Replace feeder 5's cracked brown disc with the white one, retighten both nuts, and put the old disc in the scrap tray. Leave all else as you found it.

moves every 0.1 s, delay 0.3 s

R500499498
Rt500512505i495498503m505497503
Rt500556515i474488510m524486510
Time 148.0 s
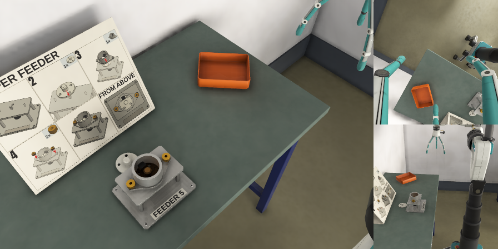C553 R591636418502600502426503432175t500404700i583548700m417548700e659567354

Rt500601509i444473514m554468514
Rt500626483i434468510m563463510
Rt500607462i444472502m554468502
Ri469484498m530482498
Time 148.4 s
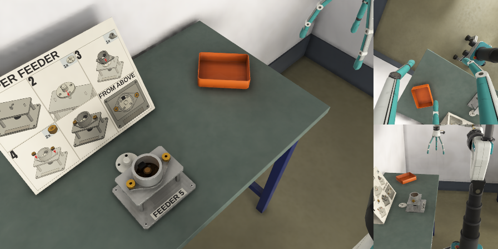C553 R591636418502600502426502432125t500446713i565540707m433538707e659567354

Rt500519487i490495499m508495499
Rt500501499i502501500m502500499
Rt500483510i500497489m506498489
Rt500454520i499493464m498503464
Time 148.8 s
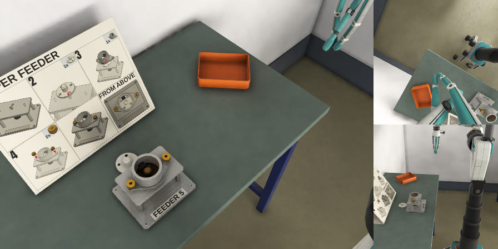C553 R591636418502600502426503432045t500573678i502509713m495500713e659567354

Rt500438518i509499447m489509442
Ri513502449m486512455
hold
Rt500490501i502502488m495505495
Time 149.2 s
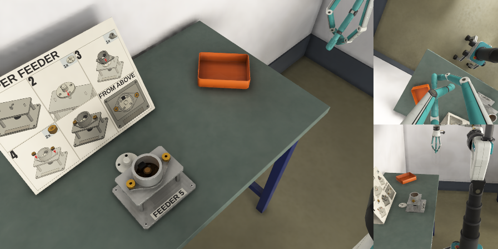C553 R591636418502600502426502432020t500538695i500506688m501495684e659567354

Rt500493500i502501496m498502494
hold
R493501495
R483505490
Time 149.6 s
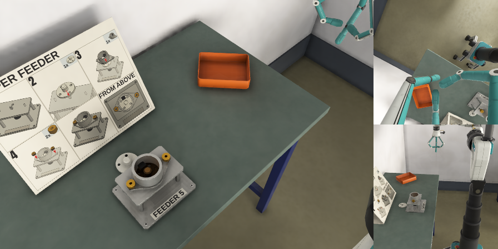C553 R591636418502600502426502432011t500506699i512507648m486508651e659567354

R470510482
R458515475
R450518470
R445519468
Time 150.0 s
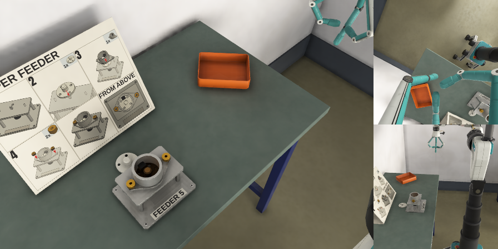C553 R588637417502600502426503432008t500500700i513508646m487508646e659567355

R444519468
R443518468
R443519467
R443519467
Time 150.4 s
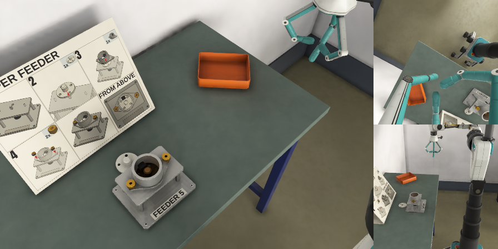C553 R572643408502600502426503432008t500500700i513508646m487508646e654570361

R443520467500501500500
R443521467
R443521467e455525529
R443521467
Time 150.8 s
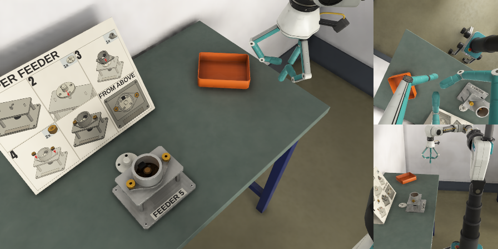C553 R553650398502600502426503432008t500500700i513508646m487508646e644577372

R444520466
R444520465
R444520465
R444520465
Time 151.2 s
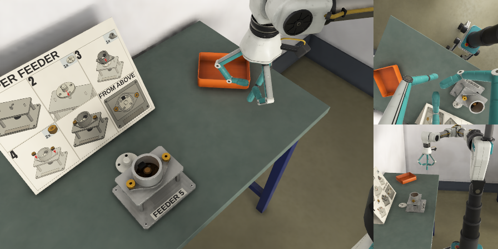C553 R534657387503600502426503433008t500500700i513508646m487508646e628586383

R444520465
R444520465e441524507
R445520467
R447519468
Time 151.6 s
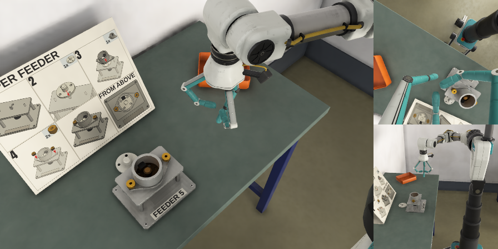C553 R518664378503600502426503433008t500500700i513508646m487508646e608596390

R453516471
R462513476
R474508483
R486503490
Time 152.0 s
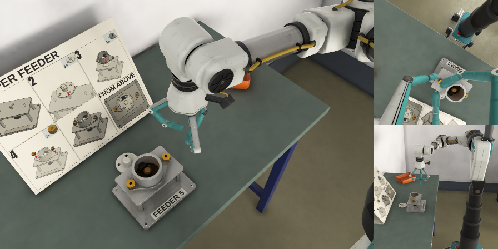C553 R500671367503600502426503433008t500500700i513508646m487508646e586604392

hold
hold
hold
hold
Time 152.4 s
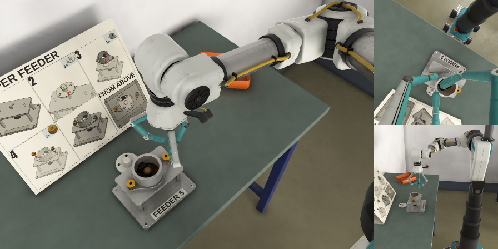C553 R489674361503600502426503433008t500500700i513508646m487508646e575609390

hold
R500499498
R500498497
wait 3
R500500499
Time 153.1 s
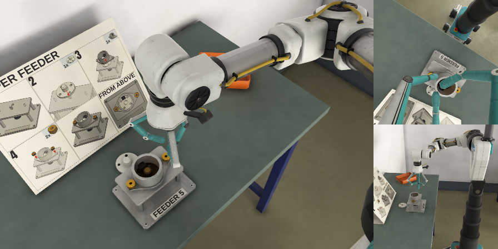C553 R489674361502600502426503433008t500500700i513508646m487508646e575609390

R500507500
R500515501
R500523501
R500528500
R500525499
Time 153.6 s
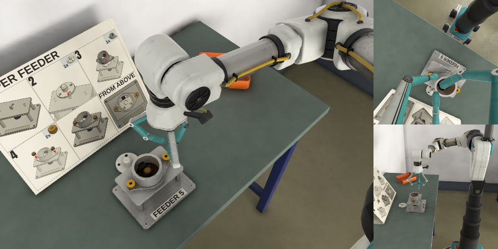C553 R489674361502600502426503433008t500500700i513508646m487508646e575609390

R500520498
R500513498
R500507498
hold
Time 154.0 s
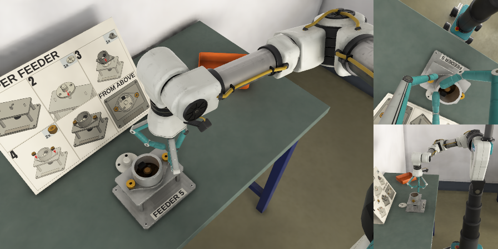C553 R489683361503600501426503433008t500500700i513508646m487508646e575613389

R500501498
hold
hold
R500499499
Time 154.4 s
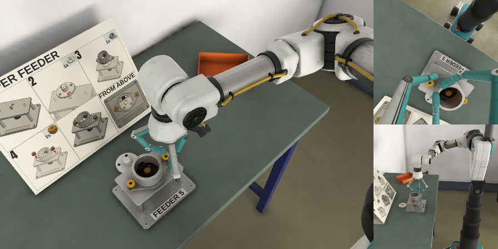C553 R489687361502600502426503433008t500500700i513508646m487508646e576614388

hold
R499499502
R496499508
R497500511500501501500
R501500512
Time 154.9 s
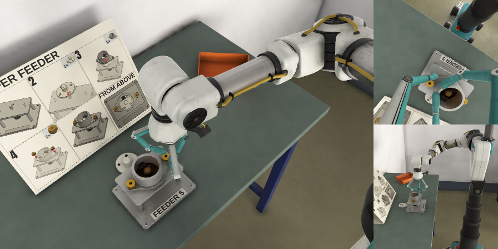C553 R489687361502600502426503433008t500500700i513508646m487508646e576614388

R503500510
R501499511501500500500t500498501
R497499511t500497501
R493498510t500497501
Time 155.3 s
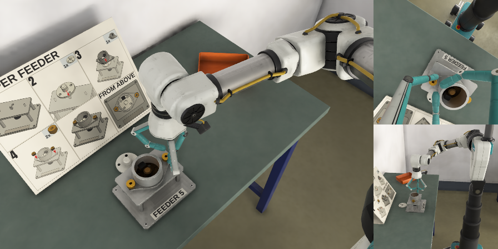C553 R489687364502600501425502433010t500503699i513508646m487508646e577614388

R491498507
R491498504t500502499
R491498501t500504499
R491498500t500505498
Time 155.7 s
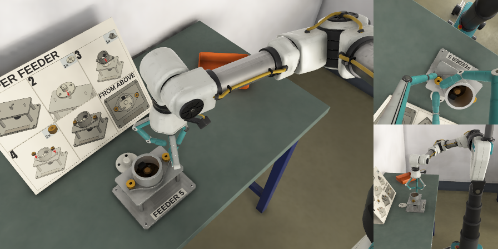C553 R489687367502600502425503433010t500497701i513508646m487508646e577613388

R490498498t500506498
R490499496t500507497
R491499492t500508497
R494499489t500509497
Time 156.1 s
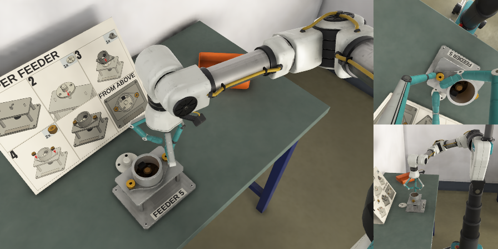C553 R486687369502600502425503434011t500495701i513508646m487508646e575613388

R494499491t500510497
R490500497
R496500507t500510496
R509499519t500503499
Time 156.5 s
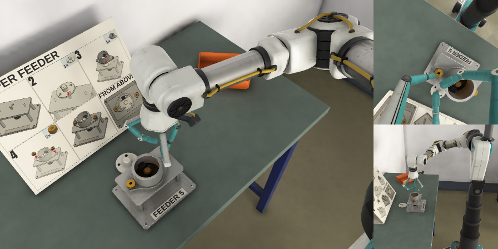C553 R484687369502600502425503434011t500496701i513508646m487508646e573614388

R526498514t500496502
R539498491t500494502
R532498471e526499501
R508498464
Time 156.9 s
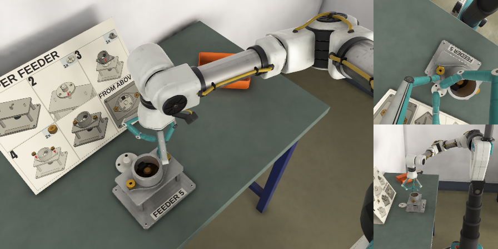C553 R483687372502600502425503433012t500505698i513508646m487508646e572613388

R489499473
R482499490
R489499503
R500498509
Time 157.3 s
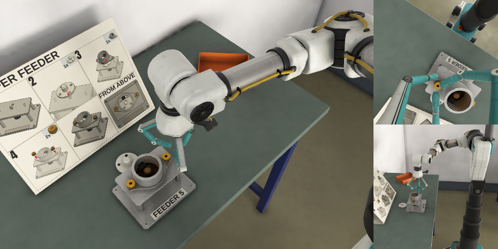C553 R491687365501600502425503433008t500500699i513508646m487508646e580613389

R503498510
R502498512t500499501
R498499510
R495498509
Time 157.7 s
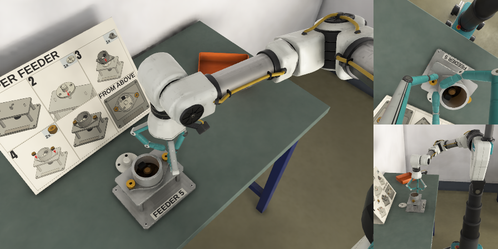C553 R488687364502600502425503433009t500501699i513508646m487508646e576614388

R492499506
R491499504
R490499502
R489498500t500505498
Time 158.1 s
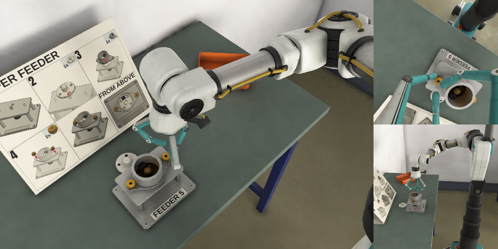C553 R489687368503600502425503433010t500497701i513508646m487508646e577613389

R489498498t500506497
R489498495t500507497
R491498492t500508497
R494499489t500510497
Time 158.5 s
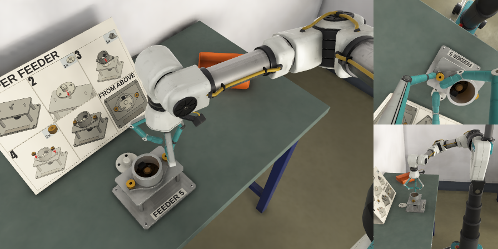C553 R486687369503600502425503434011t500495701i513508646m487508646e575613388

R494499491t500511496
R491499498t500511496
R497499507t500509497
R511499519t500503499
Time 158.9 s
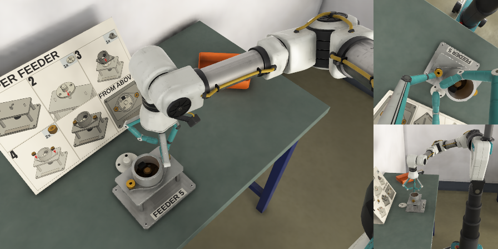C553 R483687369502600502425503434011t500496701i513508646m487508646e572613388

R527501513t500496502
R540501490t500494502
R532500470
R508498463
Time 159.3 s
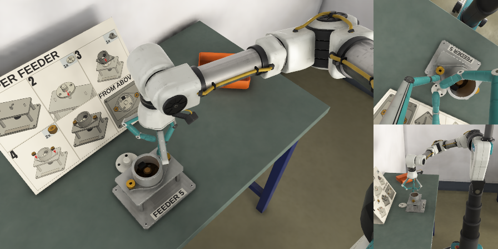C553 R483687372502600502425503433012t500506697i513508646m487508646e572613388

R490498470
R486498481
hold
hold
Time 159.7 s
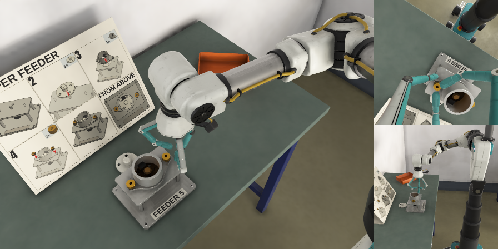C553 R492688365502600502425503433009t500501699i513508646m487508646e581614388

hold
hold
R496499505
R494498511
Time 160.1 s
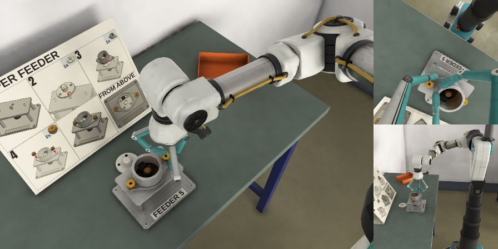C553 R489687361502600502425503433009t500501699i513508646m487508646e576615388

R497497513
R502498511e509492504
R503498511t500499501
R500498512t500497501
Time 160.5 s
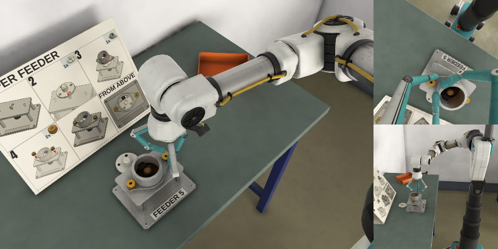C553 R488687363502600502425503433009t500501699i513508646m487508646e576615388

R495498511
R492498508t500499500
R491498504
R491498502t500503499
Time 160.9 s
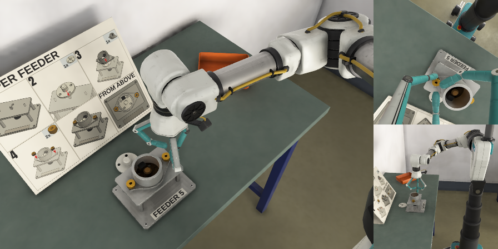C553 R489687366502600502426503433009t500499700i513508646m487508646e577613389

R491498501t500505499
R490499500t500507498
R490499497t500508498
R491498493t500508497
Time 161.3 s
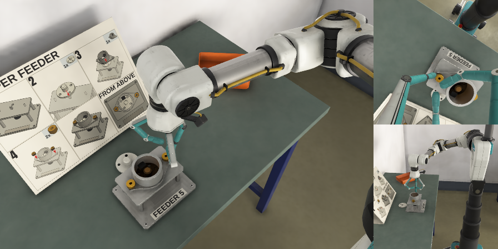C553 R487687369502600502425503433012t500495701i513508646m487508646e576613389

R493498490t500509497
R495498489
R492499494t500510496
R492499502t500510496
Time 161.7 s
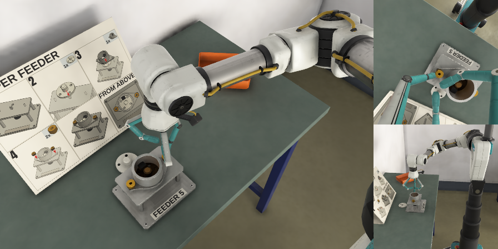C553 R484687369502600502425503434011t500496701i513508646m487508646e573613388

R503499513t500508497
R518499520t500497501
R535500503t500494502
R541500478
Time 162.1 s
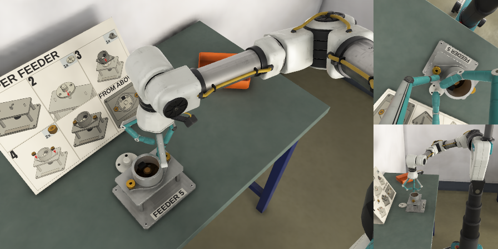C553 R482687368502600502426503433012t500505698i513508646m487508646e571613388

R522500463
R498499464
R483500480
R484499498
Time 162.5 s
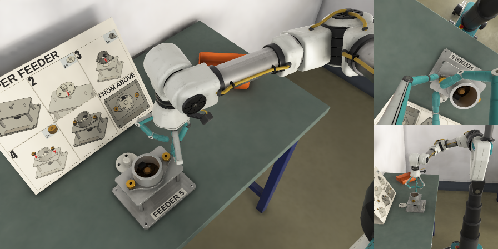C553 R492687369502600502425503433009t500501699i513508646m487508646e580612389

R494498508500500500500
R502497511
R503498511t500499501
R500498511t500498501
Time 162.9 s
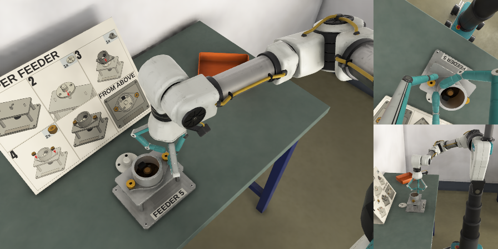C553 R488687363502600502425503433009t500501699i513508646m487508646e576615388

R496499510t500497501
R492498509
R491499506
R490499504t500503499
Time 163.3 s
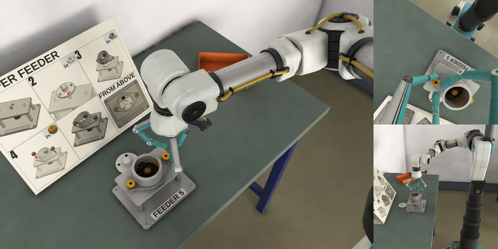C553 R489687366502600502426503433009t500499700i513508646m487508646e578614388

R490499502t500505499
R490499500t500506498
R490499497t500507498
R491499494t500508497
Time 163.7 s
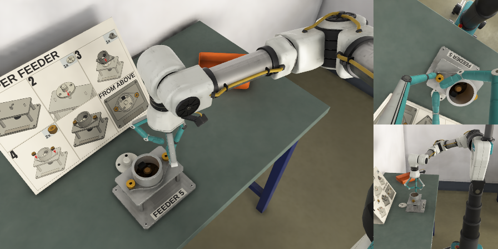C553 R487687369502600502425503433011t500495701i513508646m487508646e576613388

R493499490t500509497
R495499489
R493499495t500510496
R492499503t500510496
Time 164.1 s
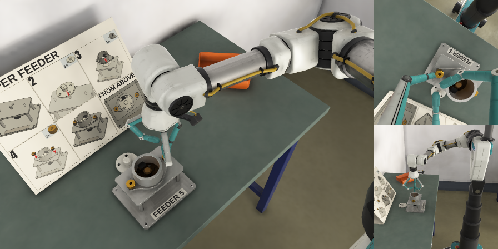C553 R484687369502600502425503434011t500496701i513508646m487508646e574614388

R504499513
R519498520t500497501e526490506
R534499503t500494502
R538499479t500495502
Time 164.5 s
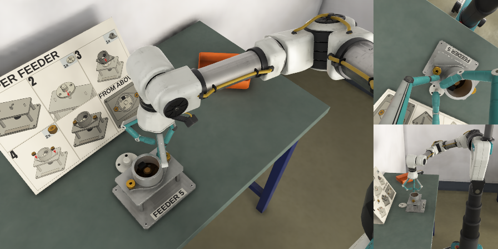C553 R481687369502600502426503433012t500506697i513508646m487508646e571614388

R520500464
R496499464
R485499475
hold
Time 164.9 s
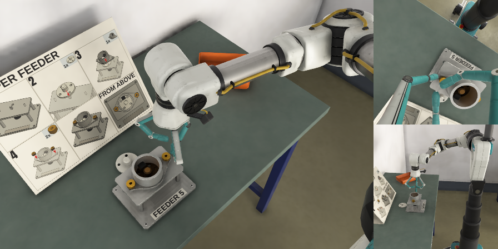C553 R491687369501600502426502433009t500501699i513508646m487508646e580612389

hold
hold
hold
hold
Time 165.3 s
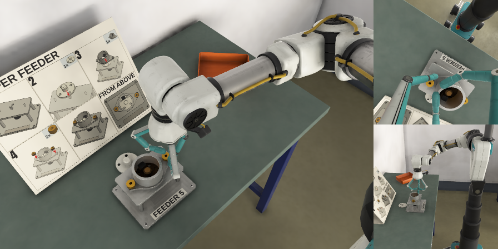C553 R488687362502600502426503433009t500500699i513508646m487508646e576614388

R497499504
R496498509
R499498512
R503499511
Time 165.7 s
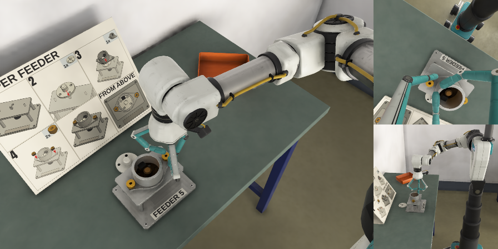C553 R489687361502600502426503433009t500500699i513508646m487508646e576615388

R503498511
R500499511t500498501
R496499511t500497501
R492499509
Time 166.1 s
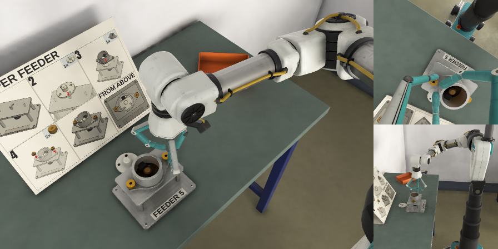C553 R488687364502600501426502433009t500502699i513508646m487508646e577614388

R491499506
R490498503
R490498501t500504499
R490498499t500505498
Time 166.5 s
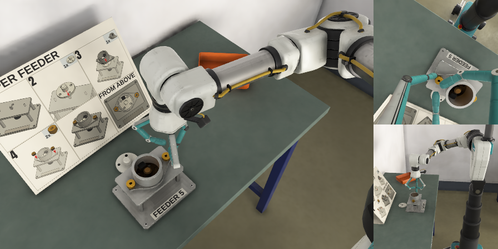C553 R488687368502600502426503433010t500497701i513508646m487508646e577613389

R490499497t500507498
R491498493
R493498490t500508497
R495498489t500509497
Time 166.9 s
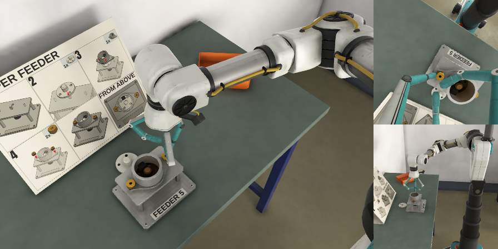C553 R485687369502600502425503434011t500496701i513508646m487508646e575613388

R493499495t500510496
R492499502t500510496
R503499513t500508497
R518498521t500499501
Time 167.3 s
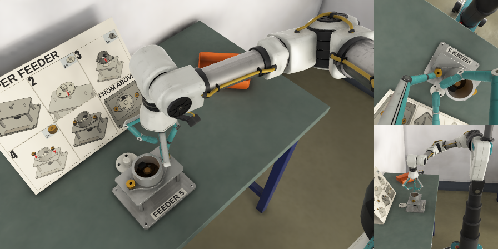C553 R483687369502600502425503434010t500497701i513508646m487508646e573614388

R534499503t500495502
R538499478t500495502e534497502
R519499463
R496499465
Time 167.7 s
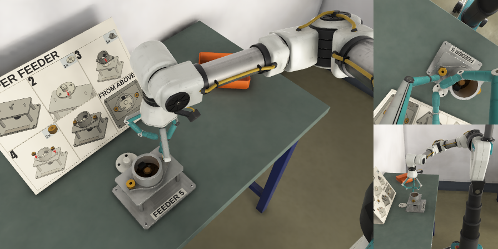C553 R485687373502600502425503433011t500504698i513508646m487508646e574613388

R483500481
R484499498
R495498508
R503498510
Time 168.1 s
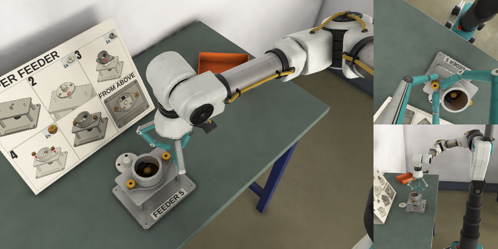C553 R491687364501600502426502433009t500501700i513508646m487508646e579613389

R503498512t500499500
R500499512t500498500
R496498511
R493498509
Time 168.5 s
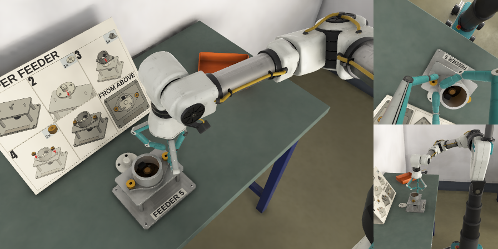C553 R488687364502600502426503433009t500502699i513508646m487508646e576614388

R491498506
R491498504
R491498502t500504499
R491499500t500505499
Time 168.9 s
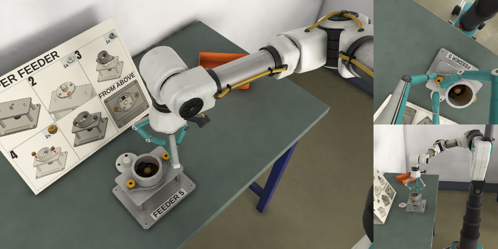C553 R488687368502600502426503433010t500497700i513508646m487508646e577613389

R490499497t500506498
R490499494t500507498
R492498491t500508498
R494499490t500509497
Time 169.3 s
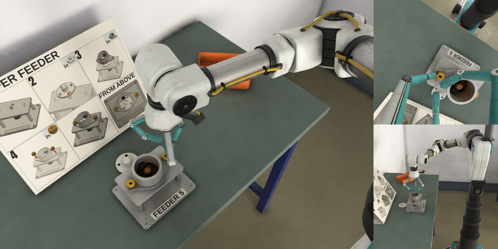C553 R486687369502600502425503433011t500496701i513508646m487508646e575613389

R492499495
R492499503t500509497
R503499514t500506497
R519499520t500498500
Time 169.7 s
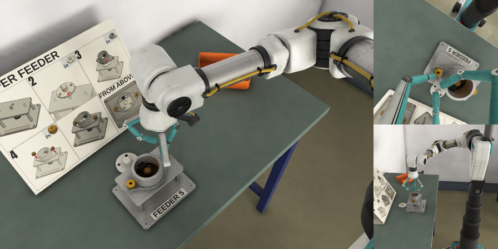C553 R483687369502600502425503433009t500498701i513508646m487508646e572613388

R535499503t500495502
R541499478t500495502
R521498463
R497499463
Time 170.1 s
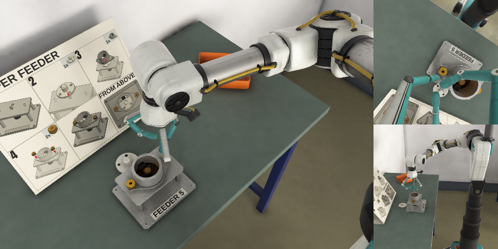C553 R483687372502600502426503433011t500505698i513508646m487508646e574613388

R485499474
hold
R495499495
hold
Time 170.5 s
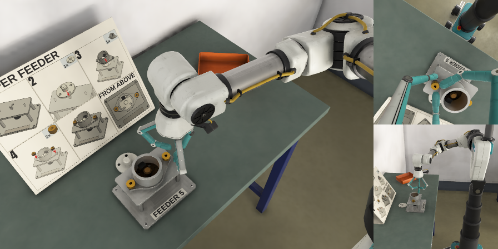C553 R491687363501600502426502433008t500500700i513508646m487508646e580614388

hold
R497498505
R496498510
R498497512
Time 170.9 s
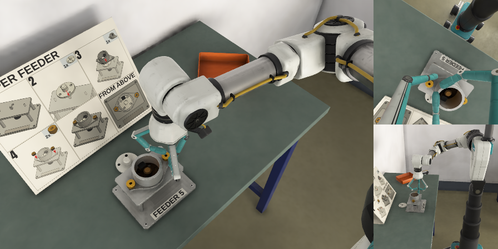C553 R489687361502600502425503433008t500500700i513508646m487508646e576615388

R503498511e507493503
R503498511e508493503
R500499511
R496499510
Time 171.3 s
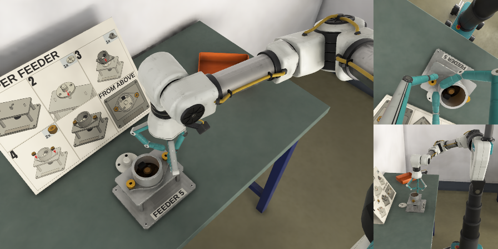C553 R488687364502600501426502433009t500501699i513508646m487508646e576614388

R492499508
R491498505
R491498503
R491498502t500504499
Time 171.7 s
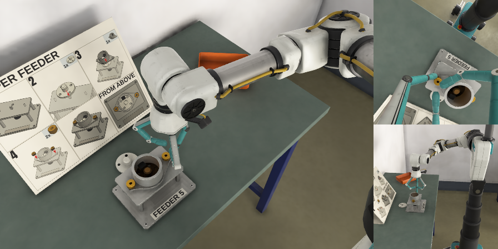C553 R489687367502600502426503433010t500498700i513508646m487508646e578613389

R490498500t500506498
R490498497t500507498
R490498494t500507498
R492499490t500508497
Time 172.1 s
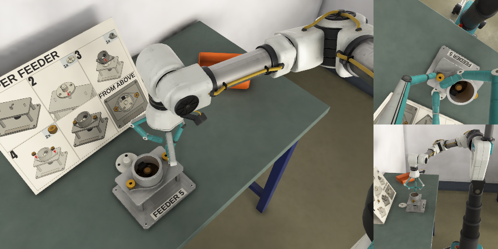C553 R487687369502600502425503433011t500496701i513508646m487508646e576613389

R494499489
R493500495t500509497
R493500504t500509497
R504499515
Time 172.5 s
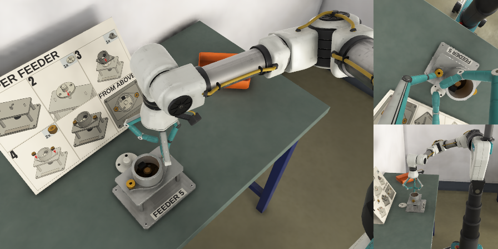C553 R483686369502600502425503434010t500497701i513508646m487508646e573613388

R518498521t500497501
R534499503t500495502
R539499479t500495501
R520499464
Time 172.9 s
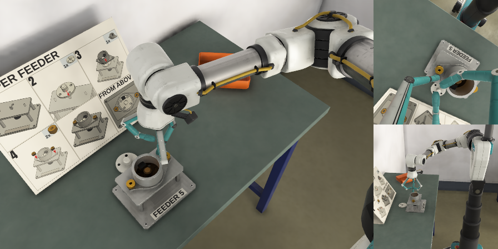C553 R482686370502600502426503433012t500506698i513508646m487508646e572613388

R496498465t500499500
R483499480
R484499497
R494499507
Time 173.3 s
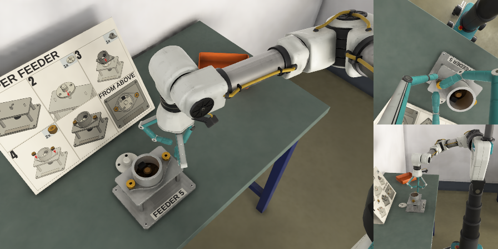C553 R492686366501600502425502433008t500500699i513508646m487508646e581613389

R502499509
R502499511
R499499512
R495499511t500498501
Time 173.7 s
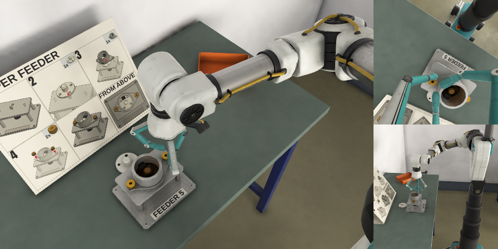C553 R488687364502600502426503433009t500501699i513508646m487508646e576614388

R492498509
R491499505
R491498503t500504499
R491498501t500505498
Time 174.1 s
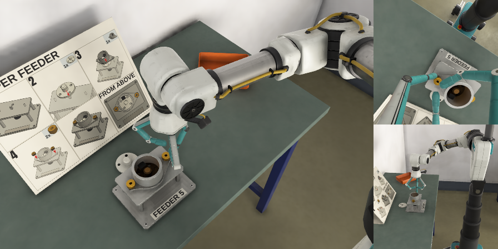C553 R489687367502600502426503433010t500497701i513508646m487508646e577614388

R491498500t500506498e494497501
R491498497t500507498e495497501
R492498494t500508498
R494498491t500507498
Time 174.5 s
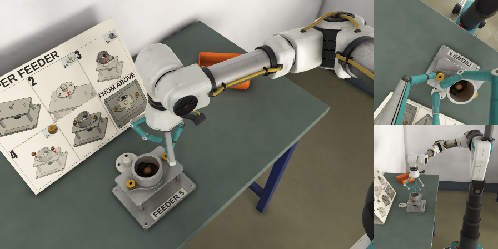C553 R486687369502600502425503433011t500496701i513508646m487508646e575613388

R497499490
R494499497
R490500504t500500499
R491500506t500499500
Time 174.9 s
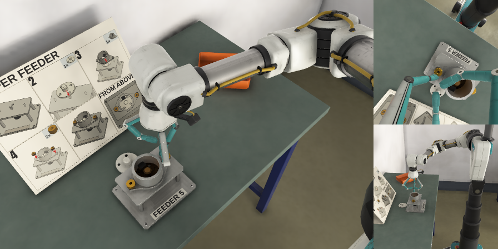C553 R483686369502600502425503433010t500503699i513508646m487508646e573613388

Rt500496501
R498499501
hold
hold
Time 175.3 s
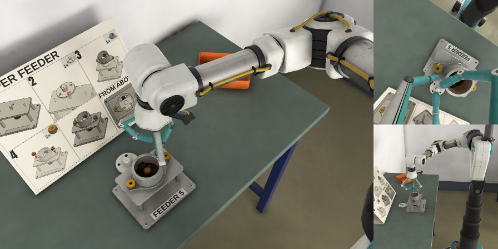C553 R480686369502600502426503433011t500504699i513508646m487508646e570613388

R500486498
R500474498500501500500
R499469496500504500500
R496472494500511500500
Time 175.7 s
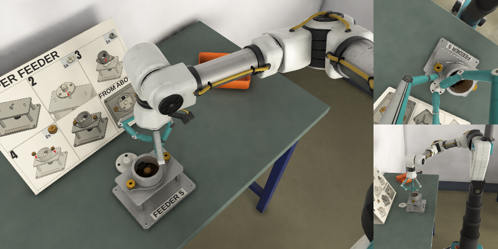C553 R480686370502600502426503433009t500501699i513508646m487508646e570613388

R494481492500524500500
R492488491500538500500
R491494490500547500500
R490497489500551500500
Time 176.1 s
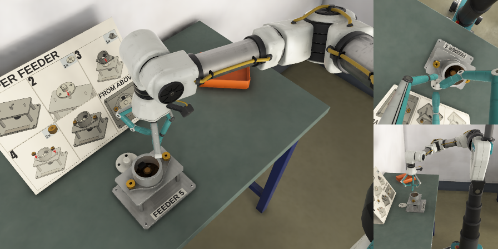C553 R480678369502600502421502439009t500501699i513508646m487508646e569610389

R488498488500552500500e487510494
R487498488500552500500
R487499488500552500500
R488500488500552500500e487505495
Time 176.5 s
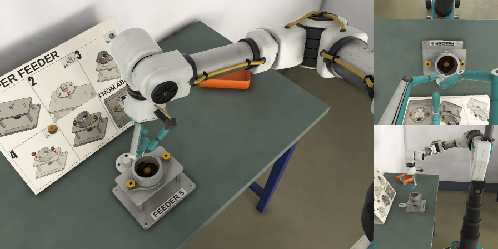C553 R478676367502600501402502479009t500501699i513508646m487508646e566613388

R488500487500553500500e488500497
R488499487500553500500e488500497
R488498487500553500500e488496498
R489498487500552500500e488497498
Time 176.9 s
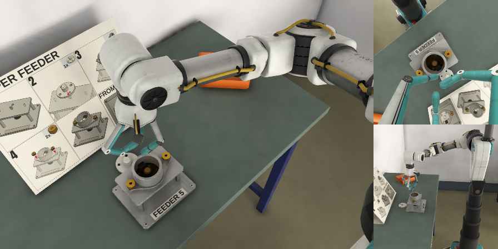C553 R474676362502600499411503545009t500501699i513508646m487508646e561616385

R489498487500552500500e488500496
R489499487500552500500e488499497
R489499488500553500500e489497498
R489500488500553500500e489501496
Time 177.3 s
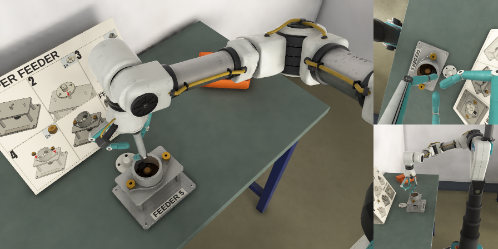C553 R471675357501600498452503588009t500501699i513508646m487508646e556615384

R491501490500552500500e492508493
R493505490500549500500e494513491
R494512492501535500500
R495520493501520500500
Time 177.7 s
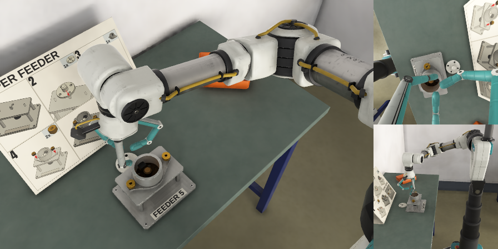C553 R467676353500600497510503599009t500501699i513508646m487508646e551615383

R496525495
R497525497
R499520498
R500513498
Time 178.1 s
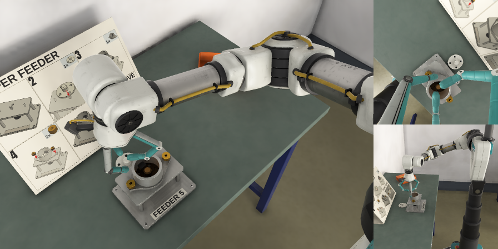C553 R465680350499600498547502588009t500501699i513508646m487508646e549619380

hold
hold
hold
hold
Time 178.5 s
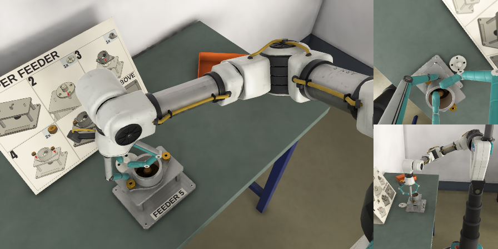C553 R464686350499600498548502588009t500501699i513508646m487508646e549622378

R501499492
R502498485
R500499482
R498499483
R500499485t500498501
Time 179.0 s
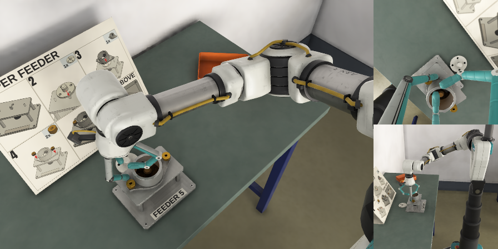C553 R464687349499600498547502588009t500501699i513508646m487508646e549623378

R504499486t500495502
R508500488t500494502
R511501492t500497501
R511500496
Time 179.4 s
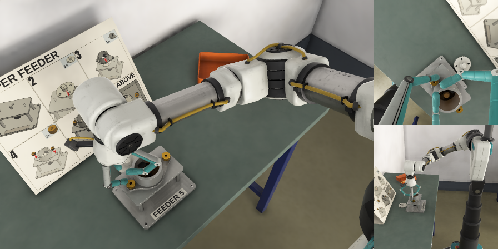C553 R463687345499600498548502588011t500504698i513508646m487508646e548624377

R510500499500500500500
R509500500t500504499
R510499501t500506498
R509499503
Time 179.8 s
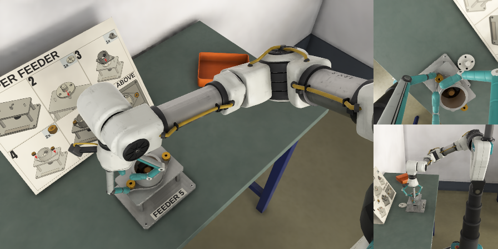C553 R466687342499600498547502588011t500495701i513508646m487508646e549625377

R507499506t500508497
R505499507t500509497
R504498506t500510496
R506498501t500511496
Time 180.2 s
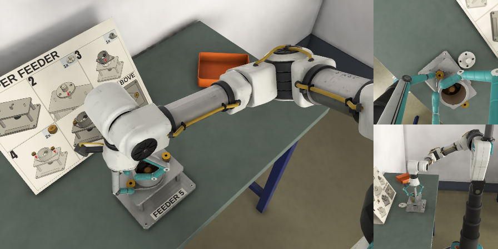C553 R469687342499600497547503588012t500494702i513508646m487508646e552625377

R506498493t500511496e503499502
R495498482e489500497
R480498476
R465498494t500496501
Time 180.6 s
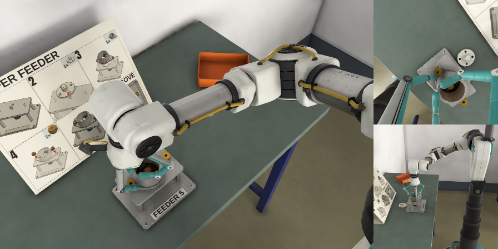C553 R471687343499600498547503588010t500503699i513508646m487508646e554625378

R460499518t500494502
R479499532t500495502
R504500530
R516500514
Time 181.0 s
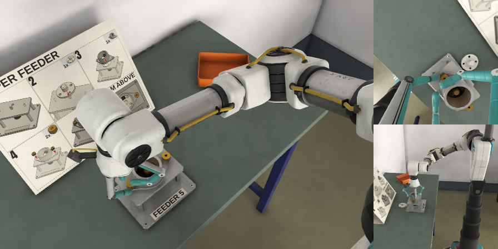C553 R464687339499600498547502588011t500504698i513508646m487508646e548625376

R515499497
R505500486
R499500484
R500500484e496500498
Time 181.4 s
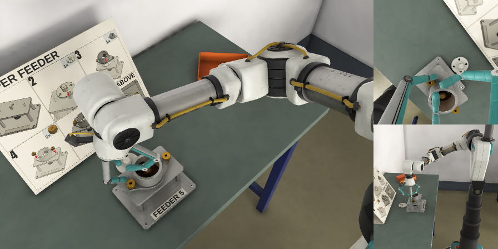C553 R464687348499600498547503588008t500500700i513508646m487508646e548623377

R504499486t500496502
R508500489t500495502
R510500493
R510500496
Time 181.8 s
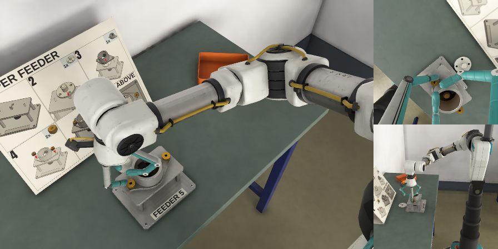C553 R463687345498600498547503588010t500503698i513508646m487508646e548624377

R510499498t500503499
R510499500
R510499501t500506498
R509500503
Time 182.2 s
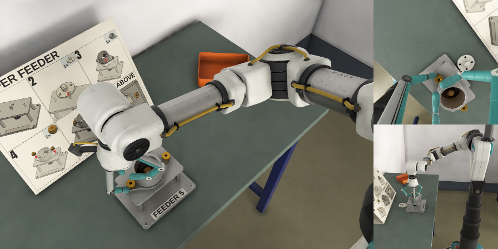C553 R466687342498600498547503588011t500495701i513508646m487508646e549625377

R507500505t500508497
R505500507t500509497
R504500507t500510496
R506499501t500511496
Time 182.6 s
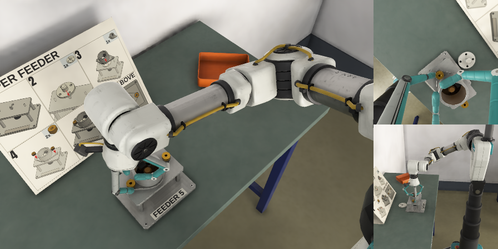C553 R469687342498600497547503588012t500495702i513508646m487508646e552625378

R507499493t500511496
R496499481t500508497
R482499475
R466500494t500496502e470496491
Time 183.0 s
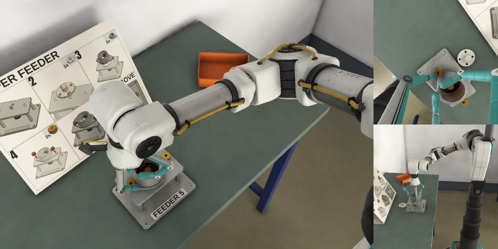C553 R471687343499600497547503588010t500502699i513508646m487508646e554625378

R461500520t500494502e474488496
R479499535t500495502
R503497535
R514497523t500499501
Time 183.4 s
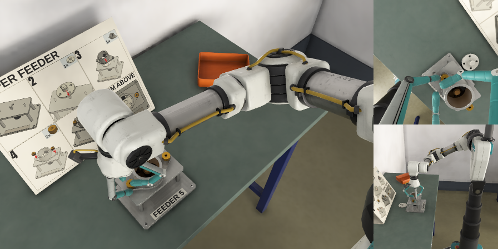C553 R467687338499600498547503588012t500506698i513508646m487508646e548626376

hold
hold
hold
hold
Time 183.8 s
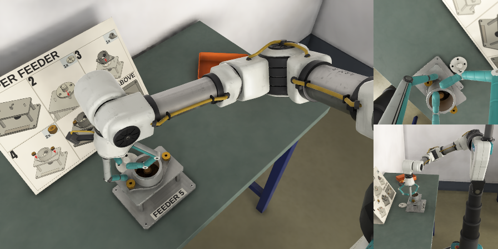C553 R464687350499600498547503588008t500500700i513508646m487508646e549623378

hold
R502499491
R502500485
R500500481
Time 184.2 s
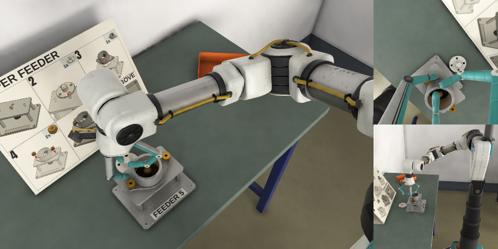C553 R464687350499600498547503588008t500500700i513508646m487508646e550623378

R498499481
R500499483t500498500
R504499485
R508499488t500496501
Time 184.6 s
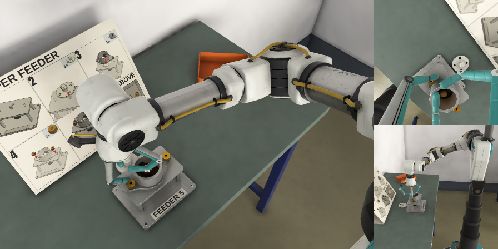C553 R464687347499600498547502588009t500502700i513508646m487508646e549624377

R511499493
R511499496
R510499498t500503499
R510499500
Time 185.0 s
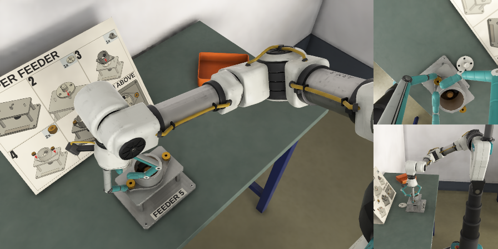C553 R465687342498600498547503588010t500497701i513508646m487508646e548625376

R510499501t500506498
R509499503t500507498
R507500505t500508497
R504500506t500508497
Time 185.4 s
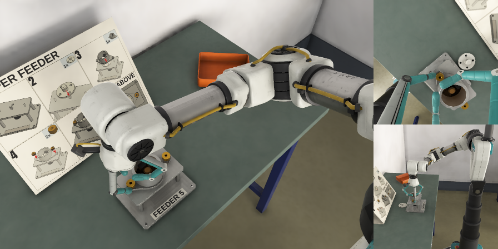C553 R468687342498600498547503588011t500495701i513508646m487508646e551625377

R503499506t500509497
R506499501t500509497
R507498493e504499503
R496499482t500506498e491501497
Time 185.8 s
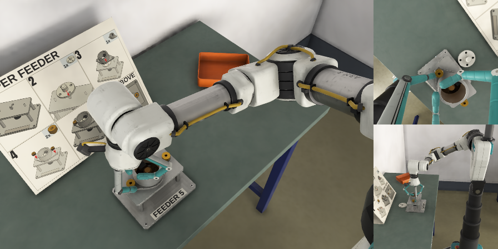C553 R470687342499600497547503588010t500497701i513508646m487508646e553625378

R481499476t500499500e475500491
R465499494t500495502
R460499518
R479498533t500497501
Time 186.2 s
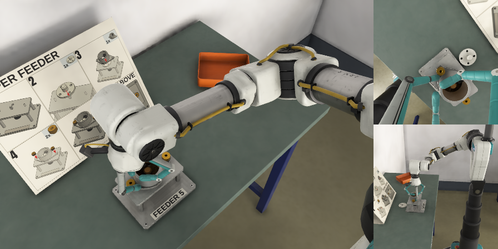C553 R471687340499600498547503588012t500506698i513508646m487508646e554625378

R503498532
R515498516
R513498498
R505499486
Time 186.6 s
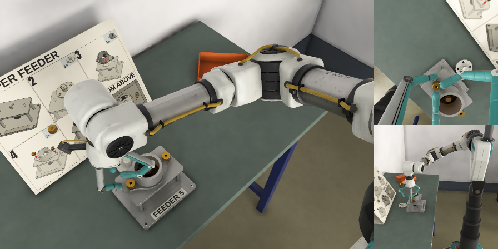C553 R461687345500600498547502588008t500500700i513508646m487508646e545624376

R499500483
R500500484
R504500486
R508500489t500496502
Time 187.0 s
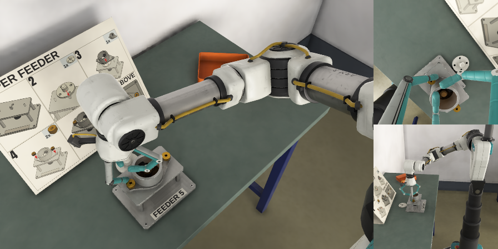C553 R464687347498600498548503588010t500502699i513508646m487508646e549624378

R511500492t500498501
R511500496
R510500498t500502499
R510500499t500504499
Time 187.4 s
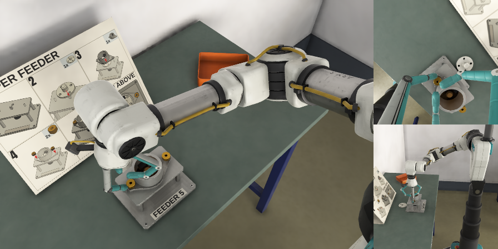C553 R464687343498600498547503588009t500498700i513508646m487508646e548625376

R510500501t500506498
R509500503t500507498
R507499505t500508497e507496505
R504499506t500509497
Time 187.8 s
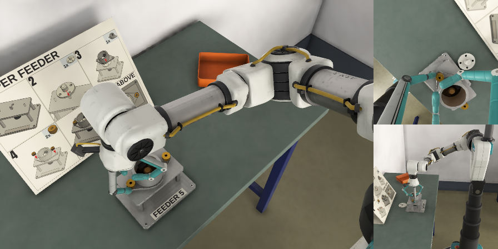C553 R467687342498600498547503588012t500495701i513508646m487508646e551625377

R503499506t500510496
R506499500t500510496
R507499492t500510496
R496499482t500508497
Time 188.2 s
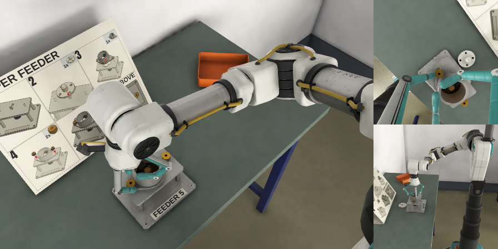C553 R470687342499600497547503588011t500496701i513508646m487508646e553625378

R481499477t500500501
R466499494t500495502
R461500518t500494502
R480500533e495488505
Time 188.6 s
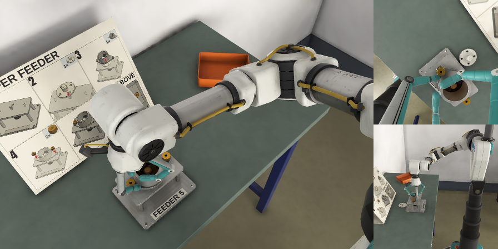C553 R471687341499600498547503588012t500506697i513508646m487508646e553625378

R503500534
R514499523
hold
hold
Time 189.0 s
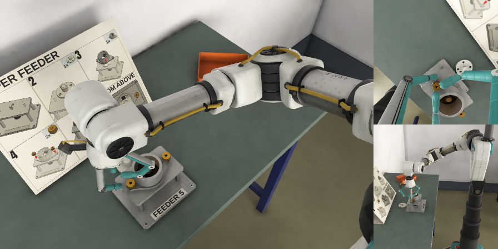C553 R461687345500600498547502588008t500500699i513508646m487508646e545624375

hold
hold
hold
R501498492
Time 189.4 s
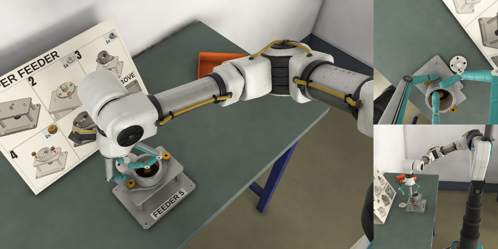C553 R464687350499600498547503588008t500500699i513508646m487508646e550623378

R502496485
R501496482
R499497483
R500499484
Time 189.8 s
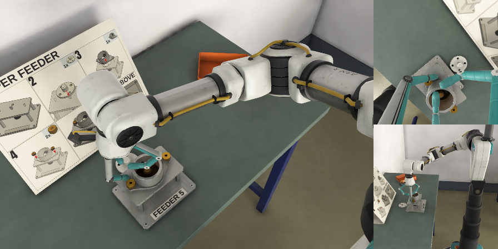C553 R464687349499600498547503588008t500500699i513508646m487508646e550623378

R503499486t500497501
R508500488
R510500492t500498501
R511501495
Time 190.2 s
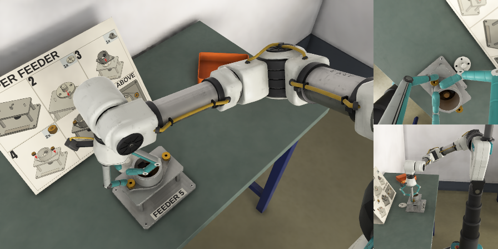C553 R463687344498600498547503588009t500502699i513508646m487508646e548624377

R510500498t500502500
R509500500t500504499
R509499501t500505498
R509499503t500507498
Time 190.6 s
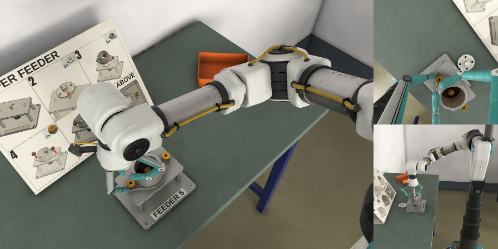C553 R466687342498600498547503588011t500496701i513508646m487508646e549625377

R507499505t500508497
R505499507
R504499506t500510496
R506498501t500510496
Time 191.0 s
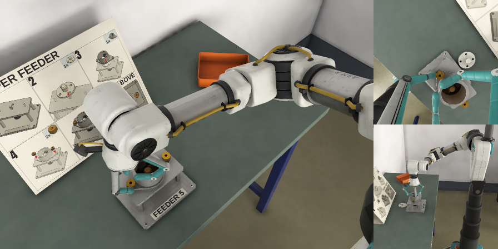C553 R468687342499600498547503588011t500495701i513508646m487508646e552625377

R507498493t500510496
R496497481t500507497e490501496
R482498475t500501500e475500491
R466498493t500495502
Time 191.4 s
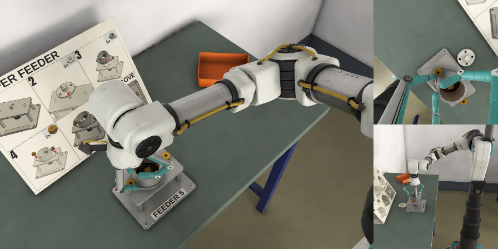C553 R471687343499600498547503588010t500502699i513508646m487508646e554625378

R461499518
R479499534t500496502
R503499533
R515498516
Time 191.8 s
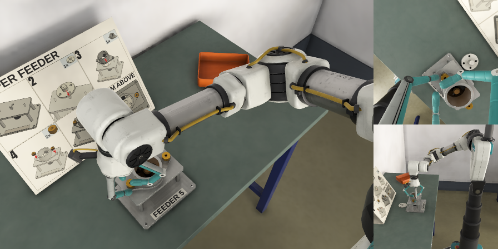C553 R465687339499600498547502588010t500503699i513508646m487508646e548625376

R513498497
R504499486
R498500484
R500500484
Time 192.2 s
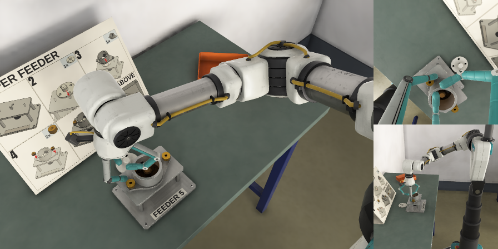C553 R464686348499600498547503588008t500500700i513508646m487508646e549623378

R504499486t500496501
R508500488t500495501
R511500492
R511501495
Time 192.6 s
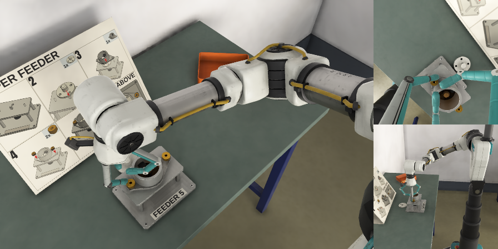C553 R463686345498600498547503588010t500503699i513508646m487508646e548624377

R510501498e507498504
R510501499t500504499
R509500501t500505499
R509500503t500507498
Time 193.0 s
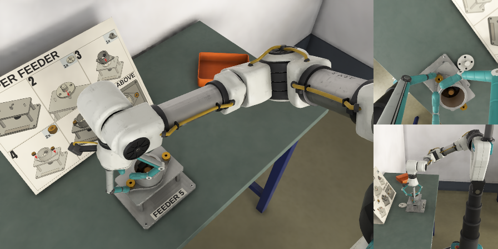C553 R466686342498600498547503588011t500495701i513508646m487508646e549625377

R507500505
R505500507t500509497
R503499507t500510497
R505499501
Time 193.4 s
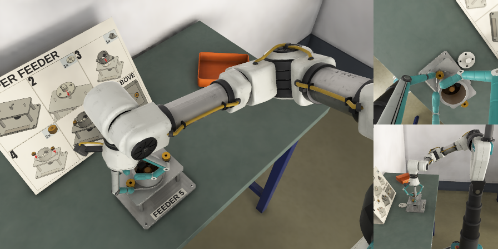C553 R469687342498600497547503588012t500495701i513508646m487508646e552625378

R506499493t500510496
R495499482t500508497
R481499476t500502499
R465499492t500496502
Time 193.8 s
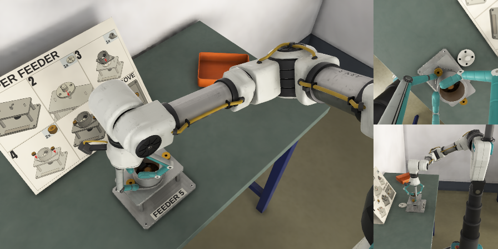C553 R471687343499600497547503588009t500501700i513508646m487508646e554625379

R460499517t500494502
R479499532e494488505
R504499534
R516499523t500499500
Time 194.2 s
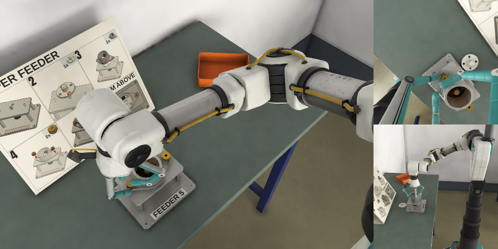C553 R464687339499600498547502588011t500503699i513508646m487508646e548626376

hold
hold
hold
hold
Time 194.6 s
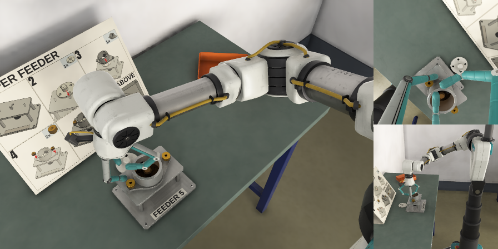C553 R463687349499600498547503588008t500500699i513508646m487508646e548623378

hold
R501498492
R502498485
R501498481
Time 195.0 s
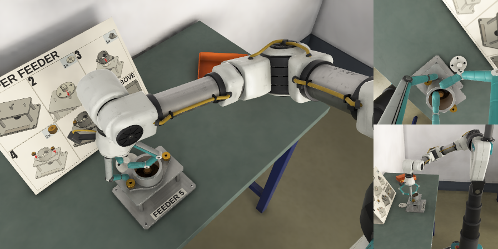C553 R464687349499600498547503588008t500500699i513508646m487508646e550623378

R499498482
R501499484t500498501
R504499486
R508499490
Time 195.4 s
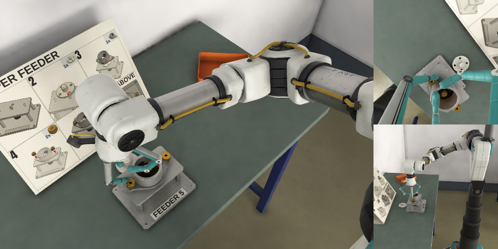C553 R464687346498600498547502588010t500502699i513508646m487508646e549623378

R510500493t500499501
R510500496t500501500
R510499498
R509499499t500504498
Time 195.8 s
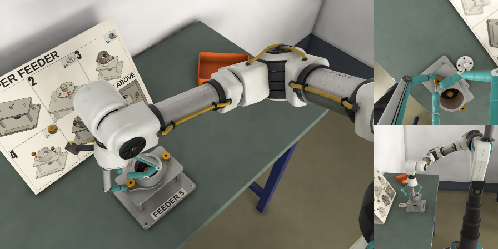C553 R464686342498600498547503588010t500498700i513508646m487508646e548624377

R509499501t500505498
R508499503t500506498
R507499506t500507498
R504499507
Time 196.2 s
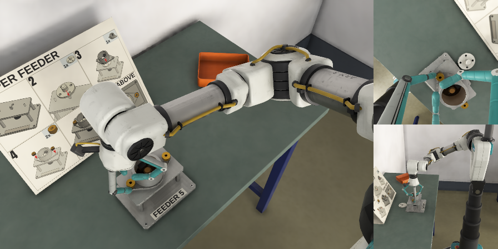C553 R467686341498600498547503588011t500496701i513508646m487508646e550625377

R503499506t500509497
R506499500t500510496
R508499492501500500500t500511496
R497499482e491501496
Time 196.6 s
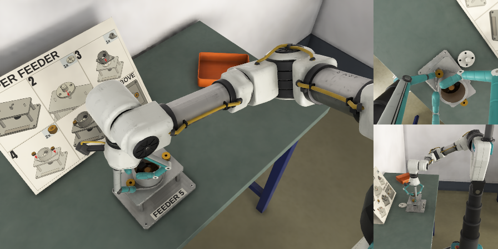C553 R470686342499600497547503588011t500495701i513508646m487508646e553625378

R482499476t500501499e476500490
R465498493t500496502e469494491
R460498517t500495502
R479499533t500496502
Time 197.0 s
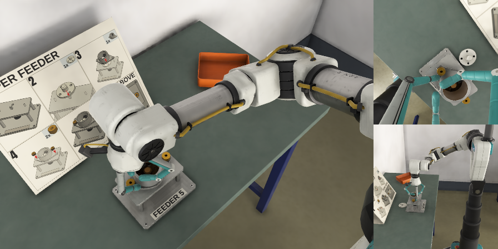C553 R471686340499600498547503588012t500506697i513508646m487508646e553626378

R504499532
R516499516t500499500
R513498498
R504499487
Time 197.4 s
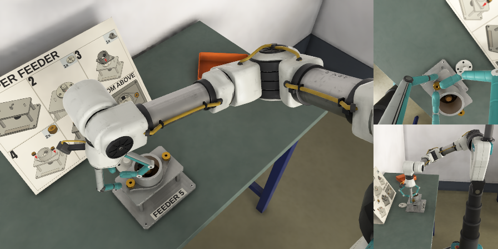C553 R460686345500600498547502588009t500501700i513508646m487508646e544623376

R498500485
R500500484
R504499486t500496501
R507499490t500497501
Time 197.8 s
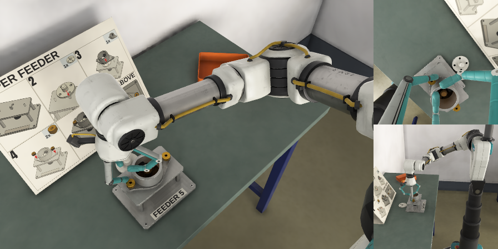C553 R464686346498600498547502588010t500503699i513508646m487508646e549623378

R510500493
R511500496
R511500497
R510499499t500504499
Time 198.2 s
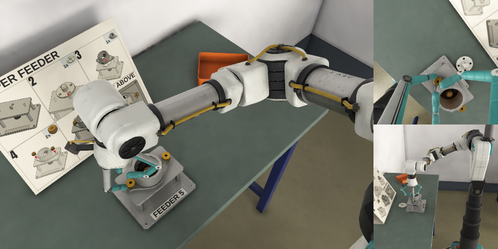C553 R464686343498600498547502588010t500498700i513508646m487508646e548624377

R509499501t500505499
R508499503t500506498
R507500505t500508498
R505500506t500509497
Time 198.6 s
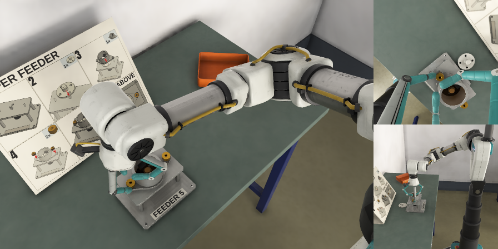C553 R467686342498600498547503588011t500495701i513508646m487508646e550625377

R503500506t500508497
R505499500t500507497
R506499491e504499502
R495499479
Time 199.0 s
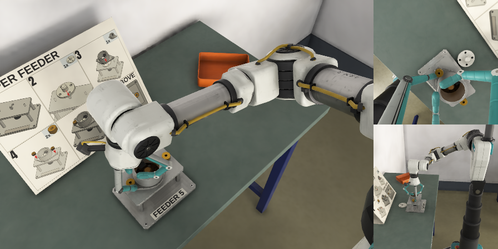C553 R470686343499600498547503588009t500499700i513508646m487508646e553625378

R481499476t500499501
R465500494t500496502
R461501519t500496501
R480501534
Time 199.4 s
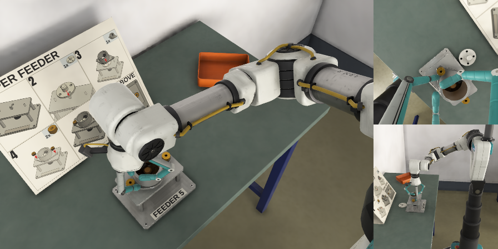C553 R471686341499600498547503588011t500505698i513508646m487508646e553625378

R504500534t500499500
R515499523
hold
R504499503
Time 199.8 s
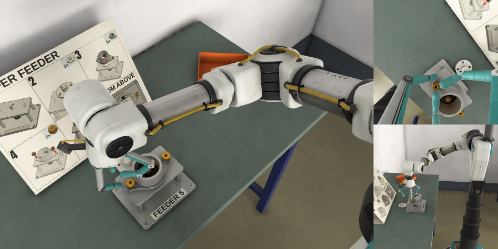C553 R460687345500600498547502588008t500500699i513508646m487508646e545624375

hold
hold
hold
R501499491e499498501
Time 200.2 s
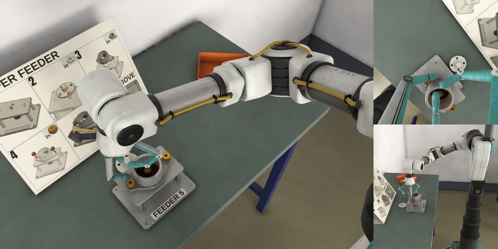C553 R464687350499600498547503588008t500500699i513508646m487508646e550623378

R502499484
R500498481
R498497483
R500498486
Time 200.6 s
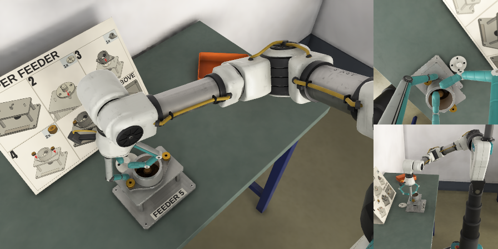C553 R464687350499600498547502588008t500500699i513508646m487508646e550623378

R504499488
R508499491
R509499494
R510498497
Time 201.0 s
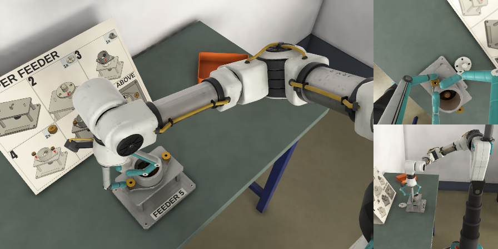C553 R464687344499600498547502588009t500499700i513508646m487508646e548624377

R509498499t500504499
R509498500t500505498
R509498501t500506498
R508499504t500507498
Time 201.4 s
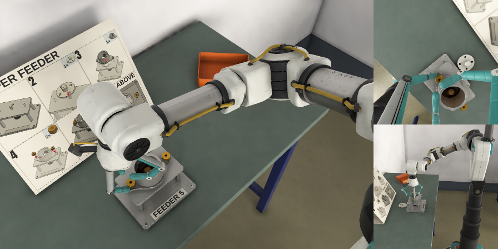C553 R466686342498600498547503588011t500496701i513508646m487508646e549624377

R506498506t500508498
R504498507t500508497
R502498507t500508497
R504498500
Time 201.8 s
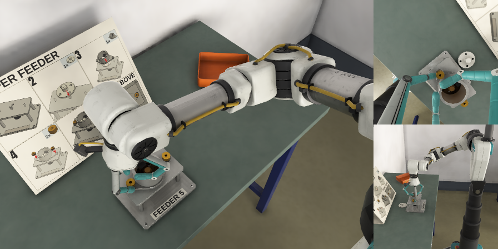C553 R469686342499600498547503588010t500497701i513508646m487508646e552625378

R507497493t500501499
R507498490
Rt500498500
R502499496t500496502
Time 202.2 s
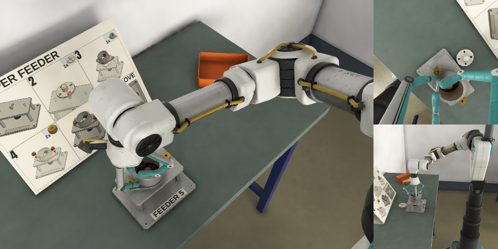C553 R471686343499600498547503588011t500504698i513508646m487508646e553625379

Rt500496502
hold
hold
R500488499
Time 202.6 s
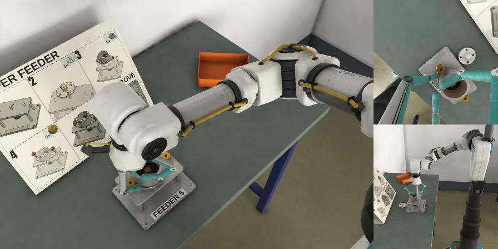C553 R472686341499600498547502588009t500502699i513508646m487508646e554625378

R499477500
R496471500500497500500e494484507
R494474500500491499500
R494480500500478499500
R495487500500466500500
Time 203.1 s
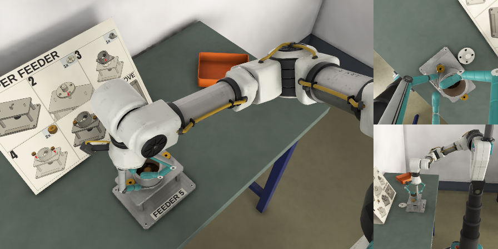C553 R472683342499600498547503588008t500500700i513508646m487508646e554624379

R496492500500457500500
R497494500500453500500
R497495500500452500500
R496495500500451500500
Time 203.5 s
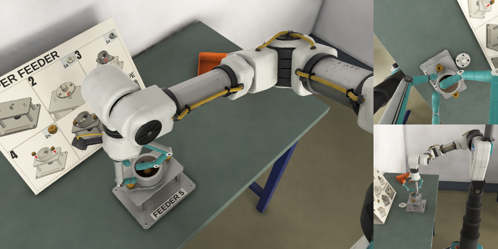C553 R471676342500600498528502596008t500500700i513508646m487508646e551619381

R496496500500451500500
R495496500500451500500e497484506
R494496501500452500500e497483506
R494496501500452500500
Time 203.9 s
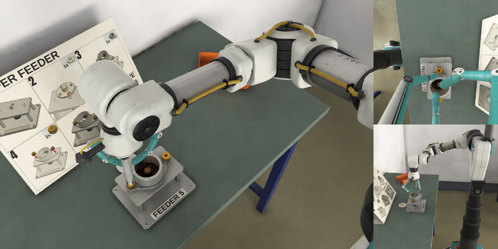C553 R470675344501600498474502597008t500500700i513508646m487508646e550614383

R495496501500451500500
R495496500500453500500
R497497499500467500500
R498498499500482500500
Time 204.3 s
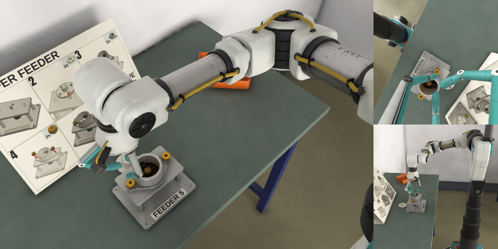C553 R468674345502600498432502573008t500500700i513508646m487508646e548609384

hold
hold
hold
hold
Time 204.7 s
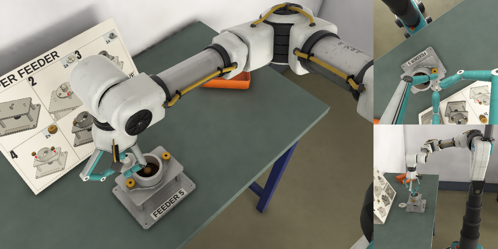C553 R466673346502600499405502533008t500500700i513508646m487508646e547606385

Rt500495502i502501506m498501506
Rt500472507i513507528m487507528
Rt500448507i539522548m461522548
Rt500429500i555531542m446531542
Ri544526520m456526520
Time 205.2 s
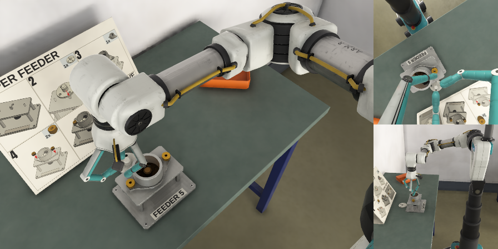C553 R466673346502600499405502531014t500496701i515509651m485509651e547606385

Rt500462492
Ri512507499m488507499
Rt500490497
hold
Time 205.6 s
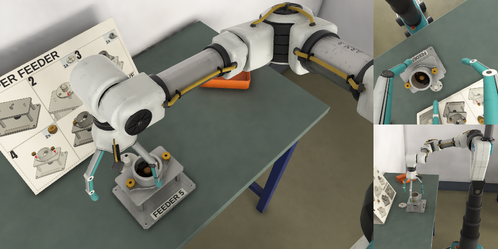C553 R466673346502600499405502531157t500419704i575543700m425543700e547606385

Rt500506500i493496500m506496500
Rt500511500i489493500m511494500
Rt500511500i489494500m510494500
Rt500511500i490494500m510494500
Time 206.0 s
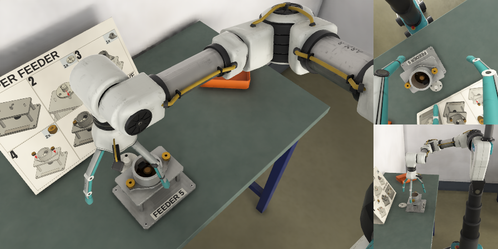C553 R466673346502600499405502531175t500404700i583548699m417548699e547606385

Rt500511500i489494500m510494500
Rt500511500i489494500m510494500
R501500498t500511500i489494500m510494500
Rt500511500i489494500m510494500
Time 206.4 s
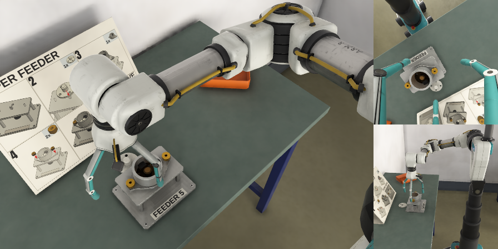C553 R466673346502600499405502531144t500421700i567539699m433539700e547606385

R501501499t500511500i489494500m510494500
R501501500t500511500i489494500m510494500
Rt500511500i489494500m510494500
R500501500t500511500i490494500m510494500
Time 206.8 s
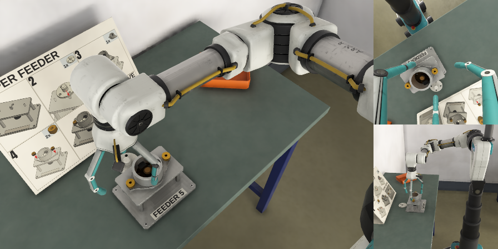C553 R466673346502600499405502531116t500434700i554531699m445532700e547606385

R500501499t500512500i490494500m510494500
R500502499t500512500i490494500m510494500
R501502499t500512500i490494500m511494500
R501503500t500512500i490494500m511494500
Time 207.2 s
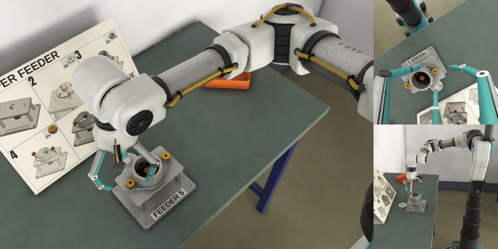C553 R466674347502600499405502531084t500449700i540523699m458524700e548606385

R501503500t500513500i490494500m511494500
R501503500t500506500i496497500m505497500
R501502499t500506500i497498500m505497500
Rt500510497i489494497m511494497
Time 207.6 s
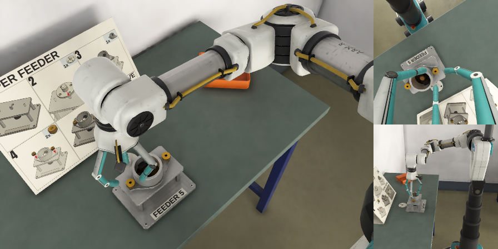C553 R467675347502600499405502531053t500466700i527516699m471516700e548607385

Rt500503500i499499500m502499500
Ri502501501
hold
Rt500499500
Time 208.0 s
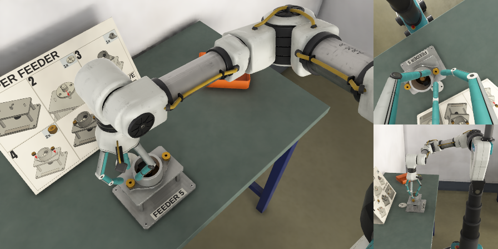C553 R467676347502600499405502531030t500478699i518511699m482511699e549607385

R500501499
R499511498
R498521498
R498527498
R499526498
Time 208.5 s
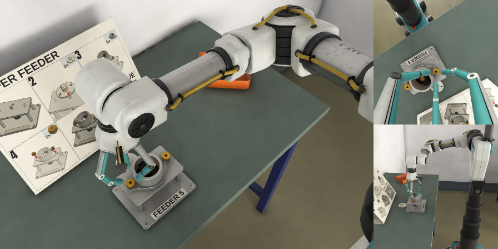C553 R467676347502600499405502531034t500477700i520511700m480512700e549608385

R500519498
R501511498
R501504499
hold
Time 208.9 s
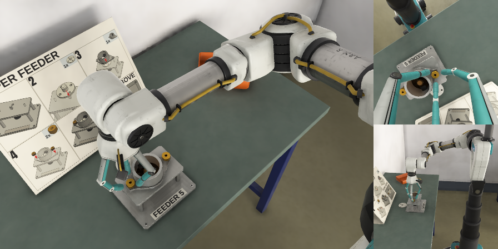C553 R466684347502600499405503531034t500477700i520511700m480512700e549611384

hold
Rt500503500i498499500m502499500
R500499498t500505500i496498500m504498500
Rt500505500i496498500m504497500
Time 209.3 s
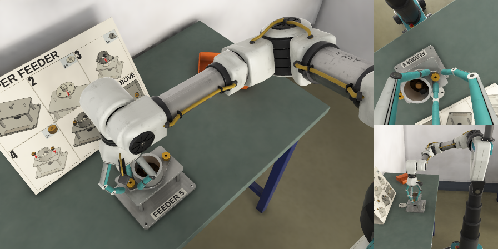C553 R467687347502600499405502531034t500477700i520511700m480512700e549613383

Rt500505500i496498500m504497500
Rt500505500i496497500m504498500
Rt500505500i496497500m505498500
Rt500500499i496497500m505498500
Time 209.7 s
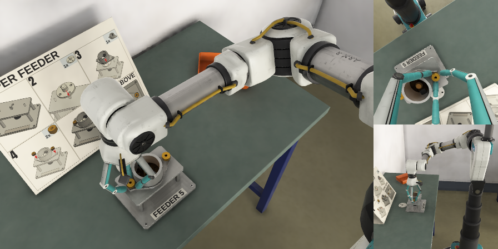C553 R467687347502600499405502531024t500482700i516509699m484509699e549613383

Rt500504498i495498498m505497498
Rt500509497i490495496m510494496
Rt500514496i484492493m515491493
Ri485491494
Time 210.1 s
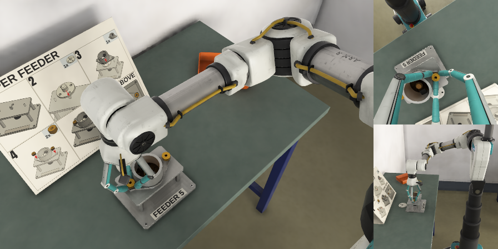C553 R467687347502600499405502531019t500484700i514508700m486508700e549613383

hold
Rm515491494
R500498498
R500497499
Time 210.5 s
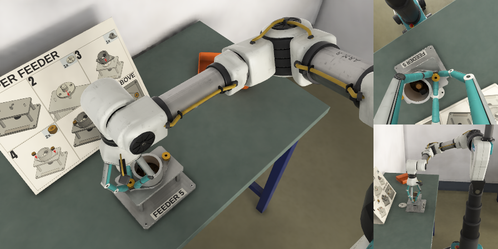C553 R467687347502600499405502531016t500486699i512507699m487507699e549613383

R500496499
hold
R500496499
hold
hold
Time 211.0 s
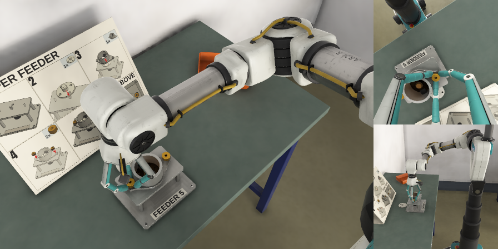C553 R467686347502600499405502531016t500486699i513507699m487507699e549613383

R500498498
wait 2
R497487497
R494476495500499500500
R487471488500492500500e483483500
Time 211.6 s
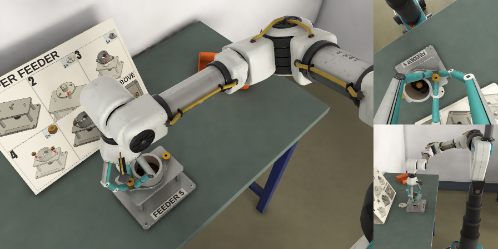C553 R467686347502600499405502531016t500486699i513507699m487507699e549612383

R481475479500484499500
R471484468500475499500i485491494m514490494
R464494461500469500500
R464506461500467500500
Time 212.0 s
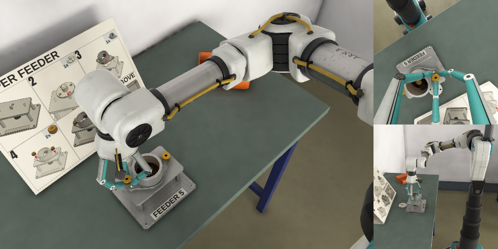C553 R465680346502600499404502529016t500486699i513507699m487507699e547610383

R469517467500470500500
R478527476500479500500
R485534485
R492539492
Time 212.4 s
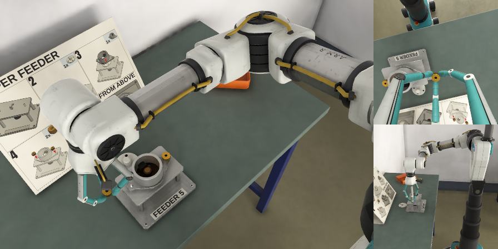C553 R454677335503600500400503498016t500486699i513507699m487507699e533607378

R496542495
R499542497
R500541498501500501500e503517493
R500536499
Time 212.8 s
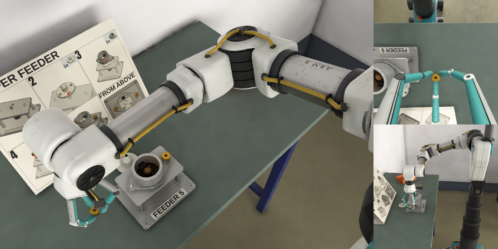C553 R448688329504600500402504480016t500486699i512507699m487507699e527611372

R500529499
R501520499
R500512499
hold
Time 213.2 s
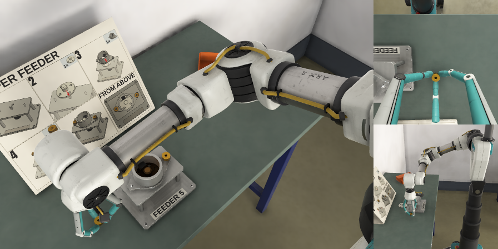C553 R447700329503600501402503479016t500486699i512507699m487507699e527617369

R500502499
hold
hold
hold
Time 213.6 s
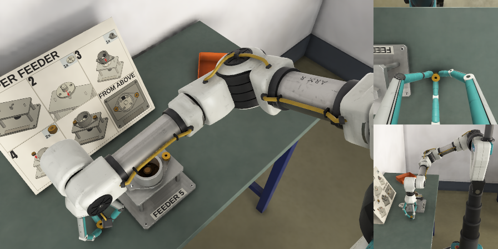C553 R447707329503600501402503479016t500486699i512507699m487507699e528619368

Rt500509497i489493495m511493495
Rt500503500i496498499m504497499
Rt500499500i501500500m499500500
Rt500499500i501501500m499501500
Rt500499500i501501500m499501500
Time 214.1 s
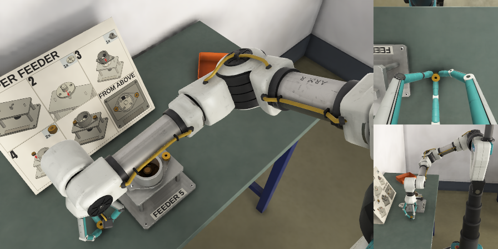C553 R447707329503600501402503479016t500486699i513507699m487507699e528620368

Rt500498500i502501500m498501500
Rt500495500i505503500m495502500
Rt500494500i505503500m495503500
hold
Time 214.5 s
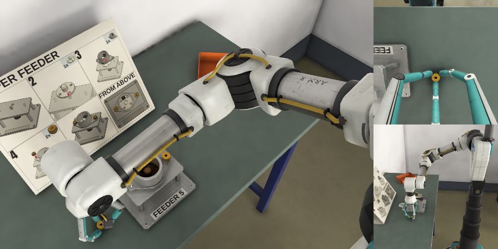C553 R447707329503600501402503479020t500484699i514508699m485508700e528620368

hold
Ri501500500
hold
hold
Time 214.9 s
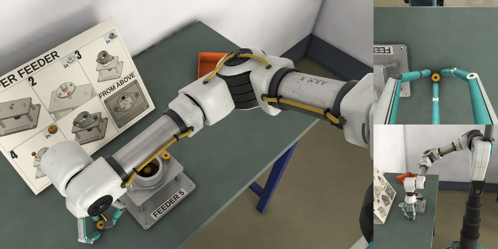C553 R447707329503600501402503479033t500477700i520512700m480511700e528620368

R500486498
R500472498
R499455498
R500444498
R501437500e497469513
R503437503500499500500e499467515
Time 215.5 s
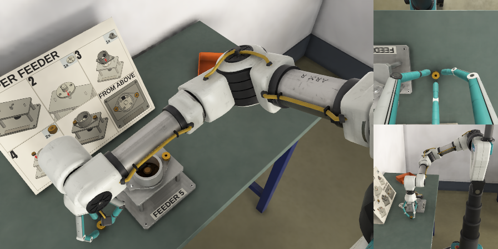C553 R447702329502600501402503479034t500477700i520511700m480511700e528618369

R511448511500496499500
R521462518500492499500
R533478528500488499500
R542489535500485500500
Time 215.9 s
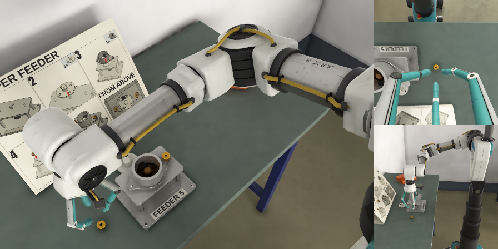C553 R448683330502600501402502479034t500477700i520511700m480511700e527609373

R547495542500482500500
R549497544500481499500
R550498546500481499500
R550499546500481499500
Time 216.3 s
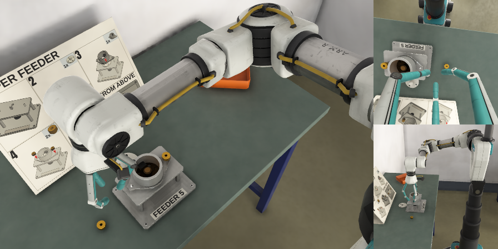C553 R456675338502600501405502468034t500477700i520511700m480511700e536604381

R547499544500482499500
R542500539500483499500e553488513
R532501530500487499500e542489509
R522503521500491500500
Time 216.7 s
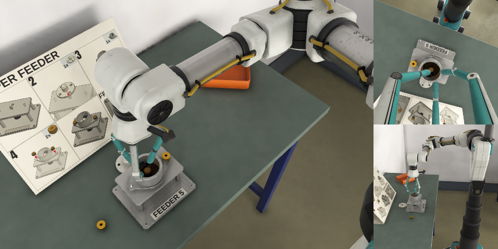C553 R474675355501600502416502446034t500477700i520511700m480511700e556601390

R512503511
hold
R502500500
hold
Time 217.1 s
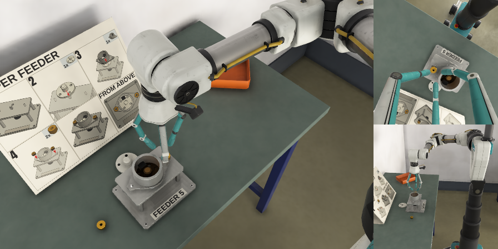C553 R485676366501600501425502434034t500477700i520511700m480511700e571598393

hold
hold
R500511499501499500500
R501522499
R501528499
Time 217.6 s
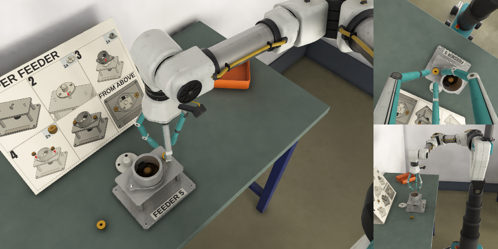C553 R486676366501600501425502434034t500477700i520511700m480511700e573598393

R501525499500500500500
R501517498
R501510498
hold
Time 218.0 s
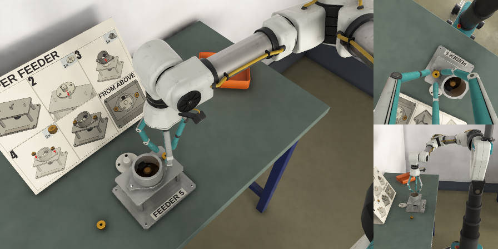C553 R486682367502600502426503433034t500477700i520511700m480511700e573600393

R500501499
hold
Rt500503500i497499500m503499500
Rt500505500i495498500m505497500
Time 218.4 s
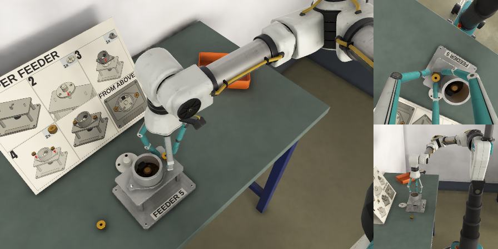C553 R486687366502600502426502433034t500477700i520511700m480511700e573603392

Rt500505500i495498500m505497500
Rt500505500i496497500m505497500
Rt500505500i496497500m505497500
Rt500505500i496497500m505497500
Rt500502499i497498499m503498499
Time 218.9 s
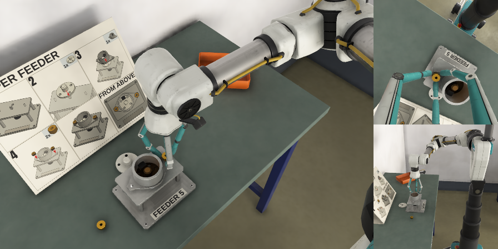C553 R486687367502600502426502433024t500482700i516510700m484509700e573603392

Rt500506497i491495496m509495496
R500498499t500511496i485492494m515491494
Rt500512496i484491494m517490493
R500496499i484491494
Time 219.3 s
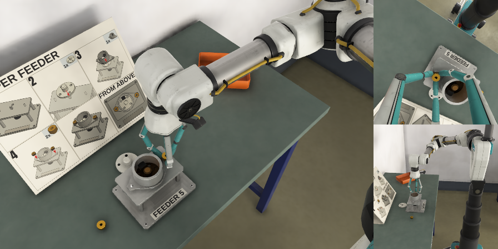C553 R486687367502600502426502433019t500485700i514508700m486508701e573603392

hold
R500496498
R500496498t500507498i489494496m512493496
hold
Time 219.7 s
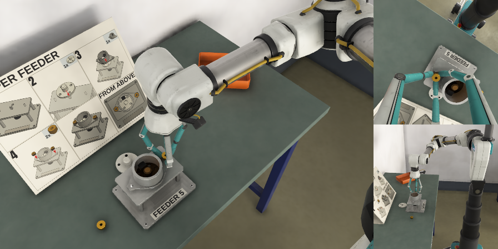C553 R486687367502600502426502433016t500486699i513508699m487507700e574603392

Rm512493495
hold
hold
R500487502
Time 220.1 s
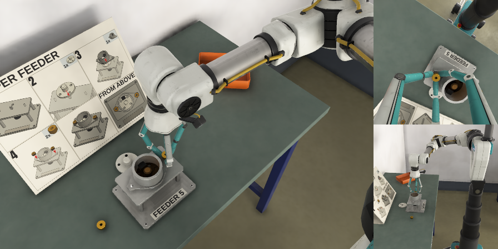C553 R486686367501600502426502433017t500486699i513508699m487507700e573602392

R500476506500499500500
R501471516500493500500
R502475527500485500500
R503483543500477499500
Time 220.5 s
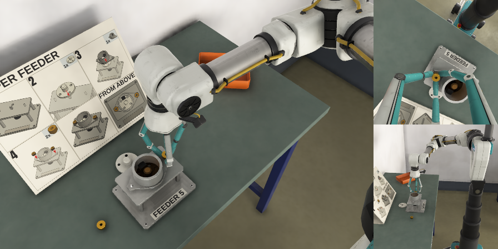C553 R486685367502600502426502433017t500486699i513508699m487507700e574602392

R505492554500471499500
R505503557500468500500
R505514552501468500500t500509497i487493495m513493495
R504525541501477500500t500510496i486492494m515492494e507501500
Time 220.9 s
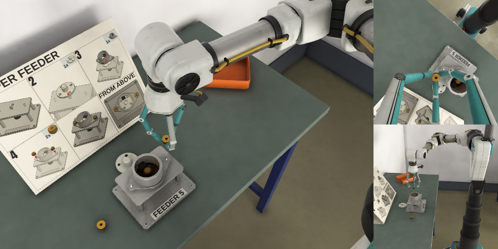C553 R486677375501600502436502424017t500486699i513508699m487507700e576597394

R503533527501487500500t500512496i484491493m516491493
R502539515m516490493
R501541506t500507498i489494496m511493495
R500543501m511493496
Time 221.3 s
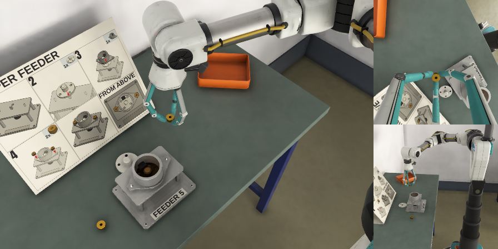C553 R487679391501600502462502407017t500486699i513507699m487507700e579595394

R499542500i489495496
R499538499
R500531499
R500521499
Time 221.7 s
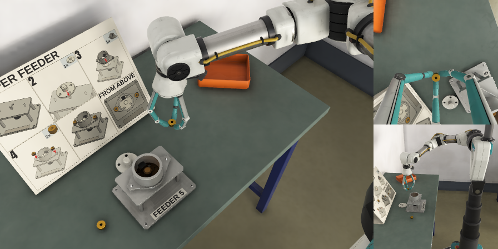C553 R488694397501600502469502405017t500486699i513507699m487507699e578600393

R501513499
hold
hold
hold
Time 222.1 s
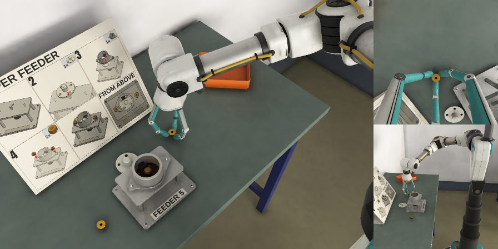C553 R488705397501600502469503405017t500486699i513508699m487507700e577606391

hold
R500499498t500504499i495497498m506497498
Rt500499500i500500501m500500501
Ri501500500m499500500
Rt500498500i501501500m499500500
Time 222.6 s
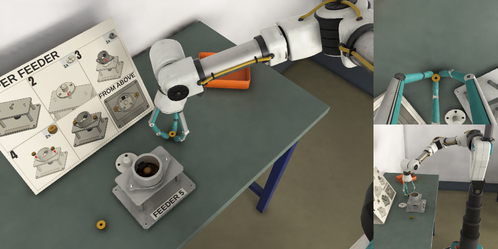C553 R488707397501600503469503405017t500486699i513508699m487507700e577606391

Rt500498500i501501499m498501499
Rt500498500i502501500
Rt500495500i505503500m494503500
Rt500495500m495503500
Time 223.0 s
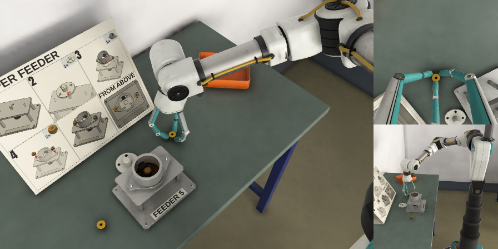C553 R488707397501600503469503405021t500483699i515509700m485508700e577606391

Rm497502500
hold
Rt500499500
hold
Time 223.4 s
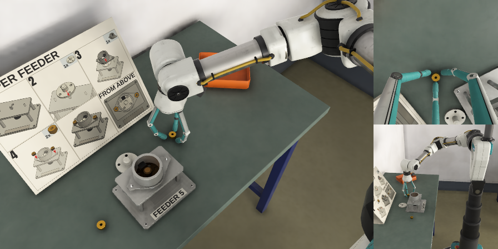C553 R488707397501600503469503405032t500479699i519511699m480511700e577606391

hold
R500487499
R500473500
R500455500e509479506
R501444499e510474507
R501438497e509472507
R500439494500499500500t500497500i503501500m497502500e506474506
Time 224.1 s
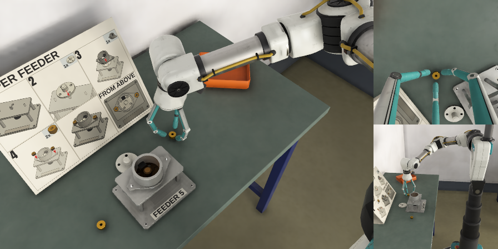C553 R488703397501600503469503405034t500477699i520512700m480511700e577605391

R496448486500496500500t500491500i508504500m493505500e502477505
R493461475500492500500t500487500i512507500m488507500e496485503
R489476461500486499500t500484500i514508500m486508500
R485487450500481499500t500484501i514508500m486508500
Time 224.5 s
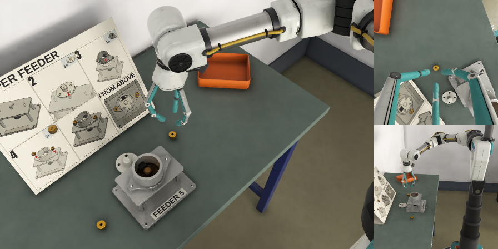C553 R488683396500600503469503405038t500474699i522513700m478513700e580597394

R481494441500478499500t500488500i511506500m489506500
R479497438499478500500t500494500
R479499437499478500500i503502500
R481500440500479500500
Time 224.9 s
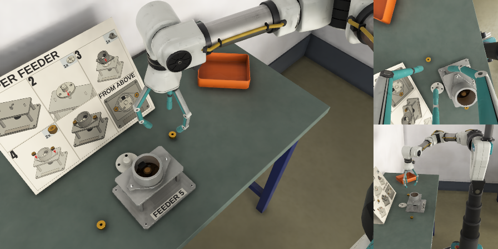C553 R484676386500600503482503402074t500456700i537521700m463522700e577593394

R484500448500481500500e472503495
R487500459500485500500e476501495
R492499475
hold
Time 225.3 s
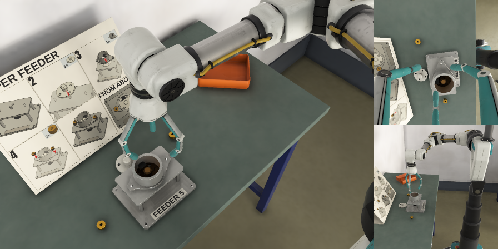C553 R477675363499600503510503401088t500450700i544525700m457525700e566595393

hold
hold
R500499498
hold
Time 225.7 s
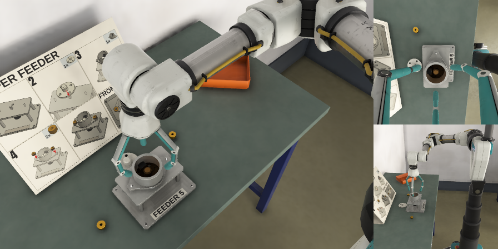C553 R474676355499600503520503402088t500450700i544525700m457525700e559595392

R499505498
R498515497
R498523497
R498524497500499500500
R499519498
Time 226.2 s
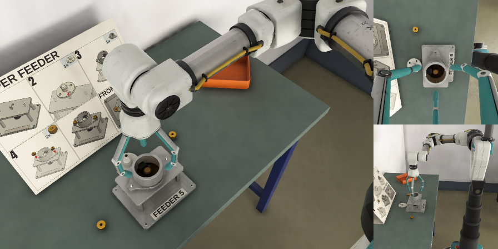C553 R474676355499600503520503402088t500450700i544525700m457525700e559595392

R499512498
hold
R499502498
hold
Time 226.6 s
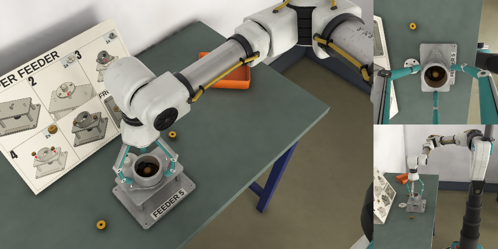C553 R473683355499600502521502402088t500450700i544525700m457525700e559599390

hold
Rt500505500i496498500m504498500
hold
Rt500505500i496497500m504498500
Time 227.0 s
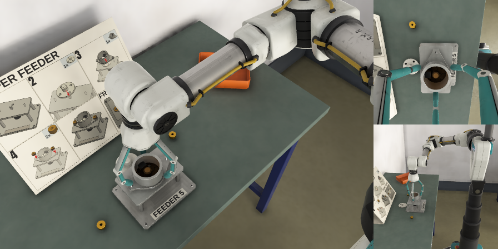C553 R473685355499600502521502402088t500450700i544525700m457525700e558600390

Rt500505500i496497500m504498500
Rt500505500i496497500m504497500
Rt500505500i495498500m505497500
Rt500499500i499500500m505497500
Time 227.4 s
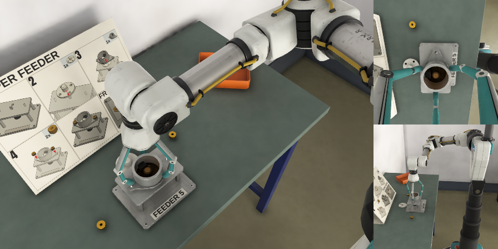C553 R473685355499600502521502402079t500455700i540523700m460523700e558600390

Rt500499500m505498500
Rt500506499i493496499m506497499
R501499499t500515497i482490496m516491496
R501497499t500522495i473484493m526485492
R501495499t500522496i472483493m528484492
R500493498
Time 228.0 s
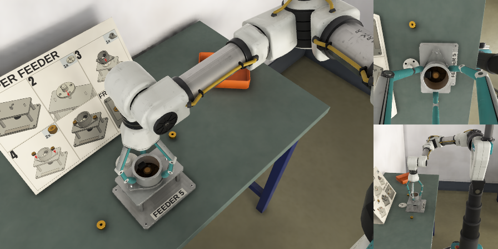C553 R473685354499600502521502402071t500457700i538522700m466520700e558600390

Rm527486492
hold
Rm527486493
hold
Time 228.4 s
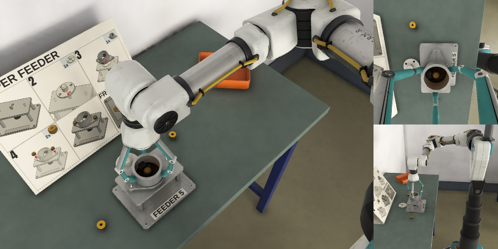C553 R473684355499600502521502402066t500461699i536521699m467518699e559600390

hold
R501486499
R501474500t500521496m528487492
R504467502
R508469506
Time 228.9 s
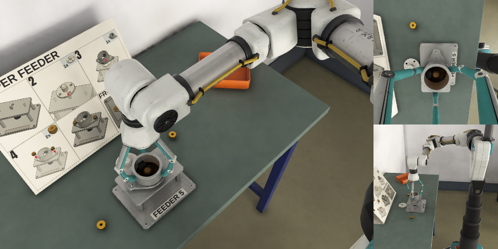C553 R473684355499600502521503402067t500460699i536522699m467519699e559600390

R517478515
R526487525
R536494534
R543497539e555490507
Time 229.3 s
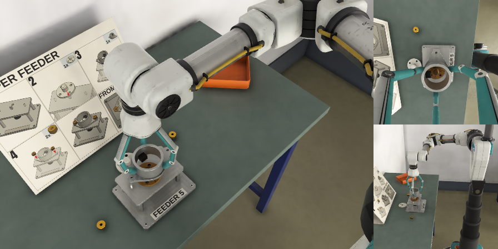C553 R475675356499600502521503402067t500461699i537522699m467519699e560596392

R547499542e557491504
R547500542e556491501
R544507539e553495498
R539515534e546499496
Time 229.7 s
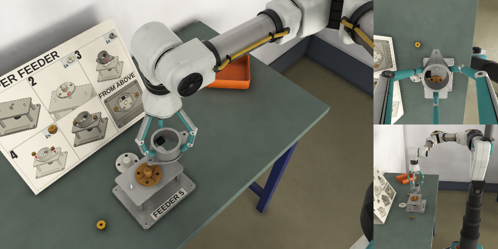C553 R487673368499600502521503402067t500461699i537522700m467519699e574593394

R531524525i471484493e534505495
R521530517e523509495
R513536509e512512496
R507539504
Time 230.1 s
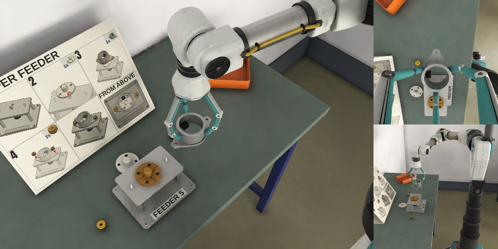C553 R501676381499600502521502402067t500461699i537522700m467519699e591591394

R503541500
R501541499
R500536499
R500529499
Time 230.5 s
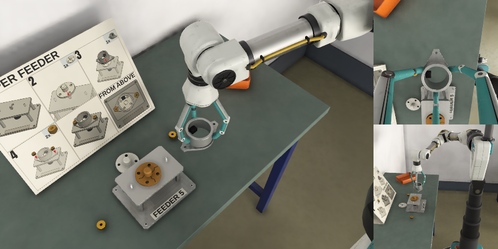C553 R505687384499600502521502402067t500461699i537522700m467519699e596594393

R500519499
R501512498
hold
hold
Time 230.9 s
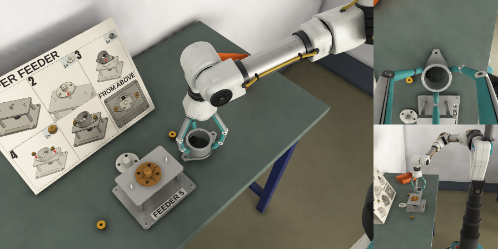C553 R506701385499600502521502402067t500461699i537522700m467519699e595600392

R500499499
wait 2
R500499498t500510498i485492497m514493497
Rt500499500i500500501m500500501
Ri501500500m499500500
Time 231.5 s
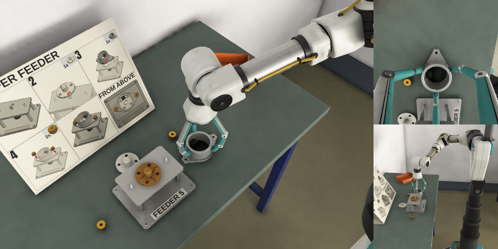C553 R506703385499600502521502402067t500461699i536522700m467520699e595602391

Rt500499500i501501500m499501500
Rt500499500i501501500m499501500
Rt500498500i502501500m498501500
R500499499t500491500i506503500m492505500
hold
Ri502501500
Rm498501500
Rt500500501m499500500
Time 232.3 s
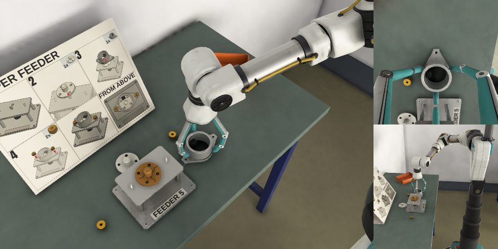C553 R506703385499600502521502402079t500454699i541525700m462522700e595602391

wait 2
R500485498
R500470498
R499452499
R497443498e505474505
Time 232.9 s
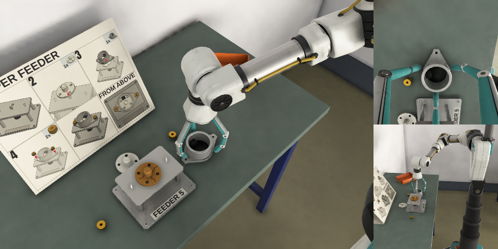C553 R506703385499600502521502402088t500449700i543526700m457525700e595602391

R491445492
R483454484t500503500i498498500m502498500
R471470472t500508500i493495500m507496500
R462484462t500512500i490494500m510494500
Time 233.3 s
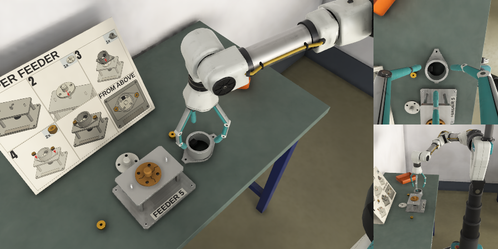C553 R505688385499600503521503402088t500449700i543526700m457525700e596596392

R454494455t500512500i490494500m510494500
R452499452t500512500i489494500m511494500
R452500451t500513500i489494500m511494500
R454500452t500503499i497498499m503498499e444507493
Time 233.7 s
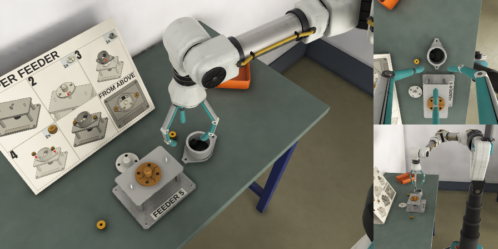C553 R496679376499600503521503402068t500460700i535520700m465520700e588593394

R461499460t500510498i488493497m512493497
R470499469t500503500i496498500m504498500
R482499481t500507498i492495498m508496498
Rt500498501i502501501m498501501
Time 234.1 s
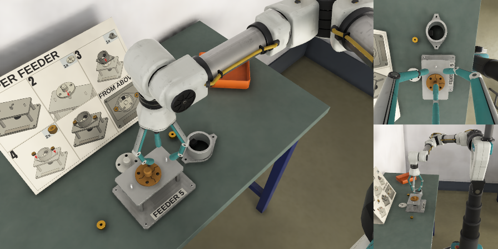C553 R480679360500600503521503402044t500472699i525514699m475514699e569597393

hold
hold
hold
R499510499
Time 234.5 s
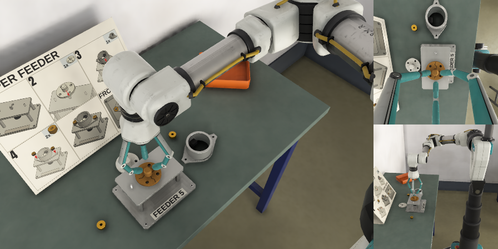C553 R474679355500600503521503402029t500478698i517510698m483510698e559597391

R499519499
R500524499
R500521500
R500514499
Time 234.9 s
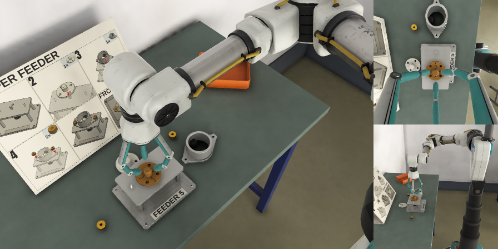C553 R474681355499600502521502402035t500476700i520512699m480512699e559598391

R500508499
hold
hold
hold
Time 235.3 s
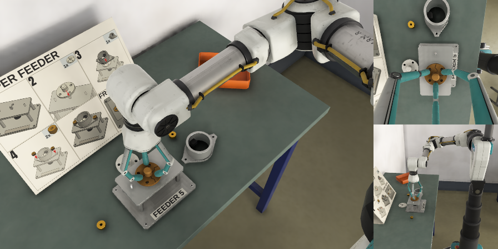C553 R474687355500600502521502402035t500476700i520512699m480512699e559602390

Rt500503500i498499500m502499500
Rt500505500i496498500m504498500
Rt500505500
Rt500505500i496498500m503498500
Rt500505500i496498500m503498500
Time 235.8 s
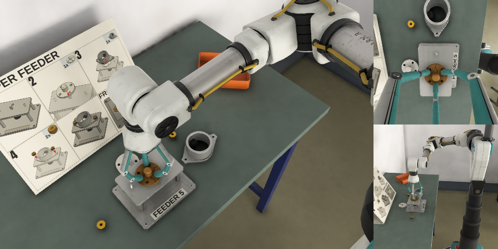C553 R474688355499600502521502402032t500477700i519511699m481511699e559602390

Rt500505500i496498500m503498500
Rt500505500i496498500m503498500
Rt500506499i496498500m503498500
Rt500502499i499499499m501500500
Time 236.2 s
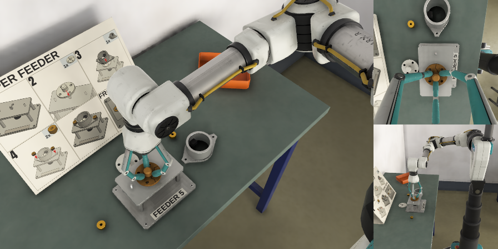C553 R474688355499600502521502402020t500485700i514508699m485508699e559602390

Rt500508497i491494496m509495497
R499498498t500514495i483490493m517491493
R499496498t500518493i479487491m521488491
R499494498
Rt500517494
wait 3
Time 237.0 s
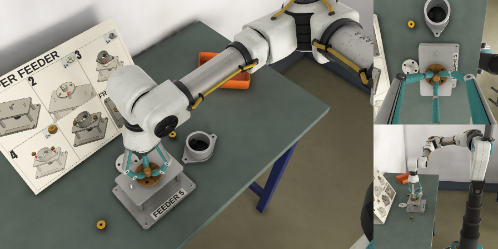C553 R473688355499600502521502402014t500488699i512508699m488507699e559602390

R500487499
R501477502
R506474510
R513481520
R520490535
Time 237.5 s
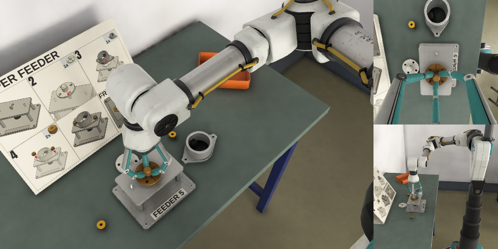C553 R473686355499600502521502402014t500488699i512508699m488507699e559601390

R525496548
R529499557
R532499562e544488506
R532498564
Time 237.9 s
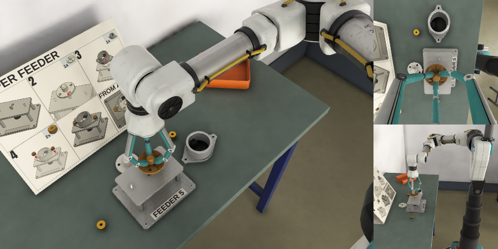C553 R477680361499600502521503402014t500488699i512508699m488507699e564597392

R533497564
R532498563
R532498562501501500500
R532499562
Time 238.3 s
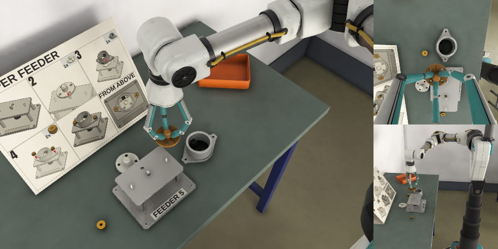C553 R486680381499600502521502402014t500488699i512508699m488507699e578594394

R532499562e526492498
R533499563e519492499
R533499562
R533499562
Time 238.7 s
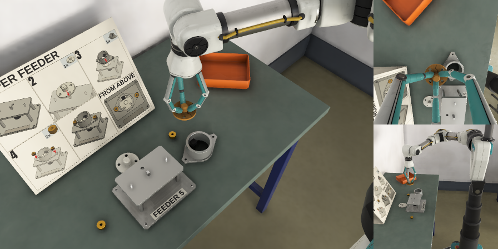C553 R497680402499600502521502402014t500488699i512508699m488507699e590592394

R533498562
R533498562
R533500561
R533500561
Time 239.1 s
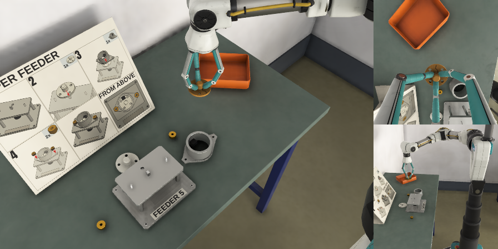C553 R507680421499600502520502402014t500488699i512508699m488507699e596589394

R532502559e488501502
R527509551e482503503
R520517539
R513525524
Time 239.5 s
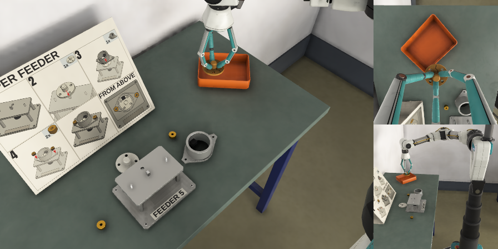C553 R519680445499600502520502402014t500488699i512508699m488507699e596589394

R507527511
R504520504
hold
hold
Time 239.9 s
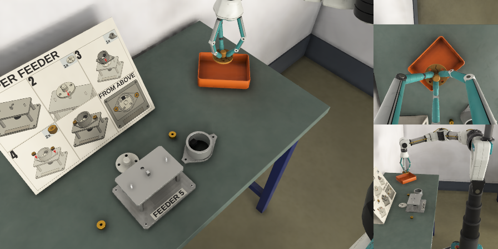C553 R527685460499600502520502402014t500488699i512508699m488507699e591591394

R500499498
Rt500515495i479486491
hold
hold
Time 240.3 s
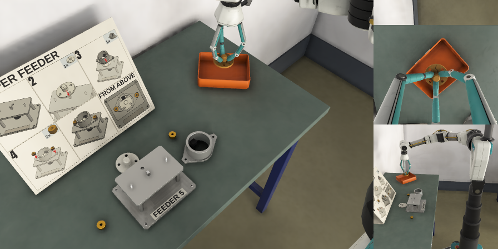C553 R528691461499600503520503402014t500488699i512508699m488507699e590593394

hold
R500497498
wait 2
R501507498
R501518498
R501528498
R500531498
R499526498
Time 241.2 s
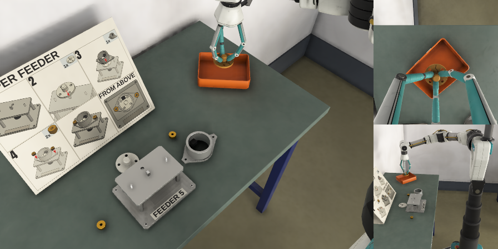C553 R527691461499600503520503402014t500488699i512507699m488507699e590593394

R500520497
R500512498
R500508497
hold
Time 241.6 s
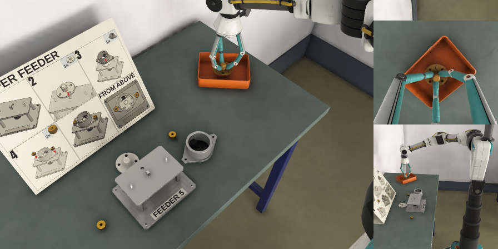C553 R528701461499600502520502402014t500488699i512507699m488507699e587598393

hold
hold
Rt500512496i484490493m516491493
R500499498t500504499i494497498m505497498
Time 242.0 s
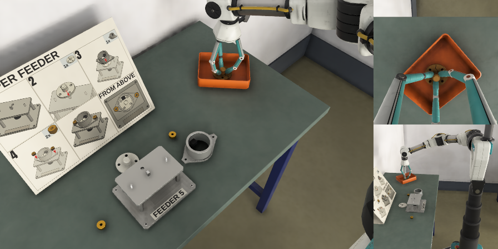C553 R528705461499600503520503402014t500488699i512507699m488507699e585600393

Rt500499500i501500500m499500500
Rt500499500i501500500m499501500
Rt500498500i501501500m499501500
Rt500498500i502501500m498501500
Rt500493500i505503500m495502500
Rt500489500i509505500m493504500
Rt500489500i509505500
Rt500493500i507504501
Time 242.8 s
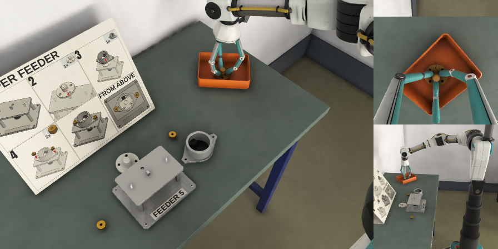C553 R528705461499600503520503402021t500484699i515509699m485509699e585600393

Rt500498500m498501501
Rt500501500i500499500m501499500
Rt500508498i491494497m510494497
Rt500514496i482490494m518490494
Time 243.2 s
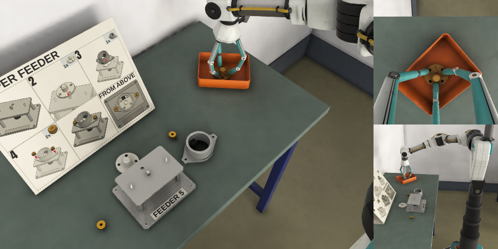C553 R527705461499600503520503402041t500472699i524514699m479512699e585600393

Rt500516496i480489494m519489494
Rt500495503i507505504m490506504
Rt500492504i512506505m485509505
Rt500491503i512507504m485509504
R500497498t500496501i505503501m494503501
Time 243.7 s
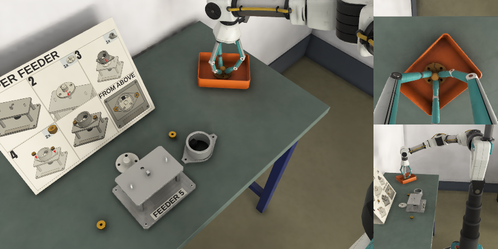C553 R528706461499600503520503402015t500483697i512507696m491505696e585600393

R501488498m498501500
R501474498t500501499e505487503
R501456498500500500500t500502499i499499499m502499499
R499445496i498499499
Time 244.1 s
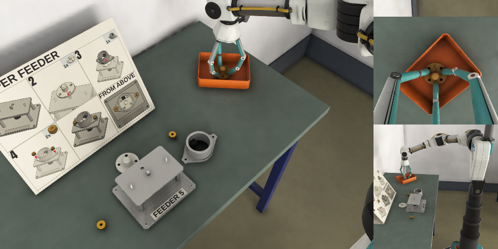C553 R528705461499600503520503402040t500474701i523513700m477513700e585600393

R495444493
R490449487500498500500
R482463476500496500500
R474476465499494500500
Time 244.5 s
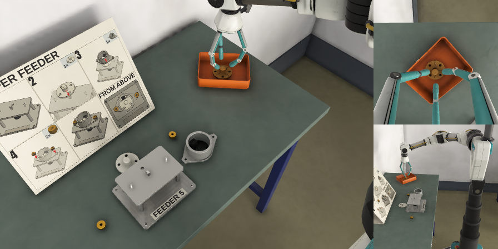C553 R528696461499600503520503402038t500475700i522513700m477513700e590594394

R466488456499492499500e496494501
R460494451499491499500
R458497448500491500500
R458497447500491500500
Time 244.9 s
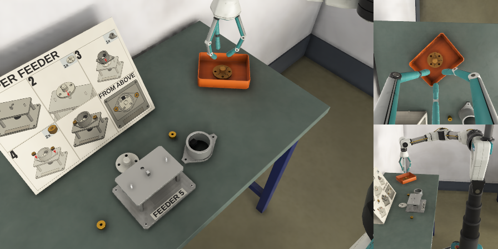C553 R523681455499600503524503403037t500476700i522513699m478513699e593589394

R459497446500491500500
R458496446499490500500
R457496445499490500500e478502501
R456496444500490500500e474502501
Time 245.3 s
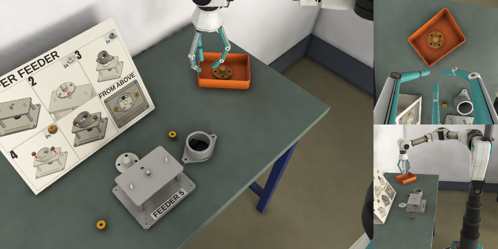C553 R511679441499600503532503405037t500476700i522513699m478513699e591589394

R456497443500491500500e473502500
R456498442500491500500e470505499
R456499443499491500500e467505498
R457499444499491500500e464505497
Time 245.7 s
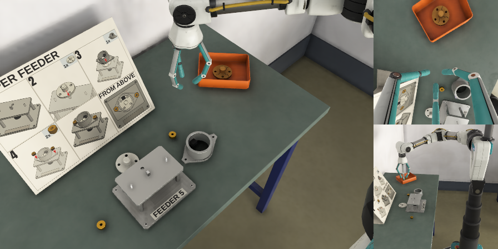C553 R495679421499600502544503410037t500476700i522513699m478513699e584590395

R456499444500490500500
R456500444500490500500
R456502444500490501500
R457504445500491501500
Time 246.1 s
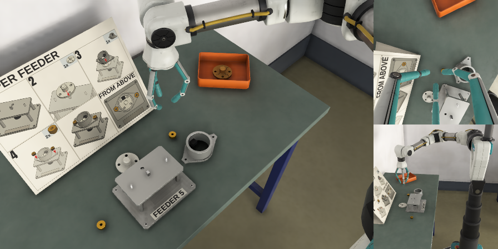C553 R480679402499600502553502415037t500476700i522513699m478513699e572591394

R462511451500491500500
R468518459500492500500e465512487
R477528470e474514488
R484534480
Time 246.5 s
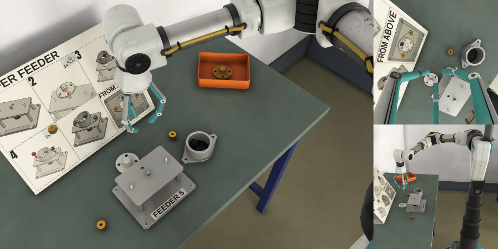C553 R466679384498600502562503422037t500476700i522513699m478513699e558593392

R492537488500499501500
R497534494
R500524496
hold
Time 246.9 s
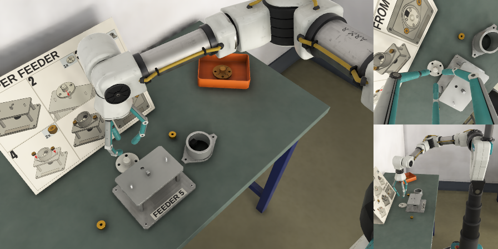C553 R457687373499600502568502426037t500476700i521513699m478513699e547598387

hold
hold
hold
hold
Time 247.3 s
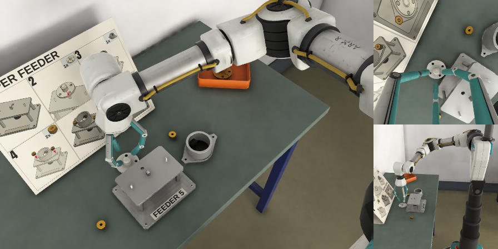C553 R456697371498600502568502427037t500476700i521513699m478513699e546603386

hold
R500499499
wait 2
R502510500
R503519501
R503524501
R501520500
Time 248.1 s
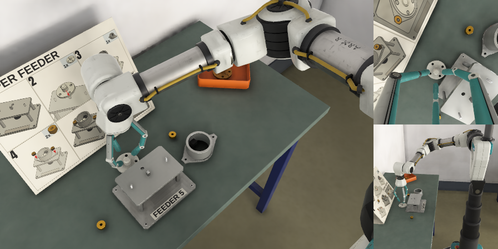C553 R456697371498600502568503427037t500476700i521513699m478513699e546603386

R500514499
R499508499
hold
hold
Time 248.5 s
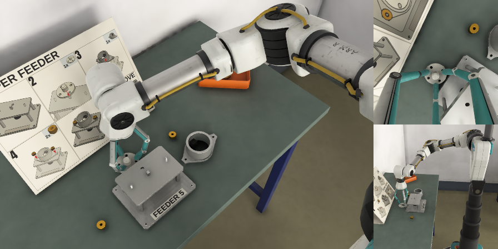C553 R457704372498600502568502427037t500476700i521513699m478513699e546606385

hold
Rt500503500i498499500m502499500
Rt500505500i496498500m504498500
Rt500505500i496498500m504498500
Rt500505500i496498500m504498500
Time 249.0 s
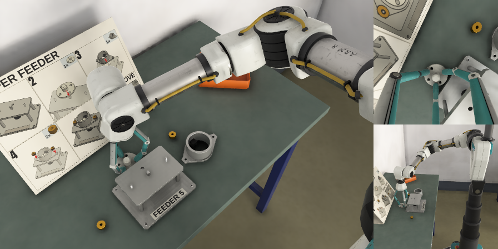C553 R456706372498600502568503427037t500476700i521513699m478513699e546607384

Rt500505500i496497500m504498500
Rt500505500m504498500
Rt500505500i496498500m504498500
Rt500505500i496498500m504498500
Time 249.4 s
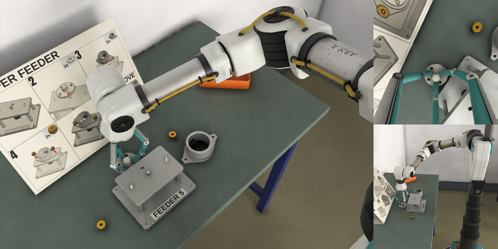C553 R456706372498600502568503427027t500481700i518511699m482511699e546608384

Rt500501500i499499500m501499500
Rt500507497i492495497m508494497
Rt500513494i484490493m516490493
R500497498t500517494i479488491m521488491
R501495498t500515494
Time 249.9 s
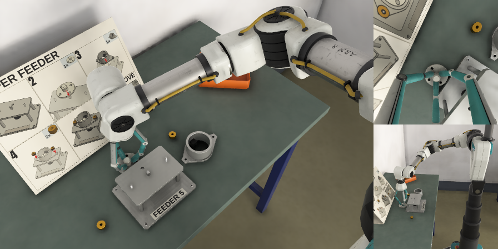C553 R456706372498600502568503427018t500487700i514508700m486509700e546607384

hold
R500496499t500514495
Rm521488491
hold
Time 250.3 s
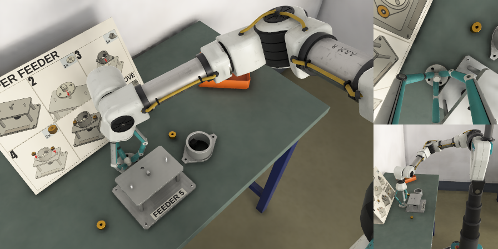C553 R456706372498600502568503427014t500490699i513508699m487508699e546607384

hold
R500485499
R500471499
R500453499e505475510
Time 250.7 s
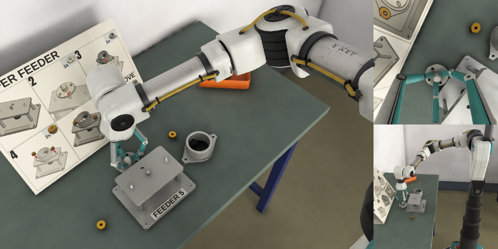C553 R457705372498600502568503427014t500490698i513508699m487508699e546607384

R503443496500501499500
R509445490500503499500
R516455481500506499500
R527470471500512499500
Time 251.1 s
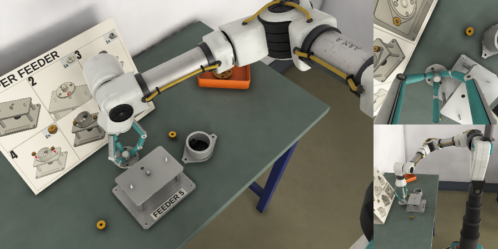C553 R456695372498600502568503427014t500490698i513508699m487508699e547603386

R534482463500516500500t500513496i479489491m522489491
R536492461499518500500
R533497463499516500500
R524503473499511499500
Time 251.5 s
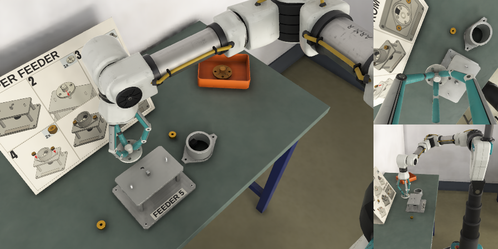C553 R462681366498600502561503421014t500490698i513508699m487508699e551596389

R515508483500507499500
R507509491
R502507496
hold
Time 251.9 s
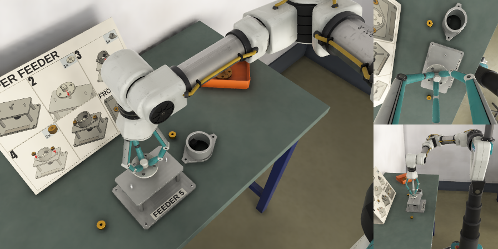C553 R472681356498600502547503412014t500490699i513508699m487508699e558598391

hold
hold
Ri478490491
hold
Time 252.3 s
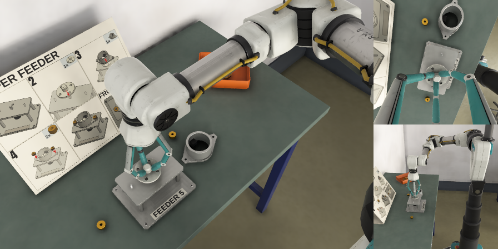C553 R473683355499600502545503411014t500490699i513508699m487508699e559600391

hold
R500499498500499500500
R499499498500498500500
R499500499500497500500
R499502499
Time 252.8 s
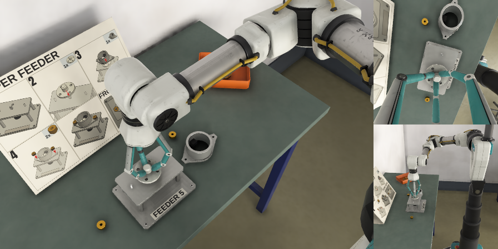C553 R473684355499600502546503411014t500490699i513508699m487508699e559600390

R500503499
R500503499
R500503498
R500502498
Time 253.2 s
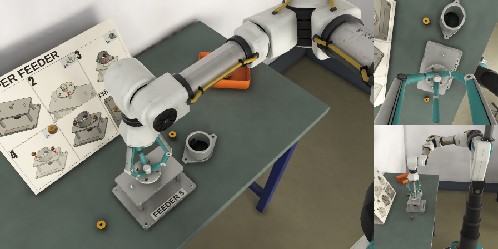C553 R473684355499600502548502412014t500490699i513508699m487508699e559600390

R500503498
R500503498t500512496i477490490m523490490
R500504498
R500504499
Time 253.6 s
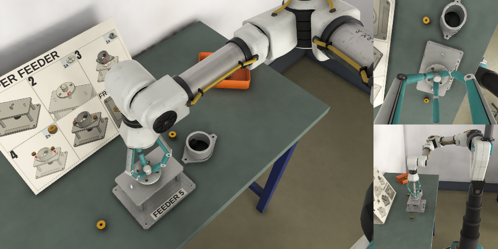C553 R473685355499600502548502412014t500490699i513508699m487508699e559600390

R500505499
R500506499
R501505498
hold
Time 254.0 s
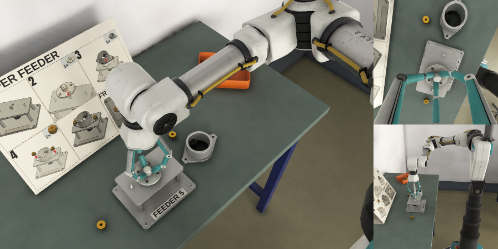C553 R473687355499600502548502412014t500490699i513508699m487508699e559601390

Rt500514494i482489492m518488492
hold
hold
Rt500506498i490495497m509495497
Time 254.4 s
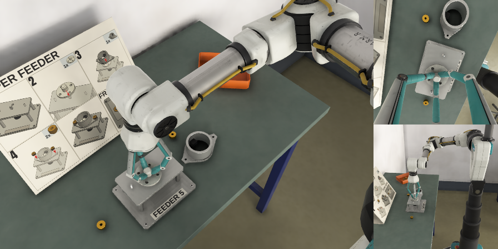C553 R473689355499600502548503412009t500492698i510506698m490507698e559602390

Rt500500501i500501500m500501500
Rt500499500i500501500m499502500
Rt500497500i502502500m498502500
Rt500495500i503503500m497502500
Rt500495500i503503500m497503500
Rt500488501i509506501m491506501
Rt500486502i511507502m489507502
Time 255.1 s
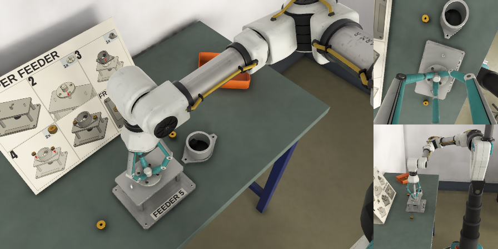C553 R473689355499600502548502412014t500489698i512506698m487507698e559602390

Rt500487502i511507502m489506502
Rt500492501i508505501m492504501
Rt500497501i502501501m498501501
Rt500505499i494496499m506496499
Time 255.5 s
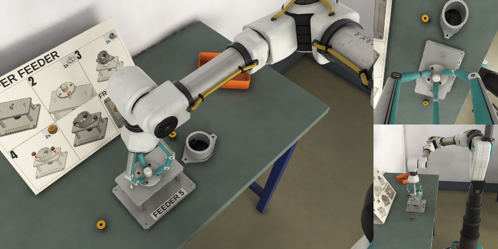C553 R474688355499600502548502412033t500478699i520511698m480512698e559602390

Rt500513497i485491496m515491496
Rt500518495i479487493m522487493
Rt500514496i484490494m517490494
Rt500490504i509506504m491506504
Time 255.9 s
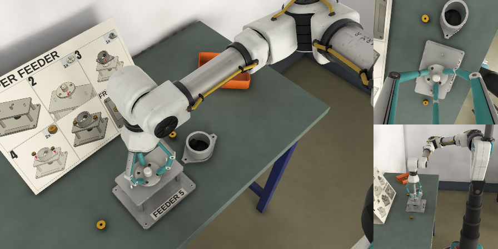C553 R474688355499600502548503412042t500473699i524514699m476514699e559602390

R499497499t500486505i512508505m488508505e500496501
R499487500t500488503i514509504m487508504e501490503
R501479500t500493501m491505502
R503473502500501500500t500499500i501500500m498501500
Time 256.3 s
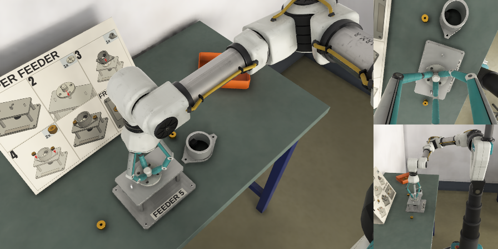C553 R473689355499600502548503412023t500482698i515509698m485509698e559602390

R509475505500502500500t500498499i500500499m500500499
R517483514500504500500t500494499i504502499m496502499
R527491523500506500500t500488499i510505499m491505499
R537496532500509500500t500485500i513507500m487507500
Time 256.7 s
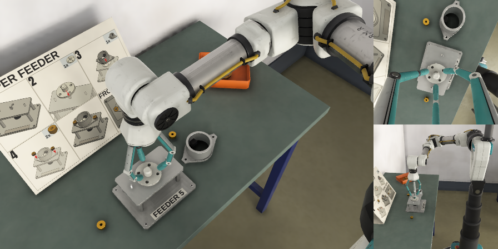C553 R474683355499600502548502412044t500473700i525514700m475515701e559599391

R544498537500511500500t500484500i514508500m486508500
R547499540500512500500
R547500541500512499500
R544504539500512499500
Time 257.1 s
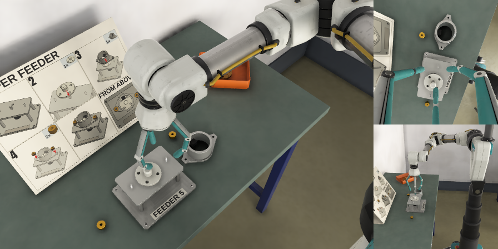C553 R481680362499600502542503409067t500460699i534519699m466520700e569596393

R541509535500511499500e546493497
R532519527500508500500
R523527519501505500500
R514531510
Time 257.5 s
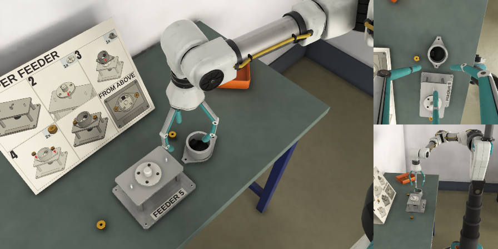C553 R498680378499600502528502404088t500450699i543525699m457525700e588594394

R507529504
R503520501
hold
hold
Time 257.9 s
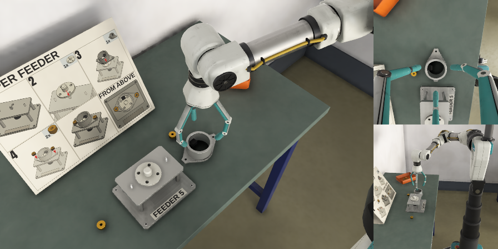C553 R506689385499600502522502402088t500450699i544525699m457525700e597595393

hold
R500499498
hold
hold
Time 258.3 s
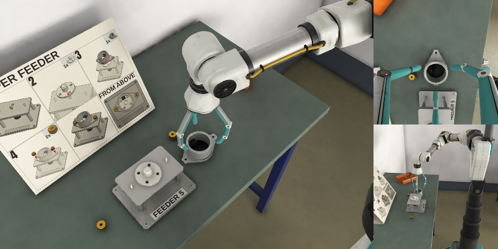C553 R506693385499600503522503402088t500450699i544525699m457525700e597597392

R500509498
R499520499
R499525499
R499523499500500500500
R500516498
R500509498
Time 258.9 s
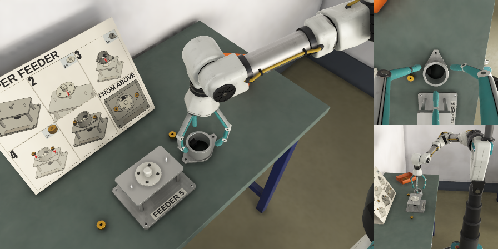C553 R506697385499600502522503402088t500450699i544525699m457525700e596598392

hold
hold
hold
Rt500503500i497499500m502499500
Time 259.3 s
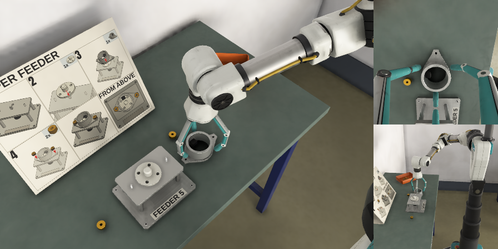C553 R506703385499600502522502402088t500450699i544525699m457525700e595601391

Rt500505500i495498500m504498500
Rt500505500m504498500
Rt500505500i496497500m504497500
Rt500505500i496497500m504497500
Rt500505500i496497500m504497500
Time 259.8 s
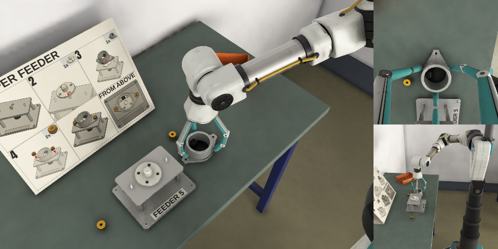C553 R506703385499600502522502402083t500453699i541524699m458524700e595602391

Rt500505500i496498500m505498500
Rt500501500i499499500m502500500
Rt500508499i489494498m511494498
Rt500516497i478487495m521488495
Rt500522495i472484492m528484492
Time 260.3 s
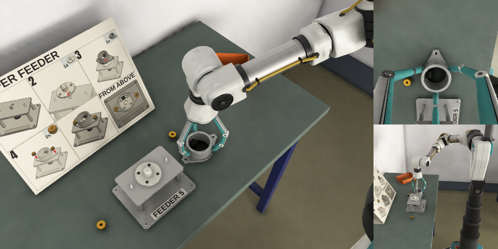C553 R506703385499600502522502402069t500460699i536521699m464520700e595602391

R500499498i472484493
hold
R500497498t500520496
R500495498
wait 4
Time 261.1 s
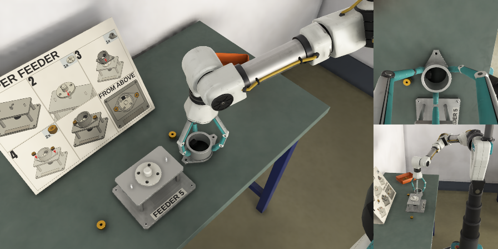C553 R506702385499600502522502402068t500461699i535521699m465520699e595602391

R500485499
R500471499
R500453499
R500443498e508475504
R498441496e505475504
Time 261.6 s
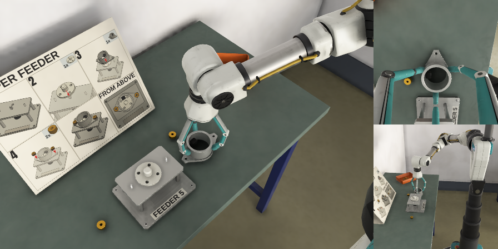C553 R506700385499600502522502402068t500461699i535521699m465520699e595601391

R495446493e500477504
R486459485
R476471477
R464483468
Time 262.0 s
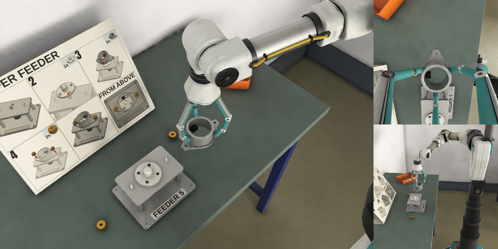C553 R506685385499600503522503402068t500461699i535521699m465520699e598594393

R456491461
R451496456500501500500
R451499454e443507498
R453500455
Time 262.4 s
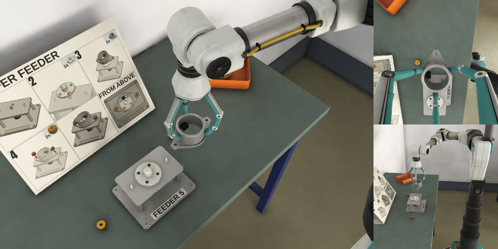C553 R498674377499600502522503402068t500461699i535521699m465520699e591591394

R458500458
R466502467
R476506475
R486512486i473482493m528486493
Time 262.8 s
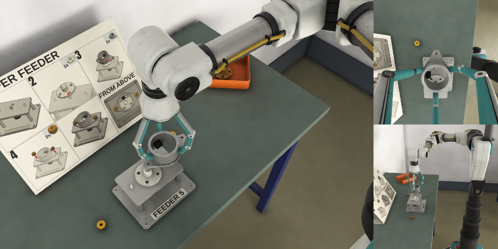C553 R484674365500600502521502402068t500461699i535521699m465520699e571593394

R493515492
R498513497
R500508498
R500503498i472484493m526484493
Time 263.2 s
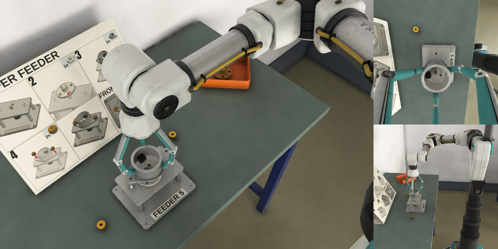C553 R474677355500600502521502402068t500461699i536521699m466521699e560596391

hold
hold
hold
R500499498500501500500
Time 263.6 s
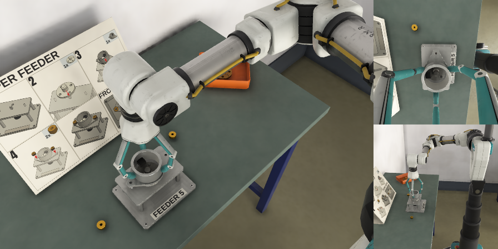C553 R473680355499600502521502402068t500461699i536521699m465520699e559598391

R500499498500502500500
hold
R500500498
R500501498
R500502498
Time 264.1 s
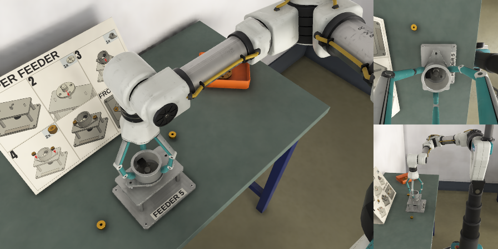C553 R473680355499600502520502402068t500461699i536521699m465520699e559599391

R500502498
R500502498
R500502498
R500502499
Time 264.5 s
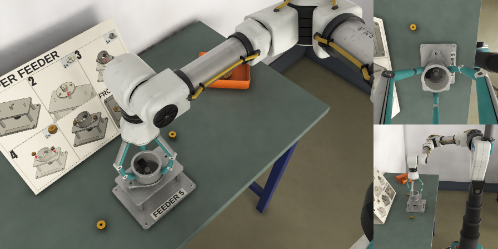C553 R473681355499600502519502402068t500461699i536521699m465520699e559599391

R500503499
R500504499
R500505498
R500505498
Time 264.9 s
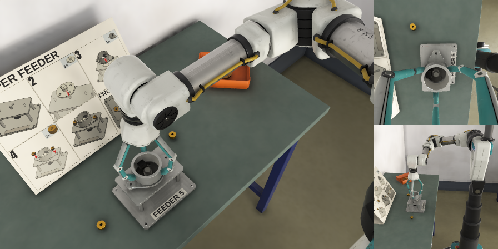C553 R473682355499600502519502402068t500461699i536521699m465520699e559600390

R500504498t500520496i472483492m527486493
hold
hold
R501501498t500515498i479488496m520491496
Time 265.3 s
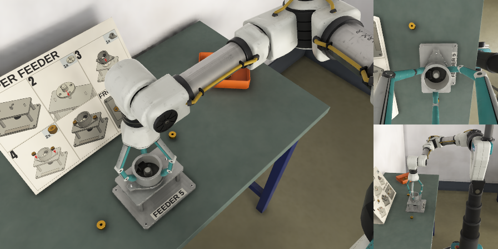C553 R473685355499600502519502402063t500463698i534520699m467518699e559601390

Rt500505499i492496499m507497499
Rt500500499i499500500m501500500
Rt500500499i500500499m500500499
Rt500500499i501500500m500501500
Rt500500501m500501500
Rt500496500i503502500m496503500
R500499499t500490501i507504500m492505500
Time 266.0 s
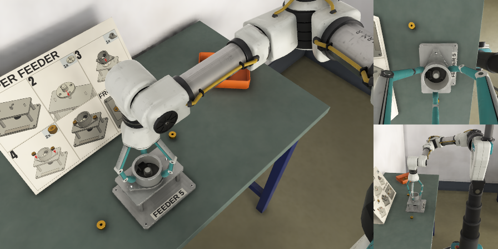C553 R473685355499600502519502402071t500459698i537522699m464520699e559601390

Ri506503500
Rt500496501i503502501
Rm500501500
Ri499500500
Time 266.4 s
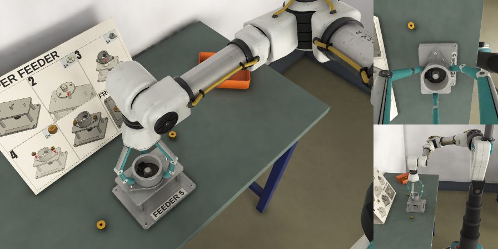C553 R474685355499600502519502402081t500454699i541524699m460523699e559601390

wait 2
R500487498
R500476499
R501470503500502500500
R504473510500504500500t500503500i498498500m502498500
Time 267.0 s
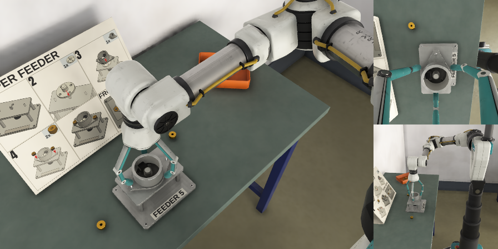C553 R474685355499600502519502402088t500450700i543525699m456526699e559601390

R508482522500508500500t500508500i493496500m507495500
R512490536500513499500t500512500i490494500m510494500e524489507
R517496547500518499500t500512500i490494500m510494500e530491507
R520499555500521499500t500512500i490494500m510494500e533493506
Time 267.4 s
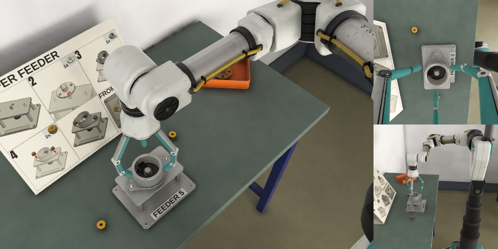C553 R474677357499600502517502401084t500452700i542524699m458524699e560598391

R522500559501522500500t500512500i490494500m510494500e536495505
R522502560501523500500t500505500i490494500m510494500e533497503
R520509554501522500500t500505500i496498500m504498500e528499502
R517517546500520500500t500504500i497498500m504498500
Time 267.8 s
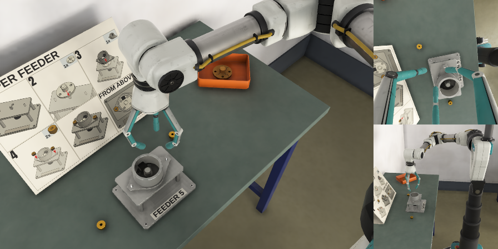C553 R479675371500600502500502400057t500466700i530517700m469517699e569594393

R513526533500514500500t500506498i494497498m506497498
R508533523t500501500i498499500m501500500
R504537512m499500501
R500539505
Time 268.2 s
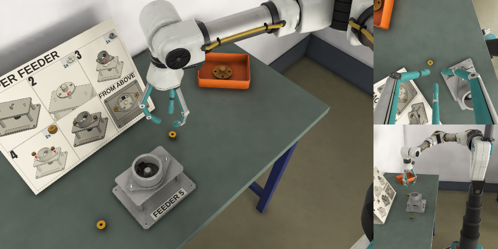C553 R486679392501600502472502404036t500476699i521512699m479512699e578594394

R500537500
R500533499
R501522499
hold
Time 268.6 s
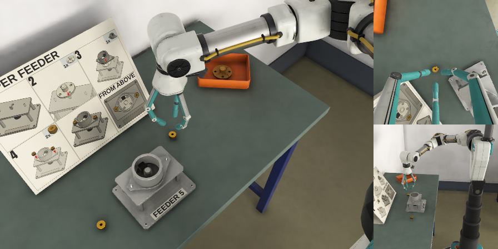C553 R488692396501600502469502405034t500476700i520511699m479511700e579599393

hold
hold
R500499498
hold
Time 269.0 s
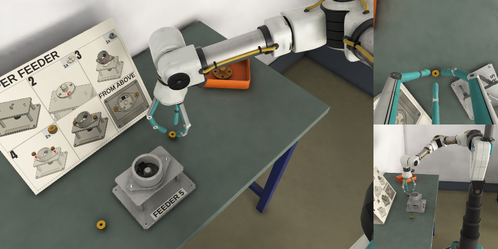C553 R488699397501600502469502405034t500476700i520511699m479511700e578603392

R500504499
R499513499
R499520499
R499520499
R499514499
R499508499
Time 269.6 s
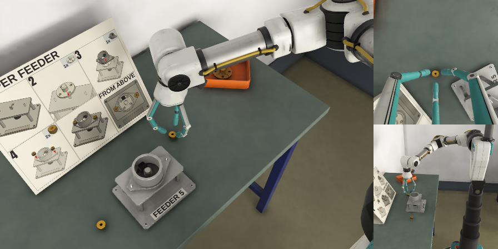C553 R488700397501600502469502405034t500476700i520511699m479511700e578604392

R500504499
R500502499
hold
hold
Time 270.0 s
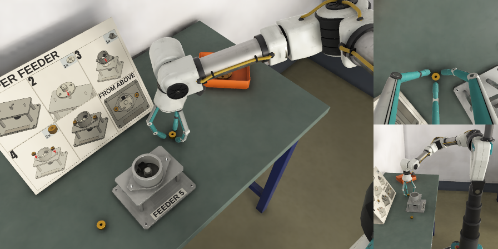C553 R487707397501600502469502405034t500476700i520511699m479511700e577607391

Rt500505500i496498500m505498500
hold
Rt500505500i496498500m505498500
Rt500505500i496498500m504497500
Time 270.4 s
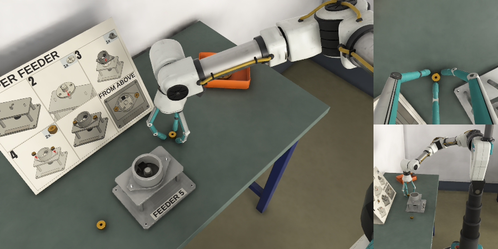C553 R487707397501600502469502405034t500477700i520511699m480511700e577607391

Rt500505500i496498500m504497500
Rt500505500i496497500m504497500
Rt500502499i498498499m503499499
Rt500506498i492495497m508496497
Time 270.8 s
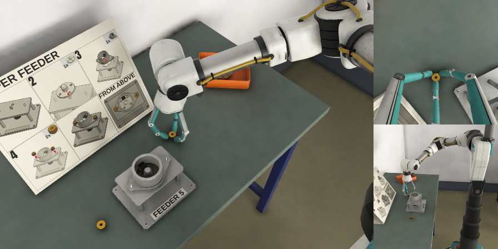C553 R487707397501600502469502405020t500484700i514509700m486508700e577607391

Rt500509496i489493495m511494495
Ri489494496
Rt500508497
hold
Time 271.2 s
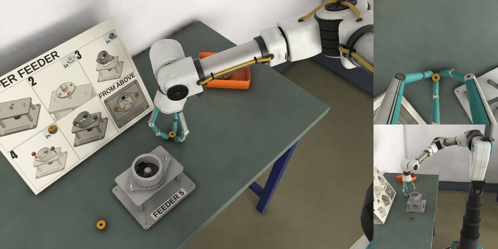C553 R487707397501600502469502405018t500485700i514508700m487508700e577607391

R500497498t500507498m510493496
R499495498
R499494499
hold
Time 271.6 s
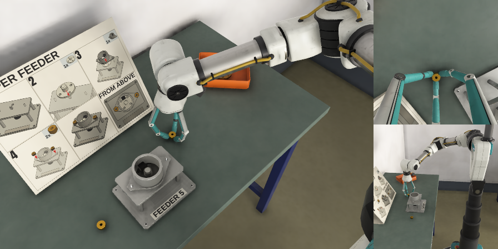C553 R487707397501600502469502405017t500486699i513508699m488508699e577607391

Rt500505499i493496497m507496498
hold
hold
R500486498
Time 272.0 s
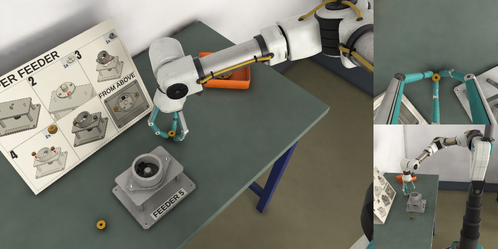C553 R487706397501600502469502405017t500486699i513508699m487507699e577607391

R500471498e505486504
R500453498e506476507
R500442497
R500438495
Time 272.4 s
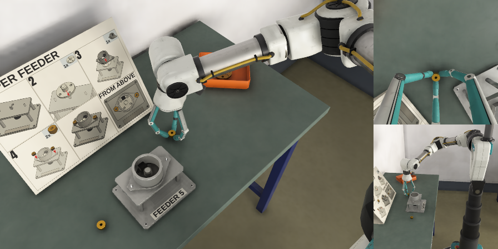C553 R487705397501600502469502405018t500485699i513508699m487507699e577606391

R499440490500501499500
R499452479500508499500
R498465467500516499500
R497480452500525500500
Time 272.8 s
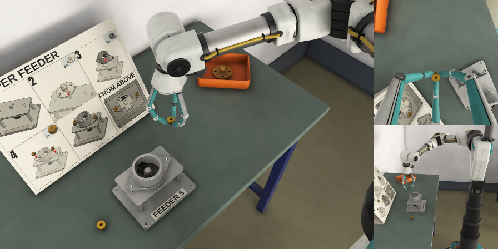C553 R487686396500600502468502405017t500485699i513508699m487507699e579598393

R497490442500529500500
R497497439500530500500
R497500445500527500500t500507498i491495497m509494497
R497508458499521500500i490494497m510494496e490510497
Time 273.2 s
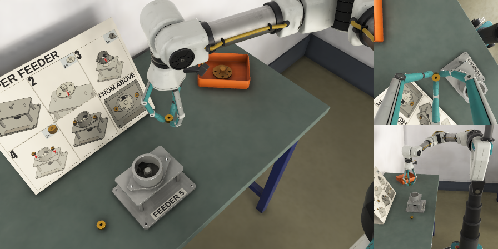C553 R487676385501600503451503413017t500485699i513508699m487507699e579594394

R498516471499513500500t500508498e493510497
R499522484m510494496
R500523491t500507498i491495497m508495497
R500518496500501500500t500505498i493496497m507495497
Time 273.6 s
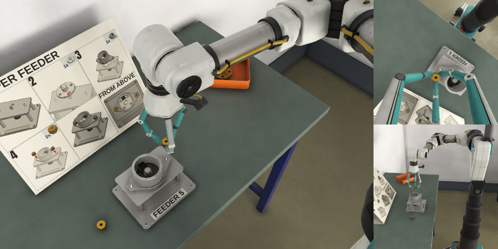C553 R486676370502600502430503429017t500485699i513508699m487507699e575598393

R500511498
hold
Ri493496498m507496498
hold
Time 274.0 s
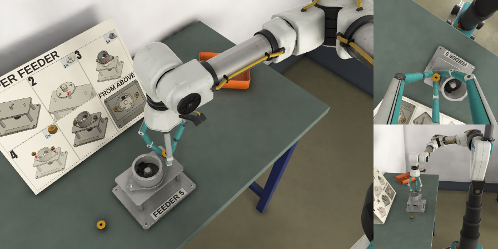C553 R486684366502600502426503433017t500485699i513508699m487507699e573601392

hold
R500500499
R499501499
R499503499
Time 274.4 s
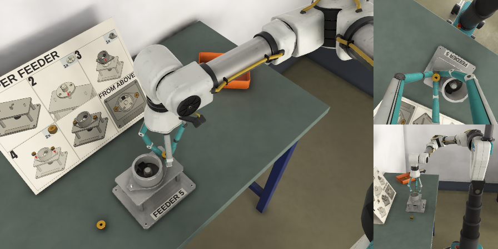C553 R486685366502600502425502433018t500485699i513508699m487507699e573602392

R499504499
R499505499
R499505499
R500504499
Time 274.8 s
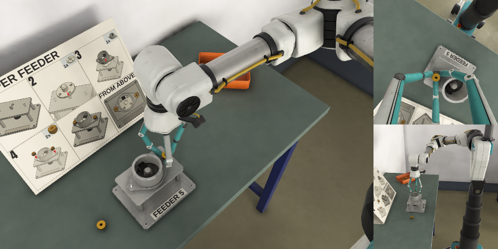C553 R486685366502600502425502433018t500485699i513508699m487507699e573602392

hold
Rt500506498i492495497m508496497
Rt500507499i491494497m509495497
Rt500508498i490494496m510494496
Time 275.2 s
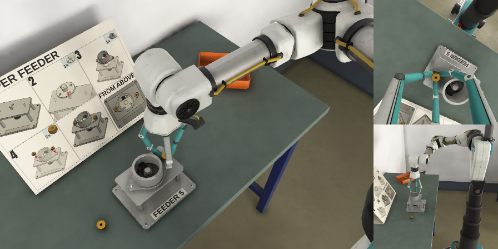C553 R486687367502600502425502433017t500485699i513508699m487507699e573603392

hold
R500499499
Ri490494497
hold
hold
R500499499
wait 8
Rt500505499i494496498m506497498
Rt500501500i499499500m501499500
Rt500499500i501500500m499500500
Rt500498500i501501500m499501500
Rt500498500i502501500m498501500
Rt500497500i502501500m498501500
Rt500494500i505503500m495503500
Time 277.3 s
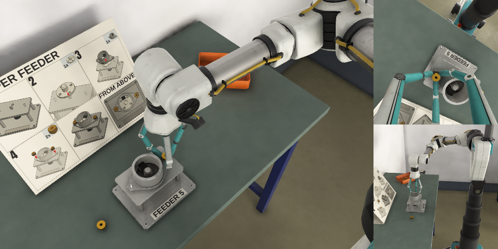C553 R486687367502600502425502433020t500484699i515509699m486508699e573603392

Ri504502500m495503500
Rt500497500
hold
hold
hold
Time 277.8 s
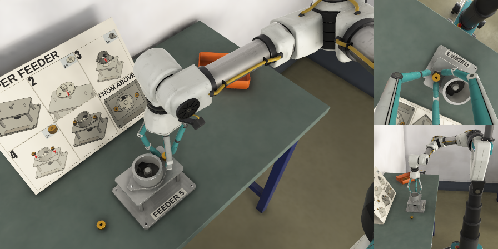C553 R486687367502600502425502433032t500478700i520511700m481511699e573603392

R499487498
R498476498
R497467497
R495468494500502500500
R487476487500505500500
R478487477500509499500
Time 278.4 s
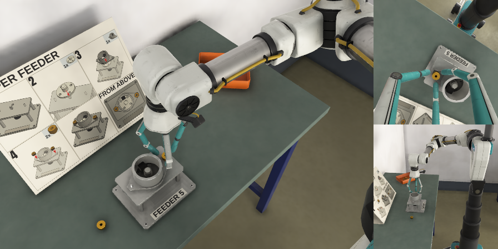C553 R485684367502600502426502433034t500477700i520512700m480512699e573602392

R466494465500513499500
R457497457500516500500
R452498452500518500500e443509483
R451499450500519500500e441508479
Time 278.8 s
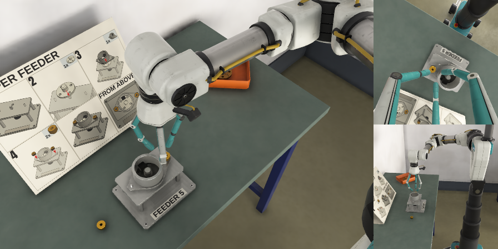C553 R482676364502600502422502437034t500477700i520512700m480512699e569599392

R450500450500519500500e442507476
R450502451500519500500
R455509455500519501500
R461517461500518501500
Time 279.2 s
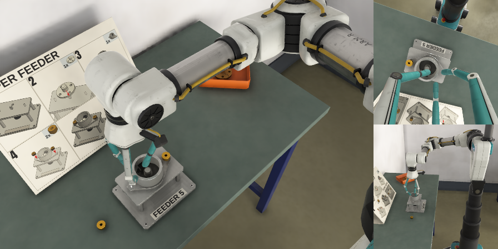C553 R470675351503600501413503451034t500477700i520512700m480512699e550602387

R472526470500513501500
R481532480
R490538488
R495541493
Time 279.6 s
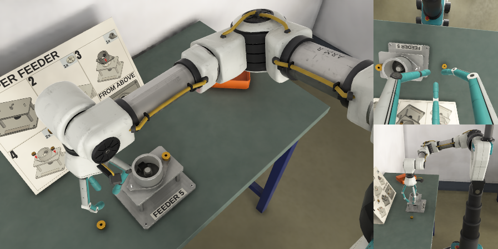C553 R452678334503600500404503474034t500477700i520512700m480512699e532606377

R498539496
R499534497
R500522498
hold
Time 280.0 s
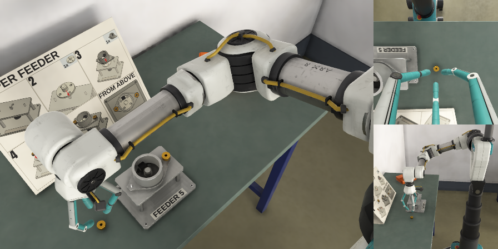C553 R447690329503600500402503480034t500477700i520512700m480512699e527613371

R500503498
hold
hold
hold
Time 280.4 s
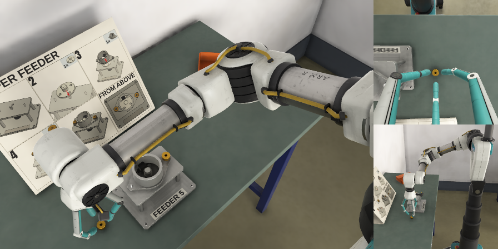C553 R447699329503600500402503479034t500477700i520512700m480512699e528617369

hold
R500509499
R500518499501500500500e500505497
R501522499
R500518499
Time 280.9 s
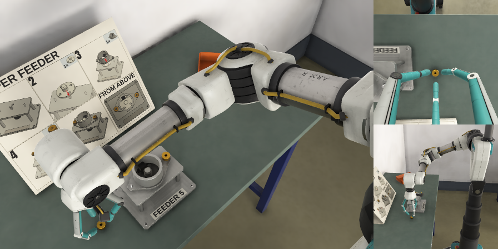C553 R447699329503600500402503479034t500477700i520512700m480512699e528617369

R500511499
R500506499
hold
hold
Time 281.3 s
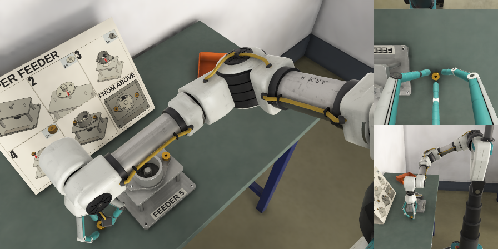C553 R447706329503600501402503479034t500477700i520512700m480512699e528619368

hold
Rt500505500i495497500m504498500
hold
Rt500505500i495497500m504498500
Rt500505500i495497500m504497500
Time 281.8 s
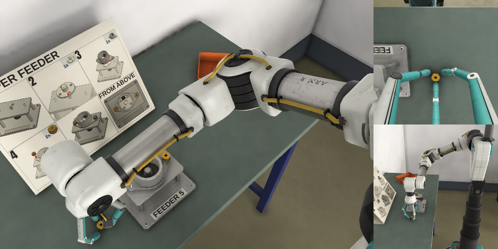C553 R447707329503600501402503479033t500477700i520511700m480512699e528620368

Rt500505500i496498500m504497500
Rt500501500i495497500m504497500
Rt500503498i496497498m504498498
Rt500508497i491494496m509495496
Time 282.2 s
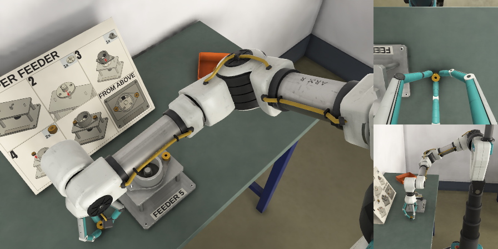C553 R447707329503600501402503479020t500484700i514508700m485508700e528620368

R500498499t500510497i489494495m510494496
R500495499
R500494499t500508498
Rm510494496
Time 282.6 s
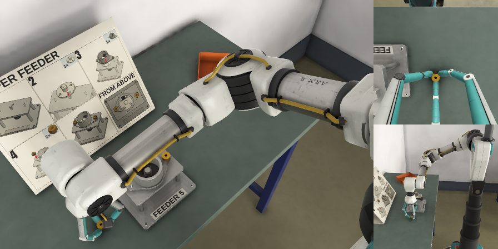C553 R447707329503600501402503479017t500485699i513507700m487508699e528620368

hold
R500498498
hold
hold
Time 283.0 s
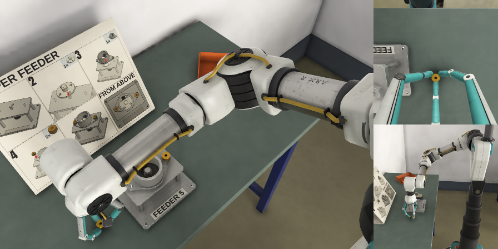C553 R447706329503600501402503479017t500486699i512507699m486508699e528620368

hold
R501487499
R501474499
R501457500
R502447501
R502442502e500472514
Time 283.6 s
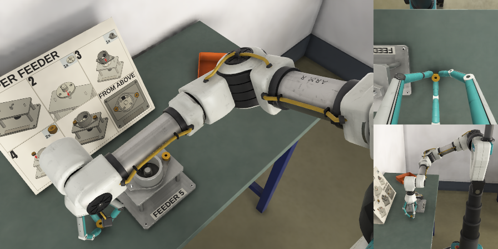C553 R447704329503600501402503479017t500485699i512507699m486508699e528619368

R505443505500501499500e501471514
R510452510500508499500
R517464515500515499500
R528478524500525500500
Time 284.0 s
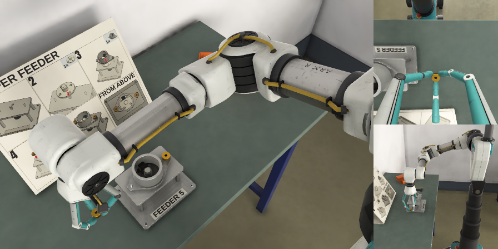C553 R448688330502600501402502479017t500486699i512507699m486508699e528613372

R535488532500531500500
R538496534500532500500
R534501531500529499500
R525509521500520499500
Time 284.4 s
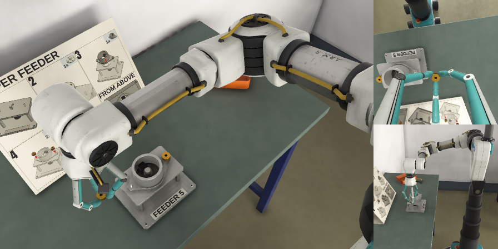C553 R454676336502600500400502498017t500486699i512507699m486508699e533607377

R515516512500512499500
R508521505
R503520501i490493496
R501515499
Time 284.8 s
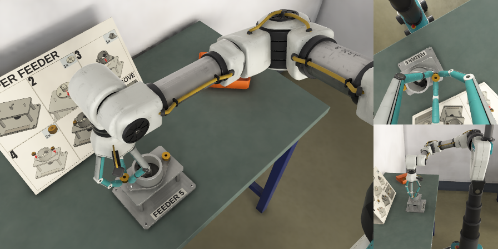C553 R466677346502600499404502528017t500486699i512507699m486508699e546609383

R501509498
hold
hold
hold
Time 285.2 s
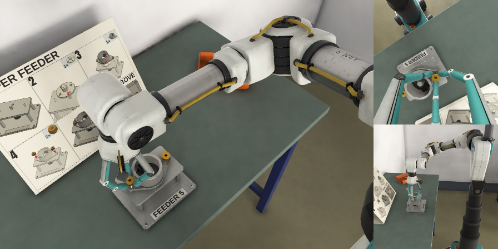C553 R467684347503600499405503531017t500485699i512507699m487508699e549612383

R500500499
R499501500
R499503500
R499504499e503499502
R499505498
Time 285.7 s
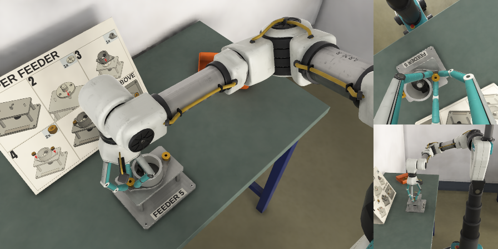C553 R467685347503600499405503531017t500485699i512507699m487508699e549613383

R500505499
R500504499
hold
hold
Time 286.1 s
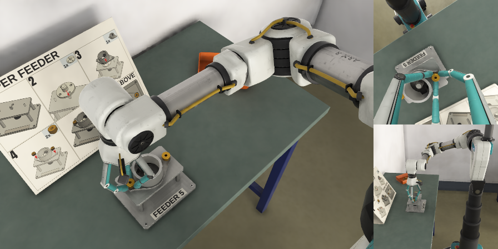C553 R467686347503600499405503531017t500485699i512507699m487508699e549613383

Rt500506498i493496498m507496498
Rt500502499i498499499m503499499
Rt500499500i501500500m499500500
Rt500499500i501501500m499501500
Rt500498500i501501500m498501500
Rt500498500i502501500m498501500
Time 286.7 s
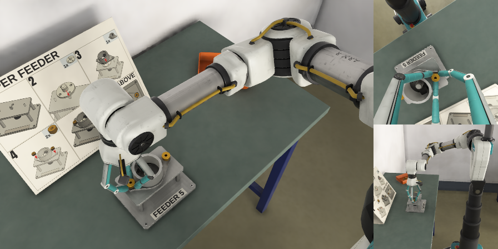C553 R467687347503600499405503531018t500484699i513507699m486508699e549613383

Rt500495500i505503500m495503500
Rt500495500i506503500
Rt500496500i504503500
hold
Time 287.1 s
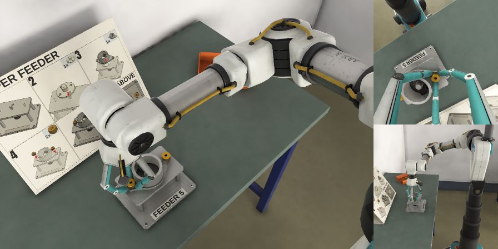C553 R467687347503600499405503531024t500482699i515508699m484509699e549613383

R500497499
R500491499
R500482499
R500473500
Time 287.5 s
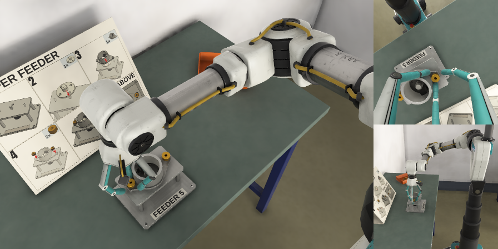C553 R467687347503600499405503531034t500477699i520512699m480511699e549613383

R500467500
R500468499
R500474499
R500483498500500500500
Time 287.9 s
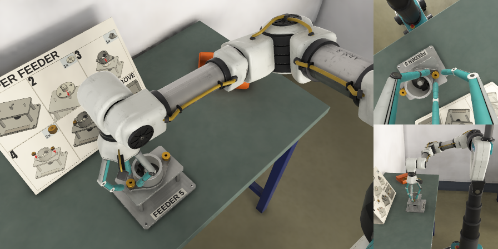C553 R467683347503600499405503531034t500477699i520512699m480511699e549611384

hold
hold
hold
hold
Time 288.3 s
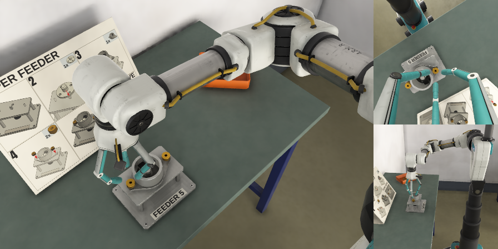C553 R467674347503600499405503531034t500477699i520512699m480511699e548608385

Rt500506501i499500501m501500502
Rt500530503i500502507m504497505
Rt500562496i485496511m511493509
Rt500582478i477493510m517489510
Rt500565471i480494504m509494508
Rt500534479i490497500m511493502
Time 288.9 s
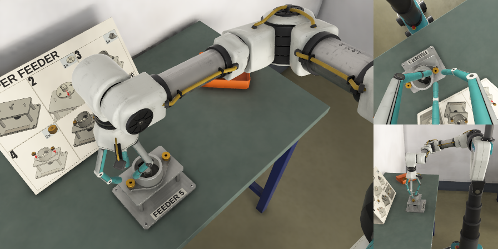C553 R467674347503600499405503531031t500482701i520512701m480511701e548607385

Rt500509493i497499500
Rt500497503i499499499m507498498
Rt500481513i495495490m503500490
Rt500452524i505497466m496505467
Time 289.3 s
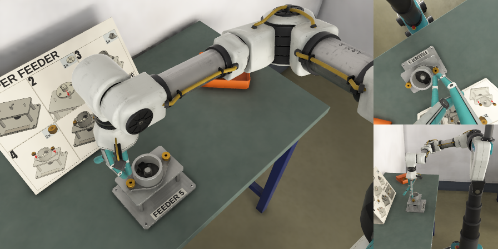C553 R467674347503600499405503531049t500576675i501508713m492502714e548607385

Rt500441519i507497445m488511445
Rt500450509i514502453m486513451
Ri509503473m489510477
Rt500481504i504505490m497506492
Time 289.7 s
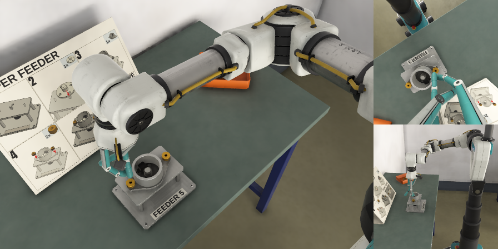C553 R467674347503600499405503531031t500552691i498506699m502494696e548607385

Rt500495500i503501494m497502496
Ri501500494m499501496
R501499498500509500500
R503500497500525500500
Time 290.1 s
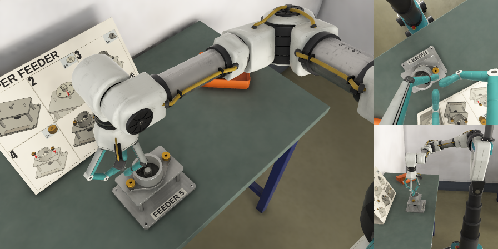C553 R467674347503600499405503531009t500503699i512508652m488507650e548607385

R504500496500539500500
R505501495501547500500e505510498
R505501495501550500500e505510498
R505501495501550500500
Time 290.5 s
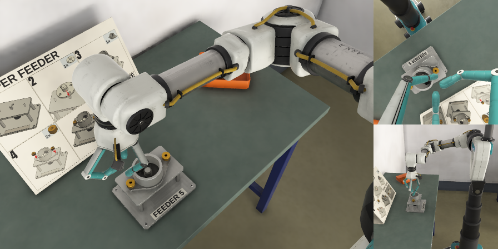C553 R467674347502600499408503540008t500500699i513508646m487508646e548608385

R504502495500551500500
R504502495500551500500
R504502496500551500500e504501501
R504502496500551500500e504498502
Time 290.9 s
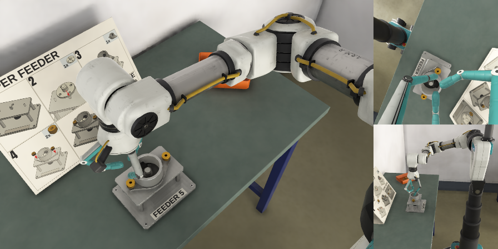C553 R469674345502600498443502582008t500500699i513508646m487508646e549612384

R504503497500550500500e505501501
R504503496500550500500e505510497
R504508496500541500500e506513496
R505516496500526500500
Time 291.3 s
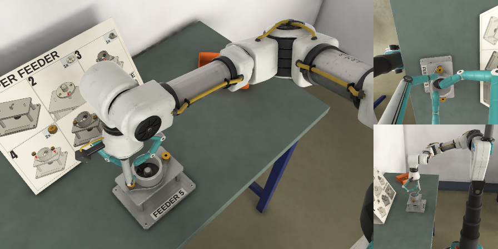C553 R471675343500600497498503600008t500500699i513508646m487508646e550614383

R504522496
R502525497
R501521498
R499514498
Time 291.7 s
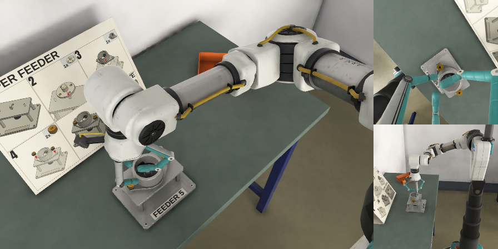C553 R472678341499600497544503590008t500500699i513508646m487508646e552617382

R500508498
hold
hold
hold
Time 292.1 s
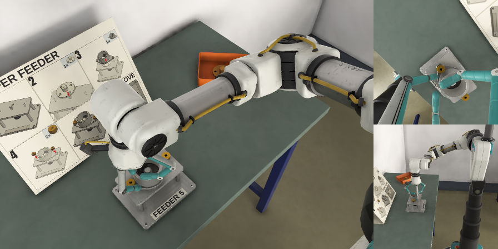C553 R472685341499600497547503588008t500500699i513508646m487508646e553621381

hold
R495499501
R490499504
R488500502
R489500498
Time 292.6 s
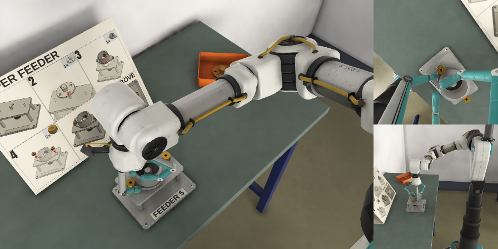C553 R472686341499600497547503588008t500500699i513508646m487508646e554622380

R491500497
R490499499t500499501
R490499502
R490499504
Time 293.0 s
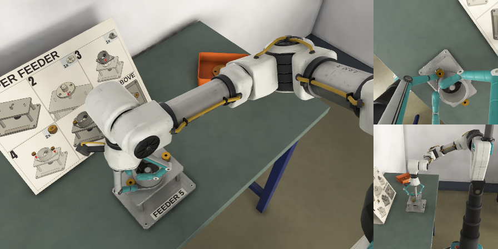C553 R470687342499600497547503588009t500501699i513508646m487508646e551622380

R492499506
R494499506t500504498
R495499507t500505498
R497499508t500507498
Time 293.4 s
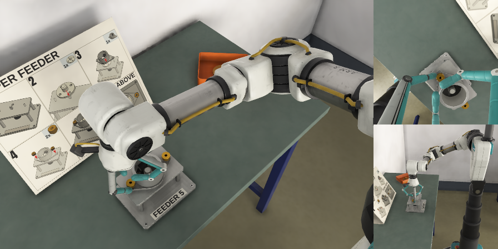C553 R467687341499600497547503588010t500497701i513508646m487508646e549621379

R500499509501500500500t500508497
R503499510
R507499509t500509496
R510500508t500511496
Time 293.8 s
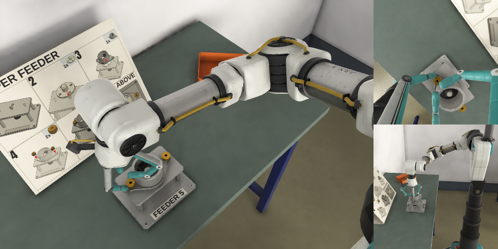C553 R465687343499600497547503588011t500495701i513508646m487508646e548621379

R506500511t500513496
R499500511t500514495
R488499498t500511496e485496496
R479498482t500499500e475498491
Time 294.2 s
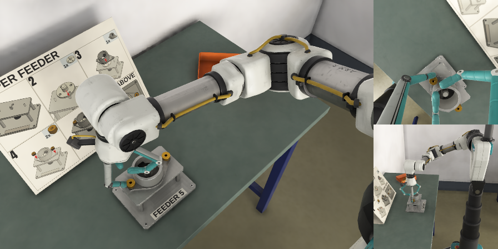C553 R464686346498600497547503588012t500494701i513508646m487508646e550620380

R493499464t500494502e484504491
R517499457t500493503e502509496
R534499475
R536499500
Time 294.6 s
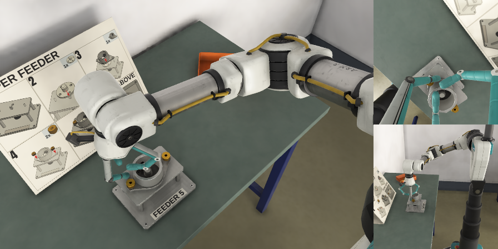C553 R462687347499600497547503588013t500507697i513508646m487508646e547620379

R521500515t500499500
R503500514
R492499505
R489499497
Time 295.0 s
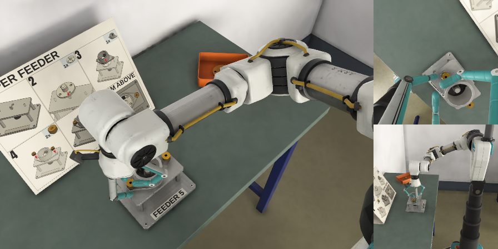C553 R469687338499600498547502588008t500501700i513508646m487508646e550622379

R490499496
R489498498
R489498502
R490499504
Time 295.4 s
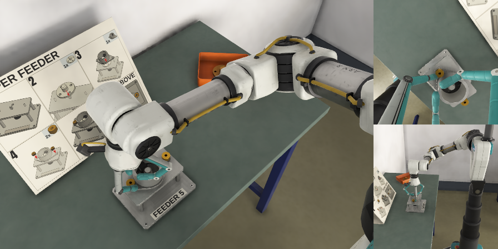C553 R470687342499600497547503588008t500500699i513508646m487508646e551622380

R492499505
R494499506t500504499
R495499507t500505498
R497498508t500506498
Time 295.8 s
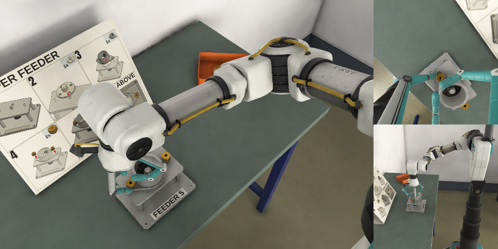C553 R466687341499600497547503588010t500497701i513508646m487508646e549621379

R500498509t500507497
R503499510t500508497
R508499509t500509497
R510500509t500511496
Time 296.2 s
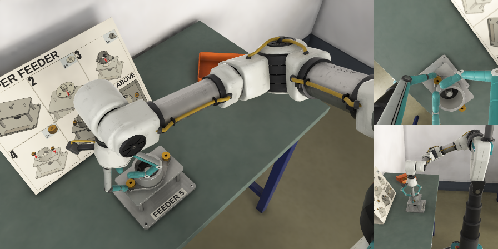C553 R464687343499600497547503588011t500496701i513508646m487508646e548621379

R506500511t500512496
R501500514t500514495
R499500510t500512496
R497498506t500501500
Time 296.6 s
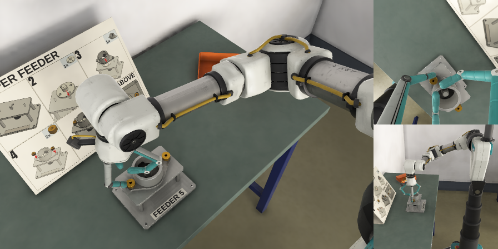C553 R464686346498600497547503588012t500494702i513508646m487508646e550620380

Rt500494502
Rt500493502
R499499498
Rt500498501
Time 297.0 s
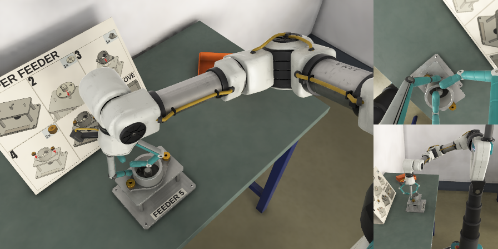C553 R465687350499600497547503588013t500508697i513508646m487508646e550620380

hold
hold
hold
R499499498
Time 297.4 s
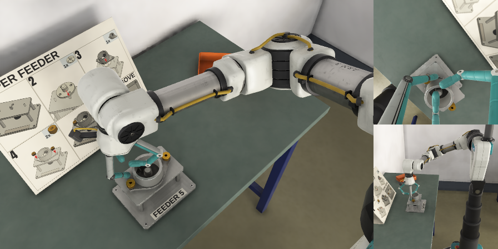C553 R464687350499600498547502588008t500500700i513508646m487508646e550620380

hold
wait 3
R489500487e489498496
R482501475
R495500462
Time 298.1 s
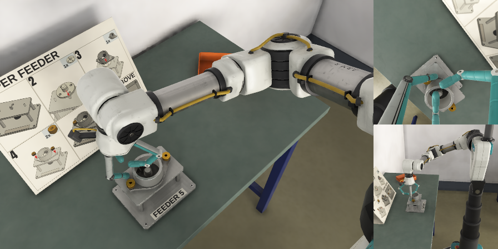C553 R464687350499600498547502588008t500500700i513508646m487508646e550620380

R518499458
R534499476
R535499500
R520500514
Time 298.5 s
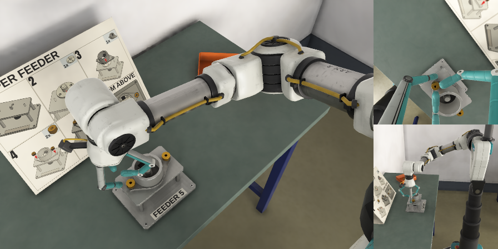C553 R461687342499600498547502588008t500500700i513508646m487508646e545620378

R503500513e508495506
R493500504e496495502
R490500497
R490499496
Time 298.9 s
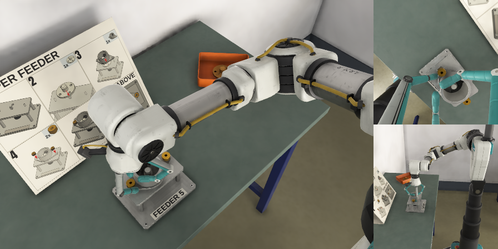C553 R471687341499600498547502588008t500500700i513508646m487508646e552622379

R489498498
R489498502t500499500
R490499504
R492499505t500503499
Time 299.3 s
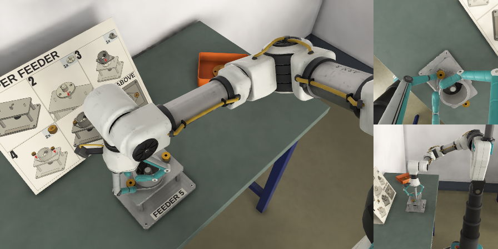C553 R469687341499600498547502588008t500500700i513508646m487508646e550621379

R493499506
R494499507t500505498
R496499508t500506498
R500499508t500507497
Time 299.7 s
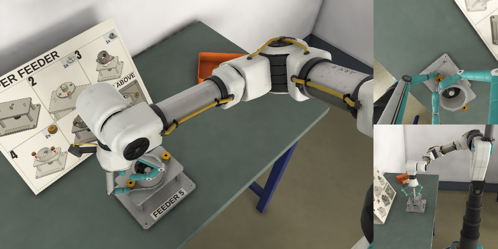C553 R466687342499600497547503588011t500496701i513508646m487508646e548621379

R503499509t500508497
R507500508t500509497
R510500508t500510497
R506500511t500511496
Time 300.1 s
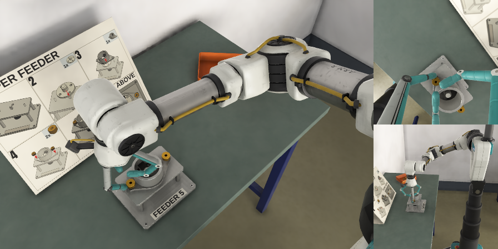C553 R464687344499600497547503588011t500496701i513508646m487508646e548621379

R500500511t500512496
R488499498
R479498481t500501500
R493498463t500495502e483505490
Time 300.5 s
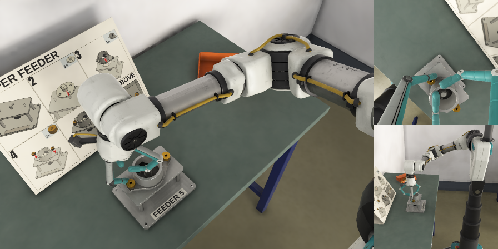C553 R465687348499600498547503588009t500502699i513508646m487508646e550620380

R515499457t500493502e501508496
R533499475e522506506
R536499499e532502511
R521499514e524498510
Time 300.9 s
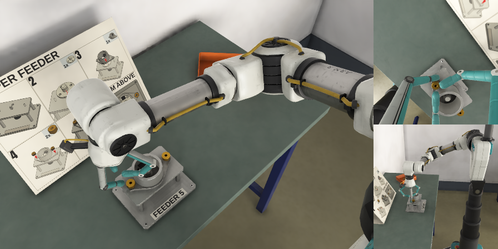C553 R461687344499600497547503588011t500505698i513508646m487508646e545621377

R504499514e509496505
R493499505
R489499498
R490499496
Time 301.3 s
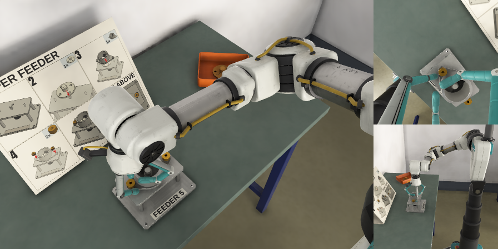C553 R471687341499600498547503588008t500500699i513508646m487508646e552622380

R490498498
R490498501
R491499504
R492499506t500502500
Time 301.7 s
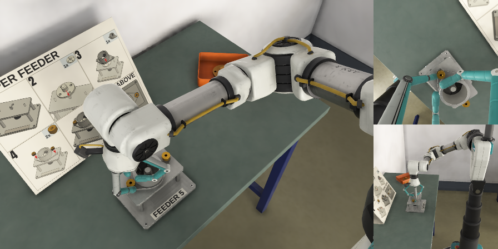C553 R469687341499600498547502588008t500500699i513508646m487508646e551621379

R493499507
R494499507t500505499
R495499507
R499499508t500508497
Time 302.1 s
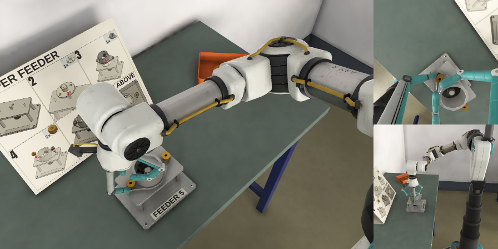C553 R466687342499600497547503588011t500496701i513508646m487508646e548621379

R503500509t500508497
R507500509t500508497
R510500508t500509496
R506500510t500510496
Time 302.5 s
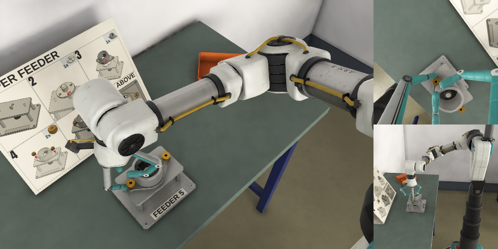C553 R464687344499600497547503588011t500496701i513508646m487508646e548621379

R501501512t500511496
R499500509t500510496
R497499505t500501499
Rt500495502
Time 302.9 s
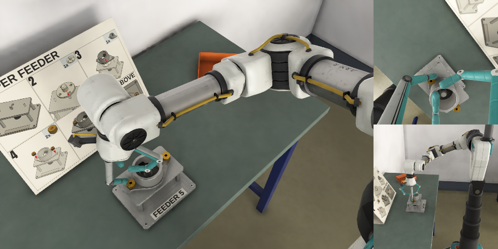C553 R464687347498600498547503588009t500498700i513508646m487508646e550620380

Rt500494503
Rt500496502
hold
R494499493t500499500
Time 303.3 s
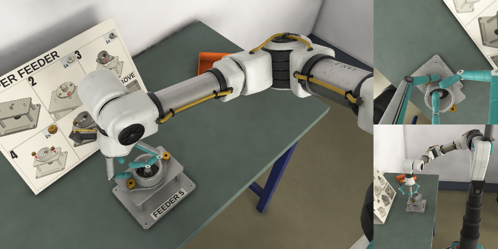C553 R464687350499600497547503588010t500503698i513508646m487508646e550620380

R483500482
R487500469e482503491
R507500458e495507494
R527500467e515507503
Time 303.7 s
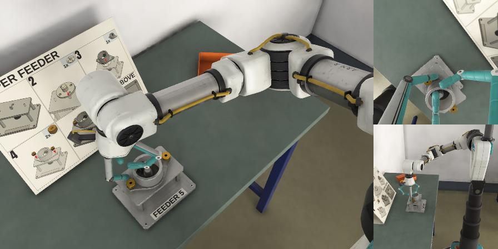C553 R464687349499600498547503588008t500500700i513508646m487508646e549620380

R538499490
R529499510
R512499515
R496499509
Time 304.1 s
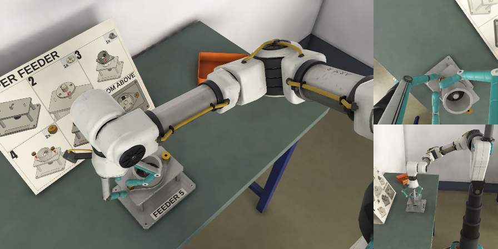C553 R465688338499600498547502588008t500500700i513508646m487508646e546622377

R490499500500500500500
R489498496
R489498497
R489498501
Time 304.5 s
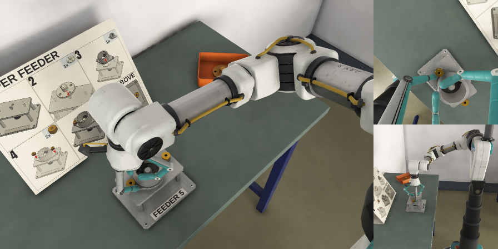C553 R470688342499600498547503588008t500500700i513508646m487508646e553622380

R490498503
R492498505
R493499505t500504499
R494499507t500505498
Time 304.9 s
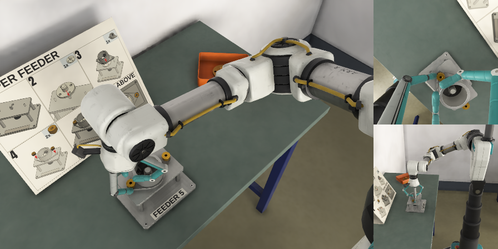C553 R467688341499600497547503588010t500497701i513508646m487508646e550622379

R495499508t500507498
R498499508
R501499509t500508497
R506499508t500508497
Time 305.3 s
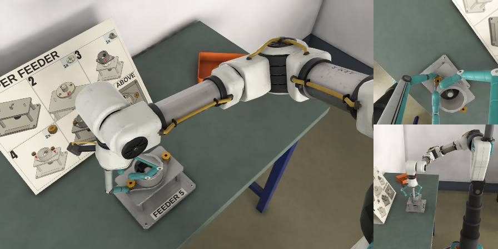C553 R465687343499600497547503588011t500496701i513508646m487508646e548621379

R509500507t500509497
R508500507
R503500510t500510496
R494500503
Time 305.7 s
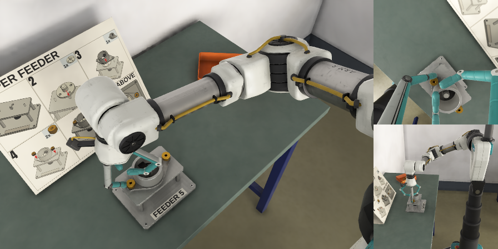C553 R464687345498600497547503588010t500497701i513508646m487508646e549621379

R481499489e478497492
R484499472t500496502
R505499458t500494502
R526499465t500495502
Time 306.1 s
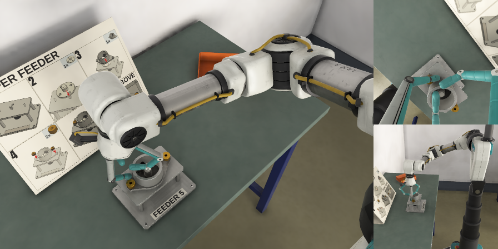C553 R464687348498600498547503588012t500507697i513508646m487508646e550620380

R536499487t500497501
R528500508
R511500515
R497500510
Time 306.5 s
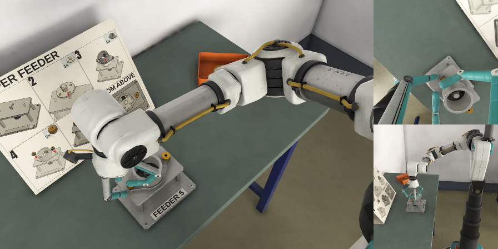C553 R466687337499600498547502588009t500501699i513508646m487508646e546622377

R491499501
R490499497
R491498497
R491498500
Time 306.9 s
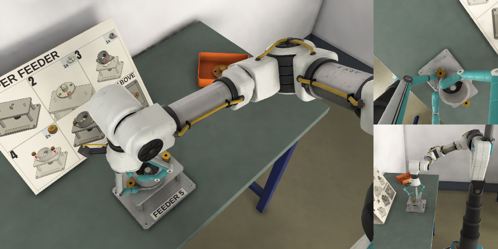C553 R470688342499600498547503588008t500500700i513508646m487508646e553622379

R491498503
R492498505e496495502
R493499506t500503499e497495502
R494499507e499496502
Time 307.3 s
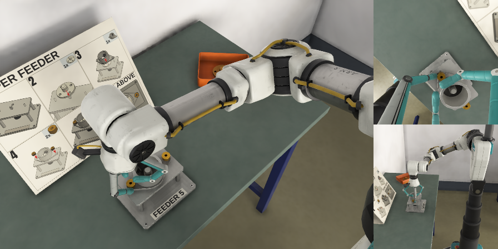C553 R467688341499600497547503588009t500498700i513508646m487508646e550622378

R495499507t500505498e500496502
R497499509t500506498
R501499510t500507498
R505499509t500508497
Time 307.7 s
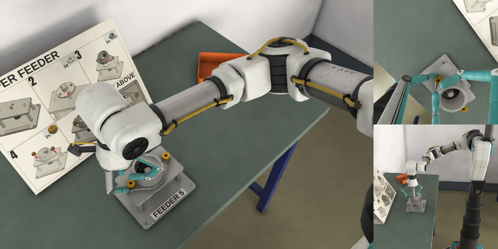C553 R465687343499600497547503588011t500496701i513508646m487508646e548621378

R509499507t500509497
R508499508t500510496
R502500512t500512496
R499500513t500513495
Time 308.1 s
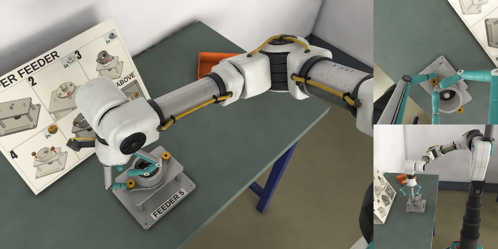C553 R464687345498600497547503588011t500495701i513508646m487508646e549620379

Rt500506498
Rt500496502
Rt500493503
hold
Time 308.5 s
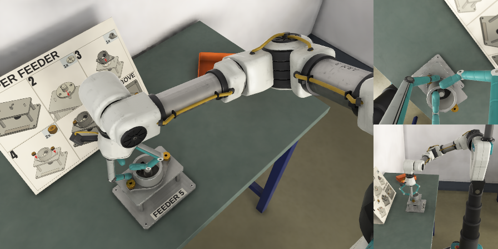C553 R465687349499600498547503588013t500507697i513508646m487508646e551620380

hold
R488499487t500499500
R482499475
R496499462
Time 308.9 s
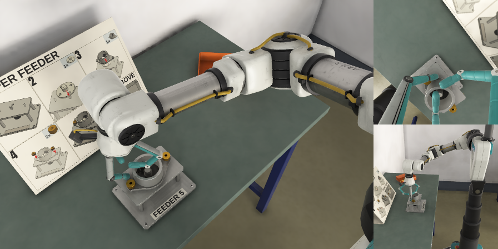C553 R464687350499600498547503588009t500501700i513508646m487508646e550619380

R519499458e504509497
R534499477e523505507
R536499501
R525499513
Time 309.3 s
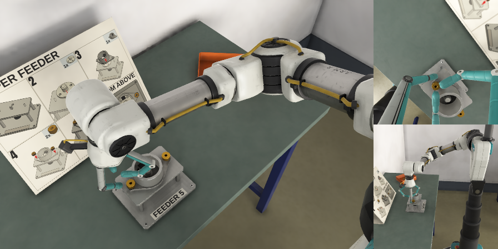C553 R461687342499600498547502588008t500500700i513508646m487508646e545621377

hold
hold
hold
hold
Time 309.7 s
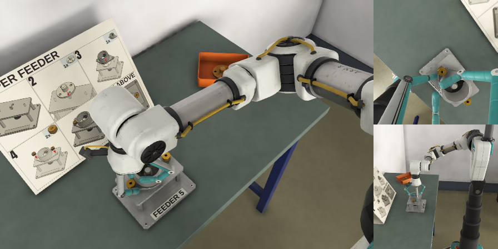C553 R472687341498600498547503588008t500500700i513508646m487508646e553622380

hold
R499499499
R497500500
R496500502
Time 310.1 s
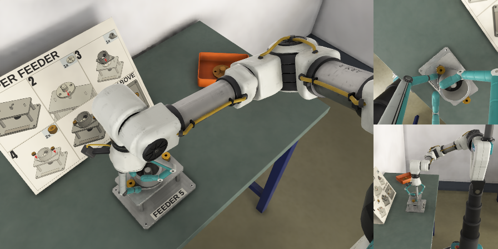C553 R472687341499600498547503588008t500500700i513508646m487508646e554622380

R495500502
R494499502
R493499501
R493499499
R493498498
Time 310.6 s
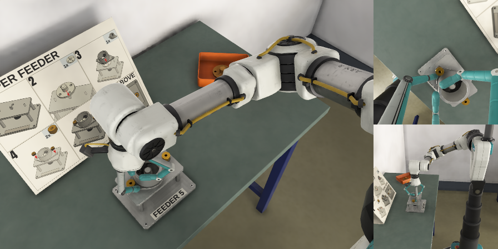C553 R471688342499600498547503588008t500500700i513508646m487508646e553622380

R491498498
R490498498
R489498499
R491498501
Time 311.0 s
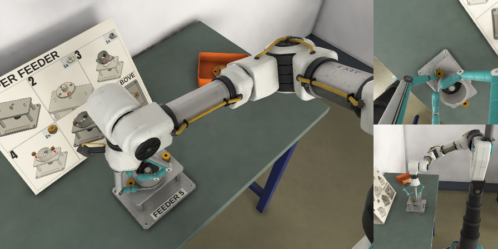C553 R470688342499600497547503588008t500501700i513508646m487508646e552622380

R493499503
R494499504t500504498
R495500505t500505498
R496500506t500506498
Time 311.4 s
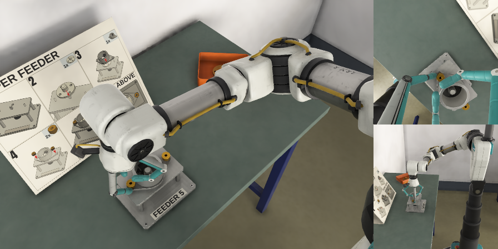C553 R467687341499600497547503588010t500497701i513508646m487508646e549622379

R499499508t500507498
R502499508
R504499508t500508497
R506499507t500509497
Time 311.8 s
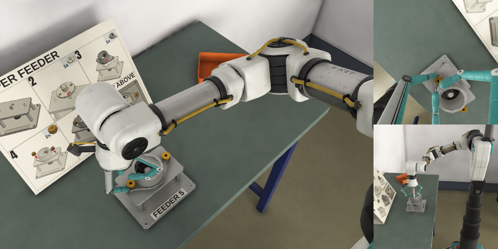C553 R465688342499600497547503588010t500497701i513508646m487508646e548621378

R508500506t500511496
hold
R508500503t500513495
R508500501t500514495
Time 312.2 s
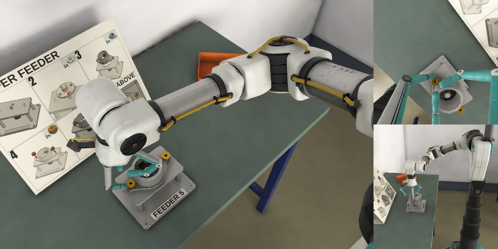C553 R464687345498600497547503588011t500495701i513508646m487508646e549621379

Rt500514494
Rt500513495
hold
R506498498t500507497
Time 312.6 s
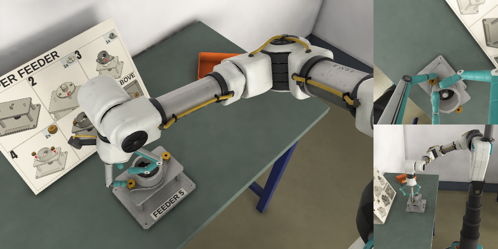C553 R464687346497600498547503588009t500498701i513508646m487508646e551621380

R503497504t500504498
R499491508
R497480508t500496501
R498472506500499500500t500496502e497484507
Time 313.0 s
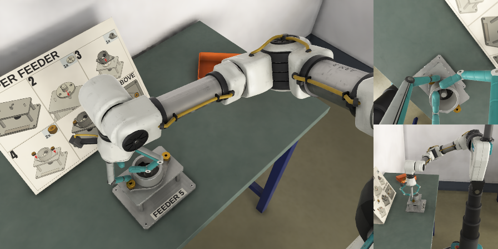C553 R465688347498600498548503588014t500508697i513508646m487508646e551621380

R501470503500495500500t500494503
R505474503501487500500t500494502
R506482505501473499500t500496501
R507489507500460499500
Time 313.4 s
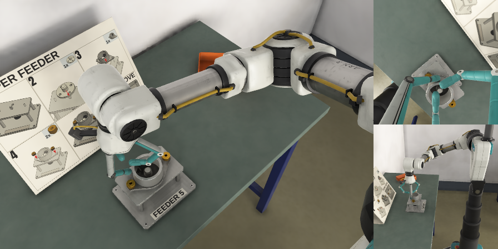C553 R465683350498600498547503588012t500506697i513508646m487508646e550618381

R508495507500452499500
R510497507500449500500
R511498508500449500500e515484511
R511498509500448500500
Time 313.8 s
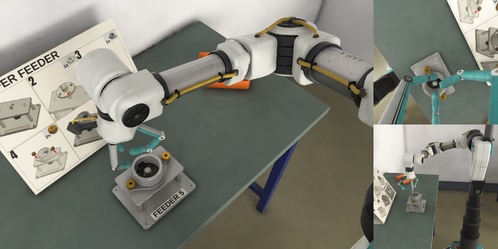C553 R467676352499600498523502597008t500501699i513508646m487508646e551613384

R512498510500448500500
R512498510500448500500
R512499509500448500500
R511499509500448500500
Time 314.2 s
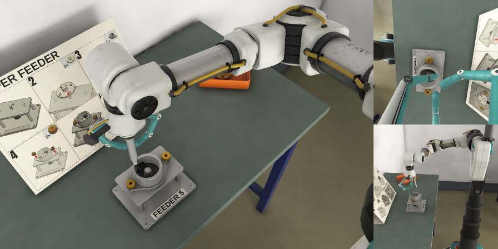C553 R471675356501600498466502594008t500501699i513508646m487508646e555608387

R510499509500448500500
R511499509500448499500
R512499509500448499500e513488506
R511499509500448500500e514487506
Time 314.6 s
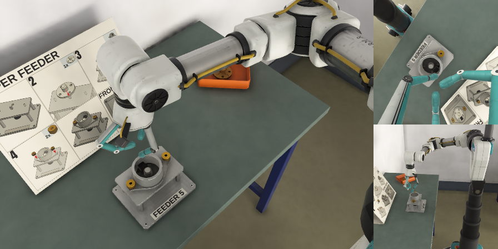C553 R474675360501600498423502564008t500501699i513508646m487508646e560604389

R511499509500448500500
R511501509500448500500
R510502507500448500500
R509506506500453500500
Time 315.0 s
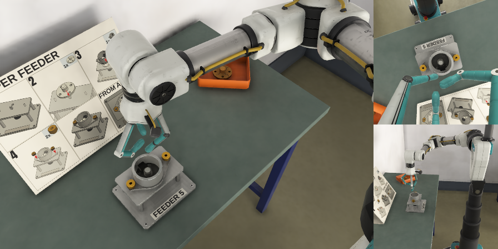C553 R477675364502600499401502510008t500501699i513508646m487508646e564601391

R508513505500467500500
R506519504500481500500
R503524502
R501522500
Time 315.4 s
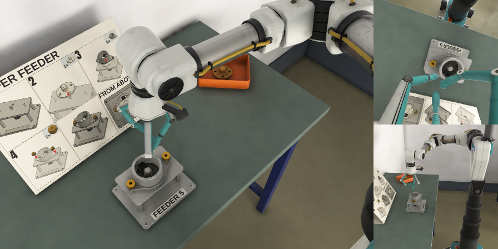C553 R479676368502600501416502447008t500501699i513508646m487508646e568598392

R500517498
R500510498
hold
R500501499
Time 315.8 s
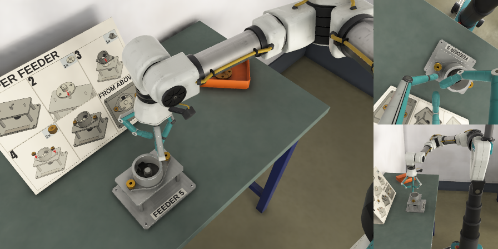C553 R481684369502600501426502433008t500501699i513508646m487508646e569601392

hold
hold
R505500496
R511500494501500500500
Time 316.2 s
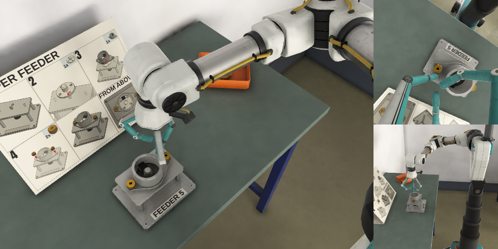C553 R481686369502600501426502433008t500501699i513508646m487508646e569602392

R514500497e513497502
R513499501
R512500500
R512500496t500497501
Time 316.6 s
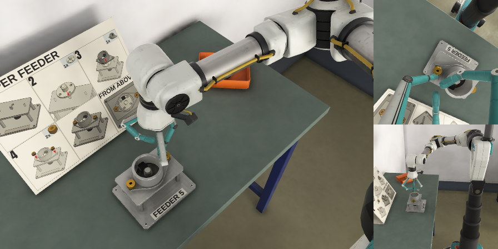C553 R482687369502600501426502433009t500501699i513508646m487508646e570603392

R511500492
R509500489
R506500488
R503500489t500503499
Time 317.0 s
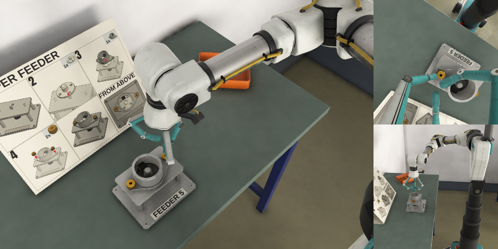C553 R486687370502600502425503433009t500499700i513508646m487508646e574602392

R501500489t500505499
R500500488t500506499
R497499488t500507498
R495499489t500508497
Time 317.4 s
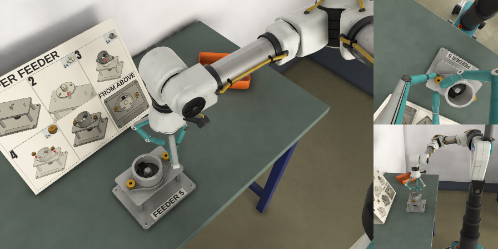C553 R488687368502600502425503433011t500495701i513508646m487508646e575602392

R491498492t500509497
R490498493t500509497
R495498491t500510496
R504497491
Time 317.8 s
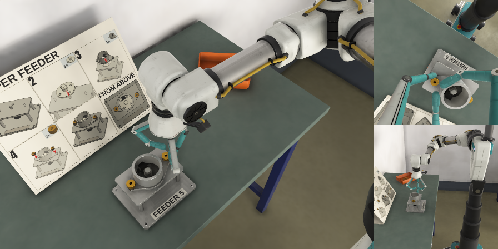C553 R488687364502600502425503433011t500496701i513508646m487508646e574603392

R516497501
R523498515t500497501
R507499532t500495502
R483499538t500495502e495492502
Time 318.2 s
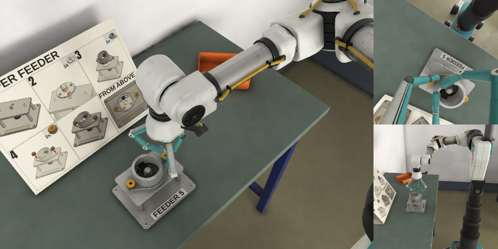C553 R488687362502600502426503433012t500506697i513508646m487508646e573603392

R467499521
R465498497
R481499483
R498498483
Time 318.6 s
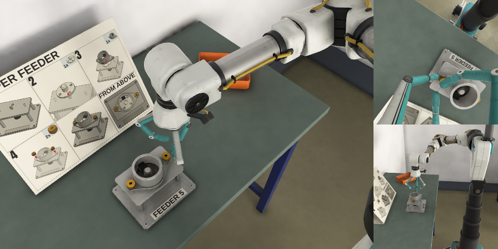C553 R490687370502600502426502433009t500501699i513508646m487508646e578602392

R509498493
R513499500
R514500500
R514500496t500497501
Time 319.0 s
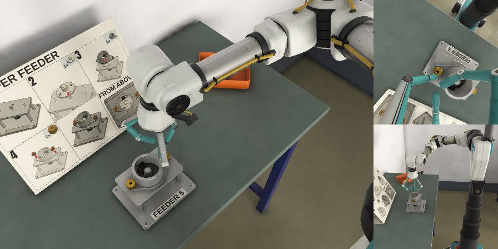C553 R482687369502600502426503433008t500500699i513508646m487508646e570602392

R511499492
R508500490
R505499489
R503500489t500504499
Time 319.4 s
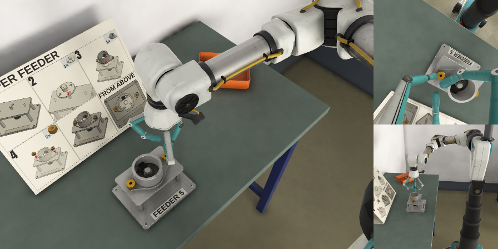C553 R486687370502600502425503433009t500498700i513508646m487508646e574602392

R502499489t500505498
R500499488t500507498
R498499488t500508497
R495499489
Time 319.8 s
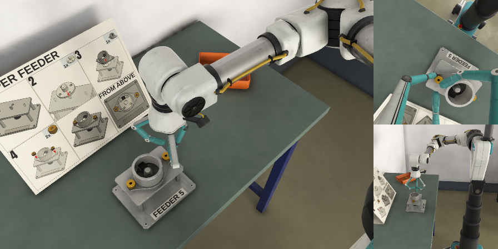C553 R488687368502600502425503433011t500495701i513508646m487508646e575602392

R491499492t500509497
R490499494t500510497
R495499492t500510496
R501498489t500509496
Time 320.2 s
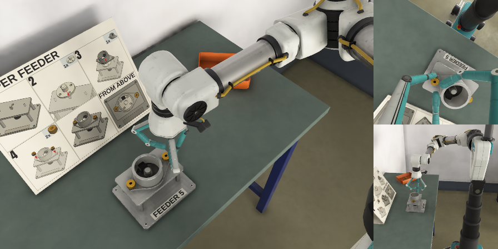C553 R488687364502600502425503433011t500496701i513508646m487508646e574603392

R504498490
Rt500498501
Rt500495503
Rt500495502
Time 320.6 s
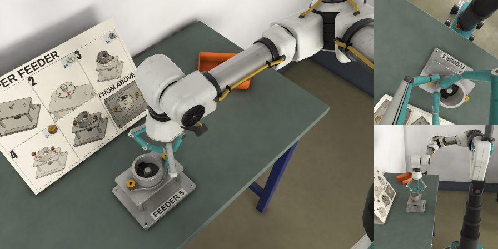C553 R487687362502600502425503433012t500506697i513508646m487508646e573603392

Rt500497501
hold
hold
hold
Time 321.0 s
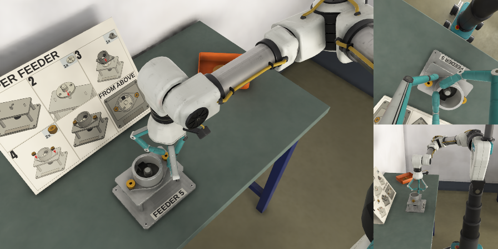C553 R488687361502600502426503433009t500501699i513508646m487508646e573604392

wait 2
R512499509
R519500521
R506500535e518489504
R483500539
R466499521
R465499498
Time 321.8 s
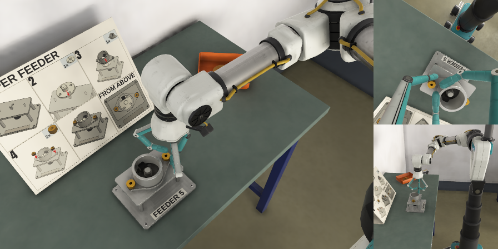C553 R491687363502600502426503433008t500501700i513508646m487508646e577603392

R481498483
R499497483
R510498492
R513499500
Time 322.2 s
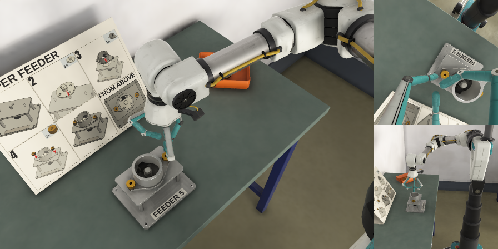C553 R484688372502600501426502433008t500500700i513508646m487508646e572601392

R513500500
R511500497
R510500493t500498501
R508500490
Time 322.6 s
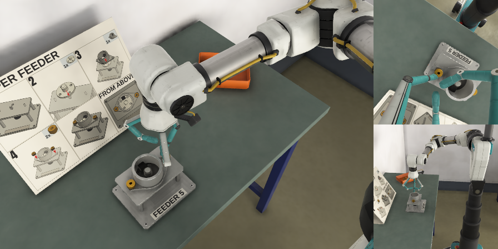C553 R484687369502600502425503433009t500501699i513508646m487508646e572602392

R506500489
R504499488t500504498
R502499488
R501499488t500506498
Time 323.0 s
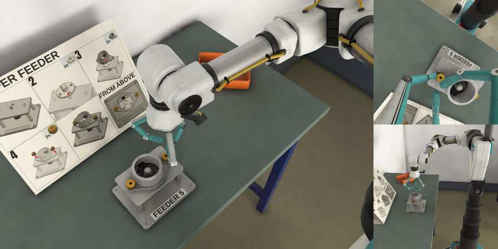C553 R487687369502600502425503434010t500497701i513508646m487508646e575602392

R498499488t500507497
R495499489t500508497
R491499491t500509497
R490499493t500509497
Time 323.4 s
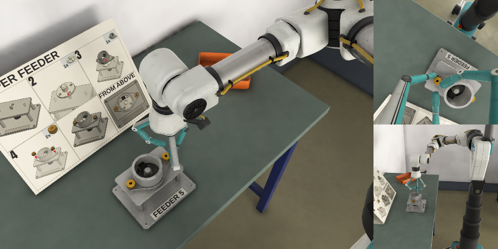C553 R489687366502600502425503434011t500495701i513508646m487508646e575602392

R496498491t500510497
R505498491
R516499501
R523500516t500497501
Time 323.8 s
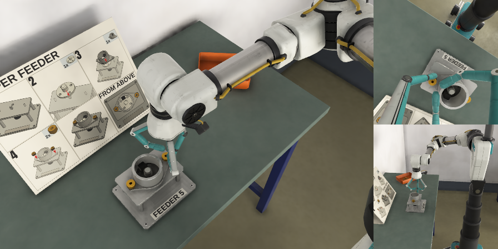C553 R488687364502600502426503433010t500498700i513508646m487508646e573603392

R506500533t500494502
R483500540e496492502
R467499522e476496500
R465498499e470500498
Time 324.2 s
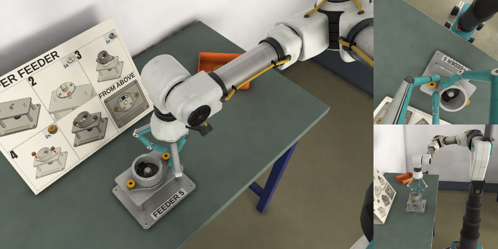C553 R491687363502600502426503433012t500505698i513508646m487508646e577603392

R481498483e482502498
R498497483
R509497492
R512498500
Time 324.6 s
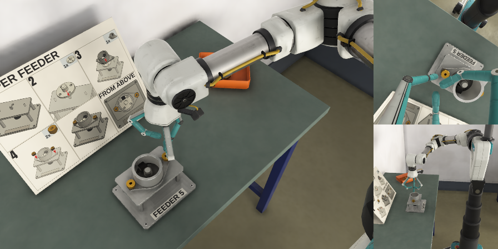C553 R484688372502600501426502433008t500500700i513508646m487508646e572601392

R513499501
R512499498
R511500493t500498501
R508500490
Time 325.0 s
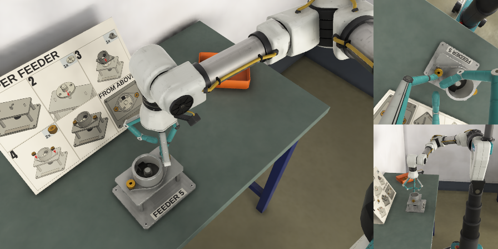C553 R484687369502600502426503433009t500502699i513508646m487508646e572601392

R506500489
R504500488t500503499
R503500488t500504498
R502500487t500506498
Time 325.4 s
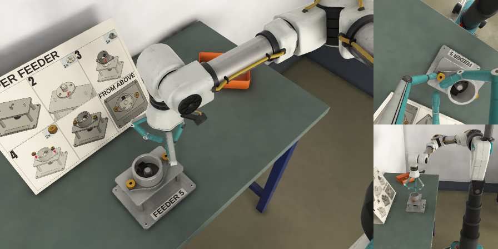C553 R487687369502600502425503434010t500497701i513508646m487508646e575601392

R499500488t500507497
R496500489t500508497
R492499491t500508497
R490499492t500508497
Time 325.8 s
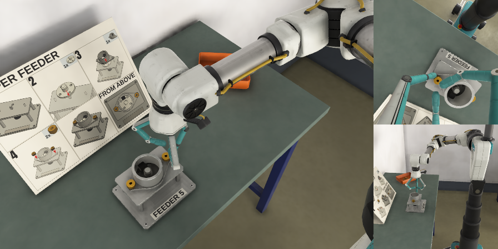C553 R489687367502600502425503434011t500496701i513508646m487508646e575602392

R496499490t500509497
R502499487t500509497
R505498489
R506499492t500497501
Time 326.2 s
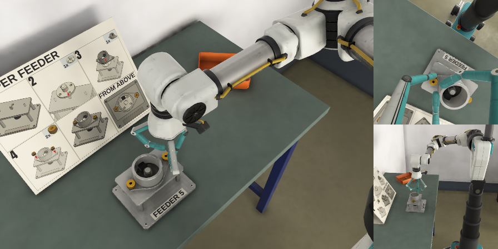C553 R488687364502600502426503433010t500497700i513508646m487508646e573603392

Rt500495502
hold
Rt500498501
hold
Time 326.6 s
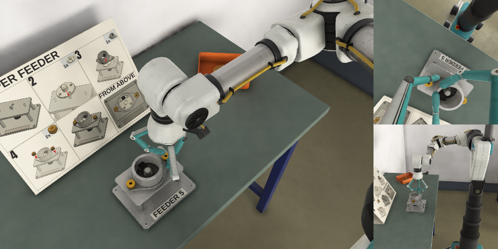C553 R488687361502600502426503433011t500505698i513508646m487508646e573603392

R506499504
R517500515
R512500529
R492500540
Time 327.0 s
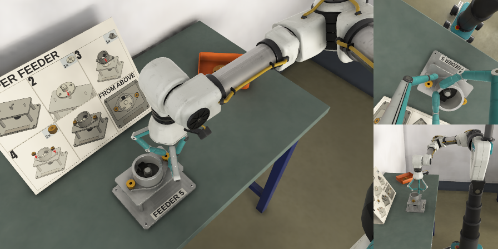C553 R489687361502600502426503433008t500500700i513508646m487508646e574603392

R471499532
R461499509e468498499
R470498488
R489498481
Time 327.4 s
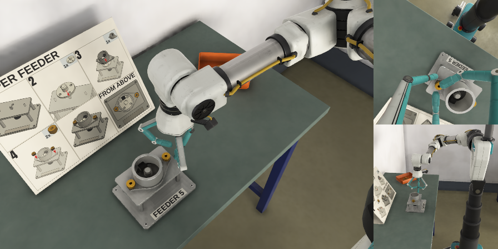C553 R492687367502600502426503433008t500500700i513508646m487508646e579602392

R505498487
R512498498
R513499502
R513500500
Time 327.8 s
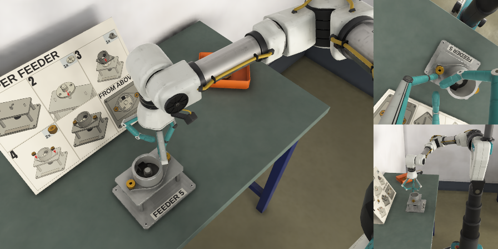C553 R482688369502600501426503433008t500500700i513508646m487508646e570602392

R512500495t500497501
R511500491
R508500489
R506500488t500502499
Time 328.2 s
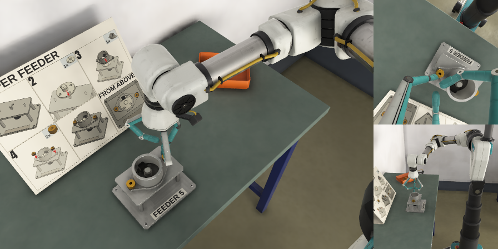C553 R484687370501600502425502433009t500502699i513508646m487508646e573602392

R503499488t500504498
R502499488t500505498
R499499488t500507497
R497499488t500508497
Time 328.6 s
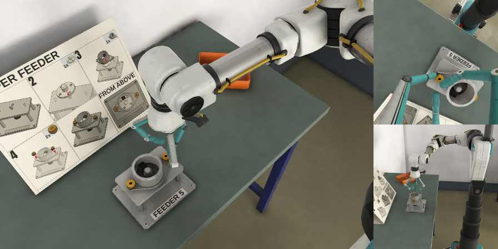C553 R488687368502600502425503433011t500495701i513508646m487508646e575602392

R494499489t500509497
R491498492t500509497
R493498492t500510497
R499498490
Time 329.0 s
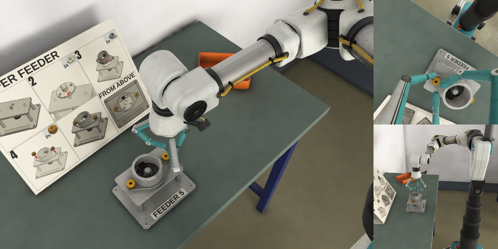C553 R489687365502600502425503434011t500496701i513508646m487508646e575602392

R510498496t500508497
R522499509t500501499
R516499525t500496502
R493499537t500494502
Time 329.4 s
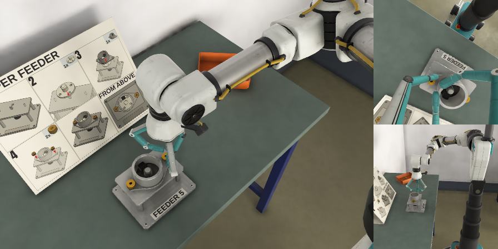C553 R487687363502600502425503433011t500504698i513508646m487508646e573603392

R472499529
R463500507e469500498
R473499487e474500498
R491499481
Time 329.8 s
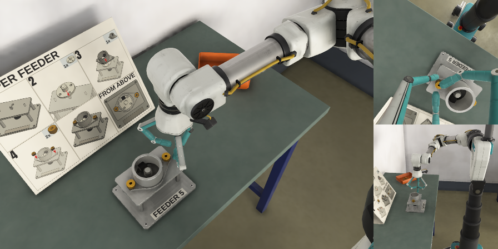C553 R491687369502600502426502433009t500502699i513508646m487508646e579602392

R505498487
R512499497
R513499501
R514499499t500498501
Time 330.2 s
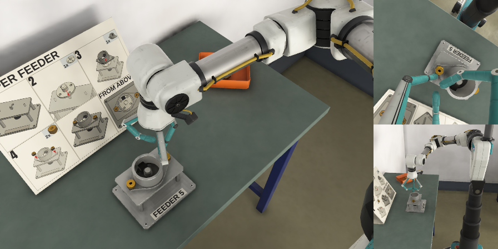C553 R482687369502600501426503433008t500500699i513508646m487508646e570602392

R513499494
R511499491t500498501
R507500489
R505499489t500503499
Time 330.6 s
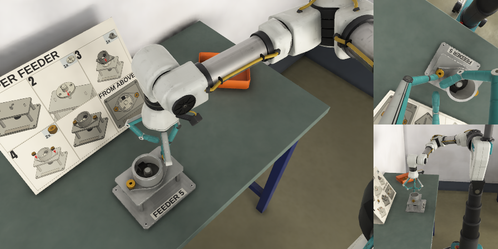C553 R484687370501600502425502433009t500501699i513508646m487508646e573601392

R503499489t500505499
R502500489t500506498
R499500488t500508498
R496500488t500508497
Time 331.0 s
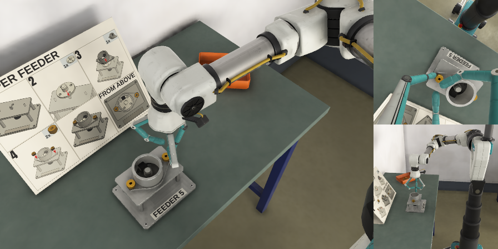C553 R488687368502600502425503433011t500495701i513508646m487508646e575602392

R493499490t500509497
R491499493t500509496
R493499493t500510496
R500499490
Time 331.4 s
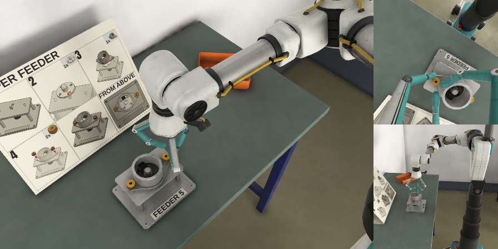C553 R489687366502600502425503434011t500496702i513508646m487508646e574602392

R504498489t500507497
Rt500501500
R504499494t500495502
R502499497
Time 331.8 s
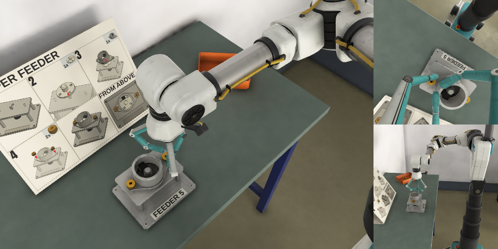C553 R487688363502600502425503433009t500501699i513508646m487508646e573603392

Rt500496501
hold
R502499501
R511499510
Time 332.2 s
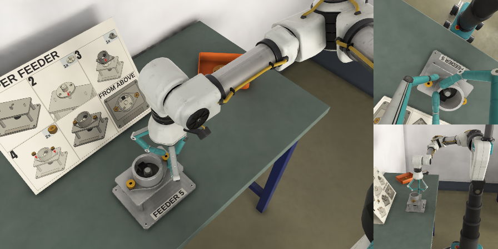C553 R488687361502600502426503433009t500502699i513508646m487508646e574603392

R517500522
R503499534
R481499538
R466499520
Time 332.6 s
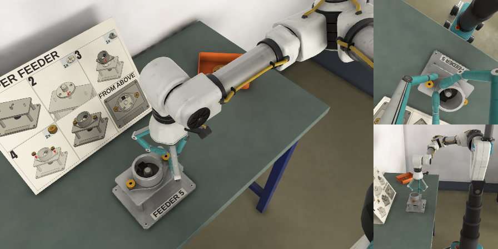C553 R489687361502600502426503433008t500500699i513508646m487508646e575603392

R464499497e468500498
R476499486
R488498488
hold
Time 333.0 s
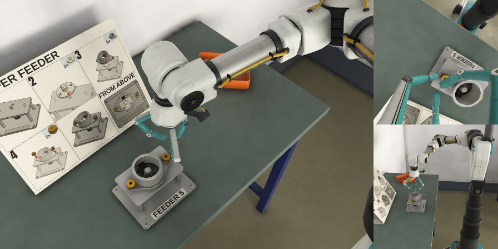C553 R487688373502600501426502433008t500500699i513508646m487508646e575602392

hold
hold
R501499498
R503499496
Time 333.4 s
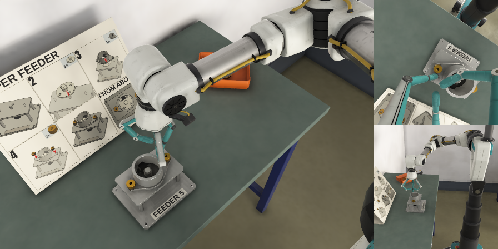C553 R481688369502600502426503433008t500500699i513508646m487508646e569602392

R504499495
R506499494
R506499495
R507499496
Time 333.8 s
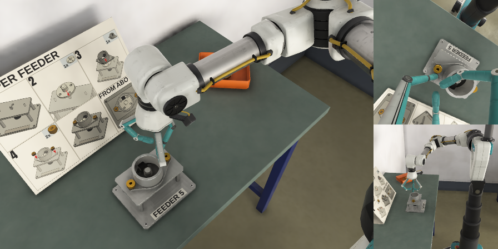C553 R481688369502600502426502433008t500500699i513508646m487508646e569602392

R508499497
R509499498t500499501
R509499499
R510499498t500498501
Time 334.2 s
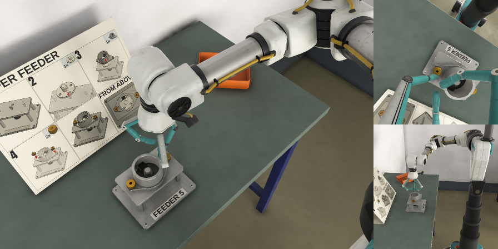C553 R482688368501600502425502433009t500501699i513508646m487508646e570602392

R511499497t500497501
R511499494
R510499492
R507499491
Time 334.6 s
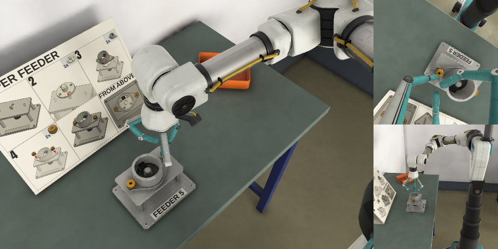C553 R484687369501600502425502433009t500501699i513508646m487508646e573602392

R504500491t500504499
R502500491
R501500490t500506498
R499499490t500507497
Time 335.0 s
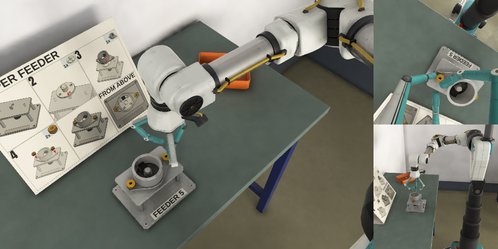C553 R487687369502600502425503434011t500496701i513508646m487508646e575602392

R498499489t500508497
R495499490t500508497
R493499490t500509497
Rt500510496
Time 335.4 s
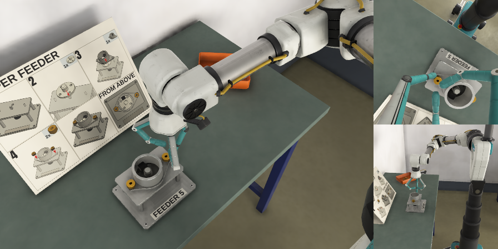C553 R488687367502600502425503433011t500496701i513508646m487508646e575602392

R493498495t500511496
Rt500512496
Rt500512496
Rt500512496
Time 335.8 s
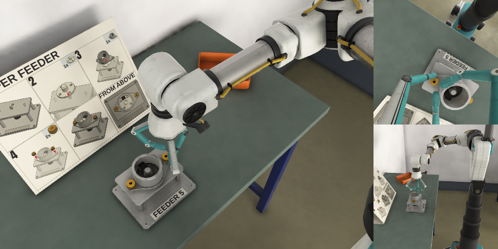C553 R488688364503600502425503433011t500496701i513508646m487508646e573603392

hold
R496498497t500510496
R500498492t500505497
R507498492
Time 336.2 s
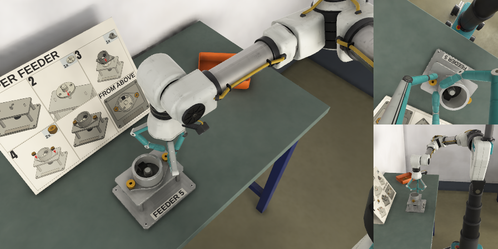C553 R488688364503600501425503433009t500499700i513508646m487508646e573603392

R518499503t500498500
R519500519t500494503
R500499535t500493503
R478498534
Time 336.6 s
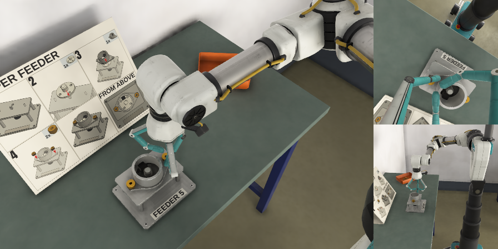C553 R488687362502600502426503433013t500508696i513508646m487508646e573603392

R465498514e473497499
R466498494
R479498487
R490498491
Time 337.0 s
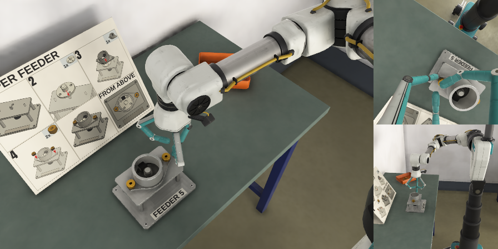C553 R489688371502600502425502433008t500501699i513508646m487508646e577602393

hold
hold
hold
hold
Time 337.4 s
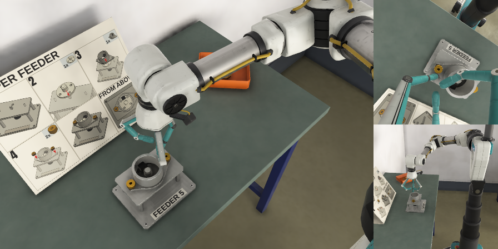C553 R481687369502600502426503433008t500500699i513508646m487508646e569602392

R502499497
R504499495
R505499494
R506498495
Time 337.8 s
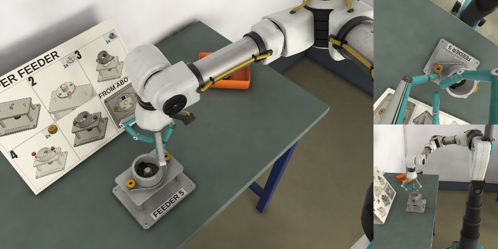C553 R481687370502600502426503433008t500500699i513508646m487508646e569602392

R507499496
R507499497
R508500498
R509500498t500497501
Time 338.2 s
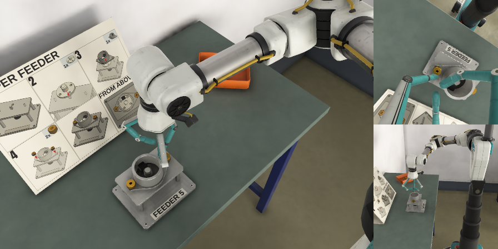C553 R482687368502600502426502433009t500501699i513508646m487508646e570602392

R511500498t500495502
R512500498
R513500497t500491504
R513501495t500490504
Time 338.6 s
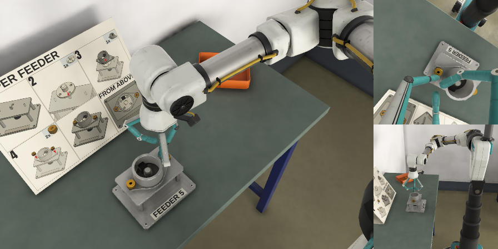C553 R483687369501600502425502433011t500505697i513508646m487508646e572602392

R514501493t500488505
R502498498500500500500t500487505
Rt500486505
Rt500485505
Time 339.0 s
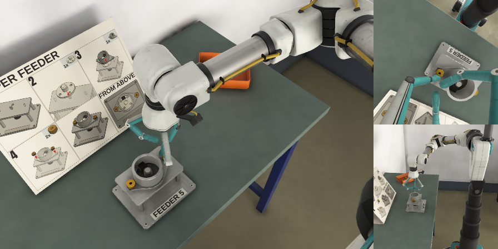C553 R484687370500600502425502434013t500507697i513508646m487508646e574602392

Rt500485504
Rt500485504
Rt500485504
R504500499t500485504
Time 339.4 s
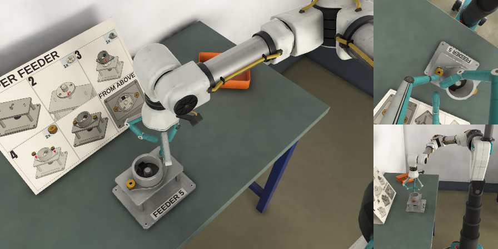C553 R483686369500600502425501434010t500504699i513508646m487508646e574602392

R498500500500500498500t500485504
R491498501500500497500
R490489501500500497500t500487504
R490476499t500507499
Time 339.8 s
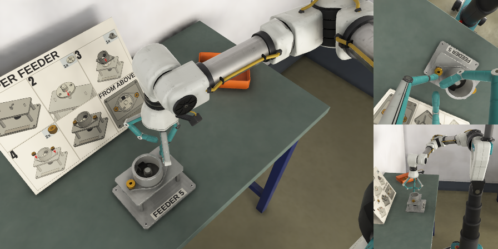C553 R483686369500600502425501433009t500501699i513508646m487508646e574602392

R493470496500504499500t500512497
R496471493500509499500t500510497
R496478490500523500500t500505498
R495486488500536500500
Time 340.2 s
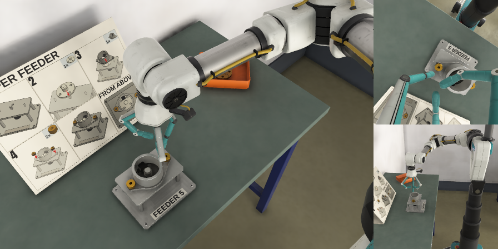C553 R481682370502600502425503434013t500493702i513508646m487508646e569600392

R495493485500546500500e494504498
R495496483500550500500e494505498
R494497482500552500500
R493498482500552500500
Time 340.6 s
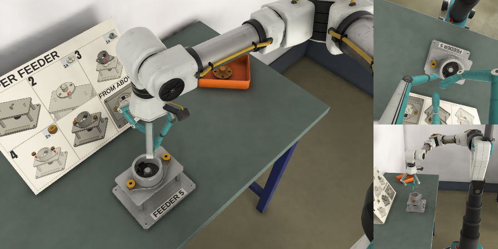C553 R480676368503600501413503451008t500500700i513508646m487508646e567598392

R493499482500553500500
R493499482500553500500
R493500481500553500500
R493499481500552500500
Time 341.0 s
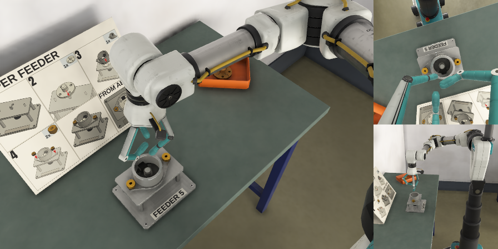C553 R479675362503600499401503514008t500500700i513508646m487508646e564601391

R493499481500552500500e491511494
R493499482500552500500e491510494
R494499482500552500500
R494499482500553500500
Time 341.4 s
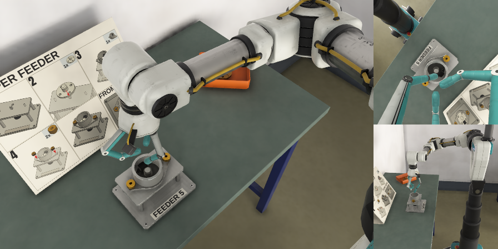C553 R477675355502600498427503568008t500500700i513508646m487508646e561606389

R494500482500553500500
R494501483500553500500
R494502484500552500500
R495505485500550500500e494516491
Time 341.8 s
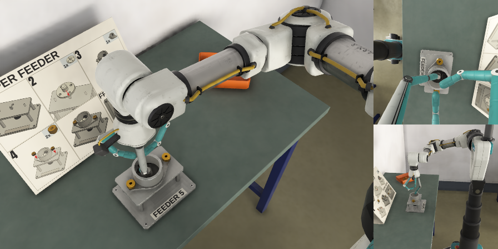C553 R475675349501600497471503596008t500500700i513508646m487508646e557609387

R495512488500537500500e496514492
R497521489501521500500
R498526493
R499527495
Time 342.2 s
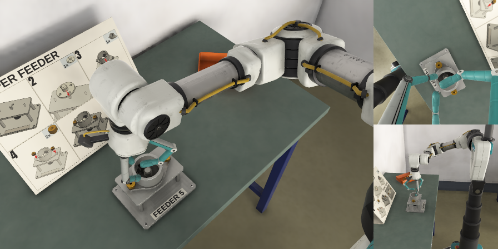C553 R473676343499600497530504595008t500500700i513508646m487508646e554615383

R500520498
R500513498500500500500
R500506499
hold
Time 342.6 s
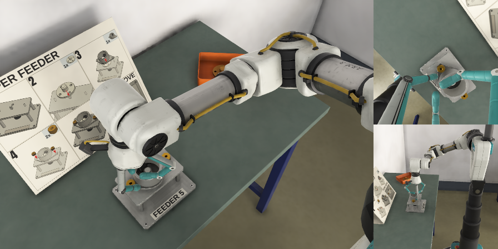C553 R472685341498600497547503588008t500500700i513508646m487508646e553620381

R500500498
hold
hold
R499499499
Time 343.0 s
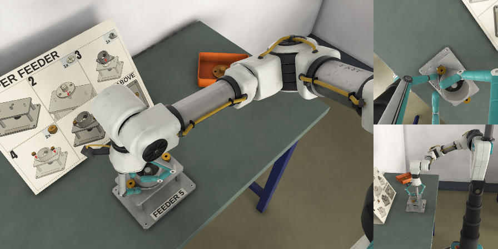C553 R472687341498600497547503588008t500500700i513508646m487508646e554622380

R498499501
R496499503
R495498504
R494498503
R493498502
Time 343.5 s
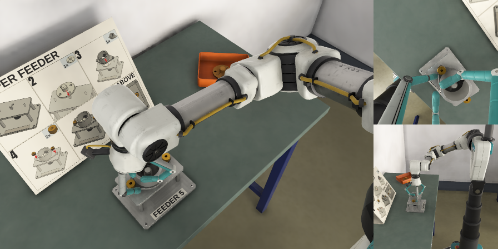C553 R472688341498600497547503588008t500500700i513508646m487508646e554622380

R493499500
R493499498
R491499498
R490498498
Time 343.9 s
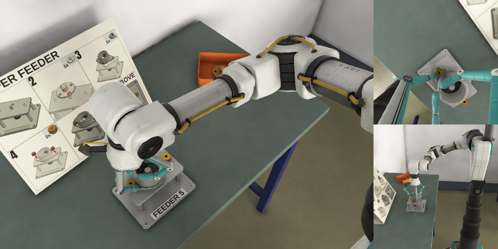C553 R470687342499600497547503588008t500500699i513508646m487508646e553621380

R489499500
R490499502
R492499504
R494499505t500504499
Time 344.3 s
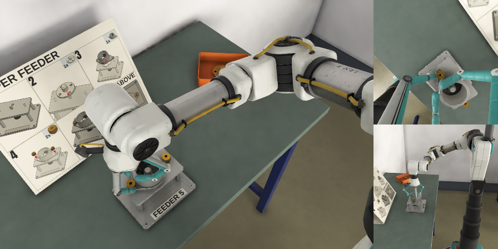C553 R468687341499600497547503588009t500498700i513508646m487508646e551621379

R497499506t500505499
R498499507t500506498
R500500508t500507498
R502500508t500508497
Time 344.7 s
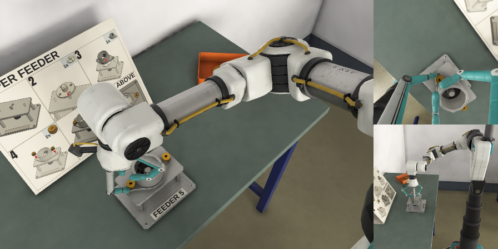C553 R466687342498600497547503588010t500497701i513508646m487508646e549621379

R504499508
R506499508t500510496
R508499508t500512495
Rt500514495
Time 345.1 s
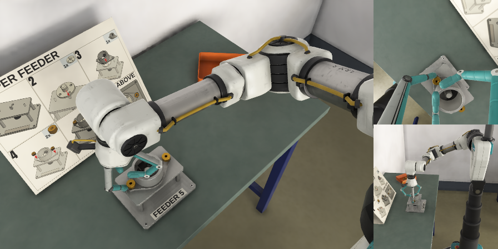C553 R464687344498600497547504588011t500495702i513508646m487508646e549621379

Rt500517494
hold
Rt500520493
Rt500521492
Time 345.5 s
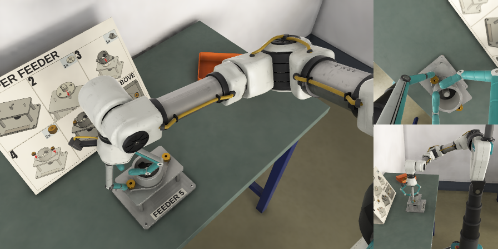C553 R465687345498600497547504588014t500491702i513508646m487508646e551620380

Rt500523491
R505500507t500524490
R503499513t500525490
R501494517t500526490e499491505
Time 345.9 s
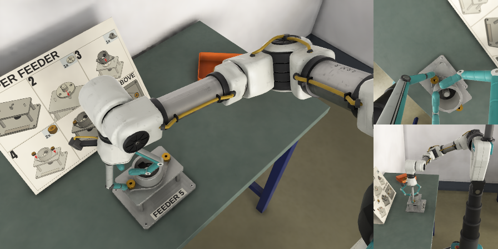C553 R465687345497600497547504588014t500491702i513508646m487508646e551620380

R502486515t500525490
R500474505t500495502
R501462497t500486506
R505452487t500486506
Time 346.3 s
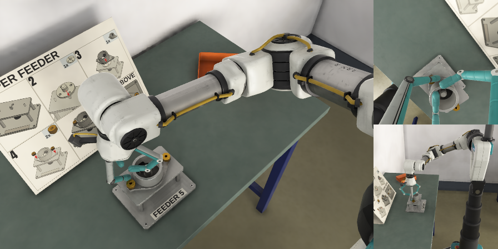C553 R464687347498600497547503588013t500507696i513508646m487508646e551620380

R509449478t500492503
R514452470e496478508
R518456466e495469510
R518461467e496466511
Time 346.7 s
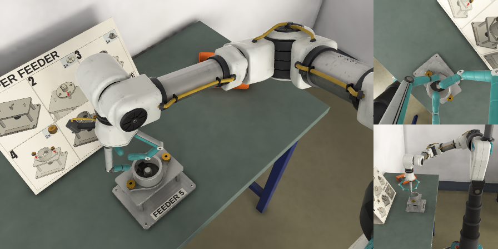C553 R465676349498600497547503588010t500503699i513508646m487508646e550615382

R515469472e496466510
R510479479e496472507
R505488488
R503494494
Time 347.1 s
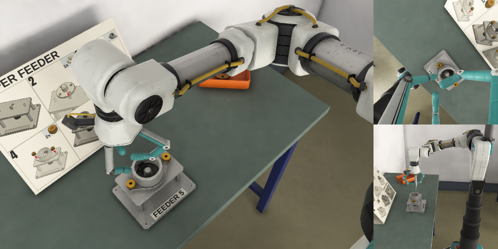C553 R470661339498600498547503588008t500500699i513508646m487508646e548606385

R501497497
hold
hold
hold
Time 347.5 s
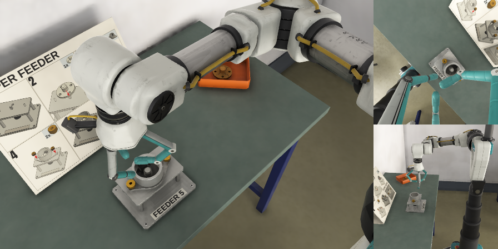C553 R473656335498600498547503588008t500500699i513508646m487508646e546599387

hold
hold
R499500498
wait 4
Rt500488504i505503513m496503513
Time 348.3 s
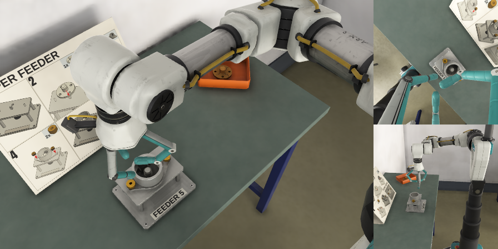C553 R473656334498600497547503588008t500500699i513508646m487508646e546599387

Rt500463508i522513538m478513538
Rt500433505i549528549m451528549
Rt500424496i557533534m443533534
Ri535520513m465520512
Rt500477494i511507502
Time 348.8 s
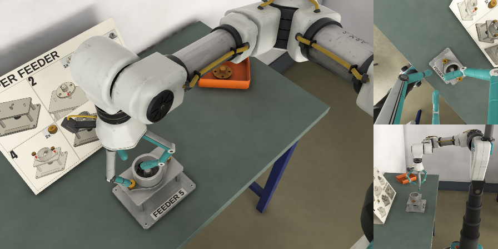C553 R473656334498600497547503588054t500470707i531518678m470518678e546599387

Ri507504499m493504499
hold
hold
hold
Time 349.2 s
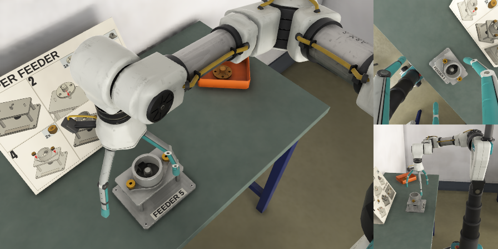C553 R473656334498600497547503588170t500405700i577545701m423545701e546599387

hold
hold
hold
hold
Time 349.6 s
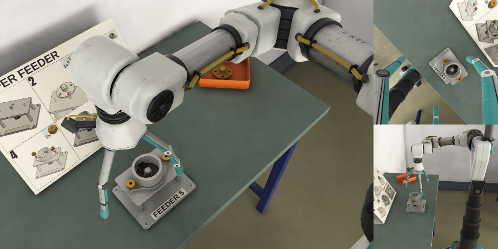C553 R473656334498600497547503588175t500404700i583548700m417548700e546599387

hold
hold
hold
hold
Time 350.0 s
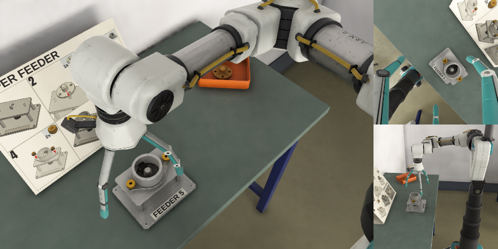C553 R473656334498600497547503588175t500404700i583548700m417548700e546599387

done
